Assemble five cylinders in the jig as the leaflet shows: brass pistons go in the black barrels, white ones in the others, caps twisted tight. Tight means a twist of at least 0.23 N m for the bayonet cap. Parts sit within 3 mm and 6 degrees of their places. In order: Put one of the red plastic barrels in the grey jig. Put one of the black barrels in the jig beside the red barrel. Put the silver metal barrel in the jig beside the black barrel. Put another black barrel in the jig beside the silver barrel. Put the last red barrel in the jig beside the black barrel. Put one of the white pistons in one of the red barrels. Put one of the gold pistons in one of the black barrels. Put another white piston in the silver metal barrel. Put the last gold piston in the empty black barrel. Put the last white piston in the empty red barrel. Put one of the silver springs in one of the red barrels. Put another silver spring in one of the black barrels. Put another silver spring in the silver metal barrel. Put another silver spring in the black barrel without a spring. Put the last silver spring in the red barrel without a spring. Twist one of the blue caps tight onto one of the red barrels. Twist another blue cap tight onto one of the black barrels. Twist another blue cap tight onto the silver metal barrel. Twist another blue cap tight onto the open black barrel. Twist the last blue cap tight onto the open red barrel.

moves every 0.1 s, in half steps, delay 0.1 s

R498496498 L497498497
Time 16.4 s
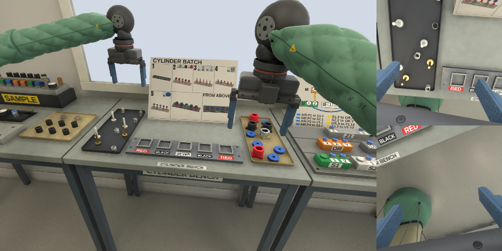C531 R539559349500600500598500478110e587547241 L441563433500600500597500478110e319535412

R500498502500502500500
R505502507500504500494e499514516 L498496498
R510510519500508500500e499512522 L498496500
R520516531500512500492e500512529
R528526549500518500500e501518541
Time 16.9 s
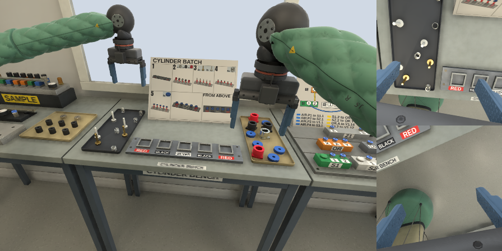C531 R541561352499600499597500474097e587547242 L441563432500600500597500478110e319535412

R537532563500524498492e499526551
R542538571502526498500e495538558
R545542573502528498492e494532556
R546544571502528500500e493532558
R544542571500528498492
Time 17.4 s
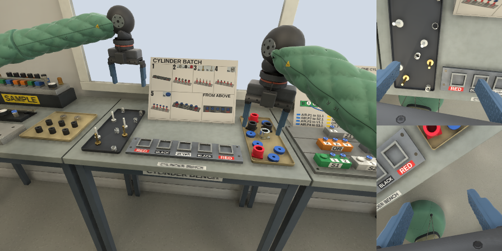C531 R551571369499600500589500454080e587552252 L441563433500600500597500477110e319535412

R542542571500528498500
R541542573502528498492
R539550566502528498500e488532557
R531558554500528498496e488528546
R520560537500526498500
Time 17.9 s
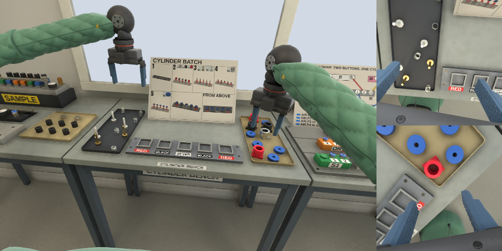C531 R562584386500600500575500434060e585560265 L441563433500600500597500478110e319535412

R510560519502520498500
R503548505502514500500
R498532500502510500500
R498514500
R498504498500502498503
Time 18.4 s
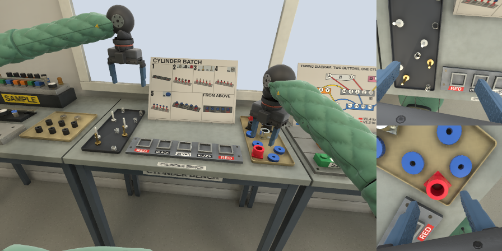C531 R565597391499600500564500423060e583564267 L441563432500600500597500478110e319535412

hold
R496496499500500500495
hold
hold
R498496498
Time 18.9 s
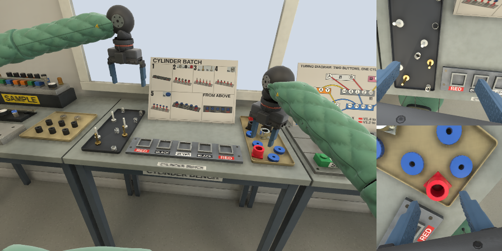C531 R565597391500600500564500423058e583564267 L441563433500600500597500478110e319535412

hold
hold
R497492497
hold
R497494497
R497496497
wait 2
R498500500
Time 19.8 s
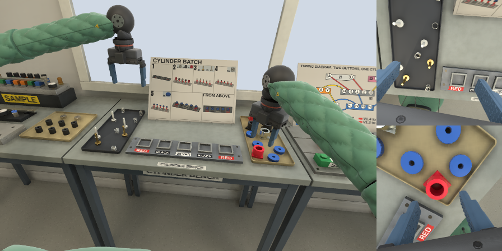C531 R564597390500600500564500423058e583564267 L441563433500600500597500478110e319535412

R498504502
R498510502
R500518502
R500528502
R498536502
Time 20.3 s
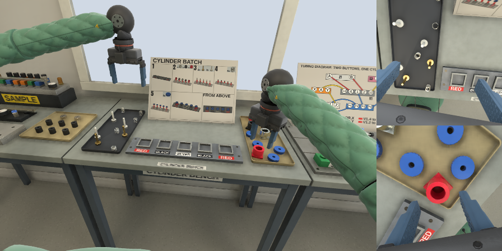C531 R564600391500600500564500423058e583565267 L441563433500600500597500478110e319535412

R498536500
R497530497
R497518497
R497510497
hold
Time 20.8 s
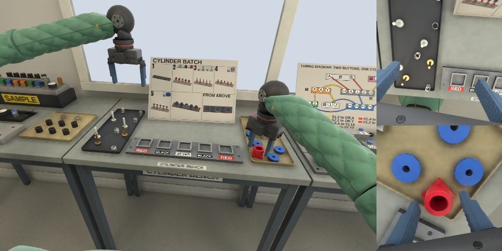C531 R564609391500600500564500423058e583567266 L441563433500600500597500478110e319535412

hold
R498496500
hold
hold
R498496498
hold
R500498500
R502500500500500500472
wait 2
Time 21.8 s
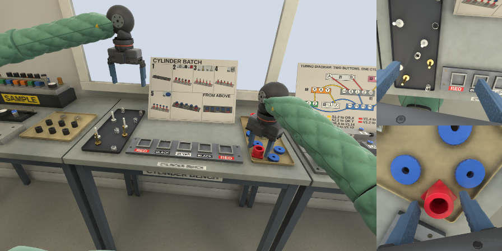C531 R565609391500600500564500423058e582567267 L441563433500600500597500478110e319535412

hold
hold
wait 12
R498490500
R496484499
R496472501
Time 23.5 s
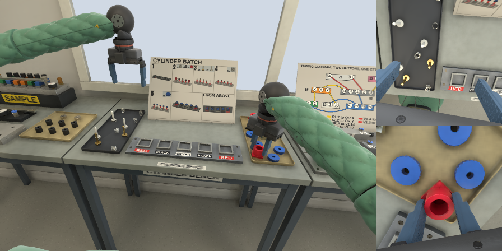C531 R565609391500600500564500423038e582567267 L441563433500600500597500478110e319535412

R494460501
R484450500500494500500
R467452501500488500500
R446466504500484500500
R427484504500482500500
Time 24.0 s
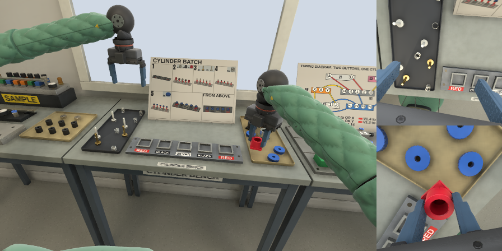C531 R558599392500600500569500428038e582566270 L441563433500600500597500478110e319535412

R419496507500482500500
R419498507500482500500
R427498506500484500500
R431502505500484500500
R448512503500488500500
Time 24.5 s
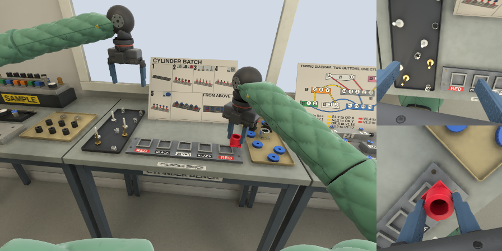C531 R541599394500600500579500438038e580569276 L441563433500600500597500478110e319535412

R465518502
R482518500
R494512499
hold
hold
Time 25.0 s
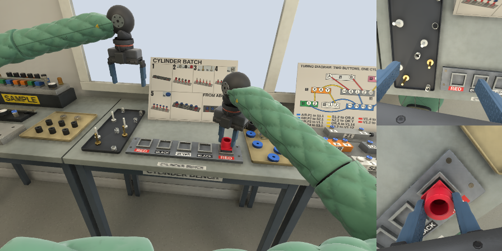C531 R535604395500600500581500441038e579572279 L441563433500600500597500478110e319535412

R498496498
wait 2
R498500498
R498504498500498500500
R498506498
R498504498
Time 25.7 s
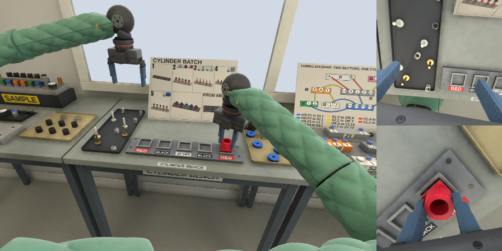C531 R535605395500600500581500442038e579572278 L441563433500600500597500478110e319535412

R498504498
R500504498
R498506498
R498496498
hold
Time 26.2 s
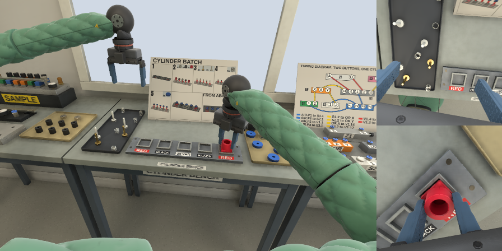C531 R535606395500600500581500442038e579573278 L441563433500600500597500478110e319535412

hold
hold
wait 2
R498498500
R498500502
R498502502
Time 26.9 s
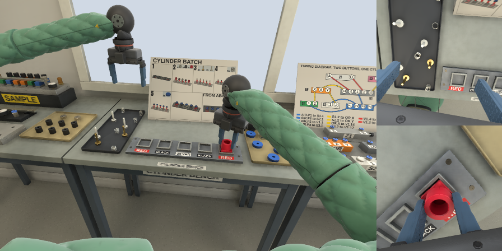C531 R535606395500600500581500442038e579573278 L441563433500600500597500478110e319535412

R498504502
R498502500
R498502500
R498502498
R498504498
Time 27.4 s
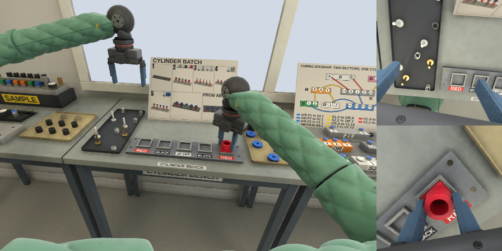C531 R535607395500600500581500442038e579573278 L441563432500600500597500477110e319535412

R498504498
R498504498
R498506498
hold
R498496500
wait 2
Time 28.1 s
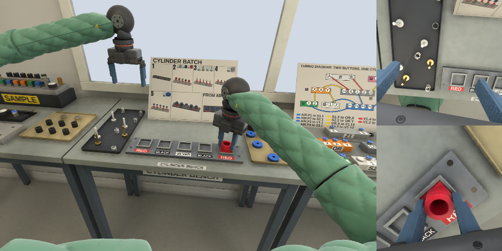C531 R535608395499600500581500442038e579573278 L441563433500600500597500478110e319535412

hold
hold
hold
R498498498500500500518
hold
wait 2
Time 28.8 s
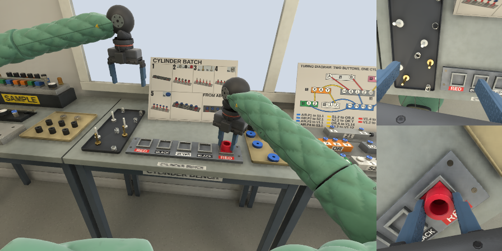C531 R535608395499600500581500442050e579573278 L441563433500600500597500478110e319535412

hold
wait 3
R498490500
R496482499
R498470498
R500460498
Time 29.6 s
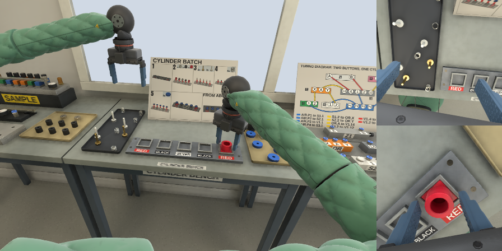C531 R535605395499600500581500442056e579572279 L441563433500600500597500478110e319535412

R505446503
R513440513e500476527
R534450530e501466531
R558468545e498476536
R570486554
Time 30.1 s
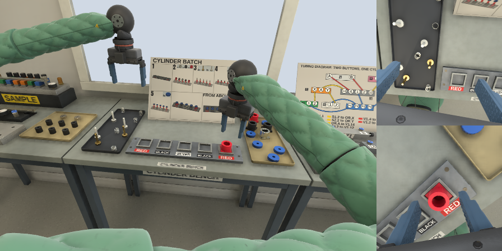C531 R541594399499600500581500442056e580567281 L441563433500600500597500478110e319535412

R574494555
R572496555
R572498553
R570496552
R571496550
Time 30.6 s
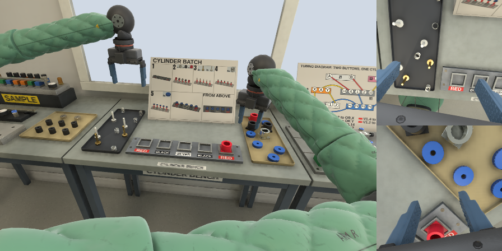C531 R560594414499600499581501442056e578565290 L441563433500600500597500477110e319535412

R568494554502498498500
R568494556
R569496560
R569502558
R568514552
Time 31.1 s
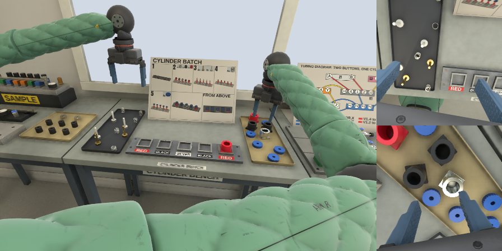C531 R580594430499600500582501443056e573562305 L441563433500600500597500478110e319535412

R558530542
R538548525
R513558513
R503552503
R500540498
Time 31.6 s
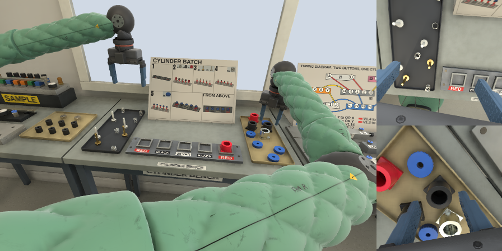C531 R589605436499600500582501443056e569564311 L441563433500600500597500477110e319535412

R498524498500500498500
R496514499
hold
hold
hold
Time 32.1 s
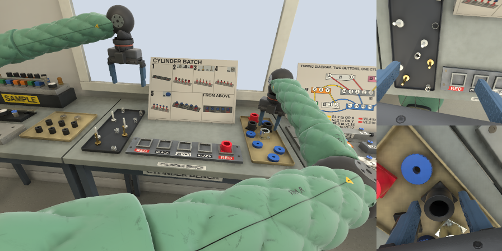C531 R589610436500600500582500443056e569566311 L441563433500600500597500478110e319535412

R498496498500500500474
hold
R498494498
hold
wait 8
R498490498
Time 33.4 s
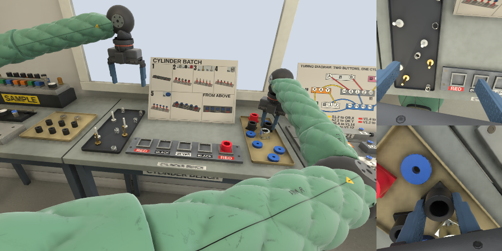C531 R589610436500600500582500443038e569566311 L441563433500600500597500478110e319535412

R498482498
R497468497
R494456499
R493442496e489490522
R486434491
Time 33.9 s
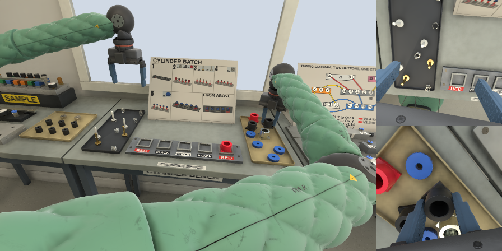C531 R589604436500600500582500443038e569564311 L441563433500600500597500478110e319535412

R464444478
R442458467
R427476457
R418486453
R412494452
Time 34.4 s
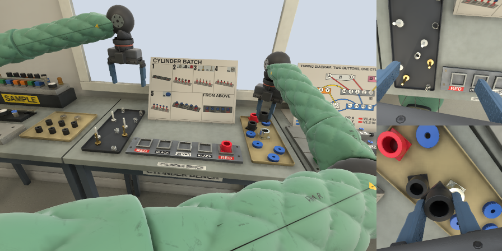C531 R577594429500600500582500443038e572563306 L441563432500600500597500478110e319535412

R412498454
R414498452
R415500450
R415496450
R413496450
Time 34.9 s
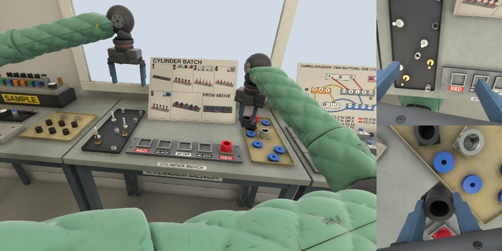C531 R555594417500600500582500443038e576565296 L441563433500600500597500478110e319535412

R411494450e498522491
R408496451e502506492
R409496455e505490497
R413492458e502490502
R409496455
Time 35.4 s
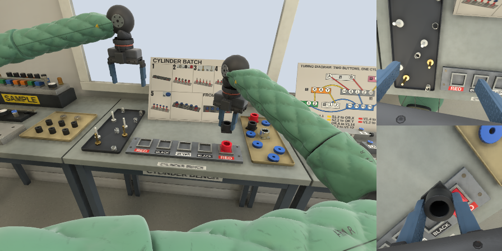C531 R531593405500600500582500443038e578565290 L441563433500600500597500478110e319535412

R413500456
R429520462
R449536472
R473544484
R489538494
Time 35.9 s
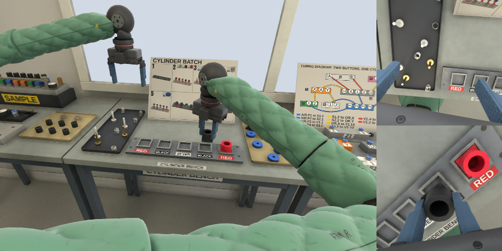C531 R516599397500600500582500443038e577567289 L441563433500600500597500478110e319535412

R495528495
R497516497
hold
hold
hold
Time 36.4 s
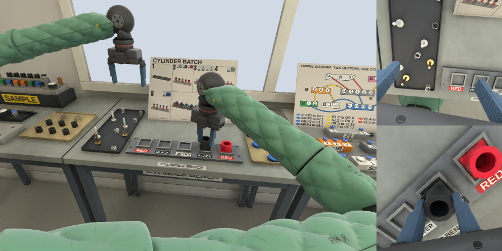C531 R516604396500600500582500443038e577570288 L441563433500600500597500478110e319535412

R498498500
R498502500
R500506500
R500506500
R498506500
R498506498
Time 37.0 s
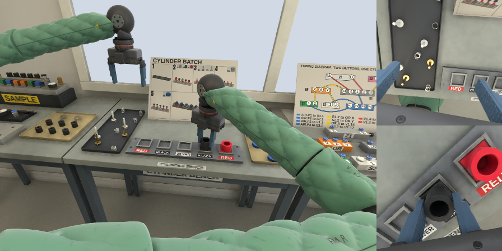C531 R516606397500600500582500443038e577570288 L441563433500600500597500478110e319535412

R498506498
R500504498
R500506498
R500506498
R500506500
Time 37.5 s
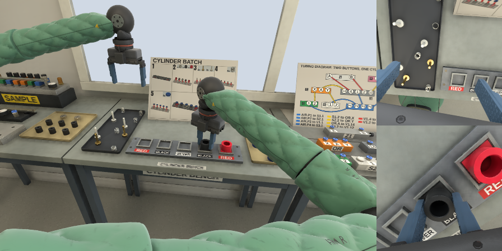C531 R516608397499600500582500443038e577571287 L441563433500600500597500478110e319535412

R500510500
hold
R500498498
hold
hold
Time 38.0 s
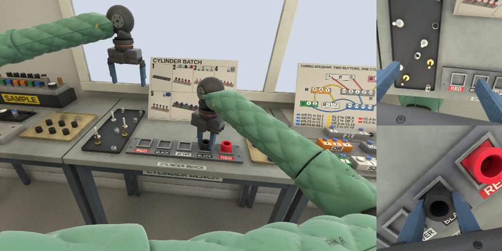C531 R516608397499600500582500443038e577571288 L441563433500600500597500478110e320535412

hold
hold
hold
R498496498500500500500
hold
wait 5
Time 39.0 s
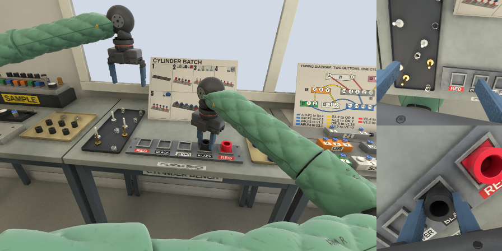C531 R516608397499600500582501443038e577571287 L441563433500600500597500478110e319535412

hold
R498496498500500500518
hold
hold
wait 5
R496496499500500498500
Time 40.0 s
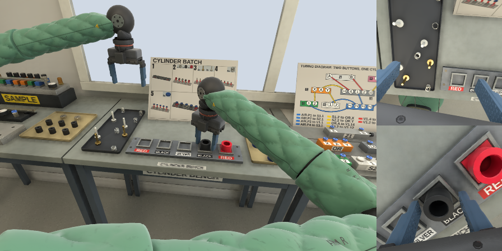C531 R516608397499600500582501443056e577571287 L441563433500600500597500478110e319535412

hold
hold
R498496500
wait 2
R498492500
R500486500
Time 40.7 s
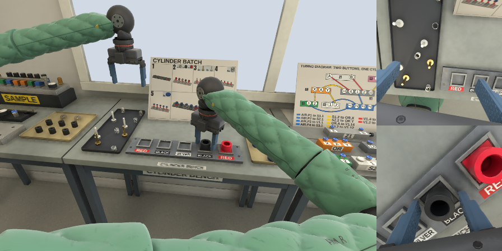C531 R516608397500600500582500443056e577571288 L441563433500600500597500478110e319535412

R500472500
R500460500
R503446503
R515438505
R542446515500496500500
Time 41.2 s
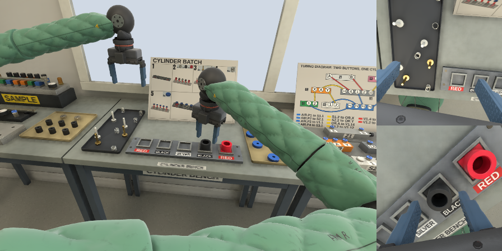C531 R517599398500600500582500443056e577568289 L441563433500600500597500478110e319535412

R569462523500492500500
R584482529500490500500
R587492531500490500500
R587498531500488500500
R585496531500488498500
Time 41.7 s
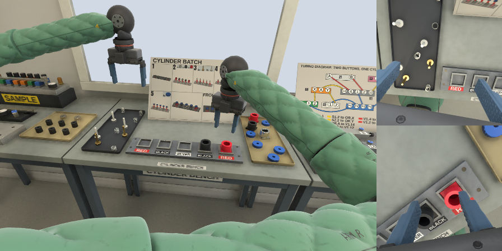C531 R536594404499600500586501449056e579564288 L441563433500600500597500478110e319535412

R587494531500488498500
R585494533500488498500
R586494535502488498500
R584496537502490498500
R584496535500490498500
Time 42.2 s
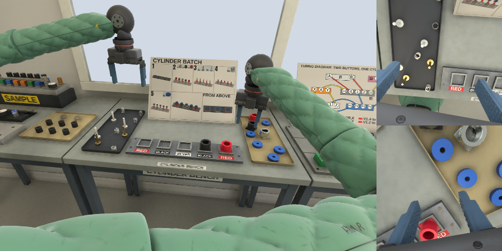C531 R558593413499600500591501459056e579561290 L441563433500600500597500478110e319535412

R585498531500490498500
R580506526500490498500
R573518522
R546538514
R523552507
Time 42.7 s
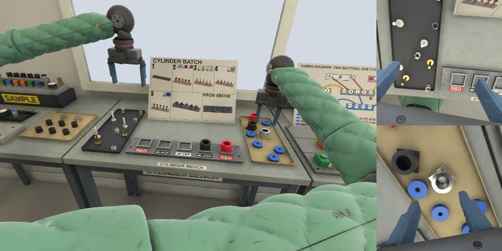C531 R580598421499600500594500465056e577560295 L441563433500600500597500478110e319535412

R505552503
R500542502
R496528501
R496518499
hold
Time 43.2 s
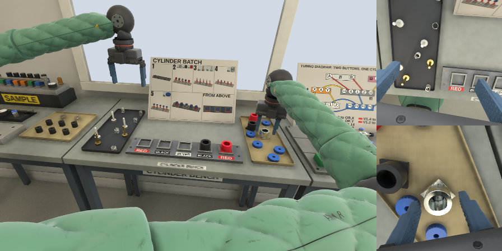C531 R581608422500600500594500465056e576563295 L441563433500600500597500478110e319535412

hold
hold
R498500502500498500500
R499502504500498500474
hold
hold
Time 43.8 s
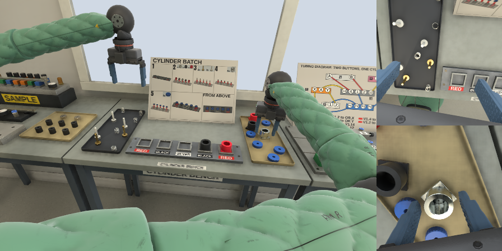C531 R581609422500600500594500466056e576564296 L441563433500600500597500478110e319535412

hold
hold
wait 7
R498490500
R498484500
R498472500
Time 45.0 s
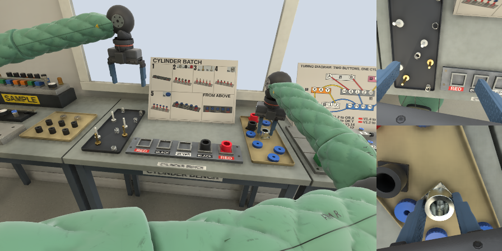C531 R581609423500600500594500466039e576564296 L441563433500600500597500478110e319535412

R498460500
R494444499
R486436497
R465438490500502500500
R440452483500506500500
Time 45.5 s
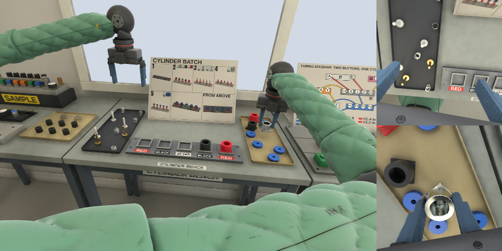C531 R580599423500600500594500466039e577560297 L441563433500600500597500478110e319535412

R421472478500508500500
R411486474500508500500
R411496474500508502500
R412496472500508502500
R414496473500508502500
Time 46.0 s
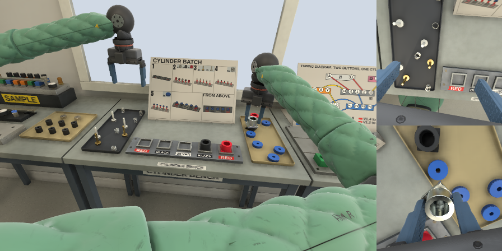C531 R562593418500600500592500460039e578560294 L441563433500600500597500478110e319535412

R412496470500508500500
R412498472500508500500
R408498474500508500500
R407496475500508502500
R409492474500508502500e485526523
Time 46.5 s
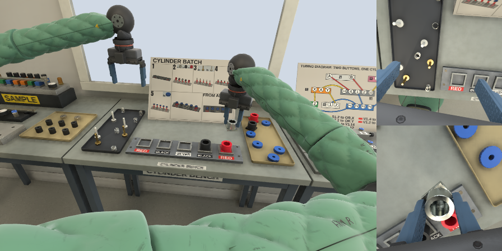C531 R539593411500600500589500454039e577563293 L441563433500600500597500478110e319535412

R410494472500510500500e484526525
R410498472500510500500e489506524
R412498472500508500500e492490525
R410498472500508502500e490496528
R409500474500506502500
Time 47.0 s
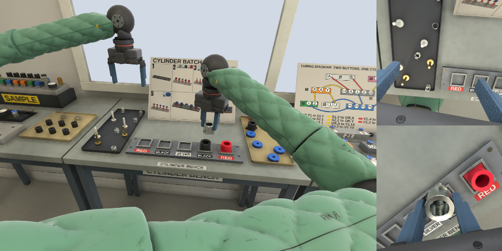C531 R517593404500600501585500447039e576564296 L441563433500600500597500478110e319535412

R413500475500504502500
R431516479498504500500
R450534485
R473542492500500500500
R491534496
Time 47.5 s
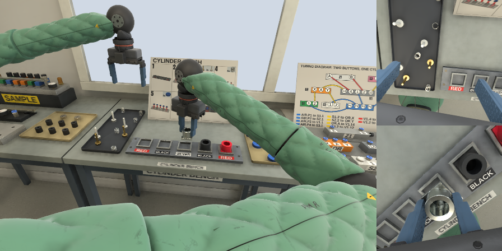C531 R497598399500600500582500443039e572569301 L441563433500600500597500477110e320535412

R497526497
R498516498
hold
hold
hold
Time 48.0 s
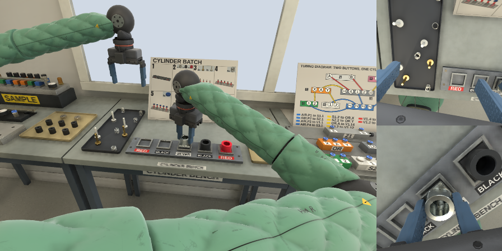C531 R497604399500600500583500444039e572570300 L441563433500600500597500478110e319535412

R498496500
R498500500500498500500
R496504499
R494506499
R496504499
R496504499
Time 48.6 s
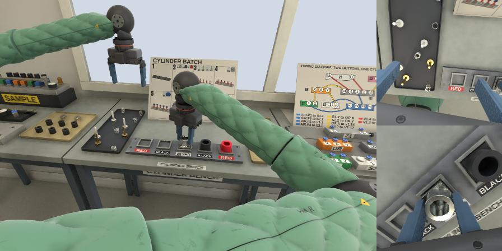C531 R496605399500600500583500444039e572571301 L441563433500600500597500478110e319535412

R498504500
R498504500
R498502500
R498504500
R498504500
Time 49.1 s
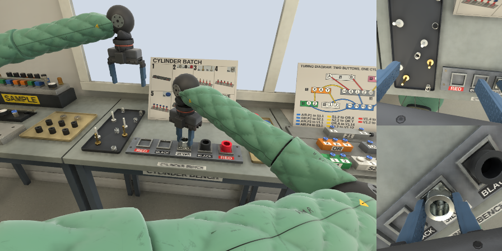C531 R496607399500600500583500444039e572572300 L441563433500600500597500478110e319535412

R497504497
R497506497
hold
R498496500
hold
hold
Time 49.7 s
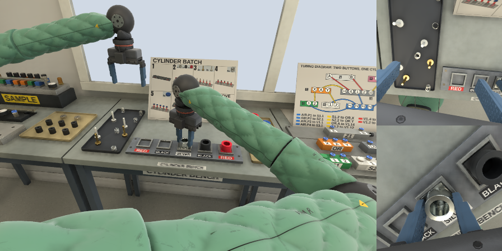C531 R496608399500600500583500444039e572572300 L441563433500600500597500478110e320535412

hold
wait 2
R498496500500500500518
hold
hold
R497498497
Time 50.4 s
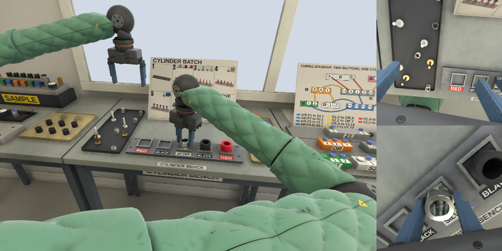C531 R496608399500600500583500444053e572572300 L441563433500600500597500478110e319535412

hold
hold
hold
R498490498
R498482498
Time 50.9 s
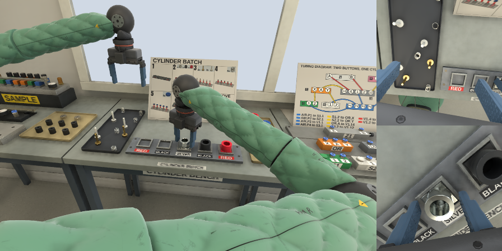C531 R496607399500600500583500444057e572572300 L441563433500600500597500478110e319535412

R498468498
R498460500
R505446503
R517444506
R541452517500506500500
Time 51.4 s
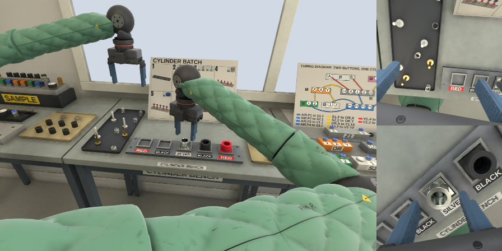C531 R498597400500600500583500444057e573568302 L441563433500600500597500478110e319535412

R561468528500512500500
R574482535500518500500
R574494535500522500500
R576496537500524498500
R577494541500524498500
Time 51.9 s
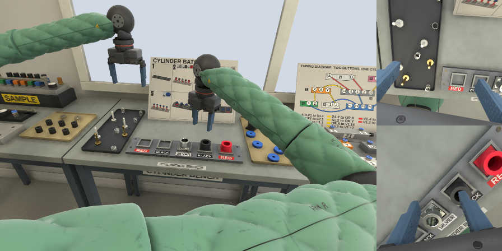C531 R517593408499600500573500432057e575564300 L441563433500600500597500478110e319535412

R576494543500524498500
R578496544502524498500
R576496543502524498500
R578496544502524500500
R581498542500524500500
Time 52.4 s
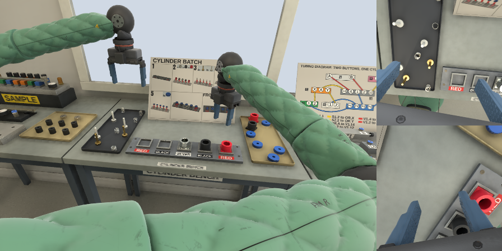C531 R535593419500600500559500419057e574563301 L441563433500600500597500478110e319535412

R578500538500524498500
R580498538500524498500
R580496538502524498500
R577494540502524498500
R575496539500522498500
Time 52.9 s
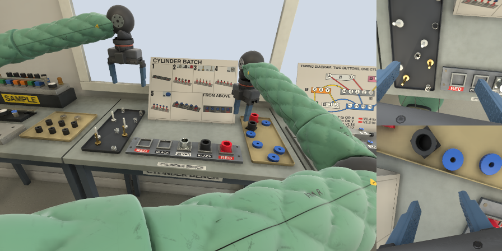C531 R556594429499600500540500408057e573561305 L441563433500600500597500478110e319535412

R570510536500514498500
R565526531
R542544522
R518552510
R503552503
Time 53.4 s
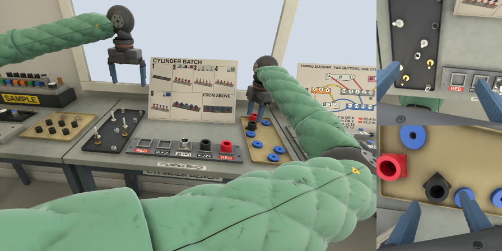C531 R572602438499600500532500405057e570562311 L441563433500600500597500477110e319535412

R498540502
R494526501
R494516499
R497506497
hold
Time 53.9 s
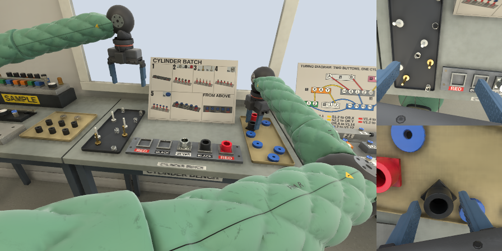C531 R572610438500600500532500405057e569565311 L441563433500600500597500478110e319535412

R498496498
hold
R498496498500500500474
R498496500
hold
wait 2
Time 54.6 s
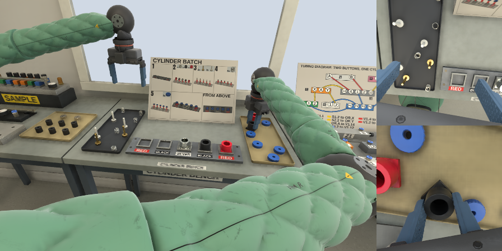C531 R572610438500600500532500405038e569565311 L441563433500600500597500478110e319535412

hold
R498496500500500500490
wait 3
R498496498 L494500501e502498500
L487502505500498500492e498486500
L477506509500494500500e488478499
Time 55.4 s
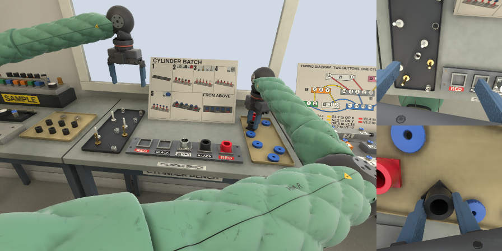C531 R572610438500600500532500405038e569565311 L440564433500600500598500478110e318533411

Re490498518 L471510512500492500482e480470498
L460524516500490500500e472490496
Re488514518 L454522523500488498487
L446528529500486498500
L439534534500484500486
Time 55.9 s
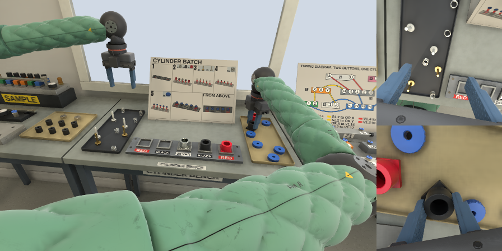C531 R572610438500600500532500405038e569564311 L432568438500600500599500486079e310530410

L435534537500484500500
L435536535500484500487
L440540530500482500500
L449546526500482500490
L461550518500484500500
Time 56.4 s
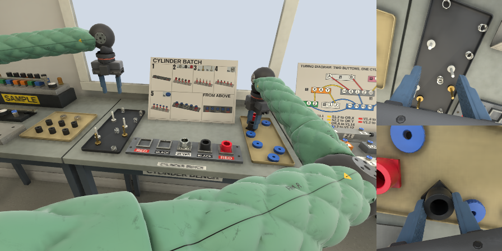C531 R572610438500600500532500405038e569565311 L415580447500600500600500503042e296537407

L471552512500488500494
L485546505502490500500
L494538501502492500500
L500522498500494500500
L498516498500496500500
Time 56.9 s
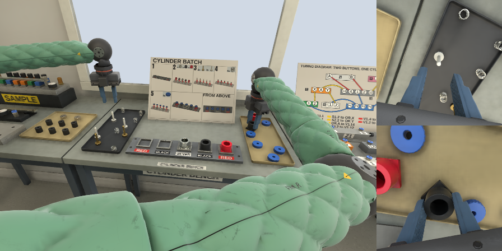C531 R572610438500600500532500405038e569565311 L412591449500600500599500511036e293541406

L498506498
L498500498500500498503
L498496498
L496496499500500500500
L496496499500500500495
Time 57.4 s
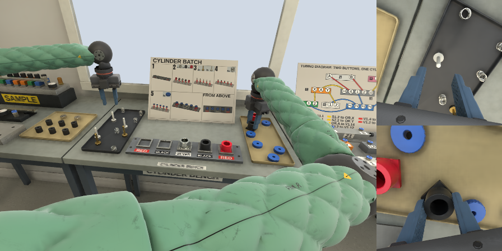C531 R572610438500600500532500405038e569565311 L412592449500600500599500512039e293543405

L498496498
hold
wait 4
L497496497
L497494497
hold
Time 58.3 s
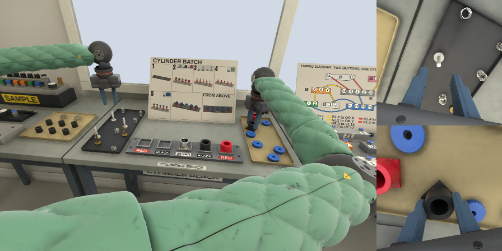C531 R572610438500600500532500405038e569565311 L412592449500600500599500512034e292543405

hold
hold
R498490498
R498482498
R498468500
R498456500
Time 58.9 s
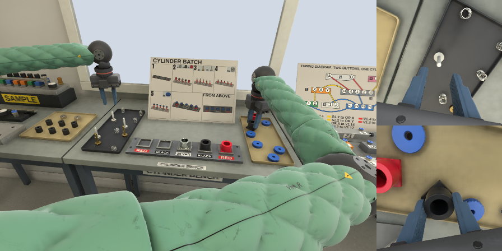C531 R572608438500600500532500405038e569565311 L412592449500600500599500512034e292543405

R494440499
R485434495
R460444485500496500500
R436462474500492500500
R419478466500488500500
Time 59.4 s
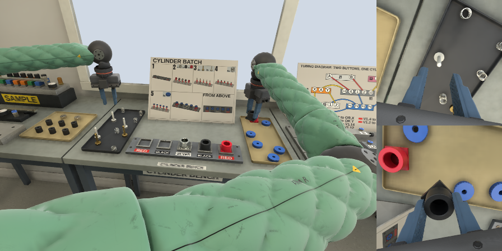C531 R567595437500600500534500406038e570560311 L412592449500600500599500512034e292543405

R416492465500484500500
R412500464500480502500
R410500464500480502500
R408496463500480500500
R408496463498480500500
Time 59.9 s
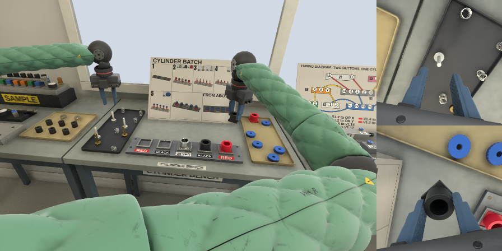C531 R545594428500600501548501412038e572562306 L412592449500600500599500512034e292543405

R408496463498480502500
R406496463500480502500
R410496464500482500500
R410496464500480500500
R410496464500480502500
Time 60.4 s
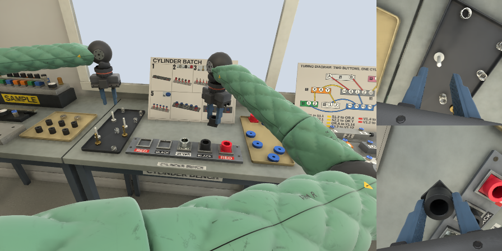C531 R521594418500600500564500423038e572564305 L412592449500600500599500512034e293543405

R406494463500480502500e489502522
R410494464500482500500e491488523 Le511498505
R414494465500482500500e489492524
R414494463500480500500
R412496462498480502500
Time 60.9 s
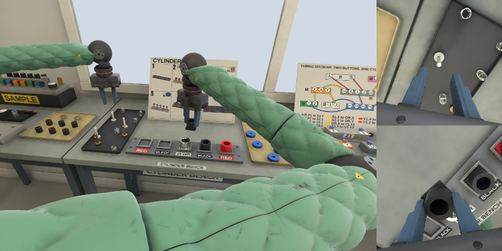C531 R498593409500600501576500435038e571563309 L412592449500600500599500512034e293541405

R412498464498484502500
R411502466500490500500e482502537
R425518469500494500500e487488530
R444532477e489498520
R470540487
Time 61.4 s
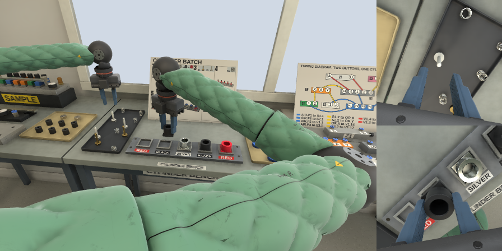C531 R480596402500600500581500442038e568563314 L412592449500600500599500512034e293542406

R487540493
R497528495
R499516496
R498504498
hold
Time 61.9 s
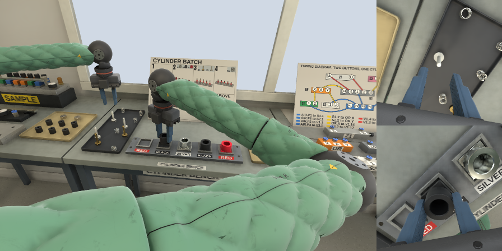C531 R477604400500600500581500442038e567565314 L412592449500600500599500512034e293541406

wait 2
R498498500
R496502499
R496504499
R497504497
R497502497
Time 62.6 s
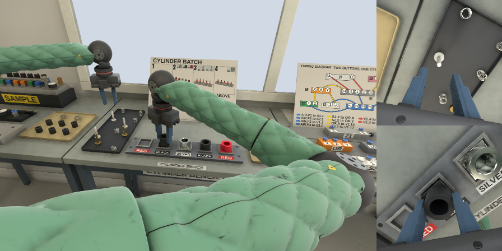C531 R477605400500600500581500442038e567566314 L412592449500600500599500512034e293541405

R498504498
R498504500
R498506498
R498504498
R498504498
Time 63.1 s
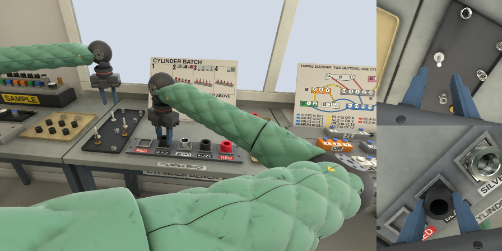C531 R477607400500600500581500442038e567567314 L412592449500600500599500512034e293541405

R498504500
R496504499
R496506499
hold
R498498500
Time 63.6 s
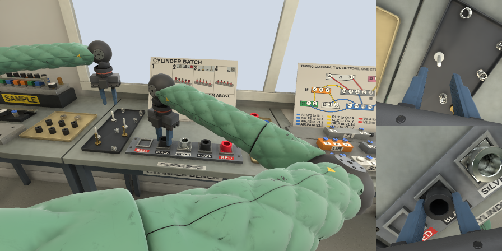C531 R477608400500600500581500442038e567567314 L412592449500600500599500512034e293541406

hold
hold
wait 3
R498498498500500500518
hold
hold
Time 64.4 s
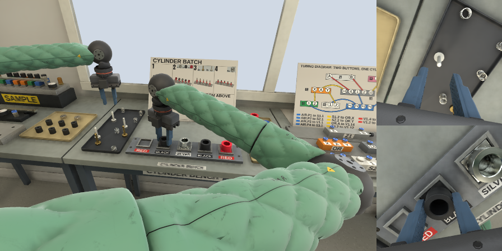C531 R477608401500600500581500442038e567567314 L412592449500600500599500512034e293541405

hold
hold
hold
R497490497
R497484497
R498472500
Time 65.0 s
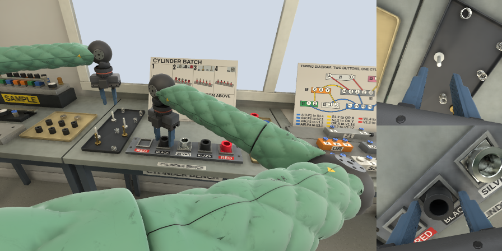C531 R477608400500600500581500442056e567567313 L412592449500600500599500512034e293541405

R500462500
R510450502
R523444505
R544452512
R563468520
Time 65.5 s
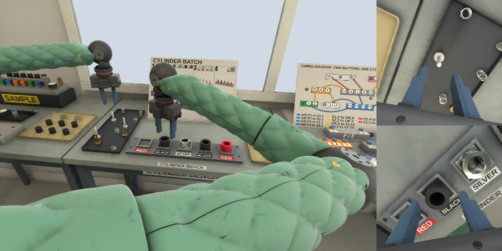C531 R479598401500600500581500442056e568563314 L412592449500600500599500512034e293541406

R578482525
R584490527
R586496527500498498500
R582496526500496498500
R584494527
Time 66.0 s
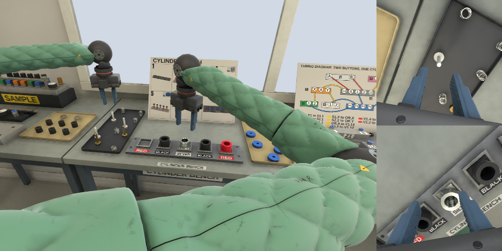C531 R501594408500600500582500443056e573558306 L412592449500600500599500512034e293541405

R587492525502498500500
R589494524502498500500
R587496523500496500500
R587500525500496498500
R586500527
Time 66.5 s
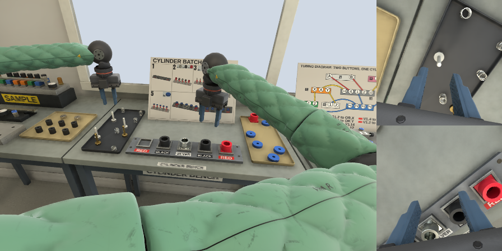C531 R524593415499600500584501445056e576556300 L412592449500600500599500512034e293541405

R587498525500498498500
R585494525
R587492525500496498500
R584492527
R586492529502496500500
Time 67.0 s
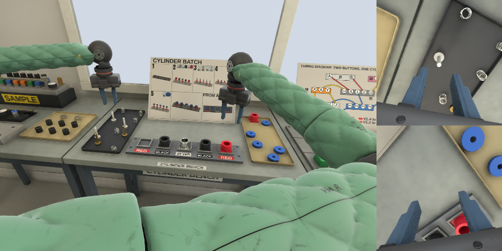C531 R545594421500600499585500447056e577554300 L412592449500600500599500512034e292541405

R581494530
R578496538500498498500
R571498548500498498500
R560496562500496498500
R548494572
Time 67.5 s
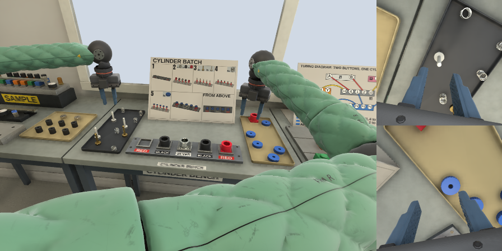C531 R566593431499600500586501449056e575552305 L412592449500600500599500512034e292541405

R538494578
R535496581
R533508581
R531522574
R518540549
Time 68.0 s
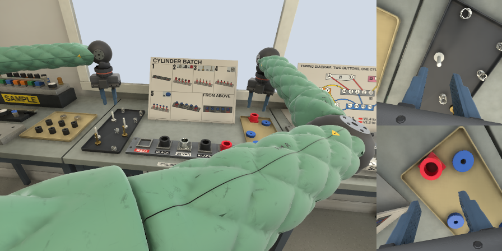C531 R578594451499600499587501450056e564550325 L412592449500600500599500512034e292541405

R507552526
R501550506
R498540500
R498528498
R496516499
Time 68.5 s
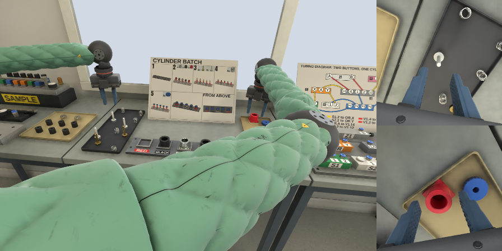C531 R581606458500600500587500450056e558553332 L412592449500600500599500512034e292541405

R497506497
hold
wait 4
R498496498
hold
hold
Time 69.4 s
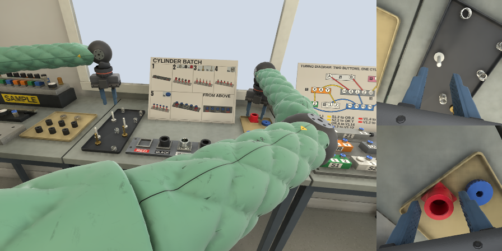C531 R581609458500600500587500450056e558555332 L412592449500600500599500512034e292541405

hold
R497496497
R495498495500500500474
hold
hold
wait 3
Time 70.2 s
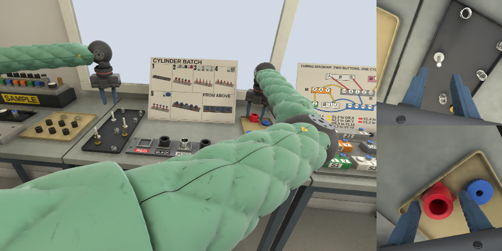C531 R580609457500600500587500450056e558555331 L412592449500600500599500512034e292541405

hold
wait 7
R498492498
R498486498
R497472495
R495460495
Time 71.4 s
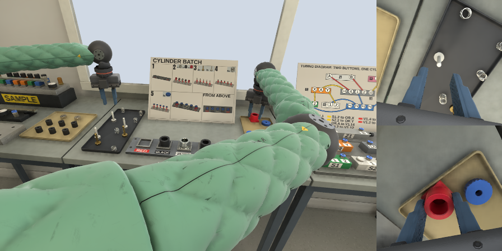C531 R581609457500600500587500450038e558554331 L412592449500600500599500512034e292541405

R493442494
R490434488
R483440464
R473458437
R466476415
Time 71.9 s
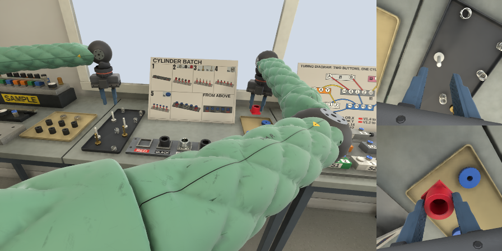C531 R579596454500600500587500450038e562550327 L412592449500600500599500512034e292541405

R459488407
R456494410500502502500
R451494415
R435496430498502502500
R420500444498504502500
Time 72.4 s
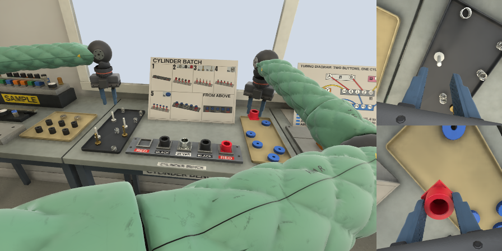C531 R569593433500600501586500449038e574552306 L412592449500600500599500512034e292541405

R408502461
R408500474
R404500479500502502500
R404498479
R402496479500504500500
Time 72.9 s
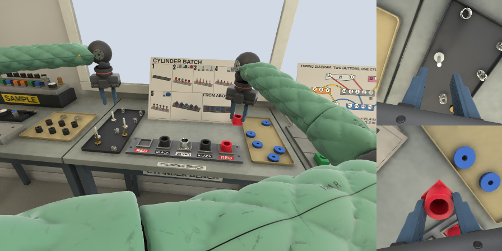C531 R548594423500600500585500447038e577554300 L412592449500600500599500512034e292541405

R402494480
R404494481500502500500
R406494479500502500500
R409496478
R407496477500502502500
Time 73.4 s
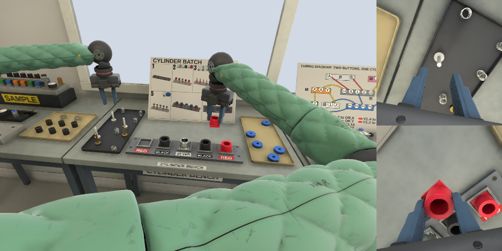C531 R524594418500600500584500445038e575556304 L412592449500600500599500512034e292541405

R407496477500504502500
R405498475
R401498474500502500500
R399498474500502500500
R403498475
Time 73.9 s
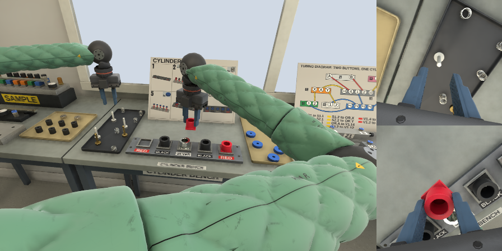C531 R497594412500600500582500443038e570560312 L412592449500600500599500512034e293541405

R403500475500502500500
R405498475500504500500
R405496475
R405494475e464506553
R409498478e470480553
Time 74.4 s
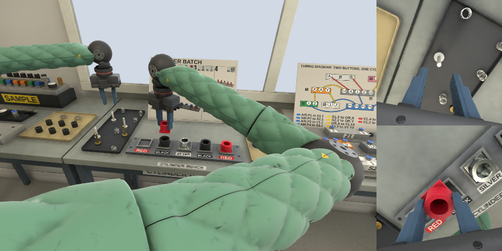C531 R473594406500600500581500441038e562563323 L412592449500600500599500512034e293541406

R424512481e474484543
R440528485e475506531
R465540490
R486538497
R496532499
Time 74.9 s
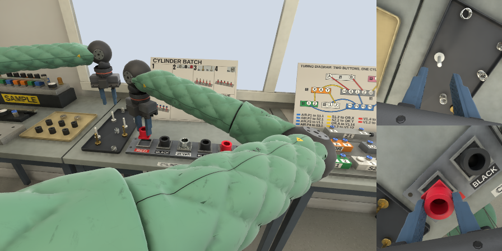C531 R458599402500600500581500441038e558562329 L412592449500600500599500512034e293541406

R498518500
hold
hold
hold
R501498496
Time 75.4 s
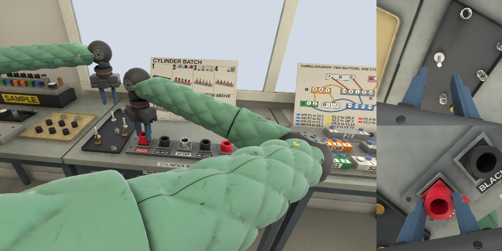C531 R457604403500600500581500441038e558564329 L412592449500600500599500512034e293541405

R501502496
R499504496500502500500
R498504498
R498504498
R498504498
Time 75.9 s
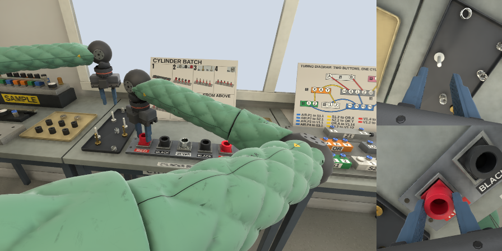C531 R458606402500600500580500441038e558565328 L412592449500600500599500512034e293541405

R499506496
R499504496
R499504496
R499504496
R499506496
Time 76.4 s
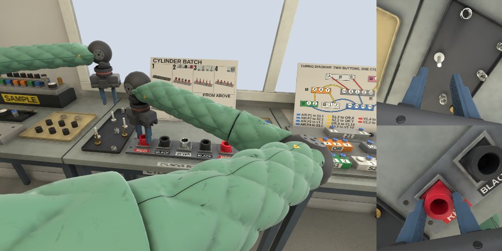C531 R458607402500600501581500441038e558566328 L412592449500600500599500512034e293541405

R499506494
R499508494
R500498498500500500500
hold
hold
hold
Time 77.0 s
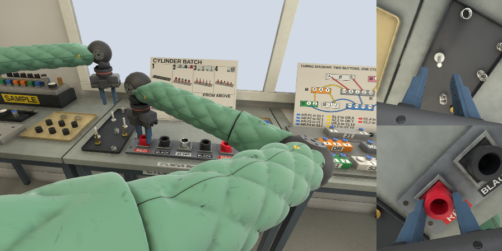C531 R458607402500600501580501441038e558566327 L412592449500600500599500512034e293541405

hold
hold
R499498496498500500518
hold
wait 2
R500496498
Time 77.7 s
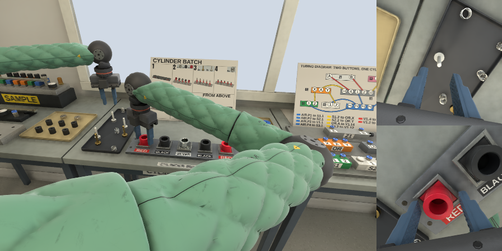C531 R458608402500600500580500441056e558566327 L412592449500600500599500512034e293541405

hold
R498496498
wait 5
R500498500
hold
hold
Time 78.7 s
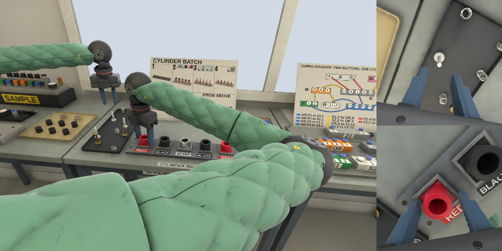C531 R458608402500600500580500441056e558566327 L412592449500600500599500512034e293541405

hold
R498492498
R500484500
R500472500
R500460498
R503446497
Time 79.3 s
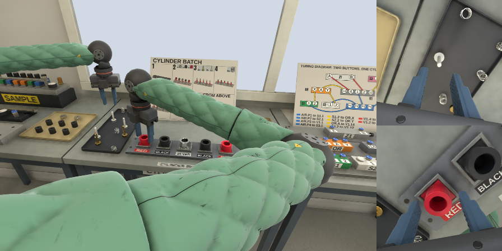C531 R458604402500600500580500441056e558565328 L412592449500600500599500512034e293541405

R511434496
R535432499
R562440499
R586456499
R599470497500498500500
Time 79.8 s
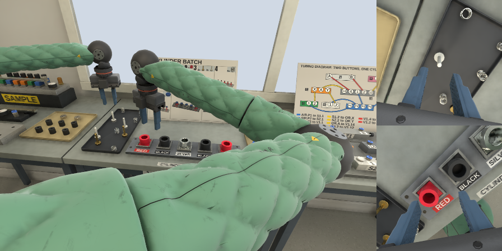C531 R470588402500600500580500441056e565556322 L412592449500600500599500512034e293541405

R604482494
R606484495500498500500
R602484494
R601484496500498498500
R601484496500498498500
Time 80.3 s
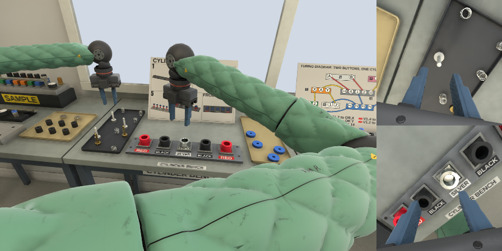C531 R494585401499600500581501442056e573553308 L412592449500600500599500512034e293541405

R597484495
R598484493500498500500
R600482493e518482455
R602482494
R606480493500498498500
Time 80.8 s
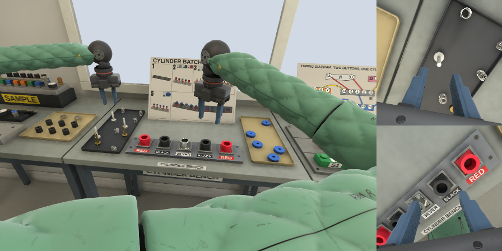C531 R521582400499600500582501443056e580548292 L412592449500600500599500512034e293541405

R604482492
R606482493
R606482495500498500500
R606482495
R604480494500498498500
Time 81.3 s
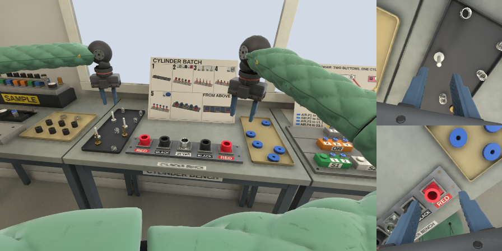C531 R548578399499600500583501445056e584544280 L412592449500600500599500512034e292541405

R600482493
R598484493
R596486492
R587486497500498500500
R573486502
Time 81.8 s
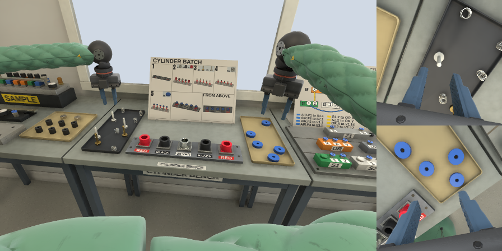C531 R576575397499600500584501446056e586542273 L412592449500600500599500512034e292541405

R557488502500500498500
R543488499e499494516
R529488498
R517488498
hold
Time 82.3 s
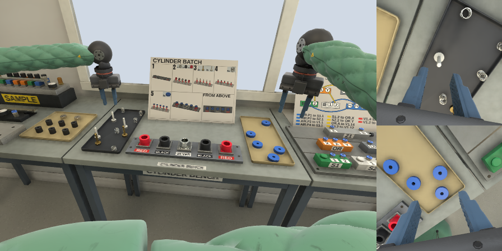C531 R587573398500600500584500446056e586540272 L412592449500600500599500512034e292542405

R501496496
hold
hold
L498502500
L498508500500500500503
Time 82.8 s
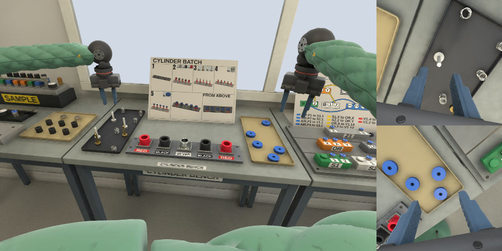C531 R588573397500600500584500446056e586540272 L412592449500600500599500512034e292542405

L496516499
L497524497500500500492
L497536497
L498544498500500500491
R498496500 L498542500
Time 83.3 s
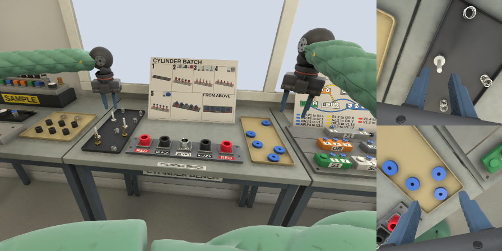C531 R588573397500600500584500446056e586540272 L412600449500600500599500512027e292546405

L498532500
L498520500
L498510500
L498504500
hold
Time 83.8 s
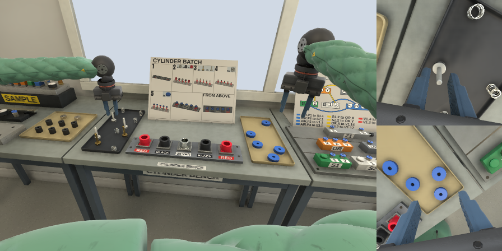C531 R588573397500600500584500446056e586540272 L412606449500600500599500512027e293548405

hold
hold
L498498498500500498473
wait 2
L496496499
hold
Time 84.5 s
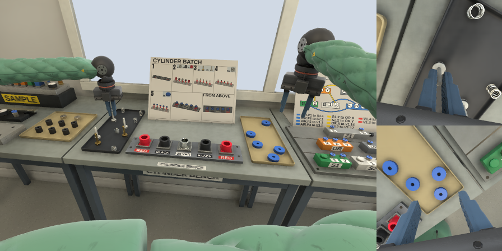C531 R588573397500600500584500446056e586540272 L412606449501600500599499512007e292549405

hold
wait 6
L498490498
L498482498
L499470496
L499460496
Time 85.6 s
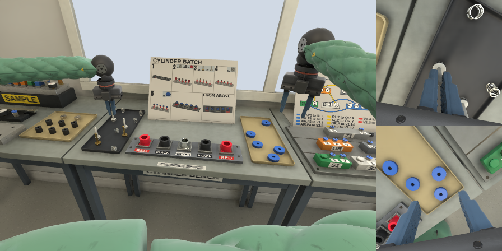C531 R588573398500600500584500446056e586540272 L412604449501600500599499512006e292547405

L499448496
L503440495
L524440483
L551444474
L573466465e575482523
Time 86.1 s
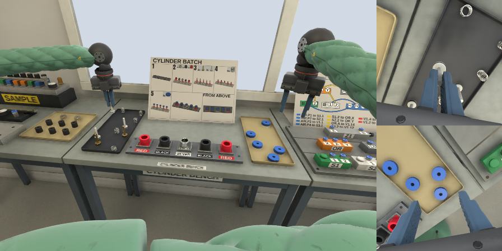C531 R588573397500600500584500446056e586540272 L414592447501600500599499512006e293543406

L584486461e582496520
Re497504516 L589496460e588504519
L584498463
L582504463
L584496461
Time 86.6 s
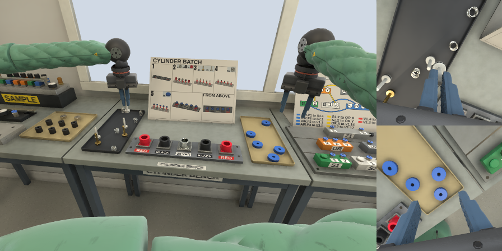C531 R588573397500600500584500446056e586540272 L435589438500600500599500512006e311540410

L585498457
L585498457
L582496463
L586492464
L583492465
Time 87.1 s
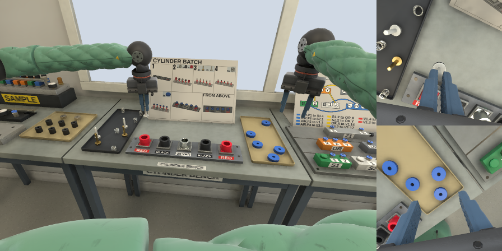C531 R588573397500600500584500446056e586540272 L457589428500600500599500512006e331541412

L586494462
L585496459
L585498457
L587498460
L588498462
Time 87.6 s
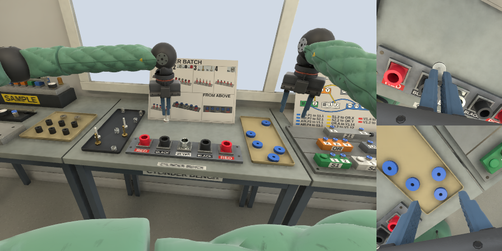C531 R588573397500600500584500446056e586540272 L480588419500600500599500512006e353540411

L586496462
L584494461
L587494460
L589494458
L587494458
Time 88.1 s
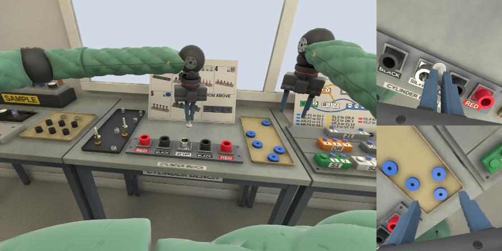C531 R588573397500600500584500446056e586540272 L503588409500600500599500512006e376539406

L585494457
L580496460
L577496466
L568498468
L558504468
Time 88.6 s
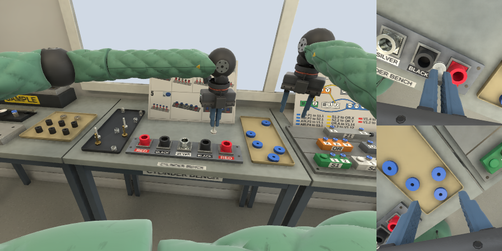C531 R588573397500600500584500446056e586540273 L525588400500600500599500512006e397537397

L539516474
L522526484
L507524495
L500516500
hold
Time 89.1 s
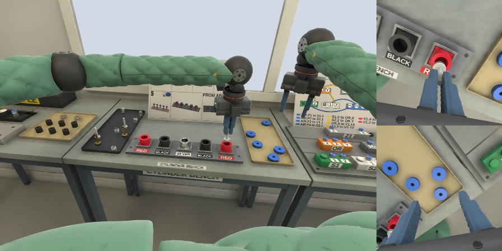C531 R588573397500600500584500446056e586540273 L535592395501600500599499512006e407539391

hold
hold
hold
L498498498
L500500500
L502502500
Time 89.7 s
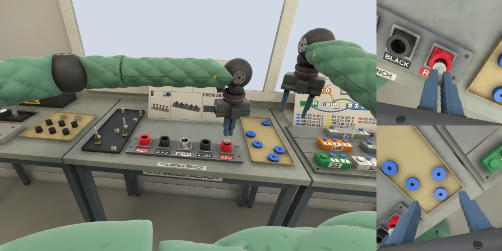C531 R588573397500600500584500446056e586540273 L535594395501600500599499512006e407540391

L500500500
L498500500
hold
hold
hold
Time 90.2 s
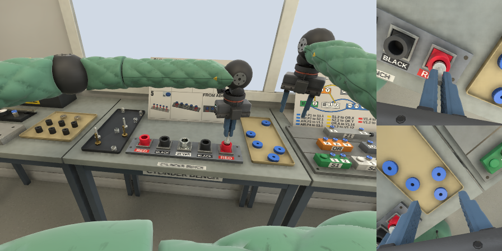C531 R588573397500600500584500446056e586540273 L535595395501600500599499512006e407540391

L498498498
L498502498
L498506498
L498506500
L498506500
L498508500
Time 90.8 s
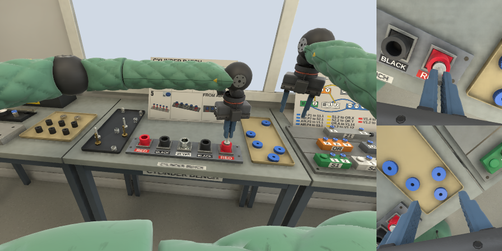C531 R588573397500600500584500446056e586540273 L536597395501600500599499512006e407541391

L498508498
L500506498
L500506498
L498506498
L497508497
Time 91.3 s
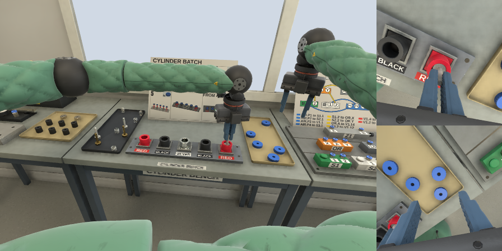C531 R588573397500600500584500446056e586540273 L536599395500600500599500512006e408542390

L497508497
L497510497
L498508498
L498508498
L498506500
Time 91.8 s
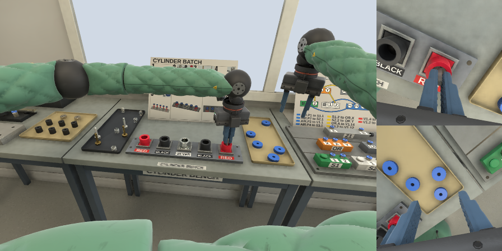C531 R588573397500600500584500446056e586540273 L536602395500600500599500512006e408544390

L498504500
hold
hold
L497496497
hold
hold
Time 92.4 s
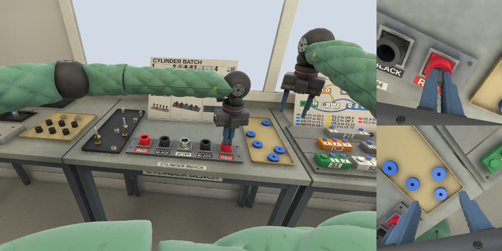C531 R588573397500600500584500446056e586540273 L536603395501600500599499512006e408544390

L498496500
L498496500500500500519
hold
hold
hold
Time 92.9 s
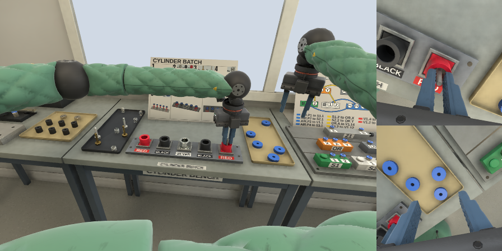C531 R588573397500600500584500446056e586540273 L536603395500600500599500512023e408544390

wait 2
L497492497
L497486497
L498474500
L496462501
L485450503
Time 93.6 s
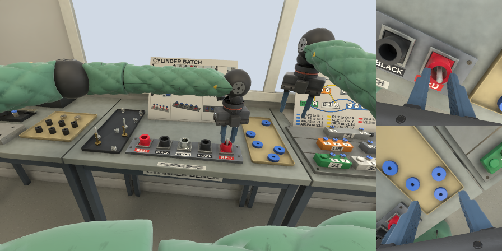C531 R588573397500600500584500446056e586540273 L536600395501600500599499512025e408542391

L468448505
L440460513
L416482520
L402494526
L403496524
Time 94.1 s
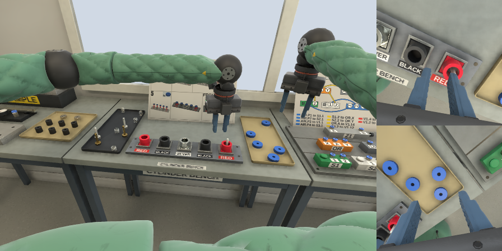C531 R588573397500600500584500446056e586540273 L525592398501600500599499512025e397538397

L408498519
L406500518
L404502516
L402500515e423518522
L404498518e424518518
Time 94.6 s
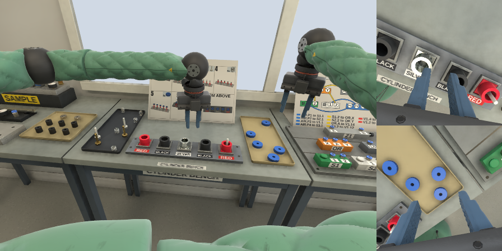C531 R588573397500600500584500446056e586540272 L501592404501600500599499512025e373539407

L403496522
L407494521
L404498520
L404496518
L402496517
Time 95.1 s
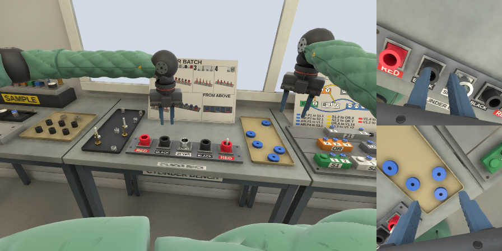C531 R588573397500600500584500446056e586539272 L477592409501600500599499512025e349541411

L402496517
L404496520
L403498522
L403500522
L406504518
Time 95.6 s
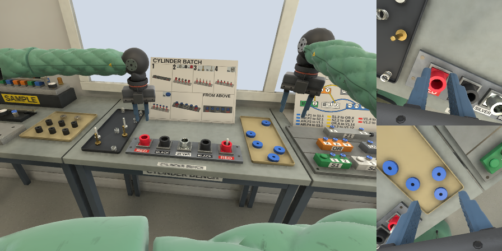C531 R588573397500600500584500446056e586539272 L452592414501600500599499512025e325541412

L413508516
L434528512
L464546506
L484550500
L492542500
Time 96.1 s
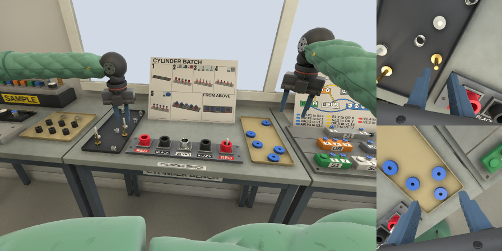C531 R588572397500600500584500446056e586539272 L434599418501600500599499512025e307545409

L496528499
L498516500
L498504498
hold
hold
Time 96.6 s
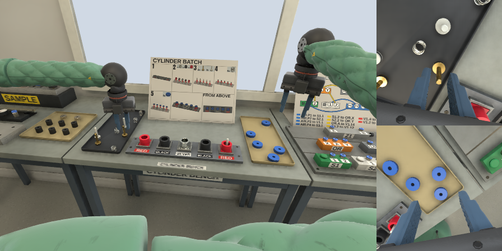C531 R588573398500600500584500446056e586539272 L433605418501600500599500512025e307548409

hold
L496498499
L496500499500500500474
hold
hold
L498498498
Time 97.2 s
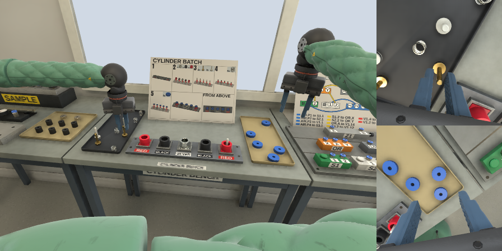C531 R588573397500600500584500446056e586539272 L433605418500600500599500512008e307548409

hold
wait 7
L496492499
L497484497
L498472498
L500460500
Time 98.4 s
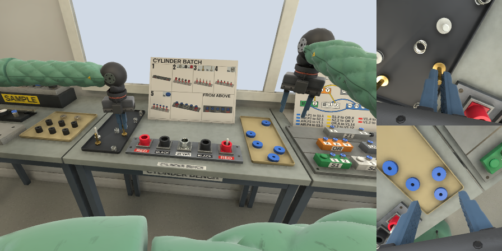C531 R588573398500600500584500446056e586539272 L433604418500600500599500512006e306547409

L500442502
L506432499
L527436490
L553448481
L575468478
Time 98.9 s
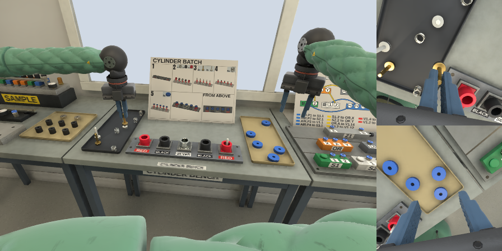C531 R588572397500600500584500446056e586539272 L437590417501600500599500512006e309541410

L585486478
L589494477
L590496475
L590496473
L590496471
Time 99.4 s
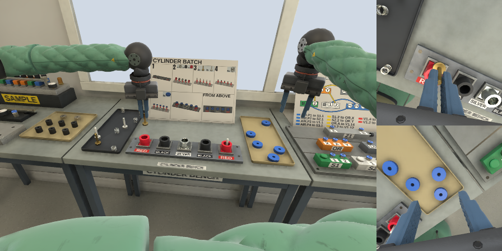C531 R588573398500600500584500446056e586539272 L460587412500600499599500512006e331539412

L590496473
L590496475
L590498475
L590496473
L588498472
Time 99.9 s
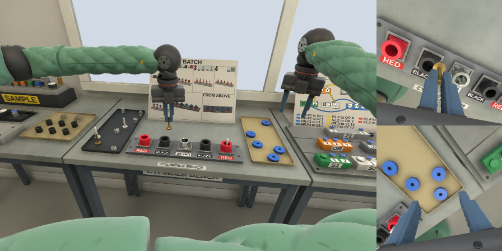C531 R588573397500600500584500446056e586539272 L486587405500600499599500512006e359539410

L586498472
L586500474
L590500475
L580504479
L570510481
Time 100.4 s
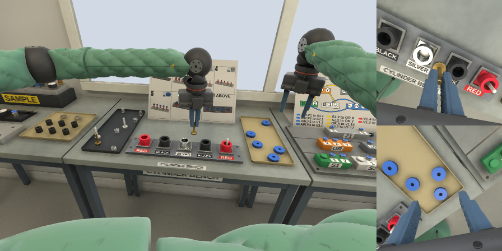C531 R588573397500600500584500446056e586539272 L507588399500600499599500512006e378538405

L544520487
L523526491
L507524495
L503514497
hold
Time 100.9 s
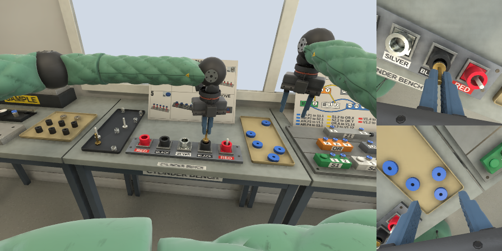C531 R588573398500600500584500446056e586539273 L516594396500600500599500512006e388540401

hold
hold
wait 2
L496496501
L495494503
L495496503
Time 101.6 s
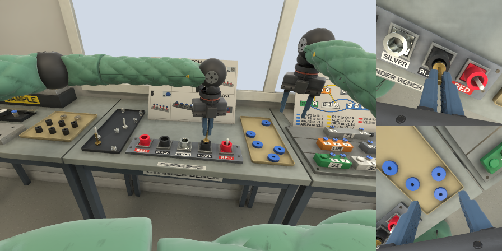C531 R588573397500600500584500446056e586539273 L516595396500600500599500512006e389541401

L498498500
L498502500
L500502500
L498504502
L498506500
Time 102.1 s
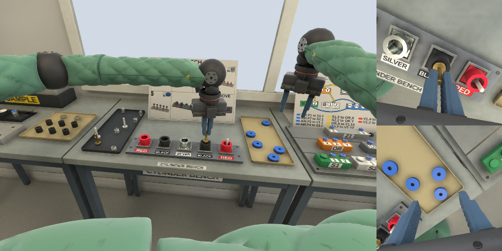C531 R588573397500600500584500446056e586539273 L516595397500600500599500512006e388541401

L498508500
L498506500
L498506500
L497506497
L497506497
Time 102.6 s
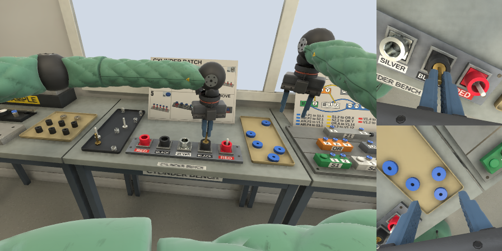C531 R588573397500600500584500446056e586539273 L516598398500600500599500512006e389542401

L498506498
L498506498
L499506496
L497506495
L497506497
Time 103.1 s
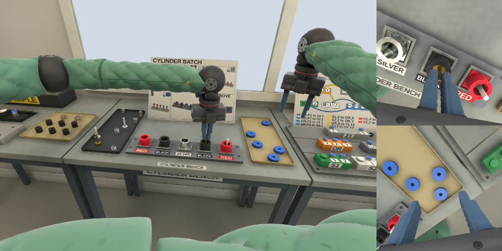C531 R588573397500600500584500446056e586539273 L516600397500600500599500512006e389544401

L497506497
L498506498
hold
L498498500
hold
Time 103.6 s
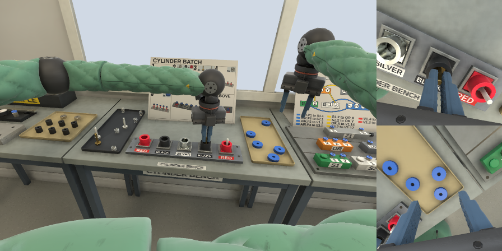C531 R588573397500600500584500446056e586539273 L516602397500600500599500512006e389545400

hold
L498498500500500500519
hold
hold
hold
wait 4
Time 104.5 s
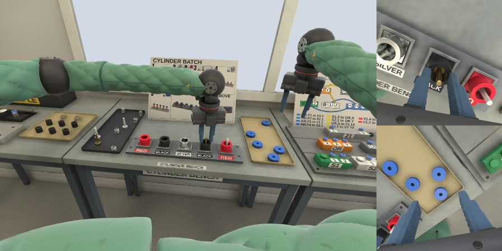C531 R588573397500600500584500446056e586539273 L516603397500600500599500512025e389545400

L497492497
L496484499
L496472499
L494462501
L483454504
L464452513
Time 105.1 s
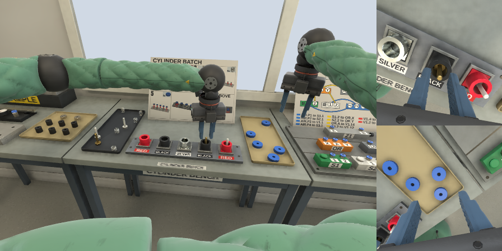C531 R588573397500600500584500446056e586539273 L516598397500600500599500512025e388542401

L440466524
L421482532
L413494534
L413498534
L413500534
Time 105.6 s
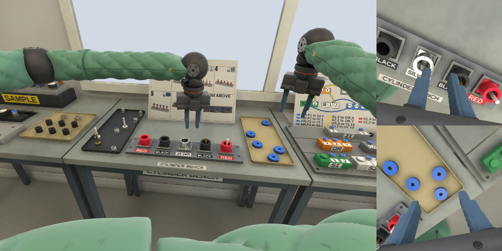C531 R587573398500600500584500446056e586539273 L501592404501600500599499512025e373539407

L412500536
L412498536
L410498537
L410496536
L409498533
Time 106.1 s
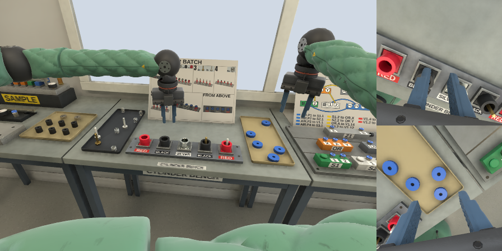C531 R588573397500600500584500446056e586539272 L479592413501600500599499512025e351539411

L409498533
L408498537
L407496541
L410496537
L410496537
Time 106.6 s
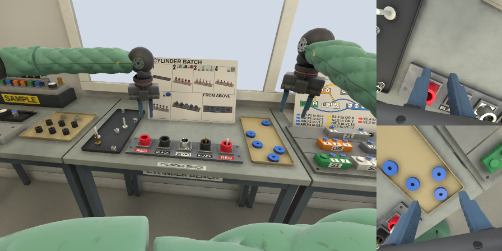C531 R588573397500600500584500446056e586539272 L453592424501600500599499512025e324539412

L408498537
L408502535
L415510531
L442528520
L471546510
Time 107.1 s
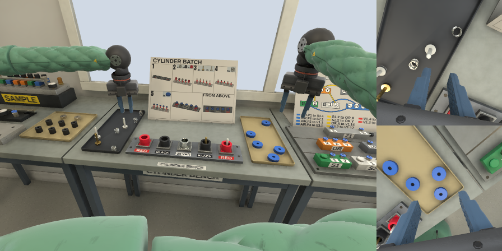C531 R588573397500600500584500446056e586539272 L433593433501600500599500512025e308540409

L489552504
L496544501
L496528499
L498516498
hold
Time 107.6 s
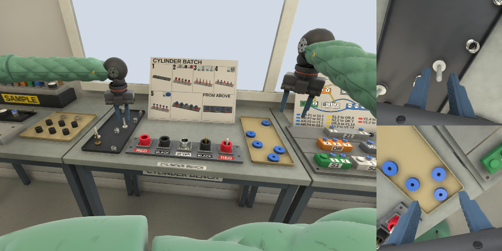C531 R588573398500600500584500446056e586539272 L429605434500600499599500512025e305546408

L498500498
hold
hold
L498498500502500500474
hold
hold
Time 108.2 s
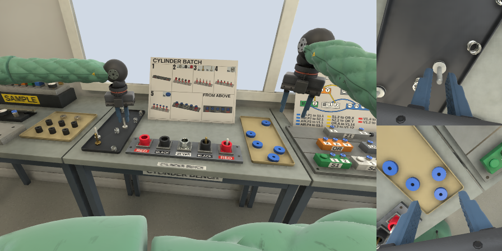C531 R588573398500600500584500446056e586539272 L429606434500600500599500512009e305546408

hold
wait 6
L496490499
L496484499
L498472500
L498462498
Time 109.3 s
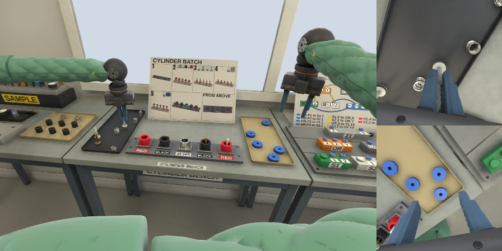C531 R588573398500600500584500446056e586539272 L429604434500600500599500512007e305545408

L499444496
L503434495
L526434483
L552448470
L572470461
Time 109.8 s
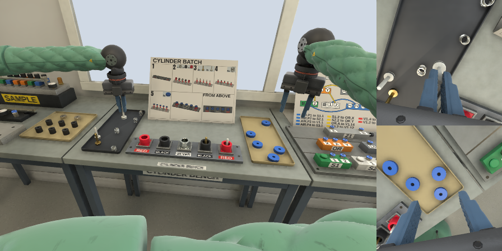C531 R588572397500600500584500446056e586539272 L431591433500600500599500512007e306539409

L583484457
L584496455
L582496453
L582496453
L582494454
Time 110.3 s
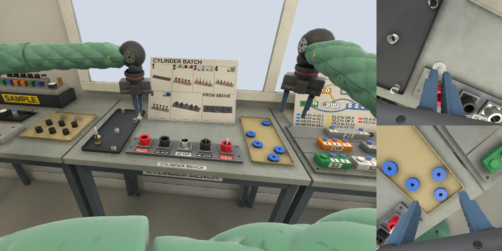C531 R588573398500600500584500446056e586539272 L454588421500600500599500512007e330538412

L581496456
L581498456
L582498454
L584496453
L587498449
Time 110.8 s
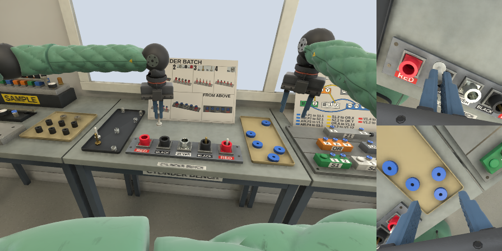C531 R588573397500600500584500446056e586539272 L473588412500600500599500512007e347538412

L583500451500500498500
L571504456
L557508465
L536518477
L519524488
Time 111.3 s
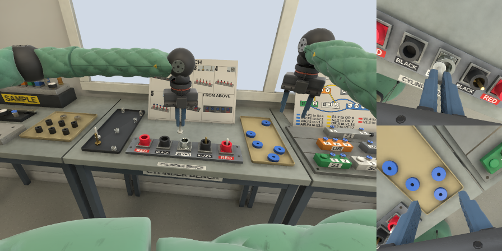C531 R588573397500600500584500446056e586539273 L493589400500600500599500512007e367538408

L507522495
L500514498
hold
hold
L498496498
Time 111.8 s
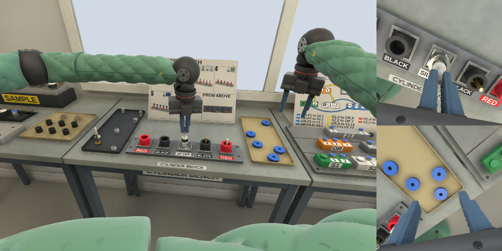C531 R588573398500600500584500446056e586539272 L496594399500600500599500512007e369541408

hold
hold
L498500498
L498504498
L498506498
L498506500
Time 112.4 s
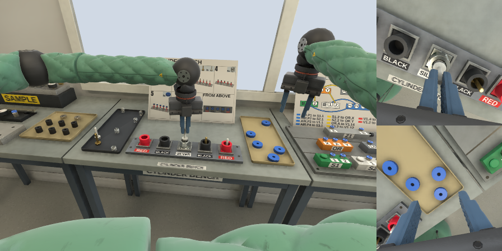C531 R588573397500600500584500446056e586539272 L496595399500600500599500512007e369541407

L498508498
L498508498
L498510498
L496508499
L496508499
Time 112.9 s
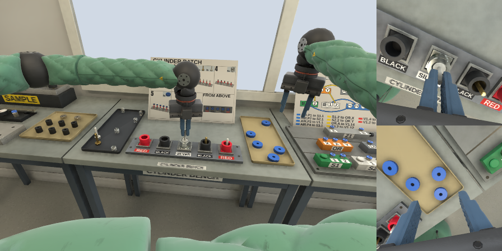C531 R588573397500600500584500446056e586539272 L497598399500600500599500512007e370543407

L496508499
L498508498
L498506498
L498506498
L498506500
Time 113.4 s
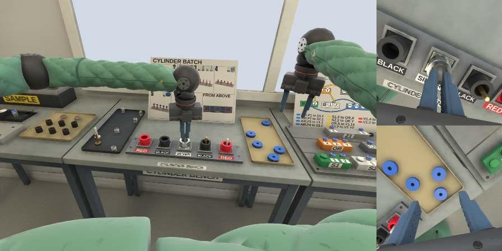C531 R588573397500600500584500446056e586539272 L496601399500600500599500512007e369544407

L498506498
L498506498
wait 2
L498498498
hold
L498498498500500500519
hold
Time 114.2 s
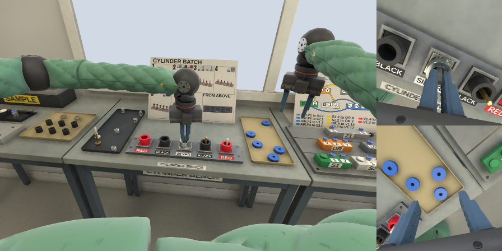C531 R588573397500600500584500446056e586539272 L497603399500600500599500512007e370545407

hold
hold
hold
hold
L496490499
L496482499
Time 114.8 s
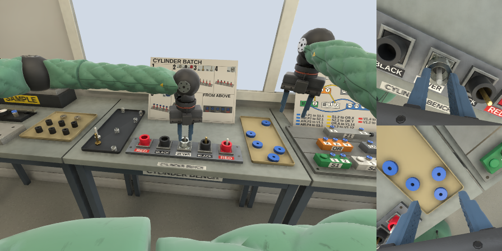C531 R588573397500600500584500446056e586539272 L497603399500600500599500512026e370545407

L498468500
L496456501
L483450502
L464454504
L438466505
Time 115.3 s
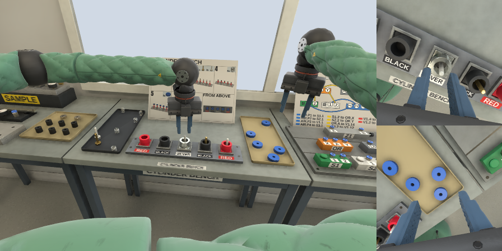C531 R588573397500600500584500446056e586539273 L494593399500600500599500512026e366540408

L413482505
L399496504
L396498506
L400500507
L405502506
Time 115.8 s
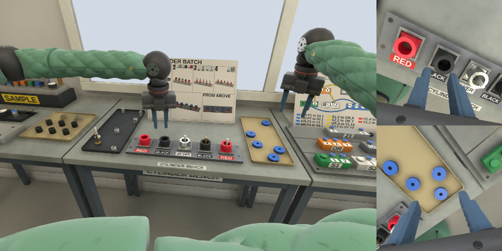C531 R587572398500600500584500446056e586539272 L472591401501600501599499512026e348540412

L403502503
L403498503
L401496503
L399494502
L403496501
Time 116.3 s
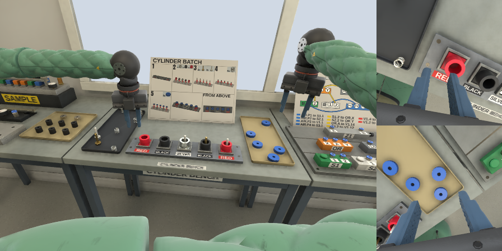C531 R588573397500600500584500446056e586539272 L447592402501600501599499512026e323540412

L405498504
L405504504
L405506504
L403508501
L406512500
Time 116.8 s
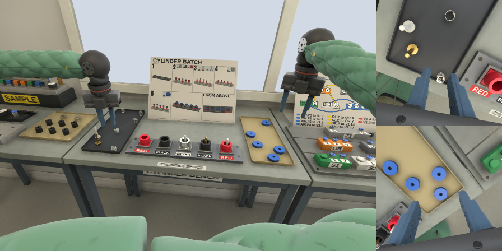C531 R588573397500600500584500446056e586539272 L423593404501600500599499512026e299541407

L431530497
L462546498
L486550499
L498542500
L500526498
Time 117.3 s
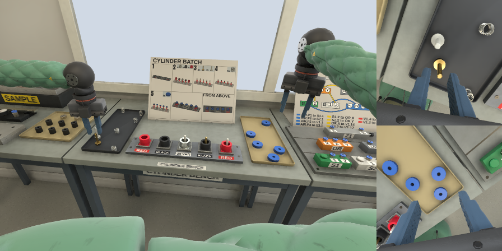C531 R588573397500600500584500446056e586540272 L411602404500600500599500512026e285546402

L498514498
hold
L496500499
hold
hold
L498498498500500500474
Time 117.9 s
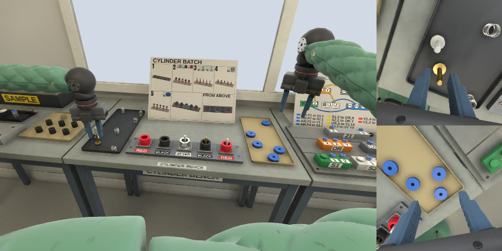C531 R588573397500600500584500446056e586539272 L411605404500600500599500512026e285548402

hold
L498496498
hold
hold
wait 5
L498492500
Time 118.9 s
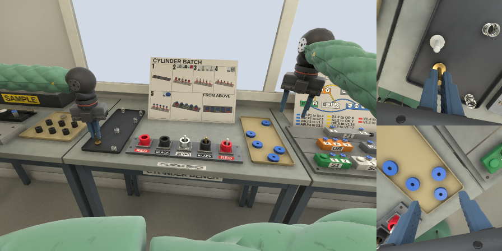C531 R588573397500600500584500446056e586539272 L411605404500600500599500512007e285548402

L498484498
L498470498
L498456498
L498442498e509470506
L501436496
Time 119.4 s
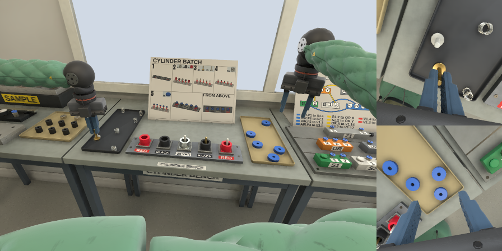C531 R588573397500600500584500446056e586539272 L412599403500600500599500512007e285545402

L526438495
L554452496
L577472496
L585488494
L592496494
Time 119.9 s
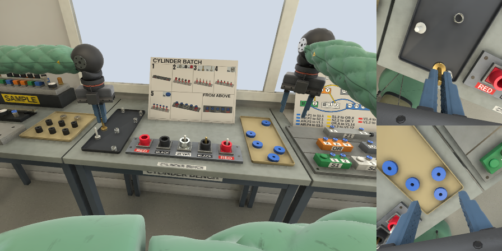C531 R588573397500600500584500446056e586539272 L424588403500600500599500512007e295539406

L592496494
L595494494e604500519
L595494496e605498515
L597494499e606500511
L595496498e603504506
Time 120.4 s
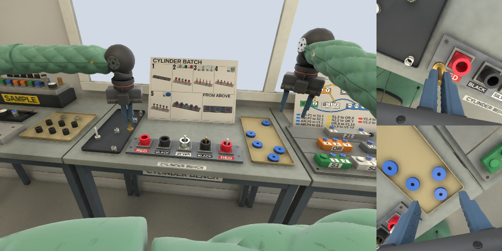C531 R588573397500600500584500446056e586540272 L448587402500600500599500512007e320538412

L595498496
L590502493
L579504493
L565506494
L544514495
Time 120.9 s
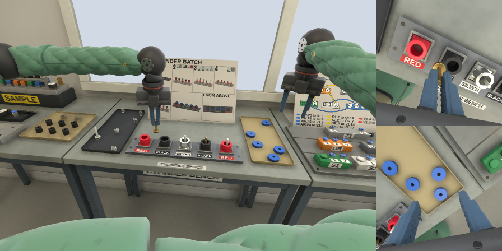C531 R588573398500600500584500446056e586540272 L471588401500600500599500512007e344538412

L525524497
L508524500
L500516500
L498506500
hold
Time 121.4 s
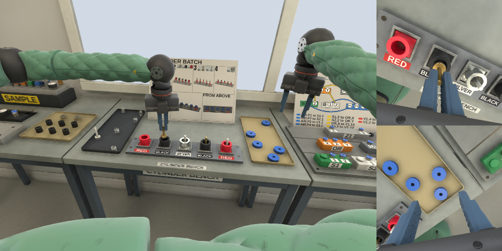C531 R588573398500600500584500446056e586540273 L477594401500600500599500512007e350541411

hold
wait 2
L500498500
hold
L500502498
L498504498
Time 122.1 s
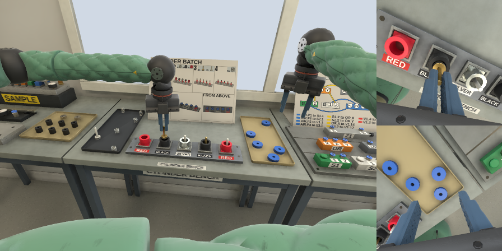C531 R588573397500600500584500446056e586540272 L477594401500600500599500512007e351541411

L498508498
L498508498
L498508498
L497506497
L497506497
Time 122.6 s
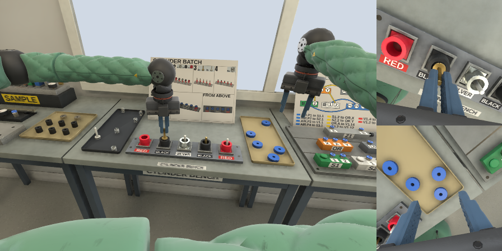C531 R588573397500600500584500446056e586540272 L477597401500600500599500512007e351542411

L498508498
L498508500
L498506500
L498506500
L498508498
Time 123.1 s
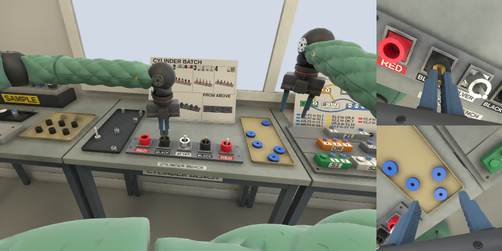C531 R588573397500600500584500446056e586540272 L477599401500600500599500512007e351544411

L498508498
L498508498
L498506500
L498504500
hold
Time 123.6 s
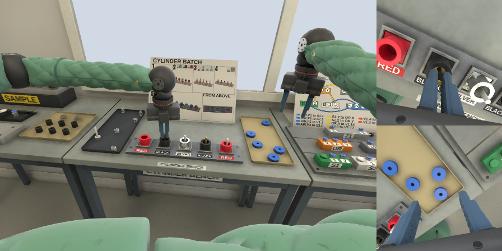C531 R588573397500600500584500446056e586540272 L477602401500600500599500512007e351545411

L498498498
hold
hold
L498498500500500500519
hold
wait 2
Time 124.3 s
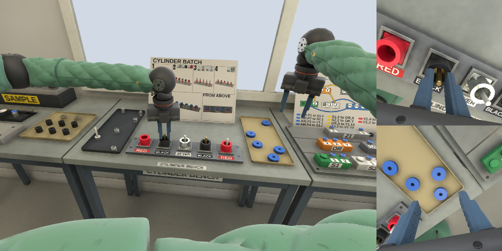C531 R588573397500600500584500446056e586540272 L477603401500600500599500512025e351545411

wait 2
L497490497
L497484497
L496472499
L496462499
L485454501
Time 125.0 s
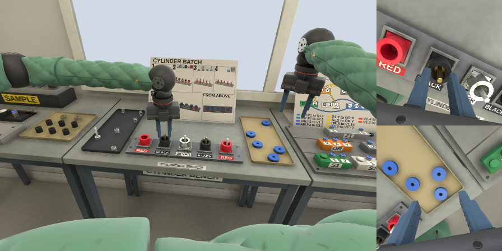C531 R588573397500600500584500446056e586540272 L477600401500600500599500512026e351544411

L469456501
L441472507
L417488513
L406498518
L406500518
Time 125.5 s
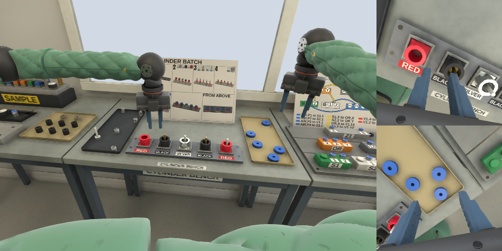C531 R588573398500600500584500446056e586540273 L464593403500600500599500512026e335540412

L411498515
L409498515
L407498514
L407498514
L404496516
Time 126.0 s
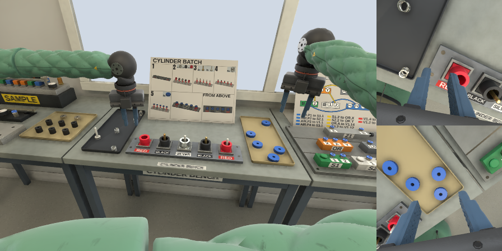C531 R588573397500600500584500446056e586540272 L443593407500600500599500512026e317541411

L404494516
L405494514
L407494512
L409498515
L417508516
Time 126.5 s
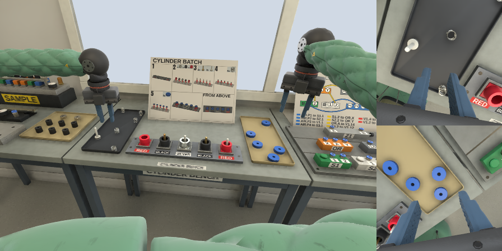C531 R588573397500600500584500446056e586540272 L417592412500600500599500512026e288540404

L443528510
L473546502e483522492
L490552498e500524498
L497542497e506520501
L497530497
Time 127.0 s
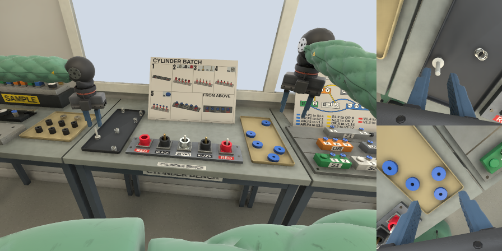C531 R588573397500600500584500446056e586540272 L408601414500600500599500512026e282544401

L497518497
L498504500
hold
L498498498
hold
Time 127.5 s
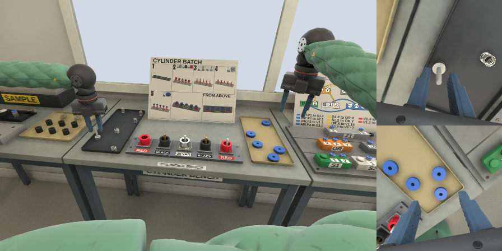C531 R588573397500600500584500446056e586540273 L407605414500600500599500512026e281546401

L498498498500500498474
hold
hold
hold
hold
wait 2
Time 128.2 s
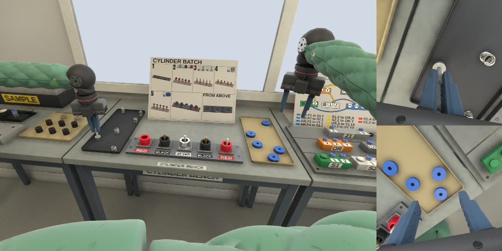C531 R588573397500600500584500446056e586540273 L407605414501600500599499512007e281546401

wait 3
L498492500
L496486499
L497474497
L497464497
L498448498
L503440497
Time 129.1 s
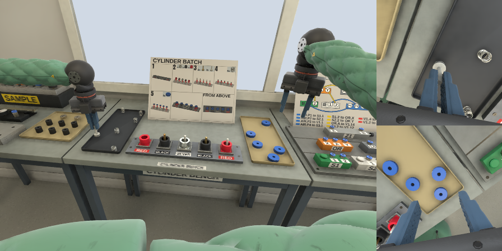C531 R588573398500600500584500446056e586540273 L407601413501600500599499512007e281544401

L524440493
L550448488
L571468485
L582486483
L586496480
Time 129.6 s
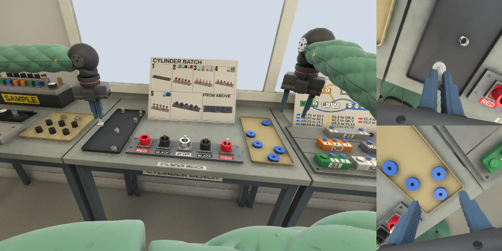C531 R588573397500600500584500446056e586540273 L416589412500600500599500512007e290538405

L589496479500500500500e599500526
L587496476
L585494476
L583498475
L582498479
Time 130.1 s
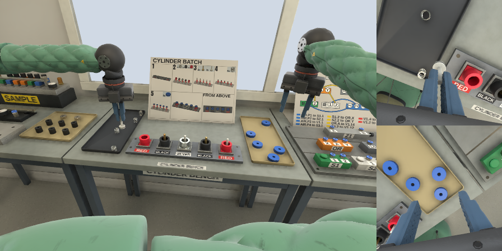C531 R588573397500600500584500446056e586540272 L441588406500600500599500512007e317538411

L574502481
L561508483
L540518486
L520524492
L507520497
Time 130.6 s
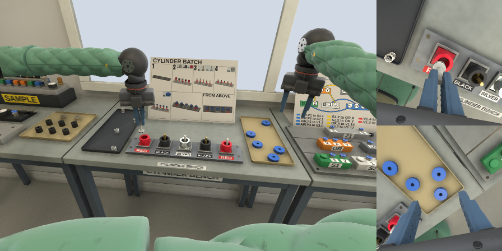C531 R588573398500600500584500446056e586539272 L456590402500600500599500512007e330539412

L502512500
hold
hold
hold
hold
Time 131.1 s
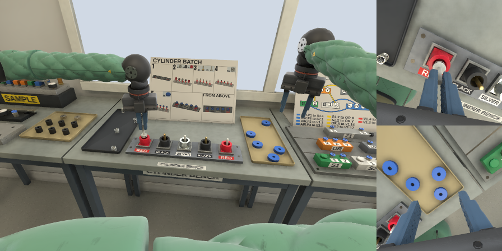C531 R588573397500600500584500446056e586539272 L458594402500600500599500512007e331541412

hold
L496498499
L496500501
L498502502
L498504500
L498506498
L498506498
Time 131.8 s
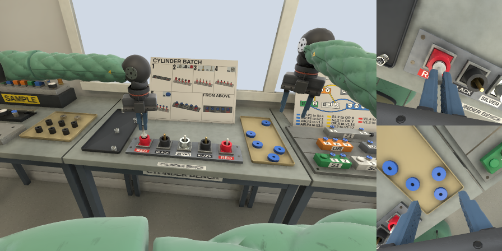C531 R588573397500600500584500446056e586539272 L458595403500600500599500512007e331542412

L498506500
L498508500
L498510500
L498508498
L498508498
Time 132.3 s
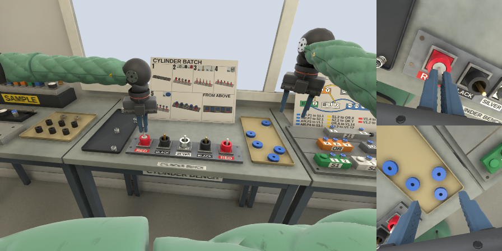C531 R588573397500600500584500446056e586539272 L458598403500600500599500512007e331543412

L498508498
L498510500
L498510500
L498508498
L498506498
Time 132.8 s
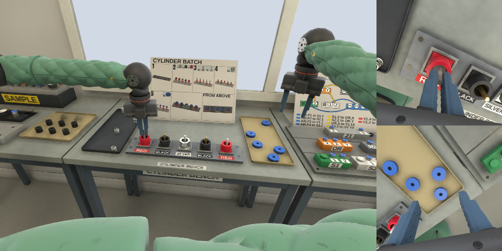C531 R588573397500600500584500446056e586539272 L458601403500600500599500512007e331545412

L497506497
L496506499
hold
hold
L497500497500500500525
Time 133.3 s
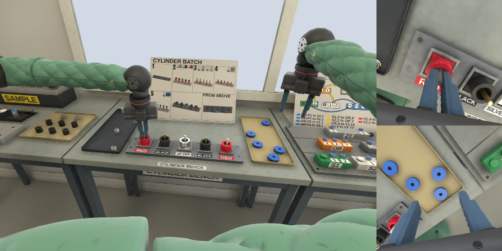C531 R588573397500600500584500446056e586539272 L458603403500600500599500512007e331546412

hold
hold
hold
hold
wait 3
L498492500
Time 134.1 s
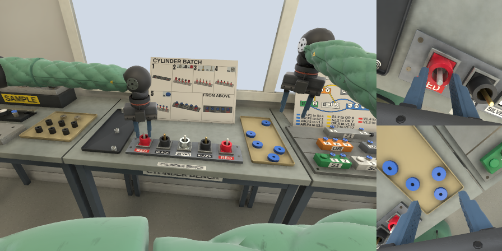C531 R588573397500600500584500446056e586539272 L457603403500600500599500512032e331546412

L498486500
L498474500
L497464497
L487458493
L470460487
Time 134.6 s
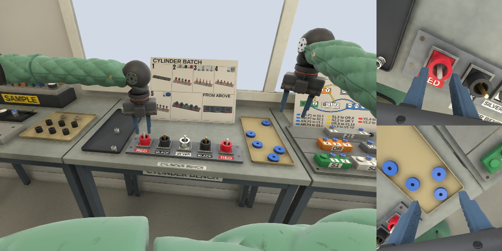C531 R588573398500600500584500446056e586539272 L457597402500600500599500512032e330543412

L445476480
L426494475
L416508473
L414514471
L422524471
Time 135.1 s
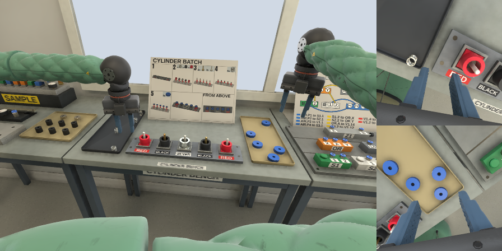C531 R587572397500600500584500446056e586539272 L441595397500600500599499512032e317542411

L436534476
L460544487e471522492
L480552496
L496548499
L500538498
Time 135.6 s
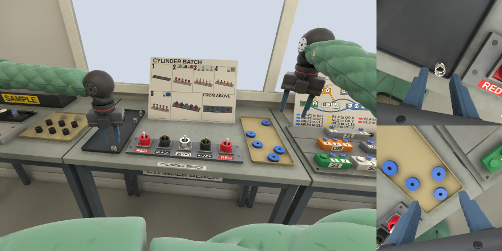C531 R588573397500600500584500446056e586539272 L430606393500600500599500512032e305547408

L501522496
L499512494
hold
hold
hold
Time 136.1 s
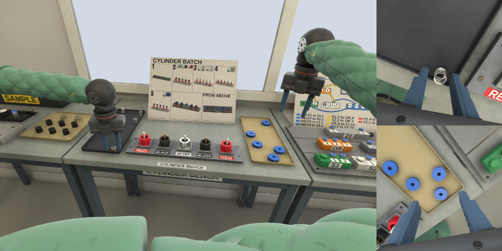C531 R588573397500600500584500446056e586539272 L430611393500600500599500512032e305550408

L500496500
L500496500500500500497
hold
L498496498
L498496498500500498497
hold
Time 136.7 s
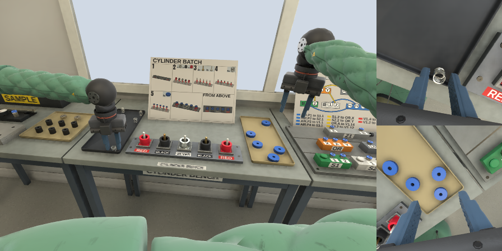C531 R588573397500600500584500446056e586539272 L431611393500600500599500512026e305550408

L498498500500500500497
hold
L498498498500500500497
hold
L497496497500500500497
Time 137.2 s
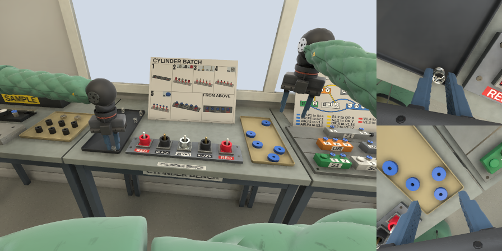C531 R588573397500600500584500446056e586539272 L431611393500600500599500512020e305550408

hold
L498496500500500500497
hold
L498498500500500500497
L498498498500500500497
hold
L498498498500500498497
hold
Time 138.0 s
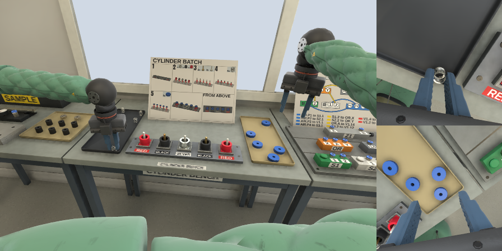C531 R588573397500600500584500446056e586539272 L431611393500600500599500512017e305550408

hold
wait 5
L498490500
L498484500
L498472498
L498462498
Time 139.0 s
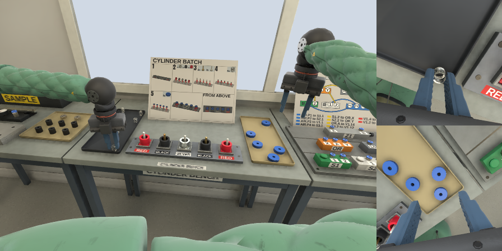C531 R588573397500600500584500446056e586539272 L431609393501600500599499512017e305550408

L498446500
L500436500
L515426499
L535426498
L566446498
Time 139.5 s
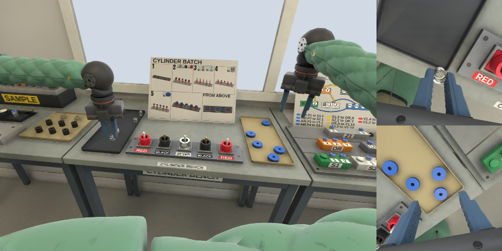C531 R588572397500600500584500446056e586539272 L433594393501600500599499512017e309541410

L586476499
L598492499
L596496503
L592498502e602496504
L590500499e602498500
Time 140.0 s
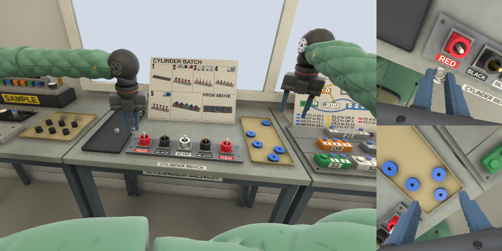C531 R588573398500600500584500446056e586540273 L454589394500600499599500512017e328540412

L591498497
L591498495
L595494498
L594492500
L591494504
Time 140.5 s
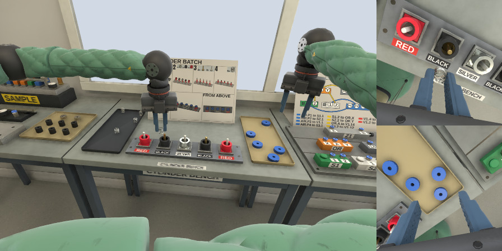C531 R588573397500600500584500446056e586539272 L478589393500600499599500512017e353538411

L591496504
L591494504
L594494502
L596494501
L596496501
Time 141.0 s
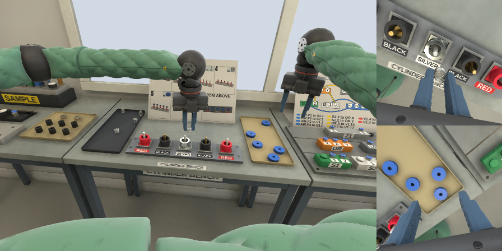C531 R588573397500600500584500446056e586539272 L503589395500600499599500512017e376537406

L600494500
L596494501
L584496500
L566500500
L545510500
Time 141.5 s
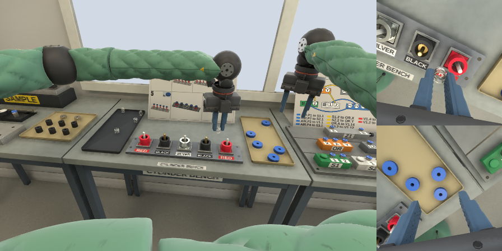C531 R588573397500600500584500446056e586539273 L529589395500600499599500512017e403535394

L529518500
L514522501
L504514501
L498506500
L497500497
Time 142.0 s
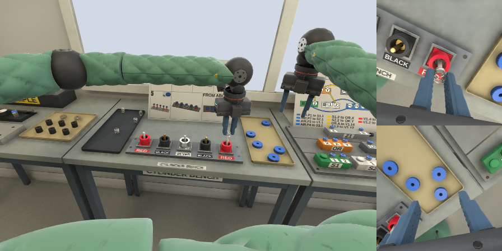C531 R588573398500600500584500446056e586539273 L535594395501600500599499512017e407537391

hold
hold
hold
L498502498
L497506497
L497508495
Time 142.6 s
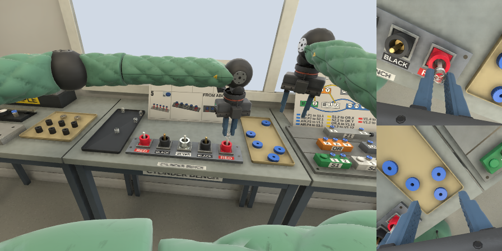C531 R588573397500600500584500446056e586539273 L535594395501600500599499512017e407538391

L498508498
L498508498
L498508498
L498508498
L498508498
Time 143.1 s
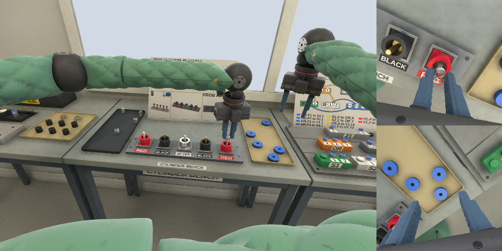C531 R588573397500600500584500446056e586539273 L535597395501600500599499512017e407540391

L498508500
L498508500
L496506499
L496506499
L496508499
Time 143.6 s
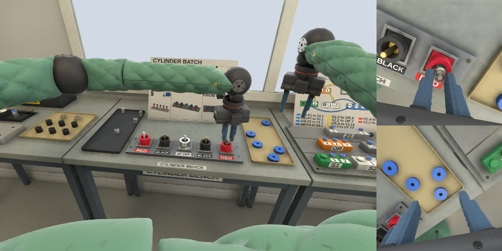C531 R588573397500600500584500446056e586539273 L535600395501600500599499512017e407541391

L496510499
L498508500
L498508500
L498504498
hold
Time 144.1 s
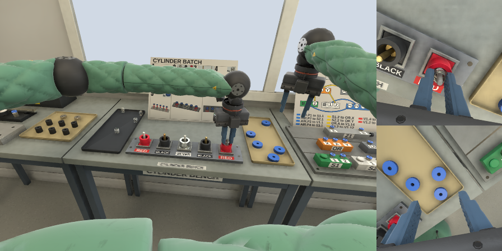C531 R588573397500600500584500446056e586539273 L535603395501600500599499512017e408542391

hold
L497496497500500500515
hold
hold
hold
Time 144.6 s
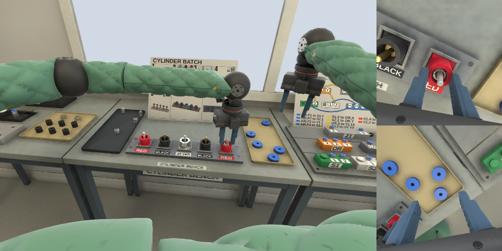C531 R588573397500600500584500446056e586539273 L535603395501600500599499512032e408542391

hold
hold
L498492498
L500484498
L500472498
L496460499
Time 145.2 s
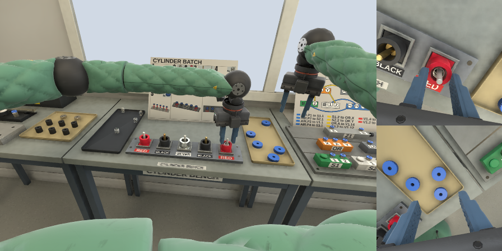C531 R588573397500600500584500446056e586539273 L536601395501600500599499512032e408541390

L484448500
L469444503
L443462510e462500522
L418486519
L402500526
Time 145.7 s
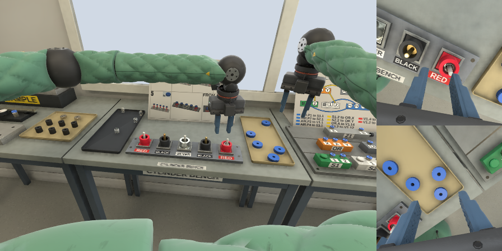C531 R588573397500600500584500446056e586539273 L528592396501600500599499512032e402537394

L402504526
L401504523
L399502521
L399500523
L398500527500500502500
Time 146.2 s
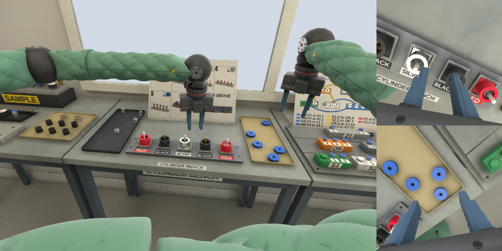C531 R588573397500600500584500446056e586539272 L503593403501600500599499512032e378538405

L400502525
L401504523
L401504523
L403502524
L400500527
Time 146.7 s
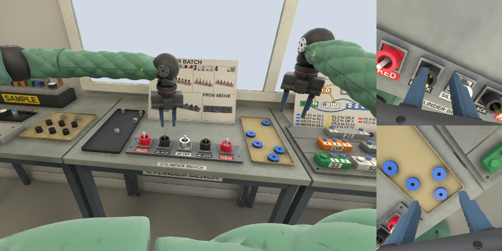C531 R588573398500600500584500446056e586539272 L478594410501600500599499512032e353539411

L400502527
L402502526
L400504525
L399504523
L396502524
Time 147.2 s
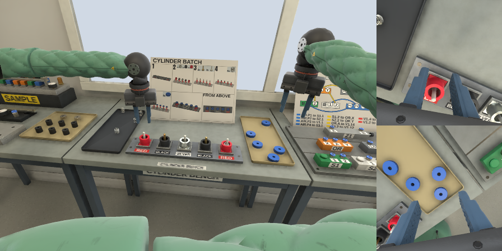C531 R588573397500600500584500446056e586539272 L453596417501600500599499512032e328540412

L397500522
L403500522
L405510520
L418522519
L446538513
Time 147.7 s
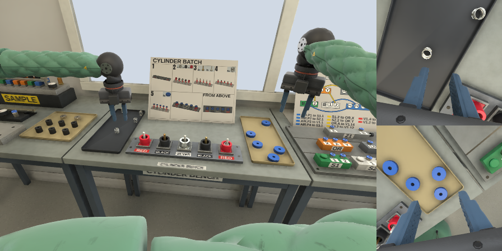C531 R588573397500600500584500446056e586539272 L428598423501600500599499512032e304541409

L476548505
L496548499
L500538498
L501526496
L498518498
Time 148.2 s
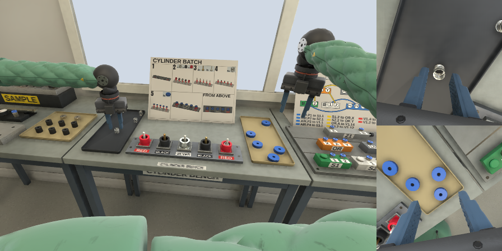C531 R588573398500600500584500446056e586540272 L423609424500600500599500512032e298546407

hold
hold
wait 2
L498500500
L498500502500500500497
L498500502
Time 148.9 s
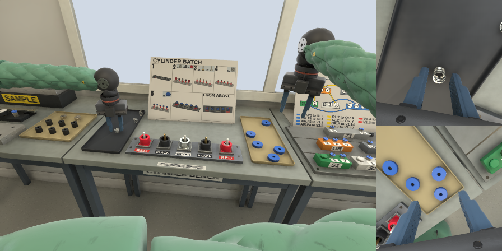C531 R588573397500600500584500446056e586540272 L423611424500600500599500512032e298548406

hold
L498498500500500498497
hold
L496496499500500500497
hold
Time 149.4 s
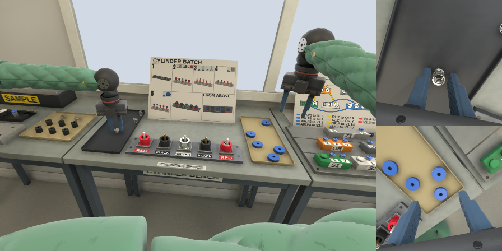C531 R588573397500600500584500446056e586540272 L423611425501600500599499512026e298548406

L498498498500500500497
hold
L498498498500500500497
L498496500
L498496500500500500497
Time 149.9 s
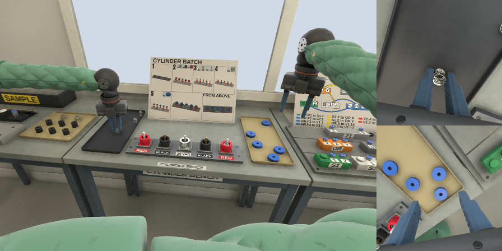C531 R588573397500600500584500446056e586540272 L423611425500600500599500512017e298548406

hold
L498498498500500500497
L498498498500500500497
hold
hold
L498496500500500498497
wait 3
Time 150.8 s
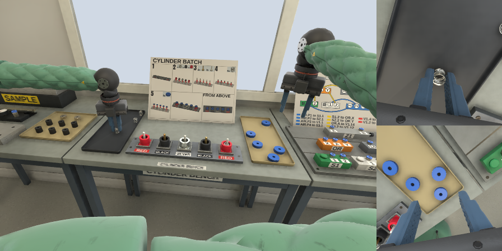C531 R588573397500600500584500446056e586540272 L423611425501600500599499512017e298548406

hold
L498492500
L498482500
L498468500
L496456499
L496442499
L498430498
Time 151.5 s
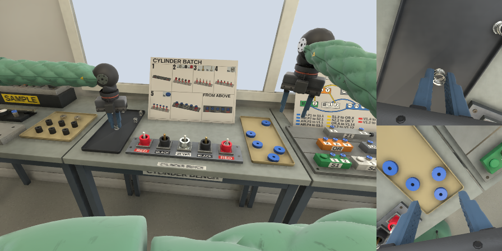C531 R588573398500600500584500446056e586540272 L423606425501600500599499512017e297545407

L512422492
L532426486
L560450480
L581476475
L595492470
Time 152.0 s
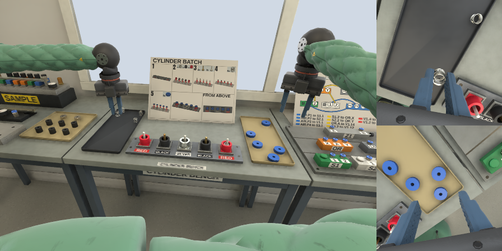C531 R588573397500600500584500446056e586540272 L430589423501600500599499512017e303538409

L595494470
L593494469502500500500
L591498469e603498508
L595498470
L596496472
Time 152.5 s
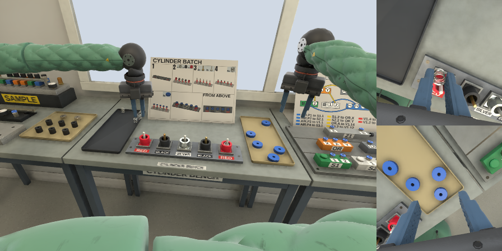C531 R588573398500600500584500446056e586540272 L454589416500600500599500512017e327537412

L594494474
L594496472
L595496470
L593494469
L593496467
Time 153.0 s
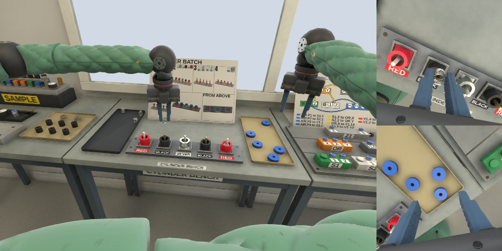C531 R588573398500600500584500446056e586540272 L482588408500600500599500512017e357536410

L596496466
L595498470
L595496470
L584500473
L564506477
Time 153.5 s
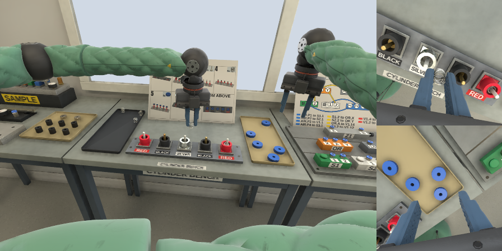C531 R588573397500600500584500446056e586540273 L507588400500600500599500512017e382535404

L542514485
L525522489
L509520496
L502516498
hold
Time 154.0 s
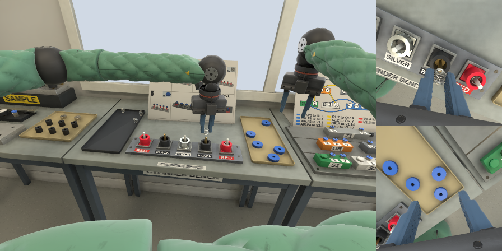C531 R588573398500600500584500446056e586540273 L516593397500600500599500512017e388538401

L498500498
hold
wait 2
L497500497
L497504495
L497506495
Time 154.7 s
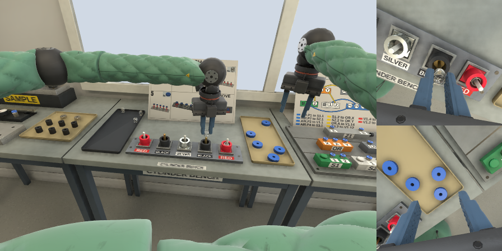C531 R588573397500600500584500446056e586540273 L516595397500600500599500512017e388538401

L498506498
L498508498
L499508496
L499508496
L498508498
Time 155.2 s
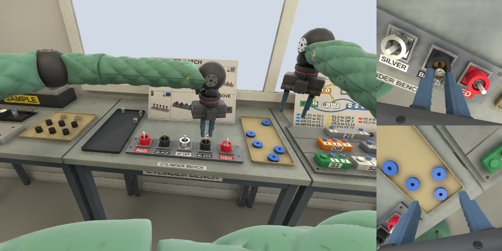C531 R588573397500600500584500446056e586540273 L516597397500600500599500512017e389540401

L496508499
L496508499
L498508498
L498508498
L498508498
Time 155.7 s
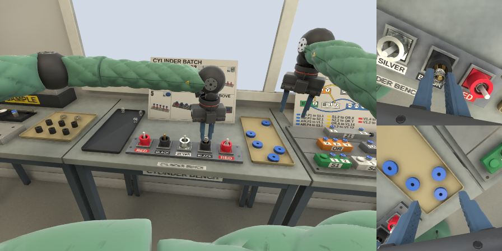C531 R588573397500600500584500446056e586540273 L516600397500600500599500512017e389542401

L498508500
L498508498
L497506497
L497504497
hold
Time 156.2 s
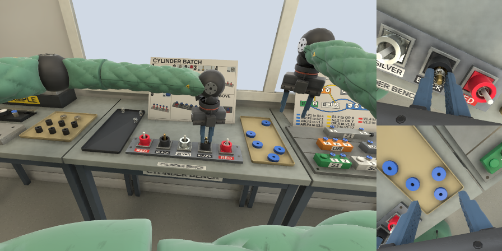C531 R588573397500600500584500446056e586540273 L516603396500600500599500512017e389543401

hold
hold
L498496500500500500515
hold
hold
hold
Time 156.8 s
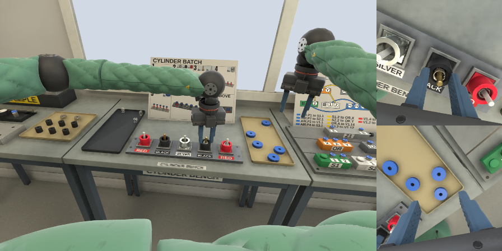C531 R588573397500600500584500446056e586540273 L516603397500600500599500512032e389543401

hold
hold
L497492497
L498484500
L498472500
L496462499
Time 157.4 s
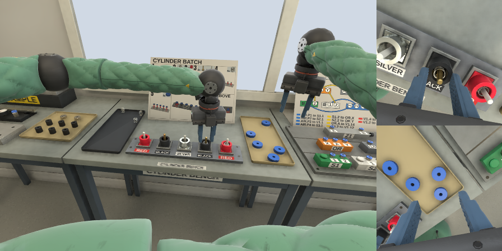C531 R588573397500600500584500446056e586540273 L516602397500600500599500512032e389542401

L487452503
L477450511
L453464529
L431484544
L419498550
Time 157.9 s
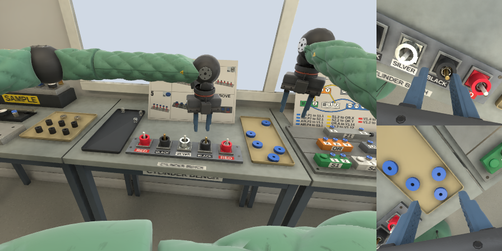C531 R588573397500600500584500446056e586540273 L509593401500600501599500512032e384537403

L420502546
L416504547
L411502552
L410500554
L414500555
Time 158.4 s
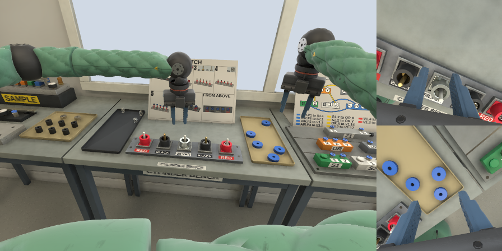C531 R588573397500600500584500446056e586540272 L488594414500600500599499512032e363537409

L414502557
L414502557
L413502559
L417498553
L415500551
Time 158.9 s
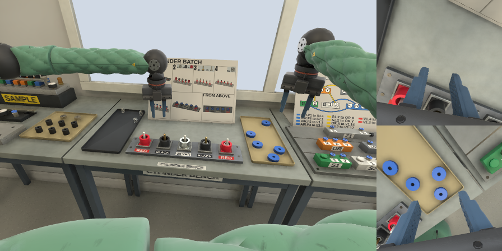C531 R588573398500600500584500446056e586540272 L467595429500600500599500512032e342538412

L413500552
L416502555
L419502554
L425512545
L430526538
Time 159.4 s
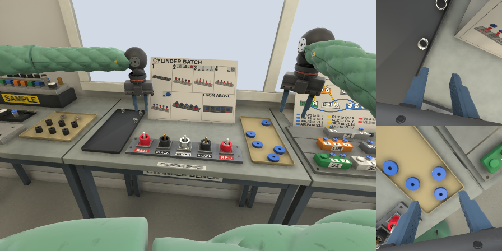C531 R588573397500600500584500446056e586540272 L446596443500600500599500512032e324538412

L454542523
L482552508
L498550500
L498540498
L497526497
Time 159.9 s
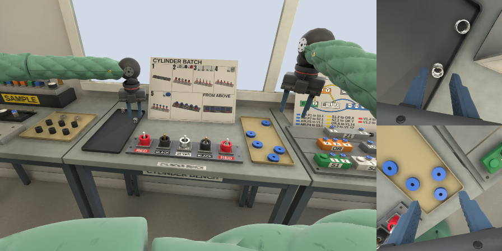C531 R588573398500600500584500446056e586540272 L439608447500600500599500512032e317544411

L497514497
hold
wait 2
L496498499
L494498501500500500497
hold
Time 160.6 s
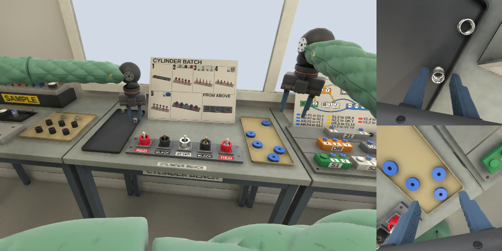C531 R588573397500600500584500446056e586540272 L438611447500600500599500512032e316546411

L496498499500500500497
hold
L498496498500500500497
hold
L498496500500500498497
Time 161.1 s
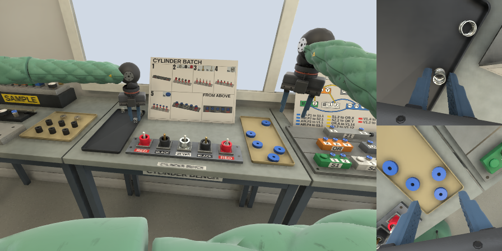C531 R588573397500600500584500446056e586540272 L438611447500600500599500512023e316546411

L498498500
L498498500500500500497
hold
L498496498500500500497
hold
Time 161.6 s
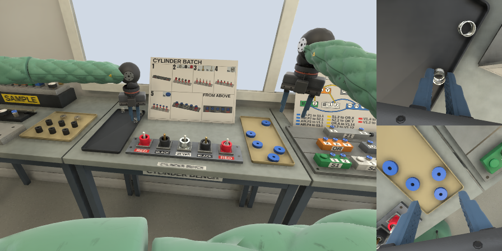C531 R588573397500600500584500446056e586540272 L438611448500600500599500512017e316546411

L497496497500500500497
hold
L498498500500500500497
hold
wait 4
L498492498
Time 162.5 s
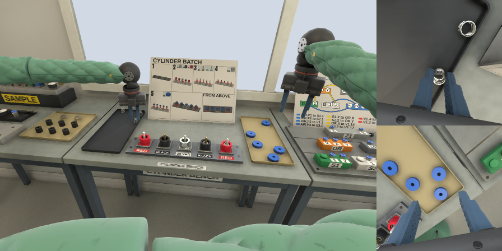C531 R588573397500600500584500446056e586540272 L438611447500600500599500512016e316546411

L497484497
L496470499
L496456499
L496440499
L500432498
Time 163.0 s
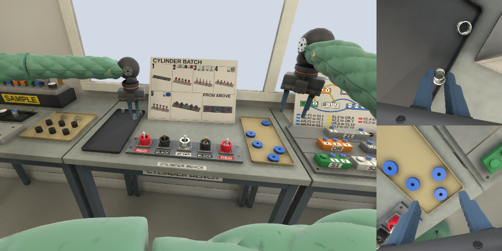C531 R588573398500600500584500446056e586540272 L438604448500600500599500512016e316543411

L513426488
L532424476
L549448455
L562476440
L570494433
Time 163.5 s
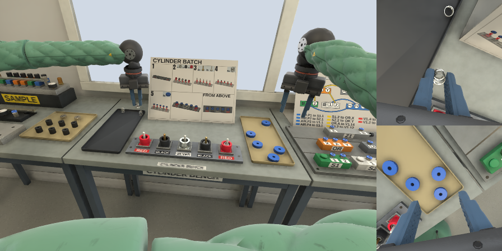C531 R588573397500600500584500446056e586540272 L445589441500600500599500512016e320536412

L571494436
L574496434
L577496431
L576496435
L578496435
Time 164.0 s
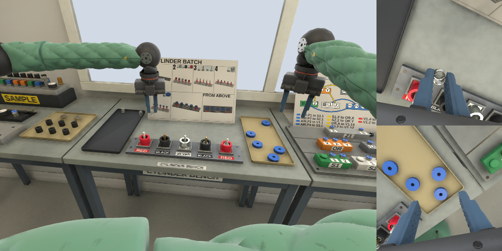C531 R588573397500600500584500446056e586540272 L467589423500600500599500512016e340536412

L577500439
L577504439
L576500435
L569494439
L561496444
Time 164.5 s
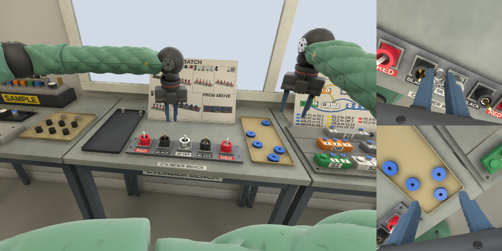C531 R588573398500600500584500446056e586540273 L487589407500600500599500512016e360536410

L553504452
L539514463
L524520477
L508520490
L503514495
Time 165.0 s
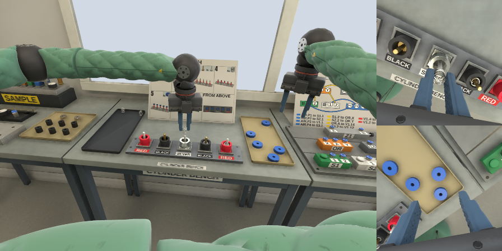C531 R588573398500600500584500446056e586540273 L496593399500600500599500512016e369538408

hold
hold
hold
L497500497
L495502497
L495506497
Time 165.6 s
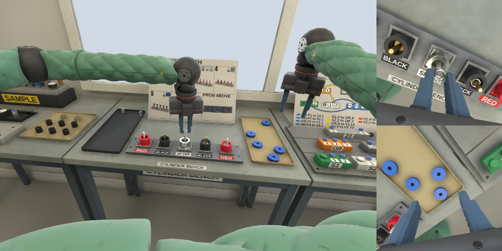C531 R588573397500600500584500446056e586540272 L497595399500600500599500512016e370539408

L496506499
L498506498
L498506498
L499508496
L498506500
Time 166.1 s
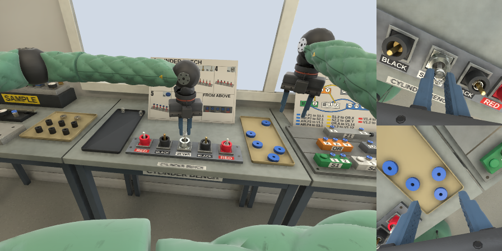C531 R588573397500600500584500446056e586540273 L496597399500600500599500512016e369540408

L498506500
L498506500
L498508500
L498508500
L498508500
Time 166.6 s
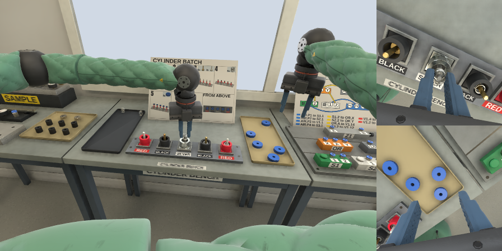C531 R588573397500600500584500446056e586540273 L496600399500600500599500512016e370541407

L498508500
L496508499
L497508497
L498506498
hold
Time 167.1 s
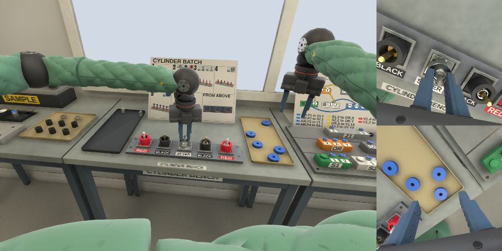C531 R588573397500600500584500446056e586540273 L496603399500600500599500512016e369543407

hold
hold
L496496499500500500515
hold
hold
hold
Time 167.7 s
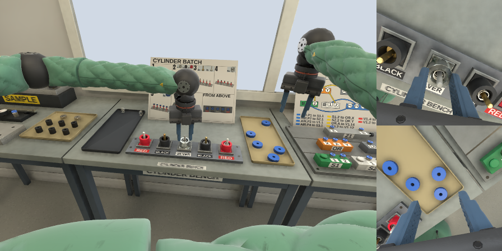C531 R588573397500600500584500446056e586540273 L496603399500600500599500512031e369543407

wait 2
L498492498
L498484498
L498472498
L496462499
L489450506
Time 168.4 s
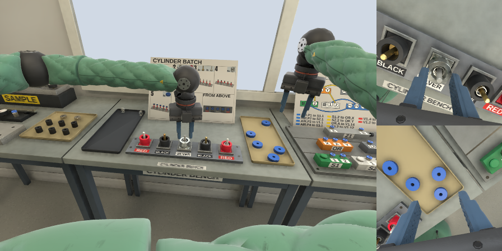C531 R588573397500600500584500446056e586540273 L496600399500600500599500512031e370542407

L479448514
L459464530
L441482546
L428496558
L425498559
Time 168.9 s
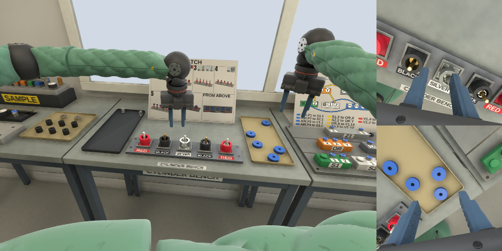C531 R588573398500600500584500446056e586540273 L487592407500600500599500512031e362537410

L423500561
L424500565
L430502567
L430502568
L430502565
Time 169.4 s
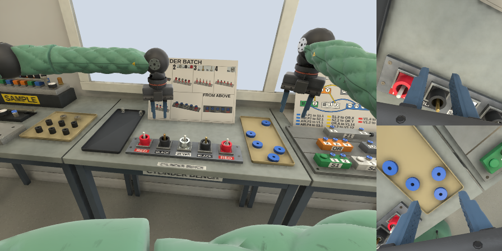C531 R588573397500600500584500446056e586540272 L469593424500600500599500512031e344537412

L429498564
L429498562
L426500566
L428502566
L429502564
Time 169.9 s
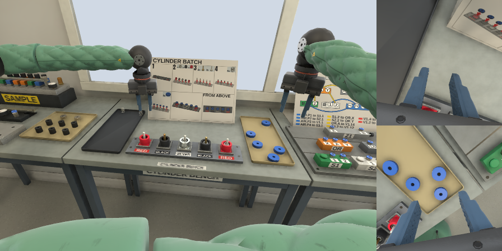C531 R588573397500600500584500446056e586540272 L451594441500600500599500512031e328537412

L427498562
L427498562
L427500562
L427506562
L425506561
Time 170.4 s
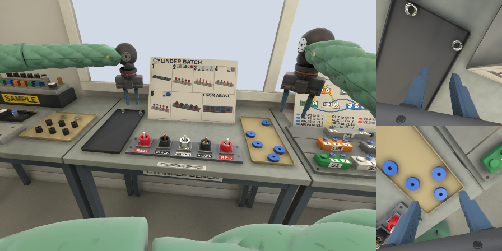C531 R588573397500600500584500446056e586540272 L433594457500600500599500512031e315538411

L425506559
L433514555
L442526549
L464542531
L485550513
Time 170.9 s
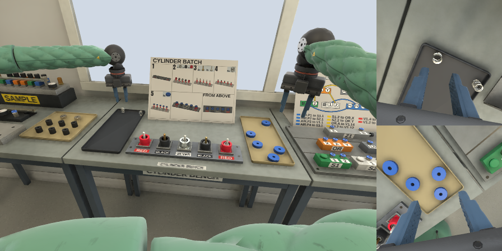C531 R588573397500600500584500446056e586540272 L416599472500600500599500512031e306539409

L498548500
L498538500
L498526500
L498514500
L498504498
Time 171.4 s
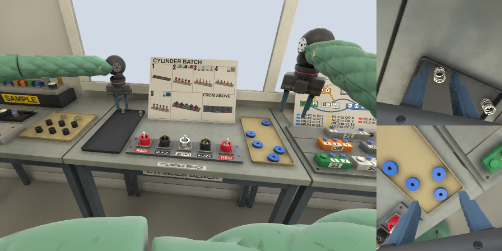C531 R588573398500600500584500446056e586540272 L416610473500600500599500512031e306545409

hold
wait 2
L496498499
L496500501500500498497
hold
L498498498500500500497
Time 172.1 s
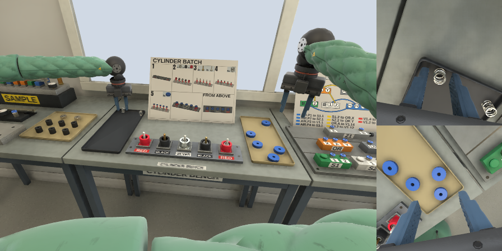C531 R588573397500600500584500446056e586540272 L416611473500600500599500512029e306545409

L498496498500500500497
L498496498500500500497
L498496500500500500497
L498496498500500500497
L498498498500500500497
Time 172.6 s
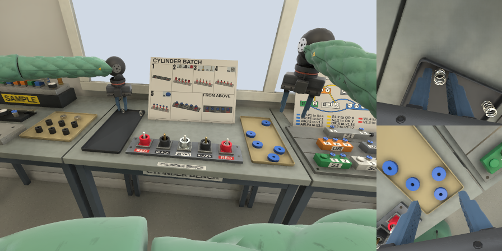C531 R588573397500600500584500446056e586540272 L416611473500600500599500512022e306545409

L498498498500500500497
L498498500500500500497
L498496500500500500497
hold
L498496498500500500497
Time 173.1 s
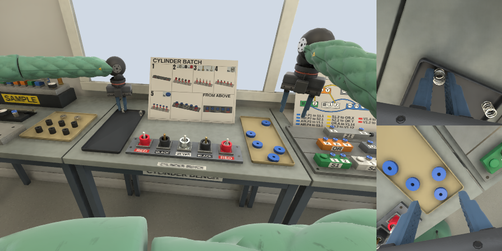C531 R588573397500600500584500446056e586540272 L416611473500600500599500512017e306545409

L498498498500500500497
hold
L498498498500500498497
hold
L496496499
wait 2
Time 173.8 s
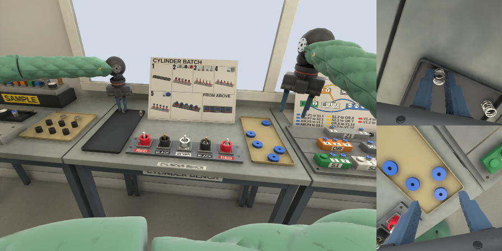C531 R588573397500600500584500446056e586540272 L416611473501600500599499512017e306546409

hold
L498492498
L498484500
L500472500
L498460500
L498446500
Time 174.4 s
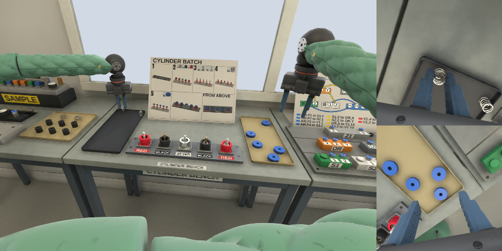C531 R588573398500600500584500446056e586540272 L416608473501600500599499512017e306544409

L498434498
L509424486
L523422472
L539444451
L551470434
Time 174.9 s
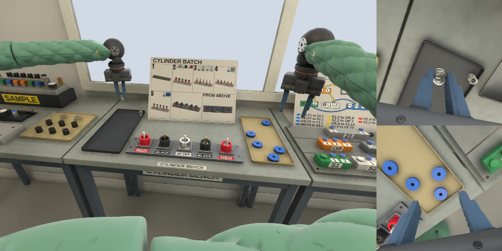C531 R588573397500600500584500446056e586540272 L420590468501600500599499512017e307536410

L560490425
L564494424e547500508
L561498425
L562498422500500500500
L563502418
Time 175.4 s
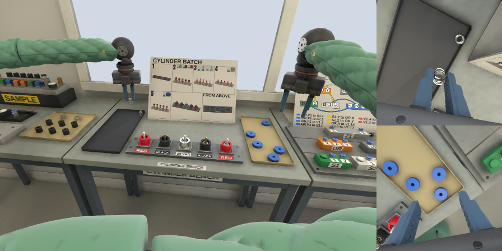C531 R588573397500600500584500446056e586539272 L436589449500600500599500512017e315535411

L568500417
L563500418
L560498421
L560498423
L561496425
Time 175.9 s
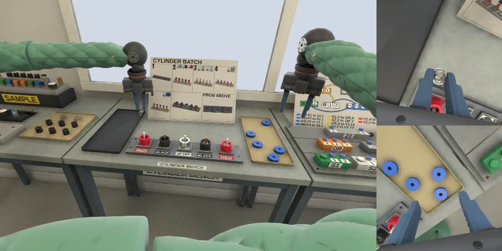C531 R588573397500600500584500446056e586539272 L453590429500600500599500512017e327536412

L559496427
L560498425
L562498424
L561500425
L556500432
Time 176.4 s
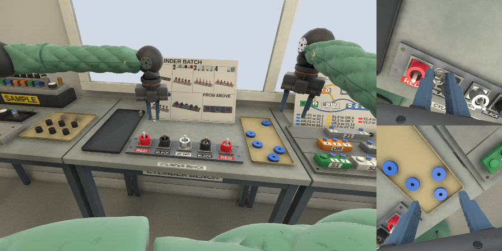C531 R588573397500600500584500446056e586539272 L468590412500600500599500512017e339537412

L545502444
L529508461
L515518477
L505518489
L499514494
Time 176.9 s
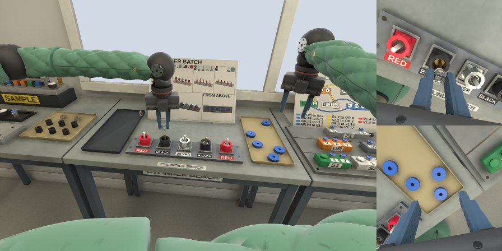C531 R588573398500600500584500446056e586539273 L477593401500600500599500512017e350538411

L498506498
hold
hold
hold
L496498499
L496502499
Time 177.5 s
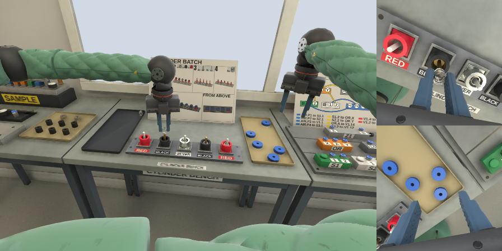C531 R588573397500600500584500446056e586539272 L477594401500600500599500512017e351539411

L496506499
L497508497
L498508498
L498506498
L498508498
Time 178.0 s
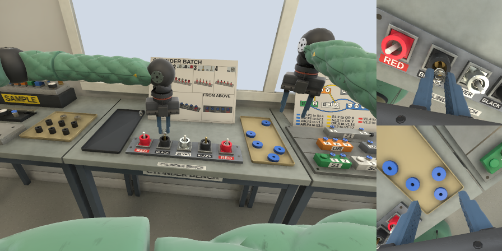C531 R588573397500600500584500446056e586539272 L477597401500600500599500512017e350541411

L498508498
L498508500
L496508499
L496508499
L497508497
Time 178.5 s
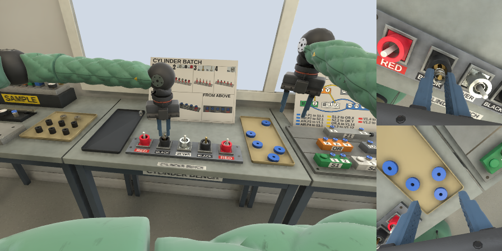C531 R588573397500600500584500446056e586539272 L477600401500600500599500512017e350542411

L498508498
L498508498
L498508498
L497508497
L497506497
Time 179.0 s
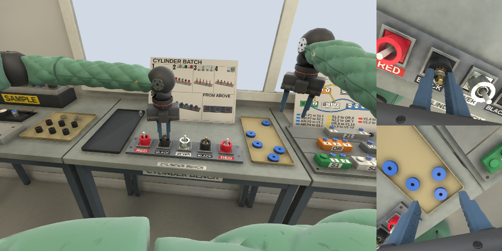C531 R588573397500600500584500446056e586539272 L477603400500600500599500512017e350544411

hold
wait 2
L498496502
L498496502500500500515
L498496502
hold
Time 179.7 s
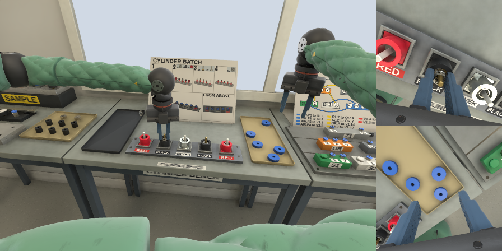C531 R588573397500600500584500446056e586539272 L477603401500600500599500512017e350544411

hold
hold
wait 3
L498492500
L498488500
L498478498
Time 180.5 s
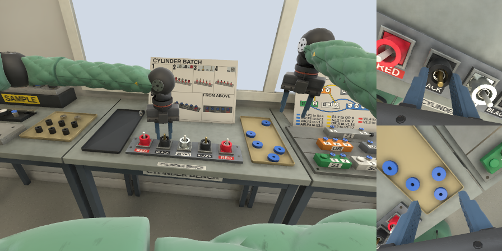C531 R588573397500600500584500446056e586539272 L477603401500600500599500512032e350544411

L498468498
L493458503500496500500
L485456511500490500500
L471462528498480498500
L458472542497470497500
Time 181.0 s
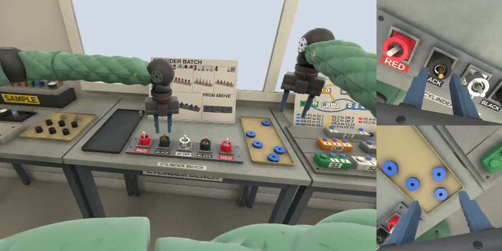C531 R588573397500600500584500446056e586539272 L476596402500600500599500515032e349540411

L448486550495464497500
L448494550495462495500
L448498552497462495500
L449496554497462497500
L449496556497462497500
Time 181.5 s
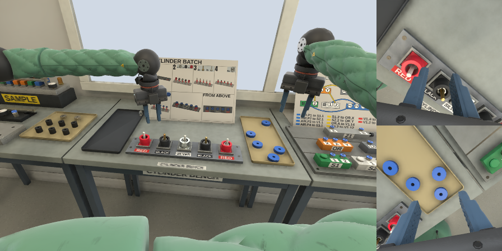C531 R588573398500600500584500446056e586539272 L463592416505600497588497547032e332541412

L449496556495462497500
L446498558495462497500
L446496558497464495500
L444496557497462495500
L447496554497462497500
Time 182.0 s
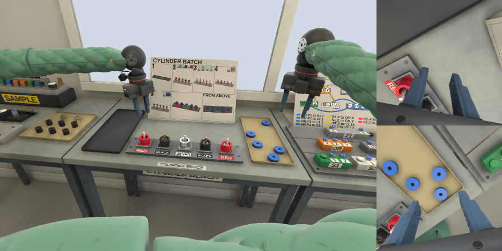C531 R588573398500600500584500446056e586539272 L451592430509600495570498572032e321542411

L447498554495462497500e468506495
L445498555495462497500e466504495
L446496558497462495500
L452498561497464497500
L465504566498476498500
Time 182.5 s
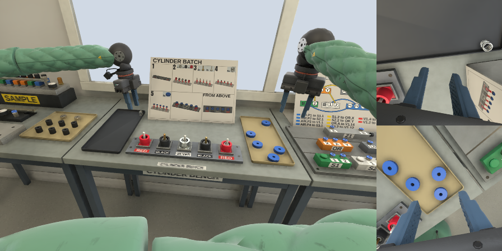C531 R588573397500600500584500446056e586540272 L438592445514599495542499591032e309543410

L479516567
L500528566500498500500
L516536559
L521540544
L520540529
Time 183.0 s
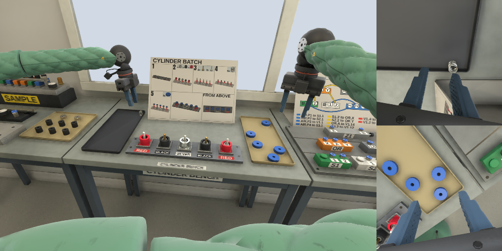C531 R588573397500600500584500446056e586540272 L435598462515599494531501595032e312545410

L515532516
L511524506
L508514502
L506508499
L502502498
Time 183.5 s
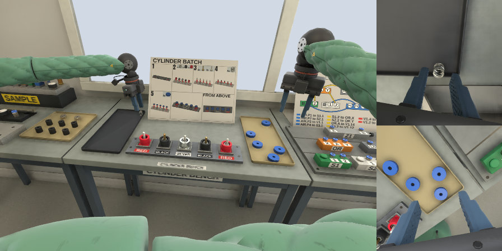C531 R588573398500600500584500446056e586540272 L439606466515599495532500595032e318549410

hold
hold
hold
L498500498500498500496
L499504496
L499508496
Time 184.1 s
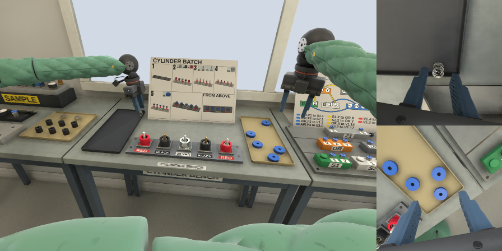C531 R588573397500600500584500446056e586540272 L440607466515599495531500595028e318549410

L499508496
L498508498
L498508498
L498508498
L498506498
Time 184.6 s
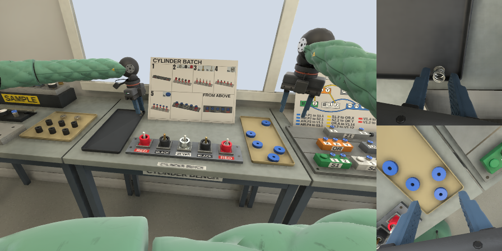C531 R588573397500600500584500446056e586540272 L440610466515599495531500595028e319551410

hold
L498498498
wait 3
L498496500500500498497
hold
hold
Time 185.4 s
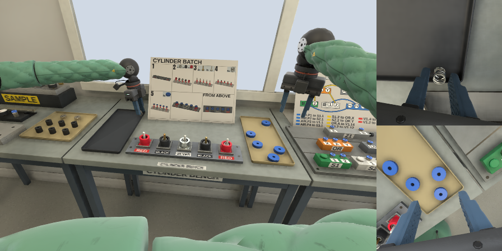C531 R588573397500600500584500446056e586540272 L440611466515599495531500595025e318552410

L498498498500500500497
hold
L498496498500500500497
hold
L496496499500500500497
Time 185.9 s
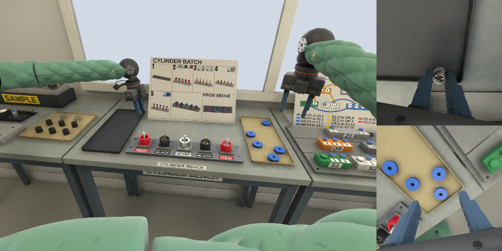C531 R588573397500600500584500446056e586540272 L440611466515599495531500595019e318552410

hold
L498498500502500500497
L498498498
hold
hold
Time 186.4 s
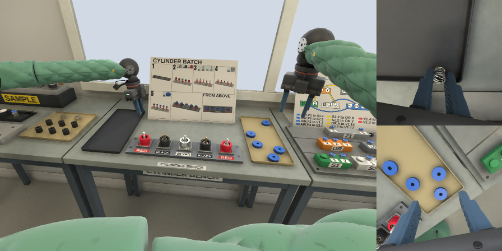C531 R588573397500600500584500446056e586540272 L440611466515599496531500595017e318551410

L498498498498500500497
hold
hold
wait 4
L498492500
L496486499
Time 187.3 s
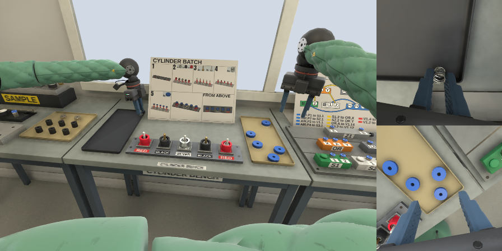C531 R588573397500600500584500446056e586540272 L440611466515599495531500595017e319551410

L496472499
L495460495
L493450484
L492446470
L494438454
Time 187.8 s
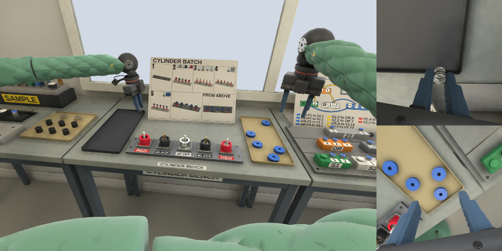C531 R588573397500600500584500446056e586540272 L439603464515599495531500595017e316547410

L494434441
L500444426
L509458420
L521476414
L531492415
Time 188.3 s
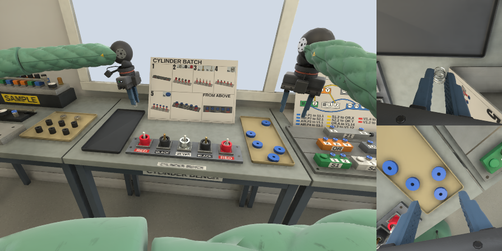C531 R588573397500600500584500446056e586540272 L440591449515599495531500595017e311543410

L534500411
L532498411e528502504
L530494408
L530492410
L530494412
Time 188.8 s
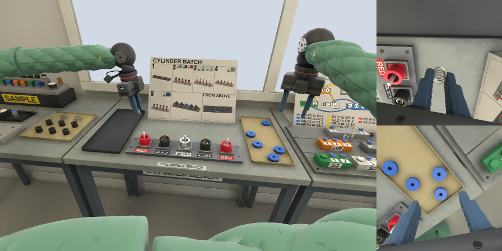C531 R588573398500600500584500446056e586540272 L448590427515599495531500595017e315542411

L531494413
L527498422
L522504435
L517514452
L510520472
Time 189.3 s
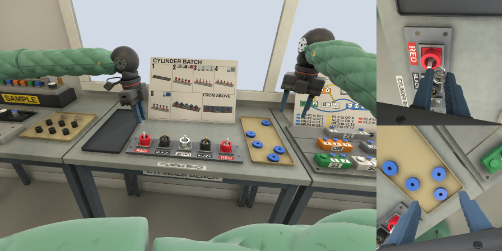C531 R588573397500600500584500446056e586540272 L456590406515599495531500595017e321543411

L503518484
L499512494
L498504498
hold
hold
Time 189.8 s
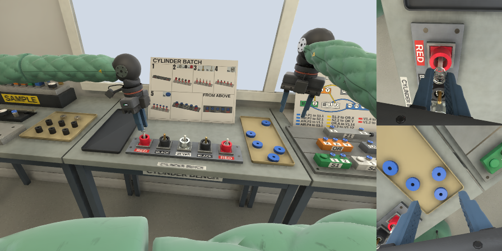C531 R588573398500600500584500446056e586540272 L458594403515599495531500595017e323546411

hold
L498500500
L500504500
L498508500
L498508500
L496508499
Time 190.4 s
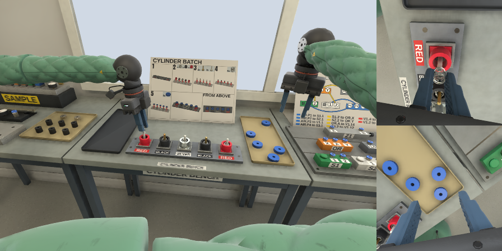C531 R588573397500600500584500446056e586540272 L458595403515599495531500595017e323546411

L496508499
L496508499
L498508498
L498508498
L498508498
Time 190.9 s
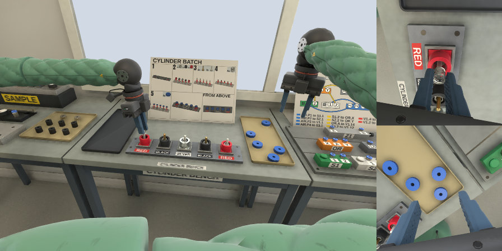C531 R588573397500600500584500446056e586540272 L458598403515599495531500595017e323548411

L498506500
L498508498
L498508498
L499508496
L498508498
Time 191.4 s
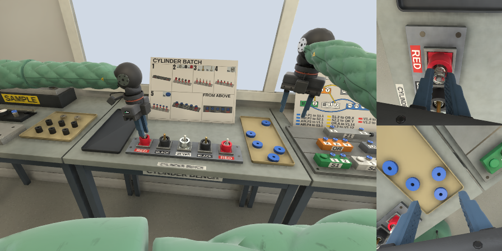C531 R588573397500600500584500446056e586540272 L458601403515599495531500595017e323550411

L498510498
hold
L497502497
hold
hold
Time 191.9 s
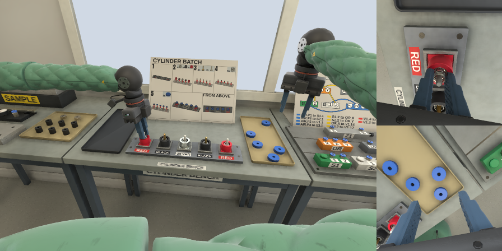C531 R588573397500600500584500446056e586540272 L458603403515599495531500595017e323551411

hold
L498496500502500500515
hold
hold
L498498498
hold
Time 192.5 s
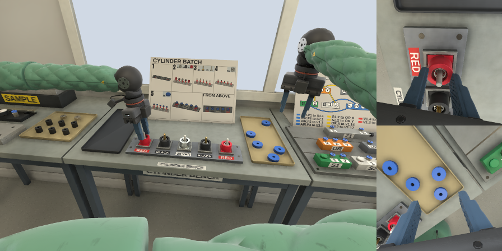C531 R588573397500600500584500446056e586540272 L458603403515599496531500595032e323550411

hold
hold
L497492497
L497484497
L496472499
L496462499
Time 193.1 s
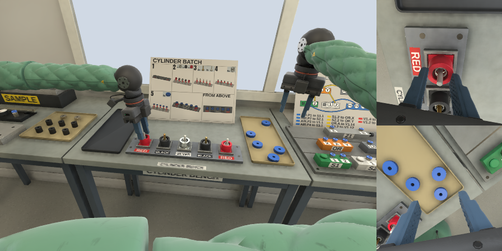C531 R588573398500600500584500446056e586540272 L458602403515599496531500595032e323550411

L494450501500502500500
L489442502500504500500
L472434506502516500500
L453434510503530503511
L432444512503536503500
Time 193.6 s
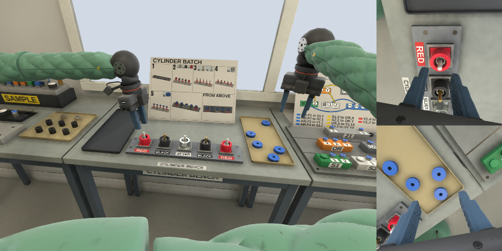C531 R588573398500600500584500446056e586540272 L455590403514599495535499594032e321544411

L422462509503538503518
L416472510503538503500
L415472512503538505513e441480489
L417474514505538505500
L417474516505538505512
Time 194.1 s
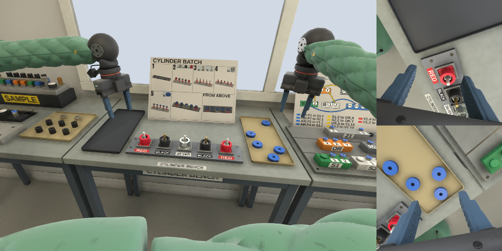C531 R588573397500600500584500446056e586540272 L436580407510599495564498577069e305537409

L417472514503538503500
L415466516503538503513
L415466514505538505500
L415466514505536505512
L418470511503536505500
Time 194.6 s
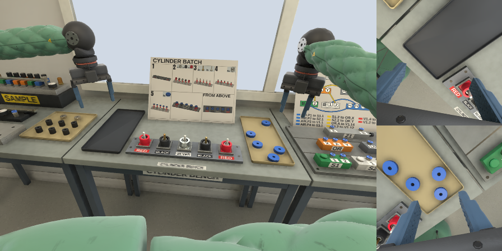C531 R588573397500600500584500446056e586539272 L415573411505600497586497550094e287533404

L418472511503536503504
L428476509503534503500
Re497508516 L437476509503530503500e462488479
L451478508503522503500
L459482507503516503500
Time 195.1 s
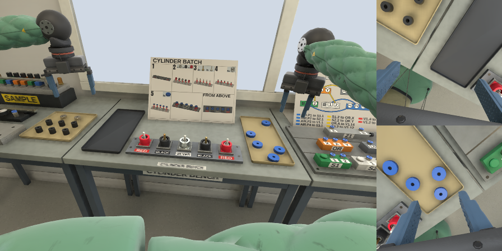C531 R588573397500600500584500446056e586540272 L395566414502600499598499520110e269529396

L472488506502512502500
L481492504500508502500
hold
hold
hold
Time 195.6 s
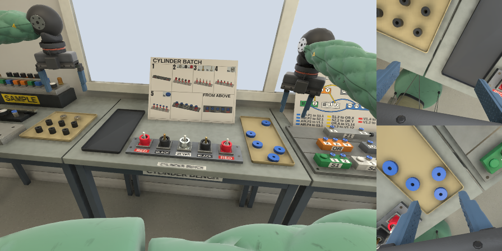C531 R588573398500600500584500446056e586540273 L390564415500600500599500512110e266528394

R498498498500502500500
R498502500500504500500
R498508500500508500500
R498510502500514500500
R498514500500520500500
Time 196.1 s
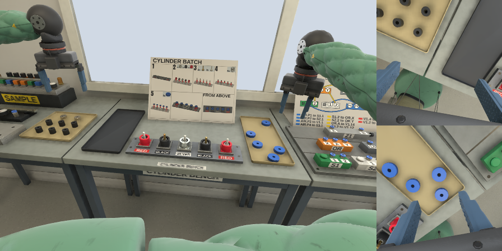C531 R588574398500600500582500442056e586540273 L390564415500600500599500512110e267528394

R498518500500524500500
R498526498500528500500
R498532500500532500500
R498536498500536498500
R498532498500536498503
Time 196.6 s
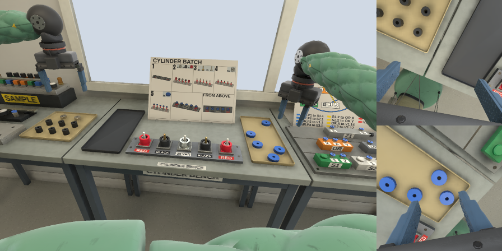C531 R588582398499600500565500424056e586542272 L390564415500600500599500512110e267528394

R498534498502538500500
R498532498502536500500
R498534498500538500496
R498532498500536500500
R498534498500536500500
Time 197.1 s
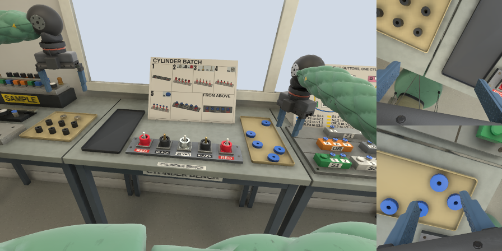C531 R588591398500600500537500407055e586545271 L390564415500600500599500512110e267528394

R497534497500536500500
R495534497500536500500
R494532499500538500500
R496532499500536498500
R496532499500534498503
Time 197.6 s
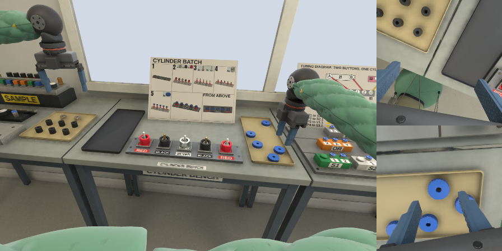C531 R588601398500600500504500400055e586548271 L390564415500600500599500512110e267528394

R498534498500524500500
R500530498502512500500
R500528498
R498522500500500500495
R498516500
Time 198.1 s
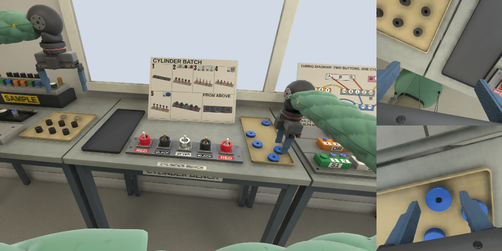C531 R588610398500600500490500401058e585551271 L390564415500600500599500512110e267528394

R496512501 L496496499
R498506500
R498500500
R498498498
hold
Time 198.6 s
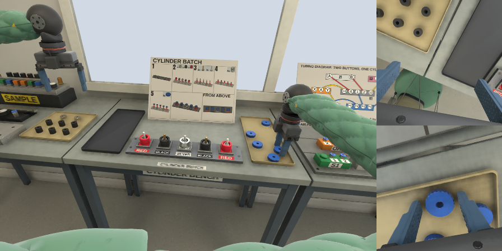C531 R588613398500600500490500401053e585551271 L390564416500600500599500512110e266528394

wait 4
R496494499
hold
hold
hold
R500498498
R500502498500500500460
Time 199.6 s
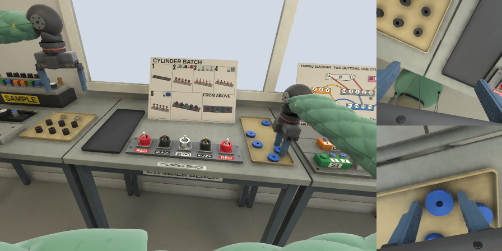C531 R588613398500600500490500401053e585551271 L390564416500600500599500512110e266528394

R500502498500500500460
R498498498500500500460
R498496498500500498490
R498496500500500498490
R498496500500500500490
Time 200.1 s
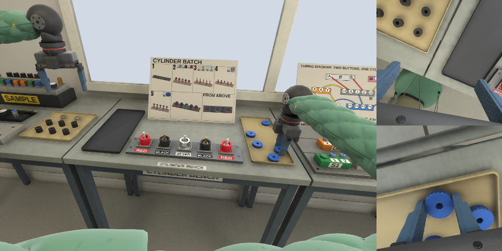C531 R588614398500600500490500401038e585551271 L390564416500600500599500512110e266528394

hold
hold
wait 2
R498490498
R498482498e499496514
R498468498
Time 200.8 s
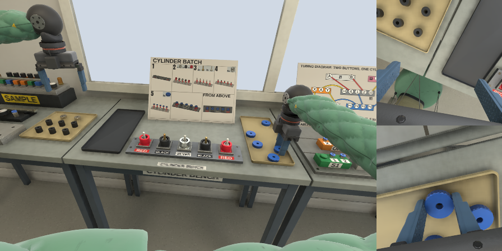C531 R588613398500600500490500401038e585551271 L390564416500600500599500512110e266528394

R497456497
R494440499
R488428497500498500500
R472424498500490500500
R451428499500480500500
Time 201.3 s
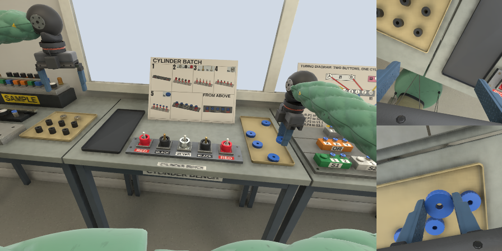C531 R587600398500600500491500400038e586548271 L390564415500600500599500512110e266528394

R428454503500472500500
R410482501500468500500
R400496500500468500500
R398494500500468500500
R395490502500468500500e492506537 L498498498
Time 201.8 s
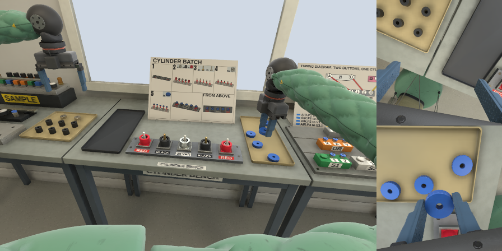C531 R566593398500600501516501401038e585547272 L390564416500600500599500512110e267528394

R397488502500466500500
R401490503500466502500
R405496506500468502500
R401498505500468500500
R395498502500468500500
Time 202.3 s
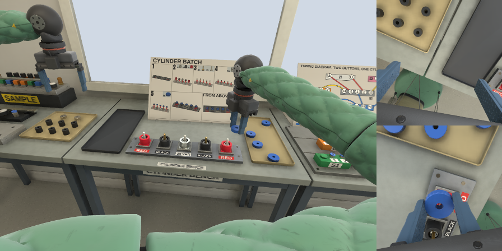C531 R541592400500600500545500411038e584548280 L390564415500600500599500512110e267528394

R396496500500468500500
R395496502500468500500
R399498504500468500500e478512565
R396500506500468502500e475512568
R393500503500468502500
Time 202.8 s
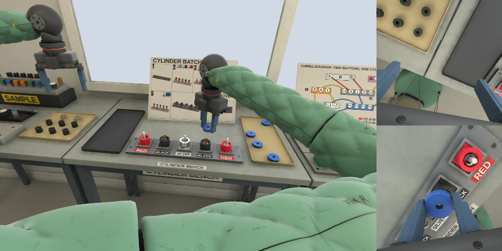C531 R515592401500600500568500427038e580551291 L390564415500600500599500512110e267528394

R393500501500468500500
R395500502500468500500
R397502502500466500500
R400500500500468500500
R398496498500470500500
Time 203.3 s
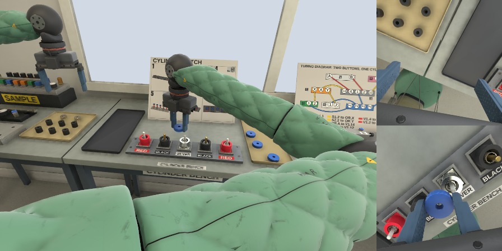C531 R489593402500600500587500450038e573555307 L390564416500600500599500512110e267528394

R395492502500480500500
R395492503500490500500
R409496503
R422502501
R443512500
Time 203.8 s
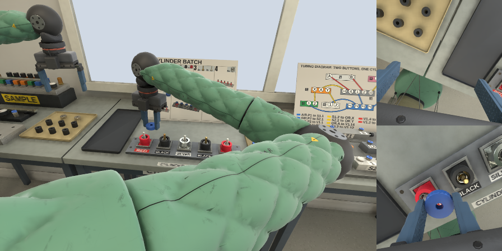C531 R464592402500600500592500461038e562558325 L389564416500600500599500512110e267528394

R460518497
R480518496
R497510497e495504503
R502504498
hold
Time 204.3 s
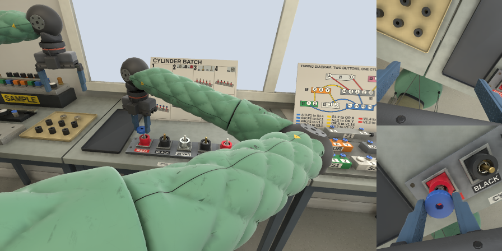C531 R457597403500600500592500461038e558561330 L389564416500600500599500512110e267528394

hold
hold
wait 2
R503498497
hold
hold
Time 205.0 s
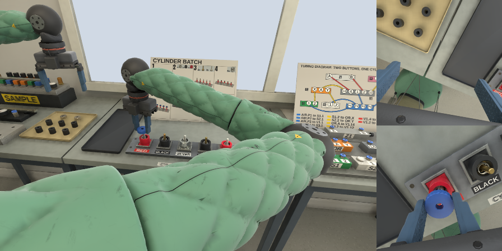C531 R457597402500600500592500461038e558560330 L389564416500600500599500512110e267528394

hold
R502498498
R502500500
R504502501
R502502498
R501504496
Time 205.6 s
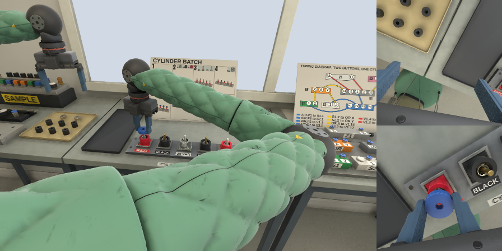C531 R458597403500600500592500461038e558560330 L389564416500600500599500512110e267528394

R499506496
R500506498
R500506498
R500508498
R500508498
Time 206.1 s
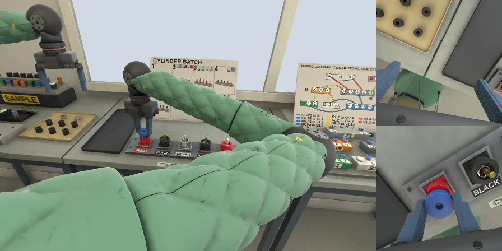C531 R458600403500600500592500461038e558561329 L389564416500600500599500512110e267528394

R500508498
R500506498
R501506496
R500506498
R500508498
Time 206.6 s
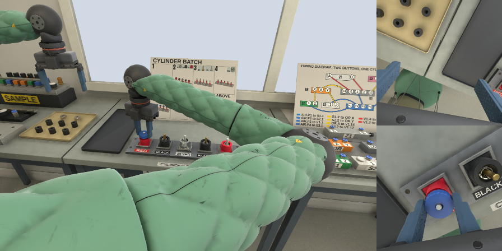C531 R458602402500600500592500461038e559562329 L389564416500600500599500512110e267528394

R500506498
R500506498
R500498498
hold
hold
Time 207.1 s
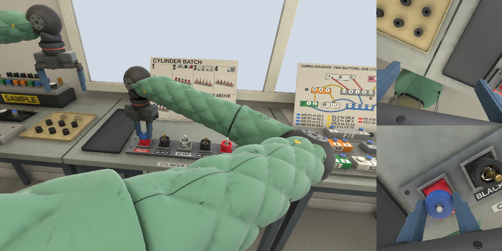C531 R458603403500600500592500461038e558563329 L389564416500600500599500512110e267528394

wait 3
R502498498
R502500498
R502502498
hold
R502504498500504500500
R502504498500510500500
R502504498500516500500
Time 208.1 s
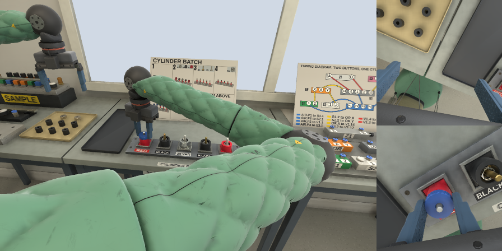C531 R458603403500600500591500459038e558563328 L389564416500600500599500512110e267528394

R502504498500520500500
R502502498500520500500
R502504498500520500500
R503504497500520500500
R503504497500520498500
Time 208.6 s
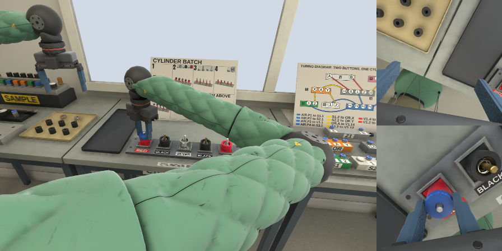C531 R458603403499600500582500443038e558564328 L389564416500600500599500512110e267528394

R502502498500520498500
R502504498500520500500
R502504498500520500500
R503504497500522500500
R503502497500522500500
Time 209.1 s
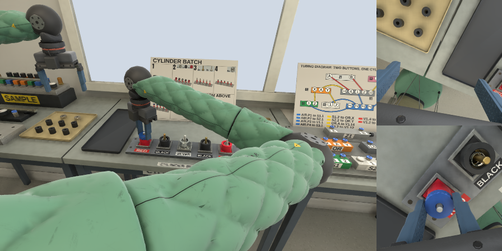C531 R458603403500600500571500430038e558565328 L389564416500600500599500512110e267528394

R502504498500520500500
R502504498500520500500
R502504498500520500500
R502502498500520500500
R502504498500520498500
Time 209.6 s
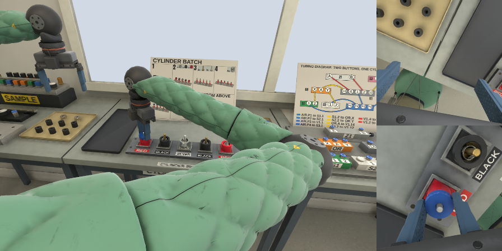C531 R458603403499600500558500418038e558566328 L389564416500600500599500512110e267528394

R502504498500520498500
R503504497500520500500
R503502497502520500500
R502502498502520500500
R502504498500520500500
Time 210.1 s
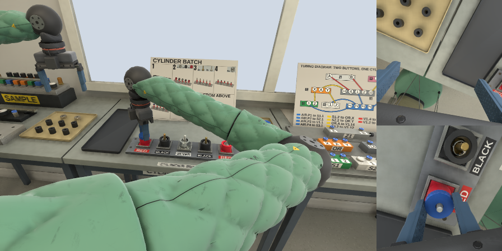C531 R458603403500600500543500410038e558567328 L389564416500600500599500512110e267528394

R502504498500520500500
R502504498500520500500
R502502498500520500500
R502504498500520500500
R502504498500520500500
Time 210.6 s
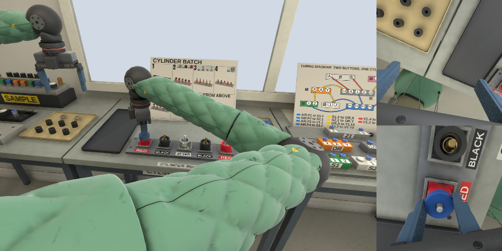C531 R458603403500600500528500404038e557568328 L389564416500600500599500512110e267528394

R503504497502520498500
R503504497502522498500
R502502498500522500500
R502504498500520500500
R502504498500520500500
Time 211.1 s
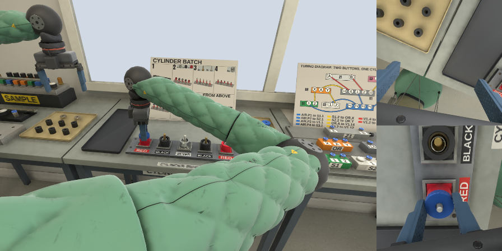C531 R458603403500600500511500401038e557569328 L389564416500600500599500512110e267528394

R503504497500520500500
R503504497500520500500
R502502498500520500500
R502502498500520500500
R502504498500520500500
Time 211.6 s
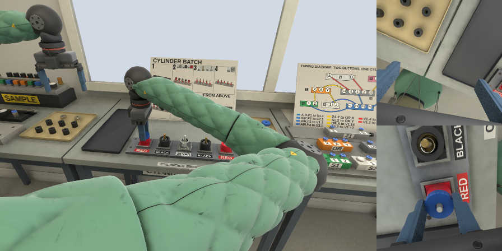C531 R458603403499600500492500400038e557570328 L389564416500600500599500512110e267528394

R503504497500518498500
R503504497500514498500
R500498498500498500500
hold
hold
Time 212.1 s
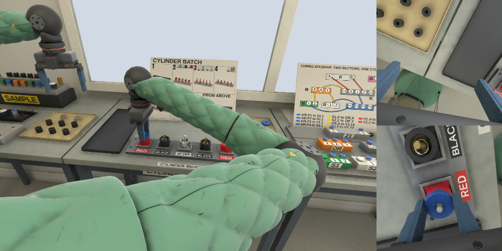C531 R458603403500600500487500401038e557570328 L389564416500600500599500512110e267528394

hold
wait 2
R500500498500502500500
R500500498500506500500
R500500498500508500500
R500502498500508500500
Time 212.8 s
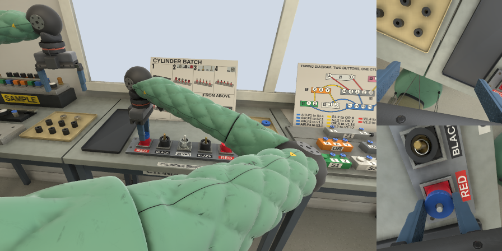C531 R458603403500600500485500401038e557570328 L389564416500600500599500512110e267528394

R500502498500508500500
R500502498500508500500
R502502498500506500500
R502502498500506500500
hold
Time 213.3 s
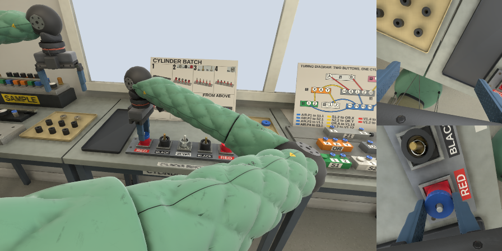C531 R458603403500600500480500402038e556570328 L389564416500600500599500512110e267528394

R500502498500504500500
R500502498500504500500
hold
R502502498502504500500
hold
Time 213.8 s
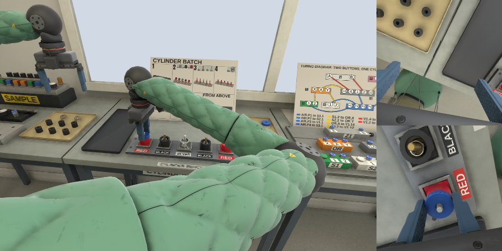C531 R458603403499600500477500403038e557571328 L389564416500600500599500512110e267528394

R502502498500504500500
R502502498500504500500
R500504498500504500500
R500502498500504500500
R502502498500504500500
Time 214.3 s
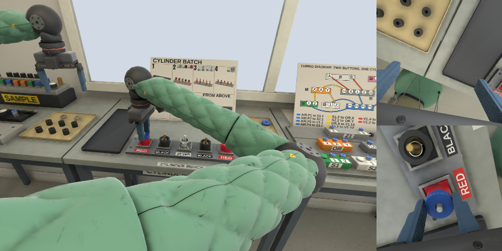C531 R458603403499600500475500403038e557571327 L389564416500600500599500512110e267528394

R502502498500504500500
R502502498500504500500
R502502498500504498500
R500502498500504498500
R502504498500506500500
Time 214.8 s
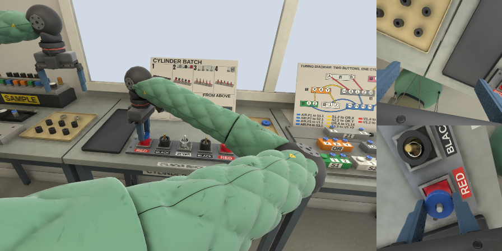C531 R458603403500600500473500404038e556571328 L389564416500600500599500512110e267528394

R502502498
R502502498500504500500
hold
R502502498500504498500
hold
R502502498500504500500
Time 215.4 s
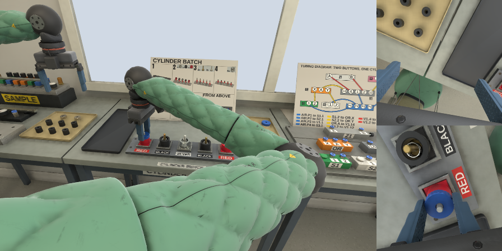C531 R458603403499600500471499404038e556571328 L389564416500600500599500512110e267528394

R502502498500506500500
hold
hold
R502504498500504500500
hold
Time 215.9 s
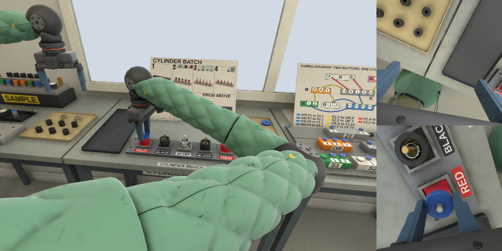C531 R458603403499600500469499405038e556571327 L389564416500600500599500512110e267528394

R502502498500504498500
R502502498500506498500
hold
R502502498500504500500
R502502498500504500500
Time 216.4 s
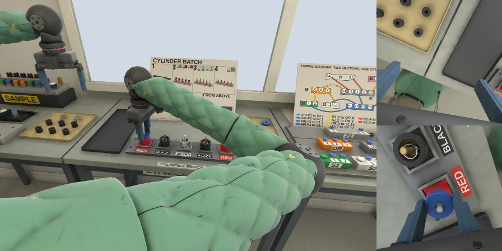C531 R458603403499600500467500406038e556571328 L389564416500600500599500512110e267528394

hold
R502502498500504500500
R502502498500506500500
R502502498500508500500
R502502498500510500500
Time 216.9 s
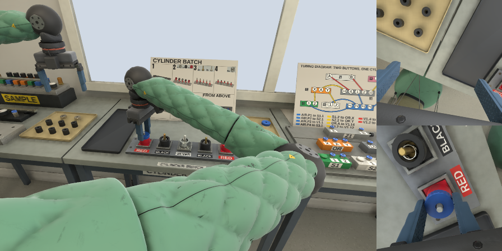C531 R458603403499600500464499407038e556571327 L389564416500600500599500512110e267528394

R502502498500510500500
R502502498500510498500
R502502498500510498500
R502502498500510500500
R502502498500510500500
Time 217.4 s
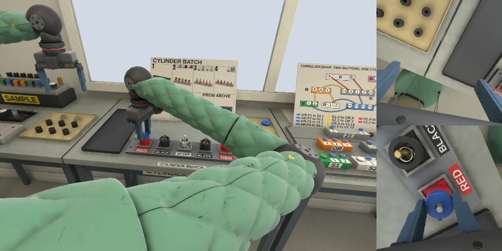C531 R458603403499600500458499409038e556572328 L389564416500600500599500512110e267528394

R500498498500498500500
hold
hold
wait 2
R500498498500502500500
R498496498500504500500
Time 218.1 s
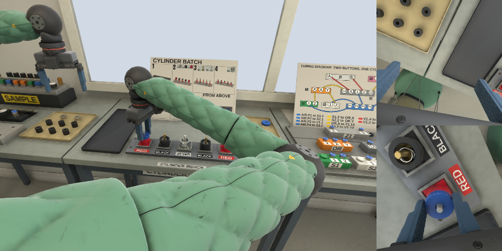C531 R458603403499600500458499409038e556572327 L389564416500600500599500512110e267528394

R498496498500506500500e499494506
R500498498500506500500e501484506
R500498498500506500500e503480505
R500498498500508500500e503482505
hold
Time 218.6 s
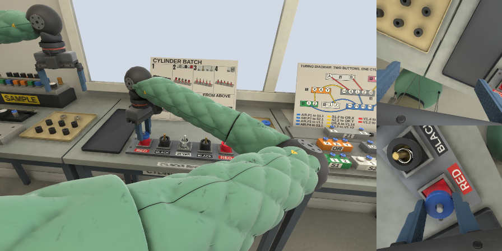C531 R458603403499600500455499411038e557567328 L389564415500600500599500512110e267528394

R500498498500506500500
hold
hold
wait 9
R500498498500502500515
hold
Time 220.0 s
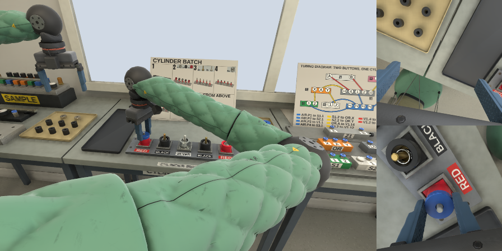C531 R458603403499600500454499411038e558567328 L389564416500600500599500512110e267528394

hold
hold
hold
hold
R500492498
R500486500
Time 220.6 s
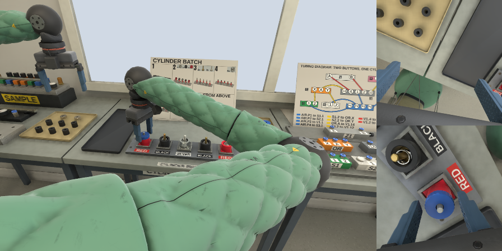C531 R458603403499600499453499412053e558567328 L389564416500600500599500512110e267528394

R500472500
R500462500
R512452501
R529454500
R558468509500498500500
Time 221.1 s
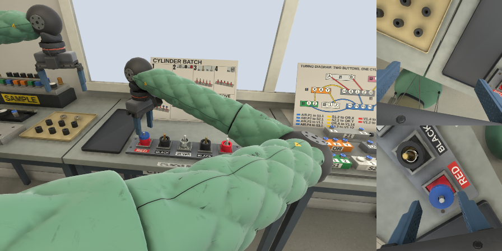C531 R459595403499600500453499412053e558564329 L389564416500600500599500512110e267528394

R579488515500494500500
R592500520500492500500
R594504519500490500500
R595502517502488500500
R595500515502488498500
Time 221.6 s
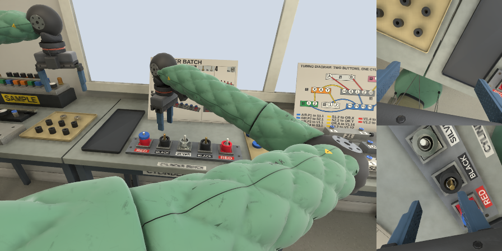C531 R483594408499600500460499409053e567560316 L390564416500600500599500512110e267528394

R595500515500488498500
R595502517500488498500
R595502517500488500500
R593500514500488500500
R593498514500488500500
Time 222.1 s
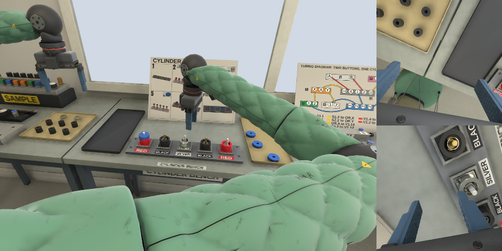C531 R505595412499600500469499405053e572557308 L390564416500600500599500512110e267528394

R591498516502488498500
R590502518502488498500
R588504519500488498500e506490491
R594504519500488498500
R596500519500488498500
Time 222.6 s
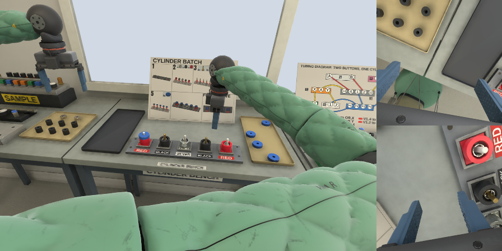C531 R531596417500600500480500402053e577553299 L390564415500600500599500512110e267528394

R595502517500488500500
R595502517502488500500
R595502517502490498500
R592504518500492498500
R584510518
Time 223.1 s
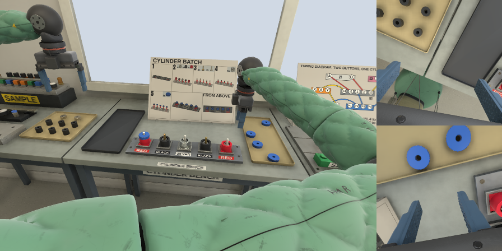C531 R556598422499600500490500401053e578552297 L390564415500600500599500512110e267528394

R574520516
R547538510
R522552503
R506550499
R500536500
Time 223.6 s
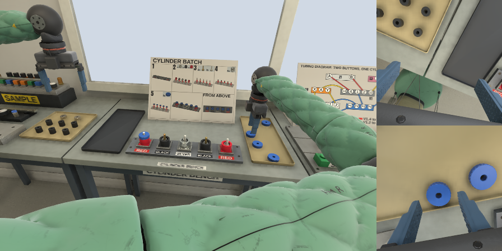C531 R568607424500600500490500400053e577554298 L390564416500600500599500512110e267528394

R498524500
R498516498
R498506498
hold
hold
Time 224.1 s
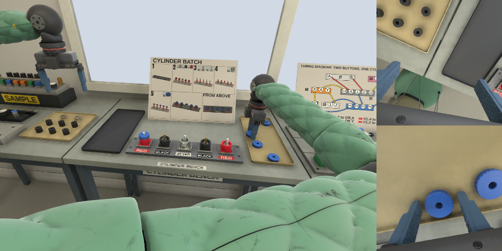C531 R568613425500600500490500400053e577557298 L390564415500600500599500512110e267528394

hold
hold
hold
R496494499
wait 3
R498498498
R498502498500500500460
R498500498500500500460
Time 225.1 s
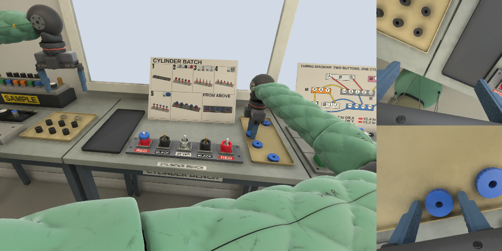C531 R568613425500600500490500400053e577557298 L390564415500600500599500512110e267528394

R498498500500500500460
R498496500502500500490
R496496499502500500490
R498496498500500500490
hold
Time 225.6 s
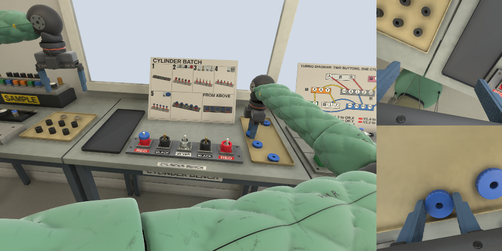C531 R568613425499600501490500400039e577557297 L390564415500600500599500512110e267528394

hold
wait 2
R496490499
R496484499
R496472499
R496462499
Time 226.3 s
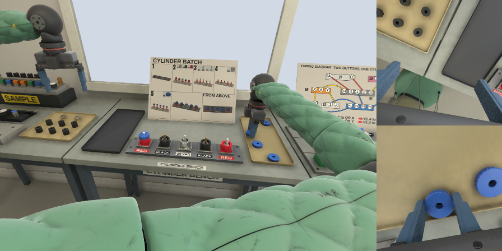C531 R568612425499600500490500400039e577557298 L390564416500600500599500512110e267528394

R497446497
R495436497500498498500
R487424495500484500500
R473420494500470500500
R452442487500464500500
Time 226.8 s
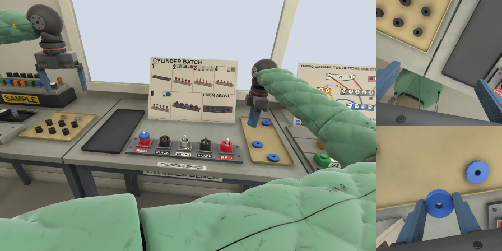C531 R565595424500600501501501400039e578551298 L390564415500600500599500512110e267528394

R431472481500464500500
R415490475500462500500
R411496474500462500500e495502511
R409498476500462500500
R411498476498464500500
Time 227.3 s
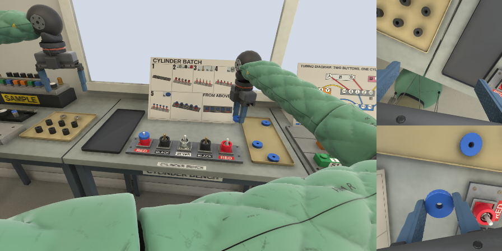C531 R547592419500600501531501405039e578550297 L390564415500600500599500512110e267528394

R409496476498462500500
R411492474500462502500
R411492474500462502500
R411496474500464500500
R411496476500464500500
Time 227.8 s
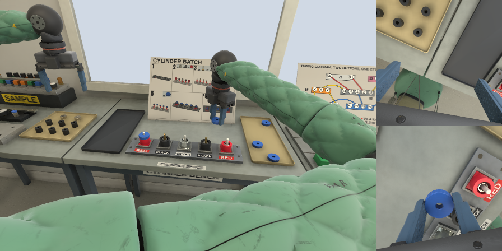C531 R525591413500600500560500420039e578551298 L390564415500600500599500512110e267528394

R415496477500462500500
R417494478500462500500
R415494475500462500500
R417496476500462500500
R417498478498464502500e479506540
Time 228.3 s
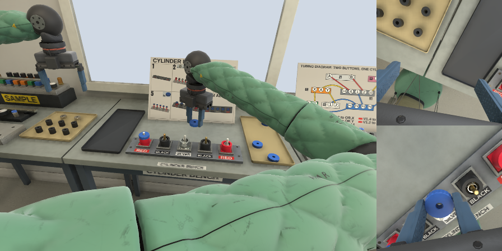C531 R503591408500600501583500445039e575553304 L390564416500600500599500512110e267528394

R412498481498472502500e476506546
R408496480500480500500
R419500478
R433504479
R451512483
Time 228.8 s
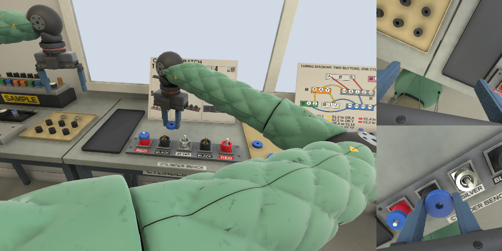C531 R482592403500600500592500461039e570554313 L390564416500600500599500512110e267528394

R468518487
R483516492
R495512497
R500506498
hold
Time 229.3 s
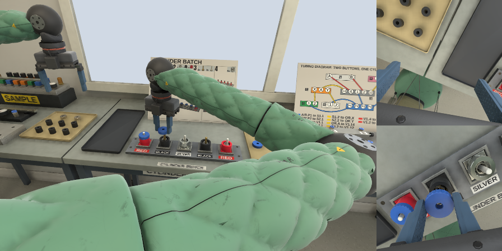C531 R476596401500600500592500461039e568557316 L390564416500600500599500512110e267528394

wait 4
R500498498
hold
hold
hold
R500498498
R500500500
R500502500
R500502498
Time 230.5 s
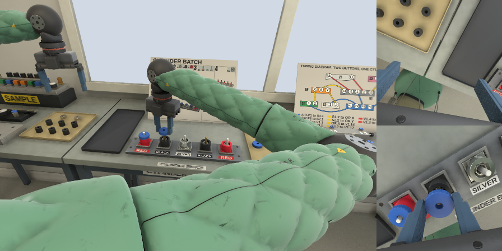C531 R477597401500600500592500461039e568557315 L390564416500600500599500512110e267528394

R500504498
R498504498
R498506498
R498506498
R498506498
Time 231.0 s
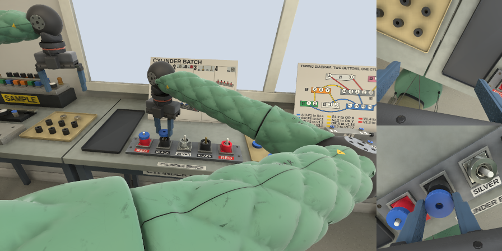C531 R477599401500600500592500461039e568558315 L390564416500600500599500512110e267528394

R498506498
R498508498
R498508498
R500506500
R500506500
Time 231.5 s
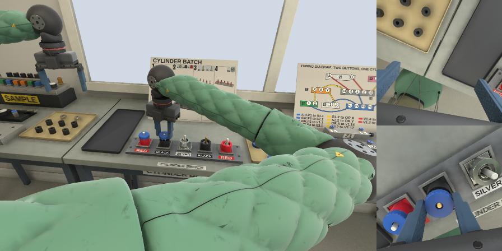C531 R477601401500600500592500461039e568559315 L390564416500600500599500512110e267528394

R498506500
R498506498
R498506498
R498506498
R498508498
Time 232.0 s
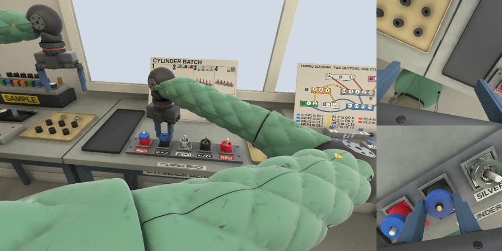C531 R477603401500600500592500461039e568560314 L390564415500600500599500512110e267528394

R498498498
hold
hold
hold
hold
hold
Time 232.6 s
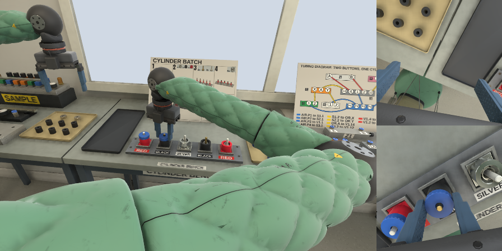C531 R477603401500600500592500461039e568560314 L390564416500600500599500512110e267528394

hold
R500500498
R500502498500504500500
R500502498500518500500
R500502498500534500500
R498504498500548500500
R498504498500556500500
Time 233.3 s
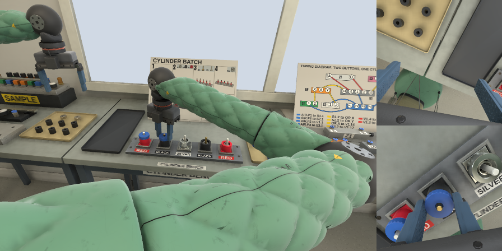C531 R477603401500600500585500447039e568560314 L389564415500600500599500512110e267528394

R498502498500564500500
R500502498500568500500
R500504498500570500500
R500502498500570500500
R498502498500566500500
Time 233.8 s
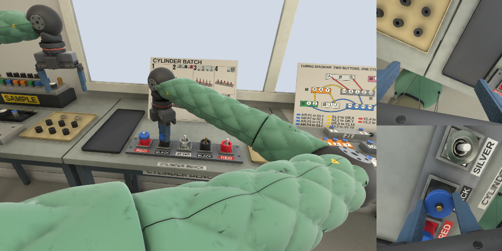C531 R477603401500600500543500410039e567563314 L390564416500600500599500512110e267528394

R498502498502560500500
R498504498502556500500
R500502498500550500500
R500502498500544500500
R498502498500536500500
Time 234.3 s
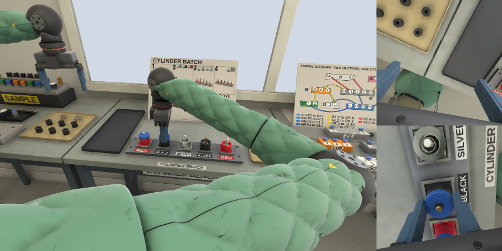C531 R477603401500600500492500400039e567566314 L390564416500600500599500512110e267528394

R498504498502532500500
R498504498502526500500
R500504498500522500500
R500502498500518500500
R500502498500512500500
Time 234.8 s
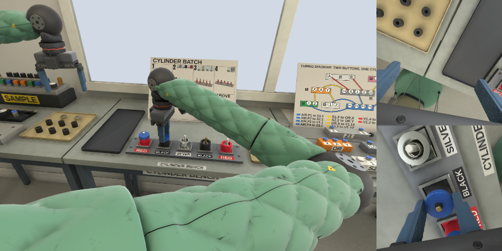C531 R477603401500600500472500404039e567567314 L390564415500600500599500512110e267528394

R498502498500508500500
R498502498500506500500
hold
R500502498500506500500
hold
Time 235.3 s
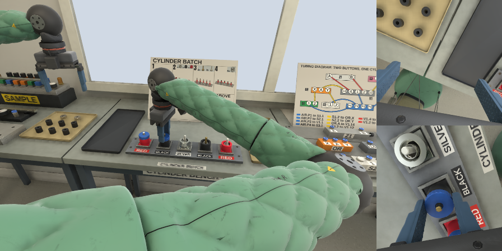C531 R477603401500600500468500405039e566567314 L390564416500600500599500512110e267528394

R500504498500506500500
R500502498500506500500
hold
R498504498500504500500
R498504498500506500500
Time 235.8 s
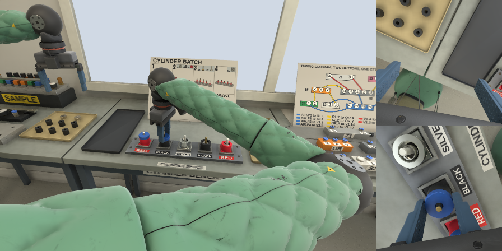C531 R477603401500600500465500406039e566567314 L390564416500600500599500512110e267528394

R498502498500506500500
R500502498500506500500
R500502498500508500500
R500504498500510500500
R500504498500510500500
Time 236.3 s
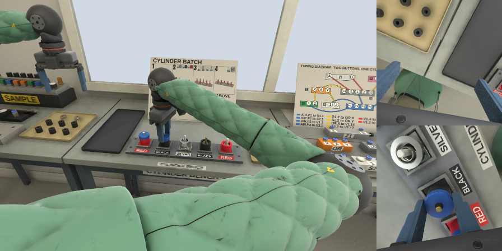C531 R477603401500600500460500408039e566567314 L390564416500600500599500512110e267528394

R498502498500508500500
R498502498500506500500
R500504498
hold
hold
R500504498500506500500
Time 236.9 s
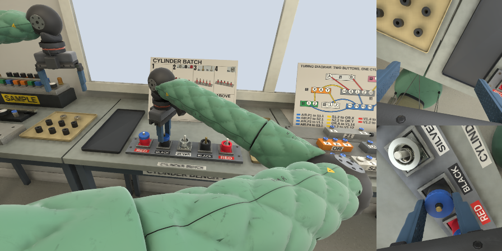C531 R477603401500600500457500410039e566567314 L389564415500600500599500512110e267528394

hold
R500504498500508500500
hold
hold
R498502498500504500500
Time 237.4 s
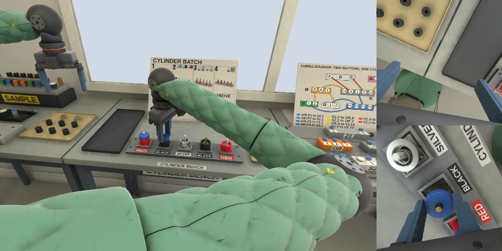C531 R477603401500600500454500411039e566568314 L390564416500600500599500512110e267528394

hold
hold
R498498498500500500500
hold
hold
hold
R498496498
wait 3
R498496498500500500515
hold
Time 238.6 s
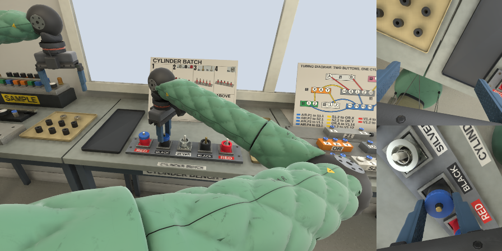C531 R477603401500600501454500411039e566568314 L390564416500600500599500512110e267528394

hold
hold
hold
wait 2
R500492498500502500500
R500480500
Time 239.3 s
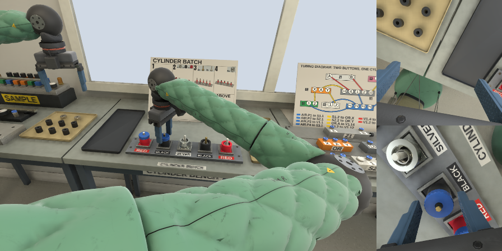C531 R477603401500600500454500411054e566568314 L390564416500600500599500512110e267528394

R502464500
R510452502
R523448505
R550460513
R573476520500498500500
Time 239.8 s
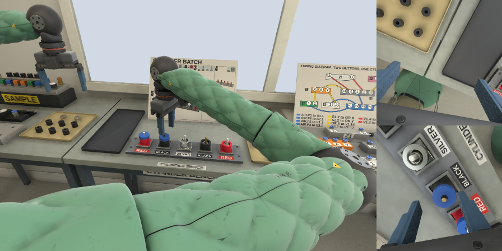C531 R480594402500600500453500412054e567564314 L390564416500600500599500512110e267528394

R587490525500496500500
R589496526500492500500
R589500526500490498500
R589498524500490498500
R589496524500490500500
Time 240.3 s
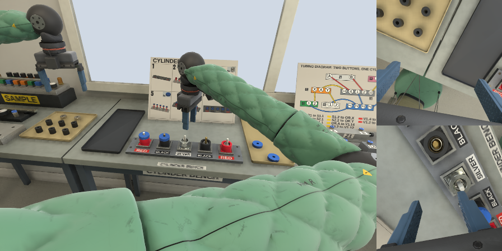C531 R502592408500600500458500409054e572560307 L390564416500600500599500512110e267528394

R587492523502490500500
R587492523502490498500
R589492526500490498500
R589496526500490500500
R592496526500490500500
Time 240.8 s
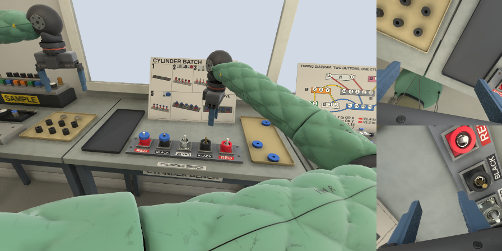C531 R528591416499600500467500405054e576556300 L390564415500600500599500512110e267528394

R591494524500490498500
R587492523500490498500
R587492525500490498500
R587496525502490498500
R585500525502488498500
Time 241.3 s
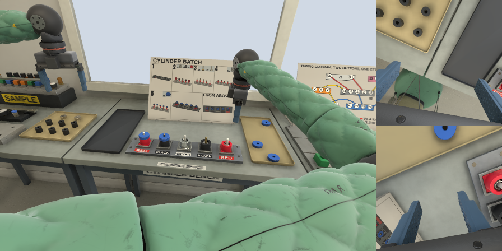C531 R550591422500600500475500403054e577554299 L390564415500600500599500512110e267528394

R584502527500490500500
R583502535500490500500
R577504541500490498500
R576506547500490498500
R569510550500490498500
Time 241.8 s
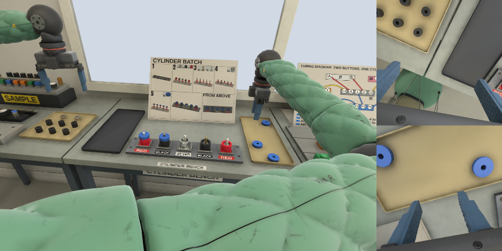C531 R571593431499600500484500401054e575553304 L390564416500600500599500512110e267528394

R568510554
R568510556
R564518553
R556534545
R537546527
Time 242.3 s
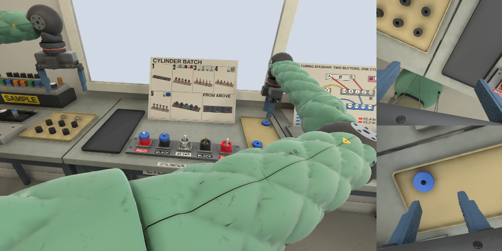C531 R589598444499600500488499401054e568552318 L390564416500600500599500512110e267528394

R520554511
R504550499
R496540499
R494528499
R496516499
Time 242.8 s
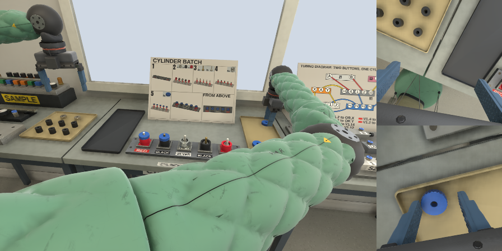C531 R593611447500600500488500401053e564556323 L390564415500600500599500512110e266527394

R498508500500498500500
hold
hold
R497508497
hold
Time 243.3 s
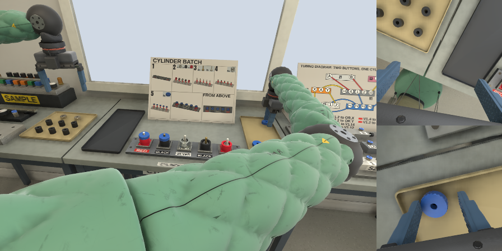C531 R594611448500600501489501401054e564556323 L390564415500600500599500512110e267528394

hold
hold
hold
hold
R497500497
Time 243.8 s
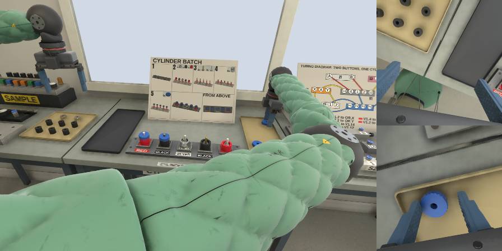C531 R593611447500600502489502401054e564556323 L390564415500600500599500512110e267528394

R497494497
R496490501
R495488505
R494488507
R494490507
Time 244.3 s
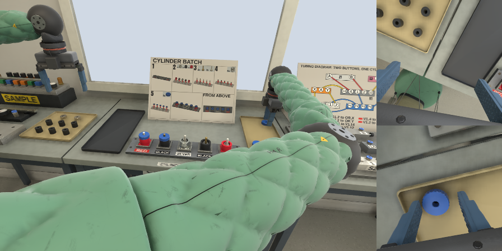C531 R593610449500600500489500401054e563555325 L390564416500600500599500512110e266528394

hold
hold
hold
R498500502
R497504503
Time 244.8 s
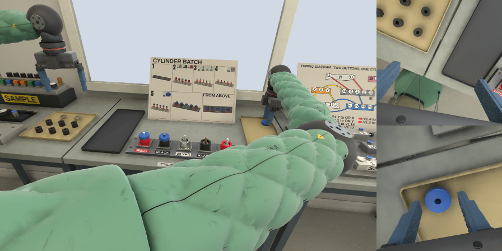C531 R593610449500600500489500401054e563555325 L390564415500600500599500512110e267528394

R498508502
R498510500
R498510498
R498506498
hold
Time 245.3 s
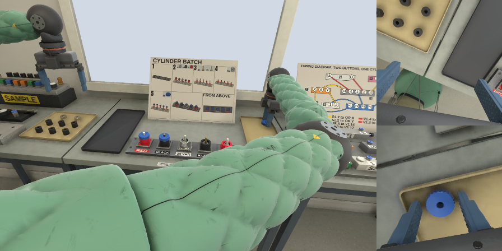C531 R593613450500600500489500401054e562556326 L390564415500600500599500512110e266528394

hold
R497496497500500500460
R497496497500500500460
R498496498500500500460
R498496500500500500460
R496496499500500500490
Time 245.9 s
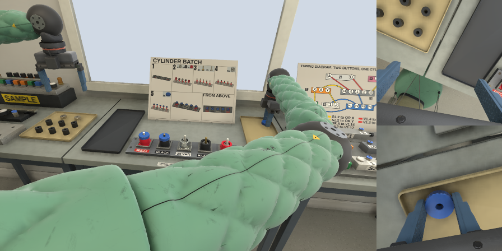C531 R593613450500600500489500401038e562556326 L390564415500600500599500512110e266528394

R497496497500500498490
R498496498500500498490
R498496498
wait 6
R497494497
hold
hold
hold
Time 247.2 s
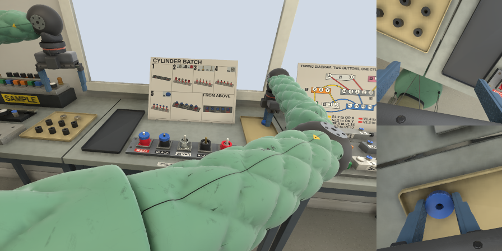C531 R593613450500600500489500401038e562556326 L390564415500600500599500512110e267528394

R497490497
R497482497
R497468497
R498456500
R496438499
R493426494500498500500
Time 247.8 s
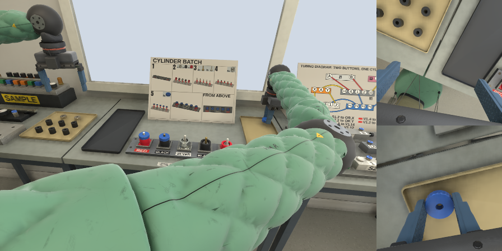C531 R593607450500600500489500401038e562553326 L390564415500600500599500512110e266528394

R480420479500486500500
R467428464500472502500
R448454448500462502500
R434482436500462502500
R423500430500462500500
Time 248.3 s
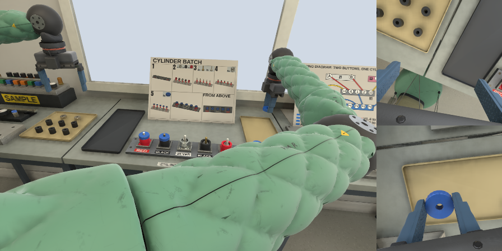C531 R585592442500600500509500400038e570550314 L390564415500600500599500512110e266528394

R419500429500462502500
R415500430500460502500
R416500434500460502500
R412498444498462502500
R406496453498462502500
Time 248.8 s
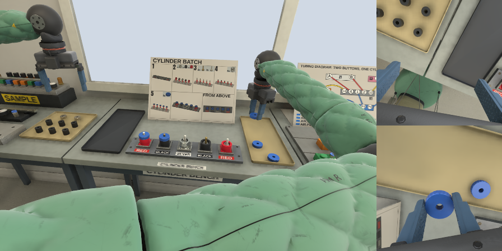C531 R567593427500600501539501408038e577551300 L390564415500600500599500512110e266528394

R403496458498462502500
R402498460500462500500
R399496464500462500500
R401496466500460502500
R405498467500462502500
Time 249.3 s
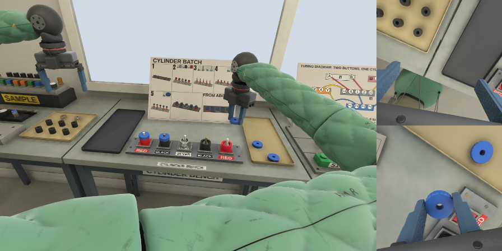C531 R543593416501600500567500426038e579552295 L390564415500600500599500512110e267528394

R403498464500462502500
R401498464500462500500
R399494465500462500500
R397494465498470500500
R400492462498480502500
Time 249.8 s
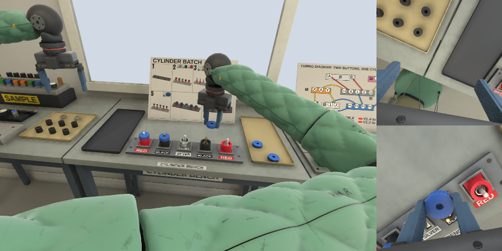C531 R519593408500600501588500452038e578554297 L390564415500600500599500512110e267528394

R412496464e488508528
R427502470
R444510477500500500500
R460518485
R479518491
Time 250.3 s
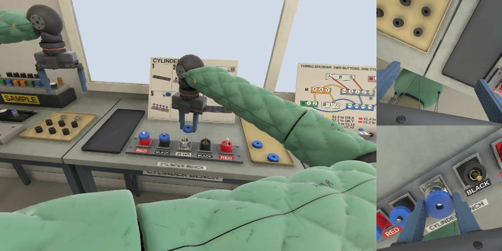C531 R498593400500600500592500461038e575555302 L390564415500600500599500512110e267528394

R491514494
hold
hold
R500496500
hold
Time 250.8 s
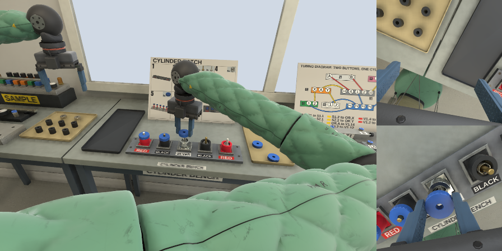C531 R496597399500600500592500461038e575557302 L390564415500600500599500512110e267528394

hold
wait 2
R502498500
hold
R502502500
R500504500
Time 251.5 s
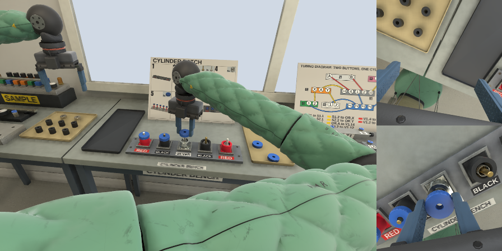C531 R496597399500600500592500460038e575557302 L390564415500600500599500512110e267528394

R500506500
R498506500
R498508498
R498508498
R500506498
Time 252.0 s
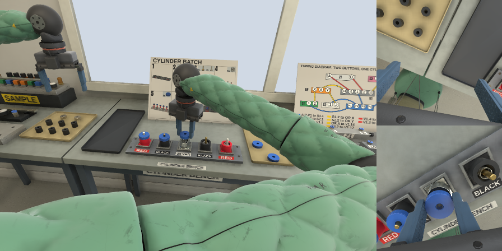C531 R497599399500600500592500460038e575558302 L390564416500600500599500512110e267528394

R500506500
R498506500
R498506498
R498506498
R498506498
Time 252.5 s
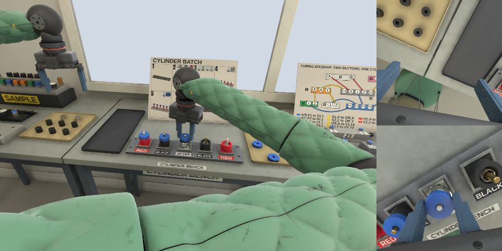C531 R497602400500600500592500460038e575559301 L390564416500600500599500512110e267528394

R498504498
R498504498
R498506500
R498508500
R500498500
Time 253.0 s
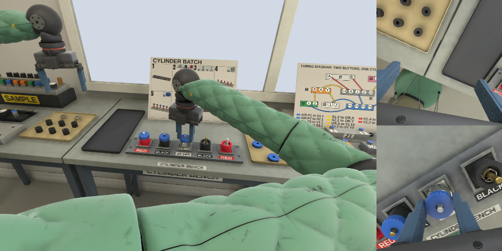C531 R497603399500600500592500460038e575559301 L390564415500600500599500512110e267528394

hold
hold
R498498498
hold
hold
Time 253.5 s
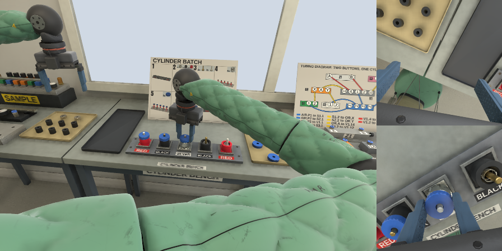C531 R497603399500600500592500460038e575559301 L390564416500600500599500512110e267528394

hold
R500500500
R500502500500508500500
R500502500500522500500
R500502498500538500500
R500502498500550500500
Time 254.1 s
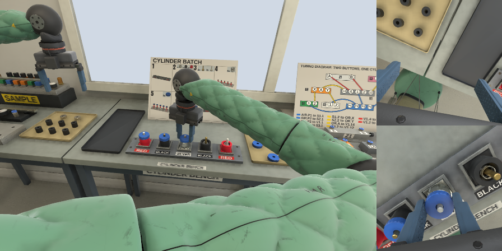C531 R497603399500600500588500452038e575560301 L390564415500600500599500512110e267528394

R500504498500560500500
R500504498500566500500
R500502498502568500500
R500502498502570500500
R500504498500568500500
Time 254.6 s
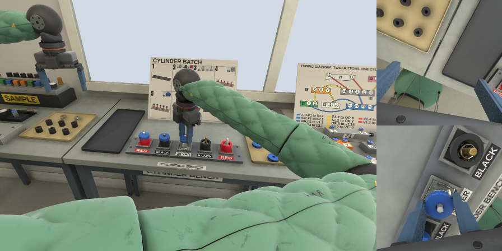C531 R497603399500600500550500413038e575561301 L390564415500600500599500512110e267528394

R498504498500564500500
R498502498500558498500
R498502498500554498500
R498504500502548500500
R498504500502540500500
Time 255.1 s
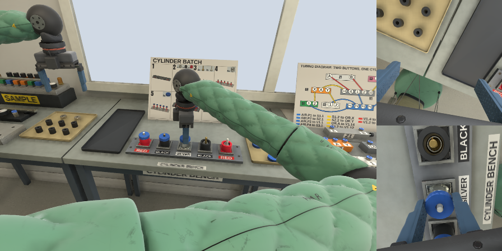C531 R497603399500600500499500400038e574563301 L390564416500600500599500512110e267528394

R500502498500536500500
R500502498500530500500
R500502500500526500500
R498504500500524498500
R498504500500522498500
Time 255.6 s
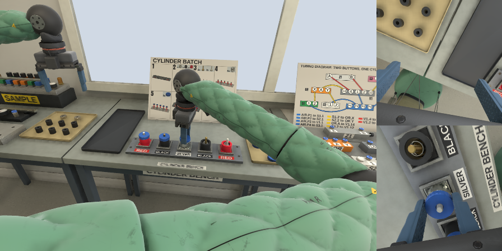C531 R497603399500600500473500404038e574565300 L390564415500600500599500512110e267528394

R500502500500518500500
R500502500500514500500
R500504500502510500500
R500504500502508500500
hold
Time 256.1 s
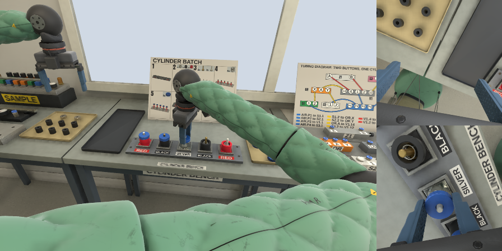C531 R497603399500600500462500407038e574565300 L390564416500600500599500512110e267528394

R500502500500506498500
R500504500500506498500
R500504500500506500500
R500504500500506500500
R500502500500506500500
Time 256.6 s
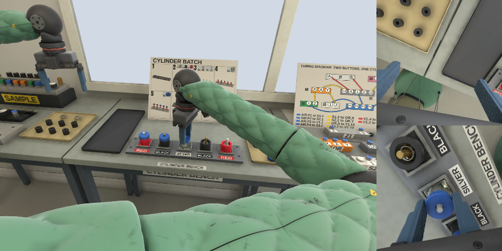C531 R497603399500600500459500409038e574565300 L390564415500600500599500512110e267528394

R500504500500506500500
hold
R500504500502506498500
R500502500502506498500
R500504500500508500500
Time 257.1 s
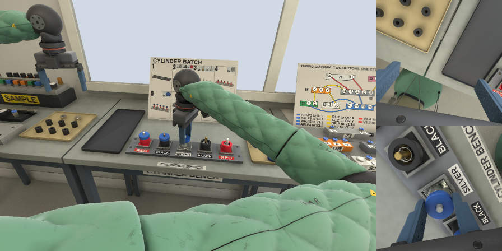C531 R497603399500600500456500410038e574566300 L390564415500600500599500512110e267528394

R500504500500508500500
hold
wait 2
R500504500500504498500
R502504500500508498500
R502504500502510500500
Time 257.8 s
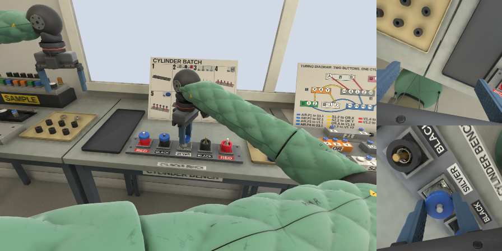C531 R497603399500600500453500412038e574566300 L390564415500600500599500512110e267528394

R502504500502510500500
hold
hold
hold
R498498498500500500500
hold
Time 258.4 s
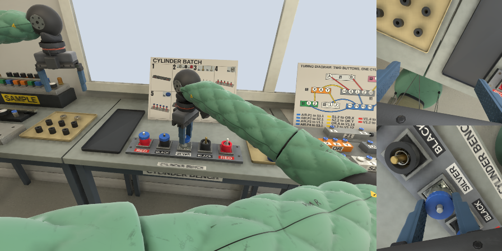C531 R497603399499600500450500413038e574566300 L390564415500600500599500512110e267528394

hold
hold
R498496498
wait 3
R498496498500500500516
hold
hold
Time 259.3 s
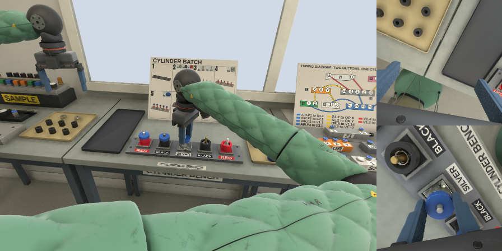C531 R497603399499600500450500413038e574566300 L390564416500600500599500512110e267528394

hold
hold
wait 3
R500496500500502498500
R500492502500504498500
R498478502
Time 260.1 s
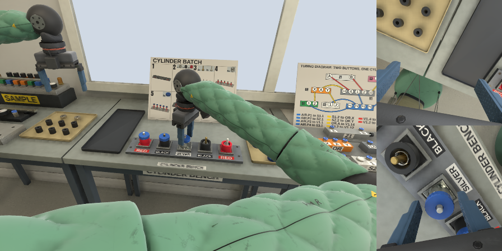C531 R497603399500600500450500413054e574566300 L390564415500600500599500512110e267528394

R498464500
R509454498
R525452499
R551466503500494500500
R574486506500486500500
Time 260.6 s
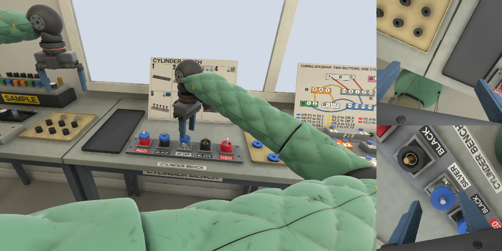C531 R499595399500600500449500414054e575562300 L390564416500600500599500512110e267528394

R591500506500482500500
R597504505500480500500
R595504507500480500500
R592504508500480498500
R592504512500480498500
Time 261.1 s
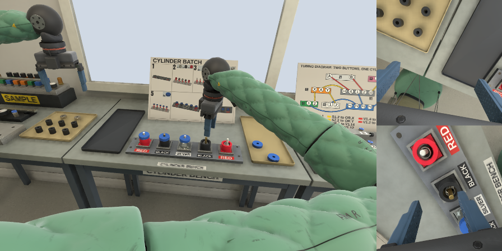C531 R521595401499600500462500407054e579558290 L390564415500600500599500512110e267528394

R591504514500480498500
R592506512500480500500
R590506510502482500500
R590506508502482498500
R593504506500482498500
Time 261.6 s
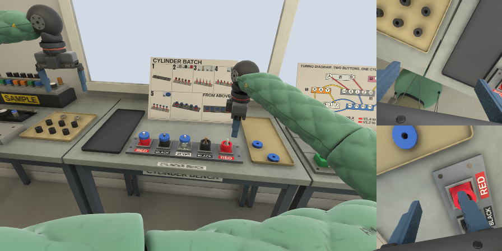C531 R548597404499600500481500402054e582555282 L390564416500600500599500512110e267528394

R589506505500486498500
R585512506500490500500
R562526506
R538540504
R514542501
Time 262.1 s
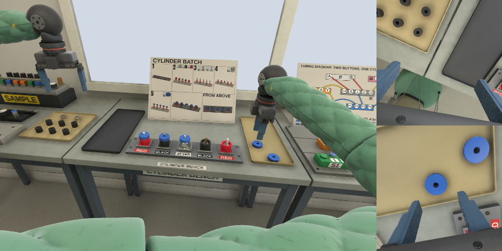C531 R568601406499600500490500400054e582555280 L390564415500600500599500512110e267528394

R502536498
R496526499
R496514499
hold
hold
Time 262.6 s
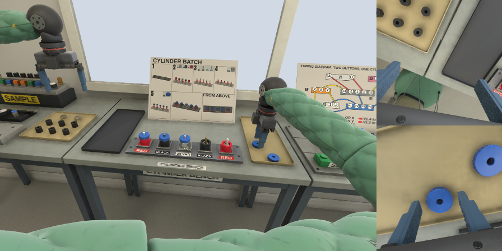C531 R570610406499600500490500400054e582558280 L390564415500600500599500512110e266528394

hold
R494504499
R494510499
R494514499
R498512498
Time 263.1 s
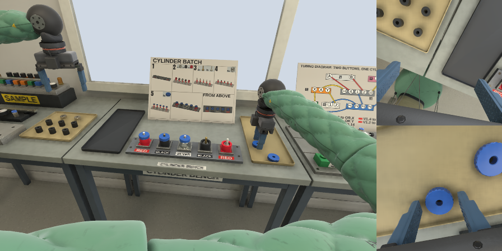C531 R569612406500600500490500401054e582558280 L390564415500600500599500512110e267528394

hold
hold
R498496498500500498460
R498496498500500498460
R498496500500500500460
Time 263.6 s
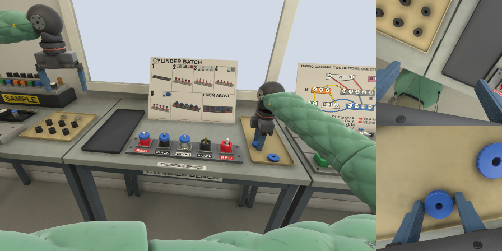C531 R569614406500600500490500401039e582559280 L390564415500600500599500512110e267528394

R498496500500500500490
R498496500500500500490
R498496498500500500490
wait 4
R496492499
R496486499
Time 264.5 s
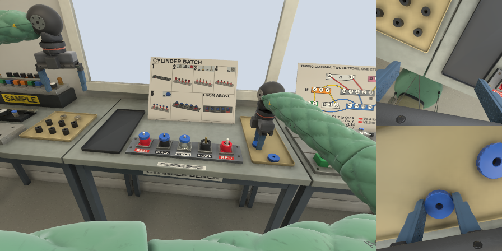C531 R569614406500600500490500401039e582559280 L390564415500600500599500512110e267528394

R498480500
R498474500
R498466498e499490514
R497460495500496500500
R499448496500484500500
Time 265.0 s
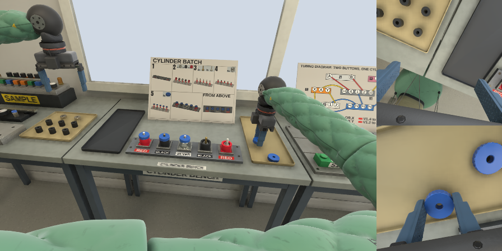C531 R569608406500600500490500400039e582557280 L390564415500600500599500512110e267528394

R498442498500472500500
R495440497500464500500
R487442495500462500500
R469454493500462500500
R453468492500462500500
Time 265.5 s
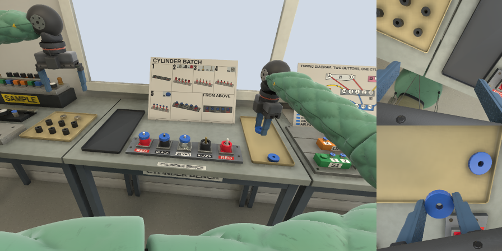C531 R567594405500600500520500402039e583552280 L390564415500600500599500512110e267528394

R441484489500462500500
R439492489500462500500
R439498487500462500500
R441498487500462500500
R441498487500462500500
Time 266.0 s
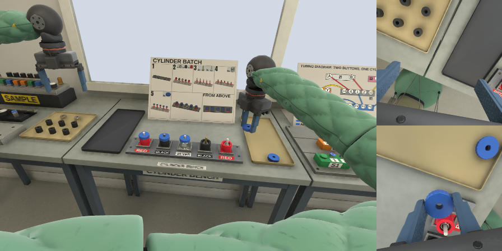C531 R553593403500600500549500413039e583552281 L390564416500600500599500512110e267528394

R443498489500464502500
R442496491500464502500
R440494493500462500500
R441494491500462500500
R441494489500464500500
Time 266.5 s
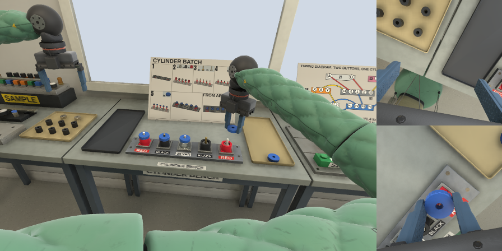C531 R539593401500600500575500434039e582553283 L390564415500600500599500512110e267528394

R441494487500462500500
R439496489500464500500
R439498489500472500500
R439498491500480500500
R449502491
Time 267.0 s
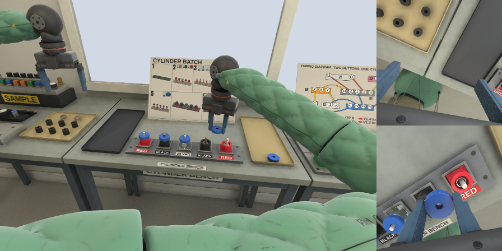C531 R524592398500600500591500459039e581555286 L390564415500600500599500512110e267528394

R457506491
R471512492
R483512494
R493510496
R496506499
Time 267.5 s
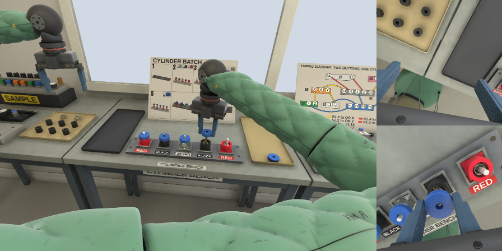C531 R516595397500600500592500461039e580557289 L390564415500600500599500512110e267528394

hold
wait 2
R498496498
R497496495
R497498495
R497502495
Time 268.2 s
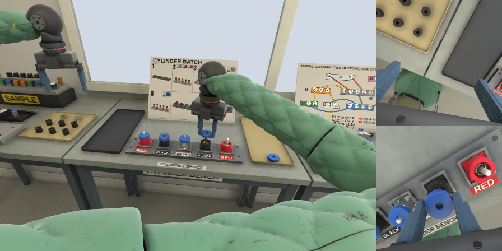C531 R516596397500600500592500461039e580557289 L390564415500600500599500512110e267528394

R498504498
R498504498
R498506498e496500509
R498508498
R498506500
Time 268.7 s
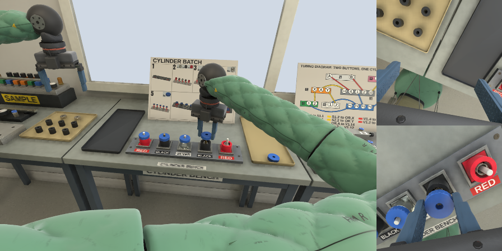C531 R516599396500600500592500461039e580557288 L390564416500600500599500512110e267527394

R496506499
R498506500
R498506500
R498506498
R498506498
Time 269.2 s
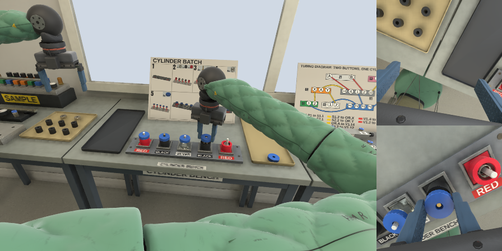C531 R516601397500600500592500461039e580557288 L390564416500600500599500512110e267528394

R498506498
R498506500
R496506499
R496508499
hold
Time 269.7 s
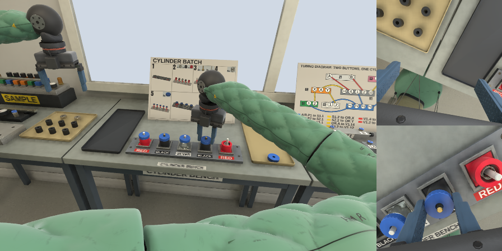C531 R516603397500600500592500461039e580558288 L390564415500600500599500512110e267528394

R498496498
hold
hold
hold
hold
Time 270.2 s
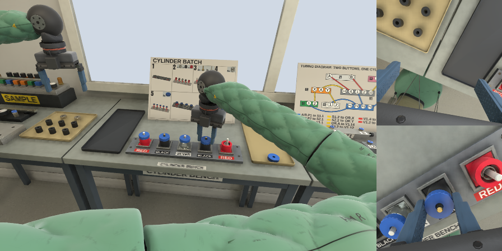C531 R516603397500600500592500461039e580558288 L390564416500600500599500512110e267528394

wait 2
R498500498
R498502498500502500500
R498504498500514500500
R498504498500530500500
R498504498500546500500
R498504498500556500500
R498504498500562500500
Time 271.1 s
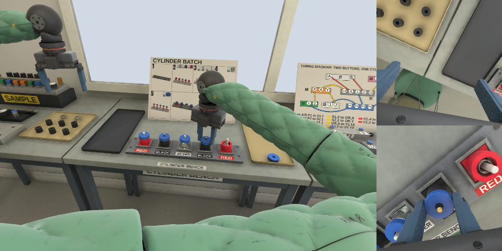C531 R516603397500600500583500445039e580559288 L390564415500600500599500512110e267528394

R498502498500566500500
R498502498500570500500
R498502498500570500500
R498504498500566500500
R498502498500560500500
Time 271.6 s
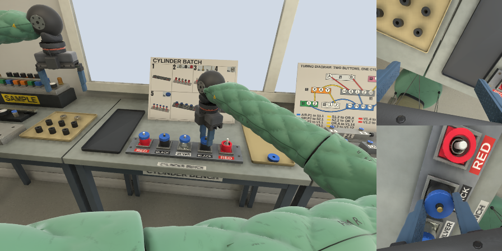C531 R516603397500600500539500408039e579561288 L390564416500600500599500512110e267528394

R498502498500556500500
R498502498500552500500
R498504498500546500500
R498504500500542498500
R498504500500538498500
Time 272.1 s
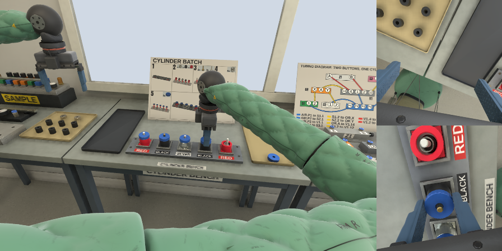C531 R516603397500600500493500400039e579562288 L390564415500600500599500512110e267528394

R498502500500534500500
R498502498500528500500
R498504498500524500500
R498502498500520500500
R498502498500516500500
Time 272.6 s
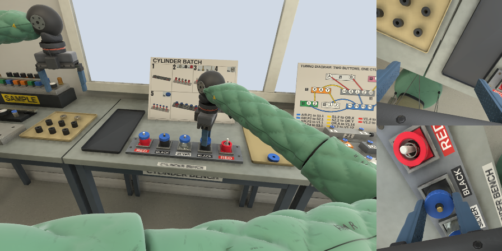C531 R516603397500600500465500406039e579563288 L390564416500600500599500512110e267528394

R498502498500512500500
R498504498500508498500
R498504498500506498500
R498504498500506500500
R498502498500506500500
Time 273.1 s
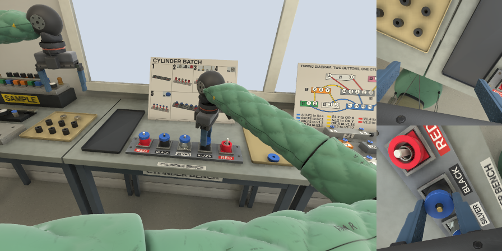C531 R516603397500600500459500409039e578563288 L390564415500600500599500512110e267528394

R498502498500506500500
R498504498500508500500
R498504498500510500500
hold
R498504498500508500500
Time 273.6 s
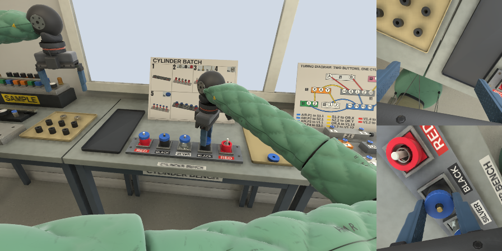C531 R516604397500600501454500411039e579564288 L390564415500600500599500512110e267528394

hold
hold
hold
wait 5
R498504498500506498500
hold
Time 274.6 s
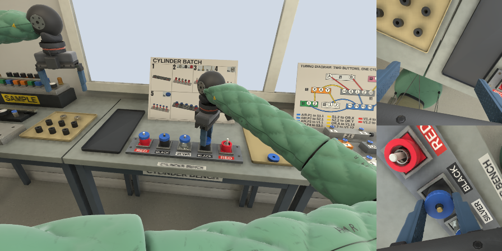C531 R516604397500600501452500412039e579564288 L390564415500600500599500512110e267528394

R498504500498506500500
hold
R498502500500504500500
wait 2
R498496500500500500500
hold
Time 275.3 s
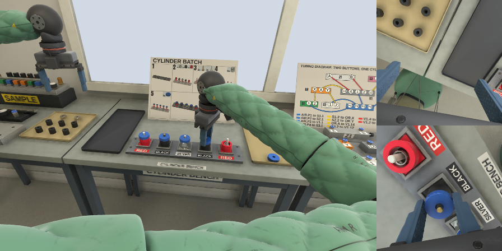C531 R516604397500600500450500413039e578564288 L390564415500600500599500512110e267528394

hold
hold
R498496498500500500500
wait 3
R496496499500500500515
hold
hold
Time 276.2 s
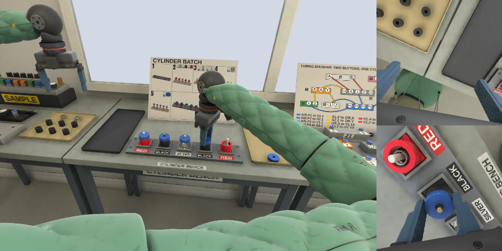C531 R516604397500600500450500413038e578564288 L390564415500600500599500512110e267528394

hold
R498496498
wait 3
R498498498
R498498498500502498500
R498494498
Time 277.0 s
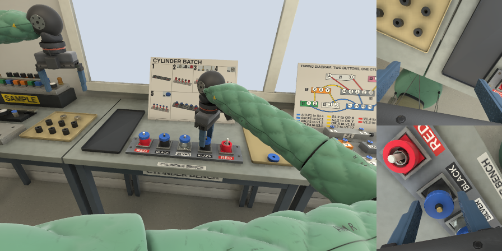C531 R516604397500600500450500413053e578564288 L390564415500600500599500512110e267528394

R498486498
R498478498
R498472500
R498466500
R502462498
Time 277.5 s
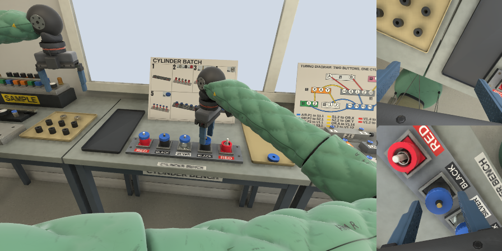C531 R516600397500600500449500414053e579563288 L390564415500600500599500512110e267528394

R509462496502494500500
R517466496500486500500
R524476495500476500500
R530486494500466500500
R534494493500462500500
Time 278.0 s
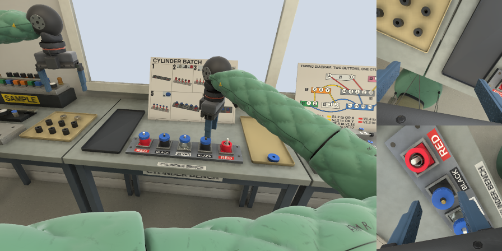C531 R521592396500600500464500407053e580559286 L390564415500600500599500512110e267528394

R537498492500462500500
R535498491500462500500
R534498493500462500500
R532500493500462500500
R533502491500462498500
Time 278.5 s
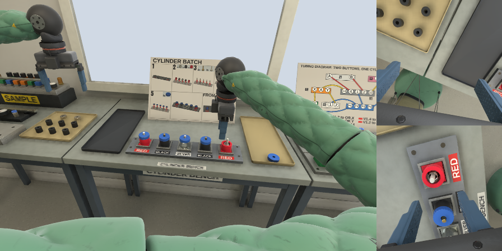C531 R530593395500600500494500400053e582557281 L390564415500600500599500512110e267528394

R533500491500462498500
R533498491500462500500
R533500491500462500500
R535502491500462500500
R535502491500462500500
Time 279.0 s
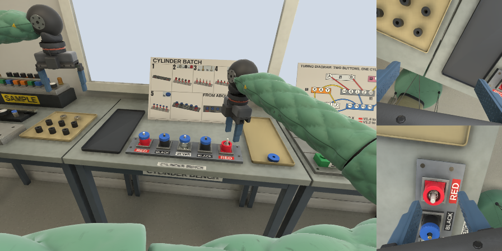C531 R539594392500600500528500404053e584555276 L390564415500600500599500512110e267528394

R534502493500462500500
R532502495500462500500
R532502495500462498500
R534500493500464498500
R536498494500464500500
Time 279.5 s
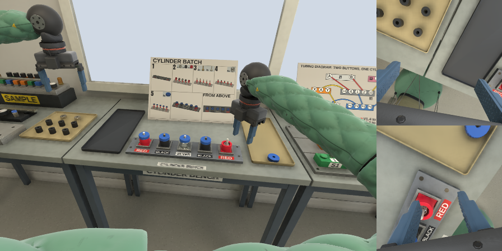C531 R548595391500600500559500419053e585553271 L390564415500600500599500512110e267528394

R536498494500462500500
R534500493500462500500
R532500493500462500500
R534498493500462500500
R534498493500462498500
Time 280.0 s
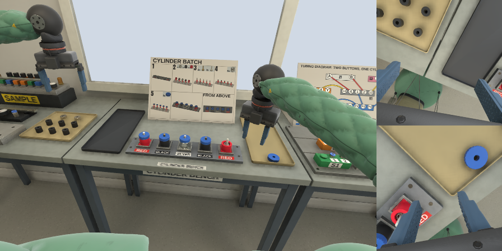C531 R558596390499600500582500443053e586551267 L390564415500600500599500512110e267528394

R532500493500462498500
R534500493500462500500
R537500492500462500500
R537500492500462500500
R535502491500466500500
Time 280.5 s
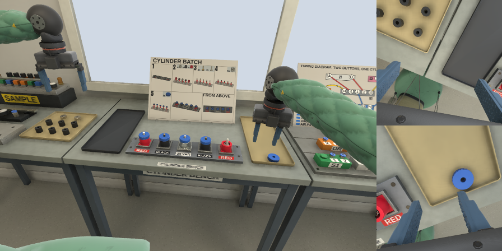C531 R568597388500600500597500478053e586549263 L390564415500600500599500512110e267528394

R532502493502480500500
R533506491
R528514492
R524522493
R515526495
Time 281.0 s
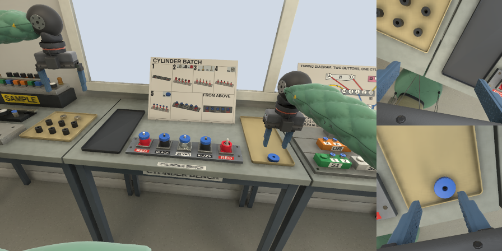C531 R576600387499600500599501487053e587549260 L390564415500600500599500512110e266528394

R507528495
R501524496
R498522498e499506516
R497518497
R497512497
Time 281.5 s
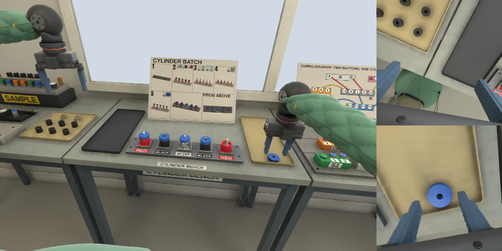C531 R578608386499600500599501486053e587549259 L390564415500600500599500512110e266528394

R497506497
R498504498
hold
hold
hold
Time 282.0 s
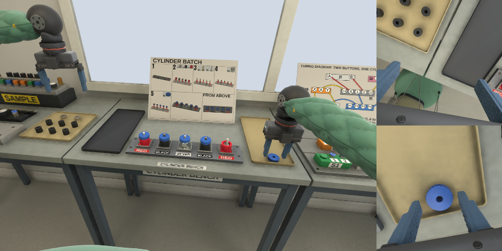C531 R577610386499600500599501486053e587550259 L390564415500600500599500512110e267528394

R498502500
R500510500
R500512500
R500510500
R498504500
hold
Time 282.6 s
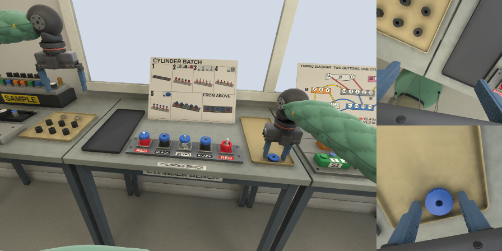C531 R578613386499600500599501486053e586550259 L390564415500600500599500512110e267528394

hold
R498496498500500498460
R498496498500500498460
R498496500500500500460
R498496500500500500490
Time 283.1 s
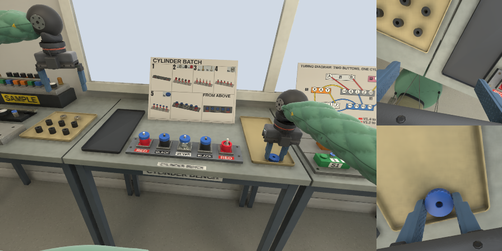C531 R578613386500600500599500486039e586551259 L390564415500600500599500512110e266528394

R498496500500500500490
R497496497500500500490
hold
R498496498
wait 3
R498490500
R498484500
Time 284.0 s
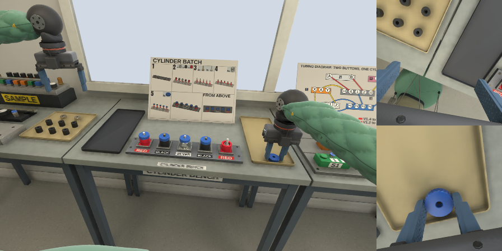C531 R578613386500600500599500486038e586551259 L390564415500600500599500512110e267528394

R498472502
R498460502
R496444501500502500500
R494432501500504500500
R485422501500508500500
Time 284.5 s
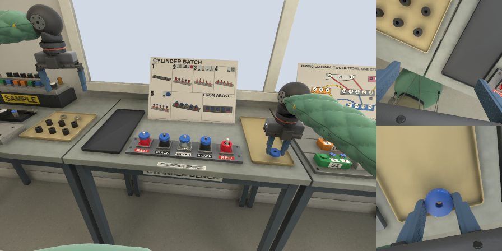C531 R578606387500600500599500486038e587549260 L390564415500600500599500512110e266528394

R471422504500510500500
R443448508500510500500
R419474513498510500500
R409494515498510500500
R404498516500510500500
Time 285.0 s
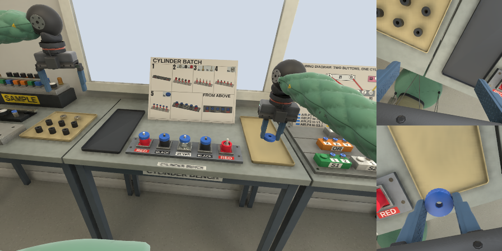C531 R567592388500600500598500478038e586548264 L390564415500600500599500512110e266528394

R402498515500508500500
R400496517500508500500
R411496515500508500500
R426500512e488514546
R445508508
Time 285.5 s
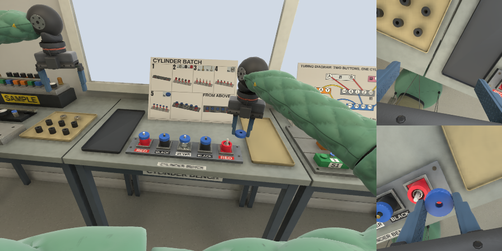C531 R542592393500600500595500470038e584553276 L390564416500600500599500512110e267528394

R462516506
R479518502
R492512500
hold
hold
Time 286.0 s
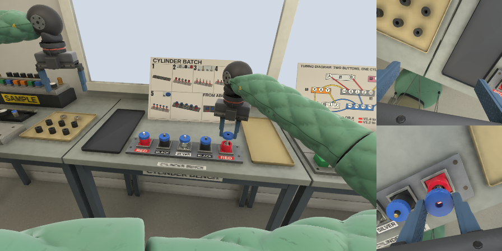C531 R535596395500600500595500470038e583555278 L390564415500600500599500512110e267527394

R496496499
hold
hold
hold
hold
R500496498
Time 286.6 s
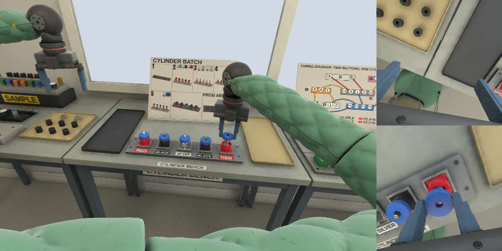C531 R535596395500600500595500470038e583555279 L390564415500600500599500512110e267527394

R500498498
R500500500
R500504500
R500504498
R500504498
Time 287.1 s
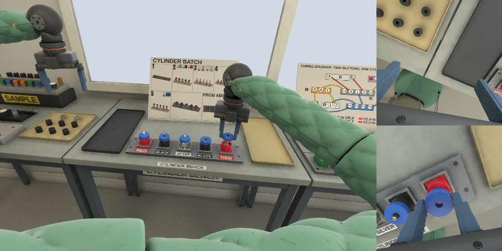C531 R536597395500600500595500470038e583555278 L390564415500600500599500512110e267527394

R498504498
R498506500
R498506500
R498506500
R497506497
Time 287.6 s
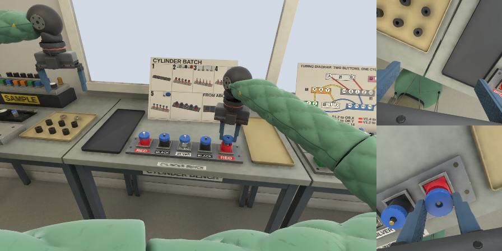C531 R536600395500600500595500470038e583556278 L390564415500600500599500512110e267527394

R497506497
R496506499
R498506500
R498506498
R498506498
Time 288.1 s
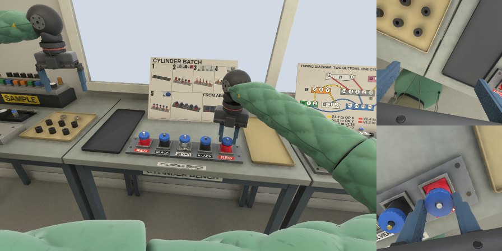C531 R536602395500600500595500470038e583556278 L390564416500600500599500512110e267527394

R498504498
R498504498
hold
R498498498
hold
hold
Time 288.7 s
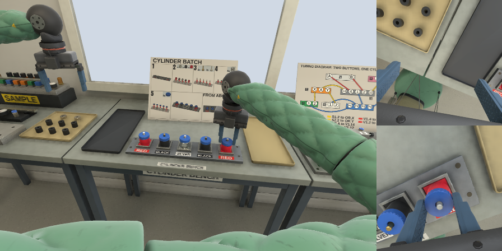C531 R535602395500600500595500470038e583557278 L390564416500600500599500512110e267527394

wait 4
R498500498
R498502498500506500500
R498502498500520500500
R498502498500534500500
R498502498500548500500
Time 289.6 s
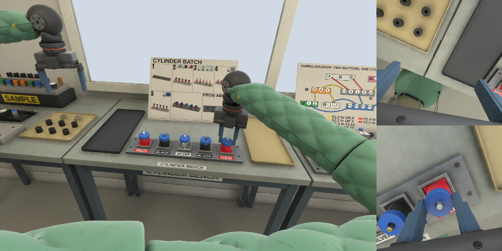C531 R535602395500600500593500464038e583557278 L390564415500600500599500512110e267527394

R498502498500556500500
R498502498500564500500
R498502500500568500500
R498502500500570500500
R498502500502568500500
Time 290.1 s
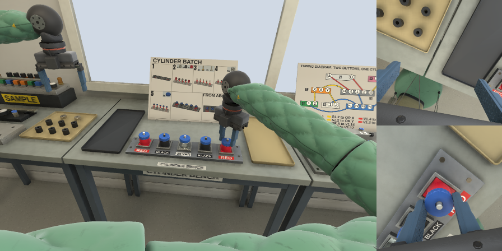C531 R535603395500600500565500424038e582558278 L390564415500600500599500512110e267527394

R498502498502566500500
R498502498502560500500
R498502500500556500500
R498502500500550500500
R498502500502544500500
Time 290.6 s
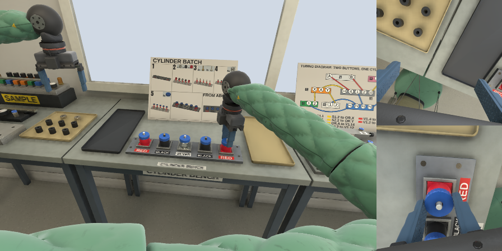C531 R535603395500600500516500401038e582559278 L390564415500600500599500512110e267527394

R500502498502540500500
R500502498500536500500
R500502498500534500500
R500502500500528498500
R500502500500522498500
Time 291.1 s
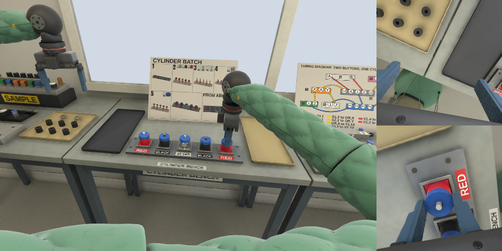C531 R535603395499600500480500402039e582560278 L390564415500600500599500512110e267527394

R498502500500520500500
R498502500502516500500
R498502500502512498500
hold
R498502500500506500500
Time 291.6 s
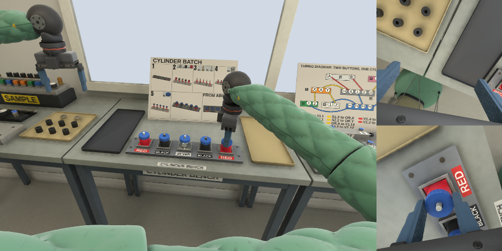C531 R535603395500600500468500405038e582561278 L390564415500600500599500512110e267527394

hold
R498502500500504500500
R498502500500506500500
R498502500500508500500
R498502500500510500500
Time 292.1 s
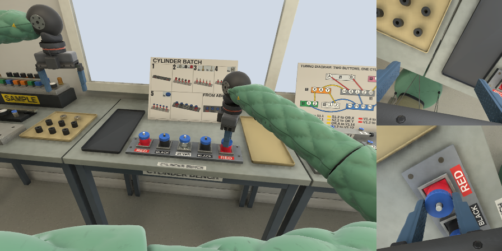C531 R535603395500600500464500407038e582561278 L390564415500600500599500512110e267527394

hold
R498502500500506500500
hold
R498502500500504498500
R498502500500504498500
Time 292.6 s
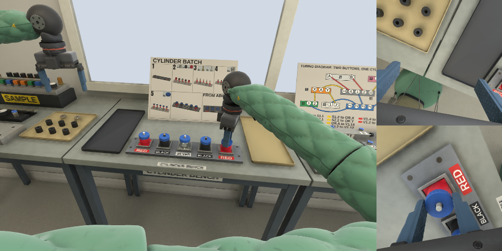C531 R535603395500600500460500408038e582561278 L390564415500600500599500512110e267527394

R498502500500504500500
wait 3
R498504500
hold
R498502500
hold
hold
R498502502500506500500
R500502502500510500500
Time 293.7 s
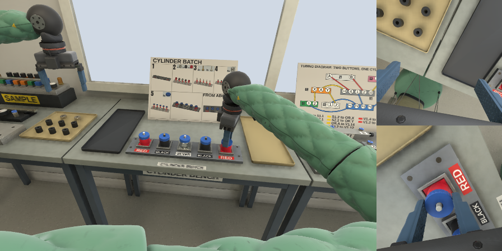C531 R535603395500600500459500409038e582561278 L390564415500600500599500512110e267527394

R500502502502510500500
R500502502502510498500
R500502500502508498500
R500502502502508498500
hold
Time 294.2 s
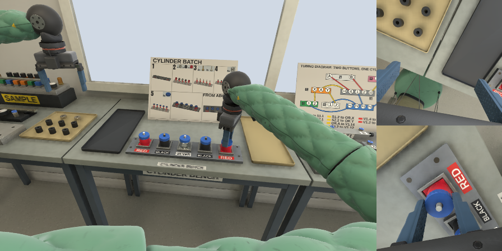C531 R535603395500600500453500412038e582561278 L390564415500600500599500512110e267527394

hold
hold
R498502500500506500500
R498502500500508500500
R498504500502510500500
R498504500502510498500
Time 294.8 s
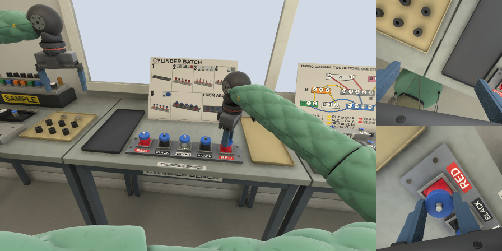C531 R535603395500600500450500413038e582561278 L390564416500600500599500512110e267527394

hold
hold
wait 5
R498496500500500500500
hold
hold
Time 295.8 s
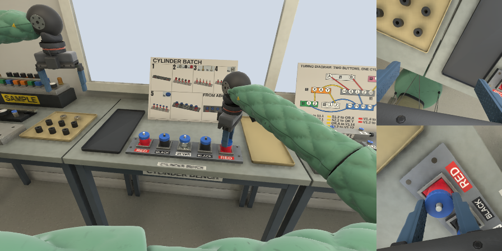C531 R535603395500600500448500415038e582561278 L390564415500600500599500512110e267527394

hold
R497496497500500500500
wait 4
R498496498500500500500
hold
hold
R498496498500500500519
hold
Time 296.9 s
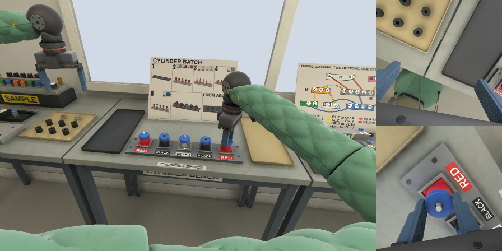C531 R535603395500600500448500414038e582561278 L390564415500600500599500512110e267527394

hold
hold
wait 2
R496494499500502500500
R498490500500504500500
R498480500
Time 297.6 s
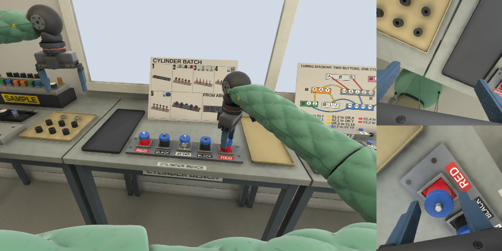C531 R535603395500600500447500415057e582561278 L390564415500600500599500512110e267527394

R500466498
R498452500
R500442500500500500509
R510432494500498500500
R525426487500496500524
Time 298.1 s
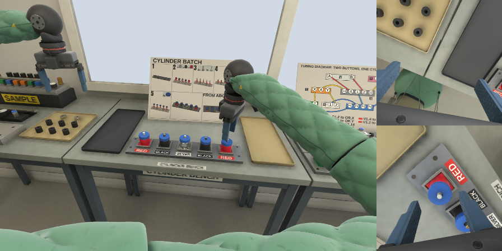C531 R536593395500600500447500415057e582559279 L390564415500600500599500512110e267527394

R544432475500490500500
R557446465500484498516
R566454461500482500500
R566458461500482500514
R569460464500482500500
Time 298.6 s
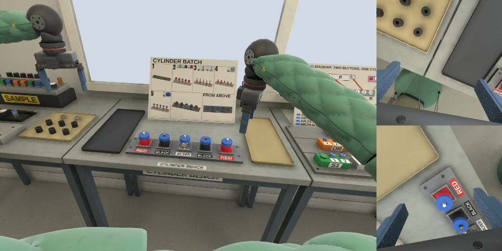C531 R549578388500600501457500410106e585551271 L390564415500600500599500512110e267527394

R565464467500482500500
R557468472498486500500
R548472478498488498500
R539474482
R530478484
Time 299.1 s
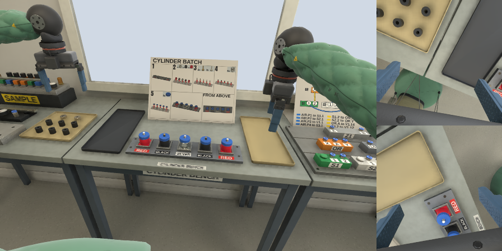C531 R564571381500600500469500405110e587545261 L390564415500600500599500512110e266527394

R519484486
R510490492
hold
hold
hold
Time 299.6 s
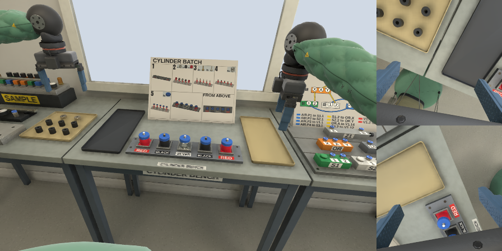C531 R569569379500600500469500405110e587544257 L390564415500600500599500512110e266527394

hold
hold
hold
hold
R498496498
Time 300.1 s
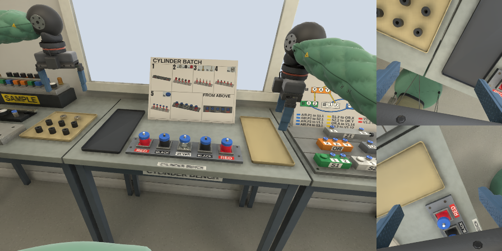C531 R569569379500600500469500405110e587544257 L390564415500600500599500512110e266527394

hold
hold
hold
hold
hold
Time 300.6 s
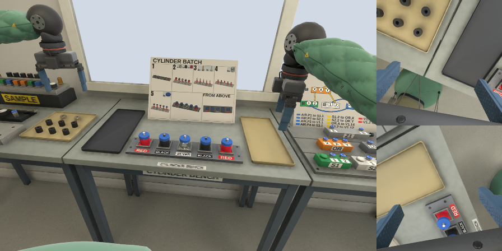C531 R569569379500600500469500405110e587544257 L390564415500600500599500512110e266527394

done
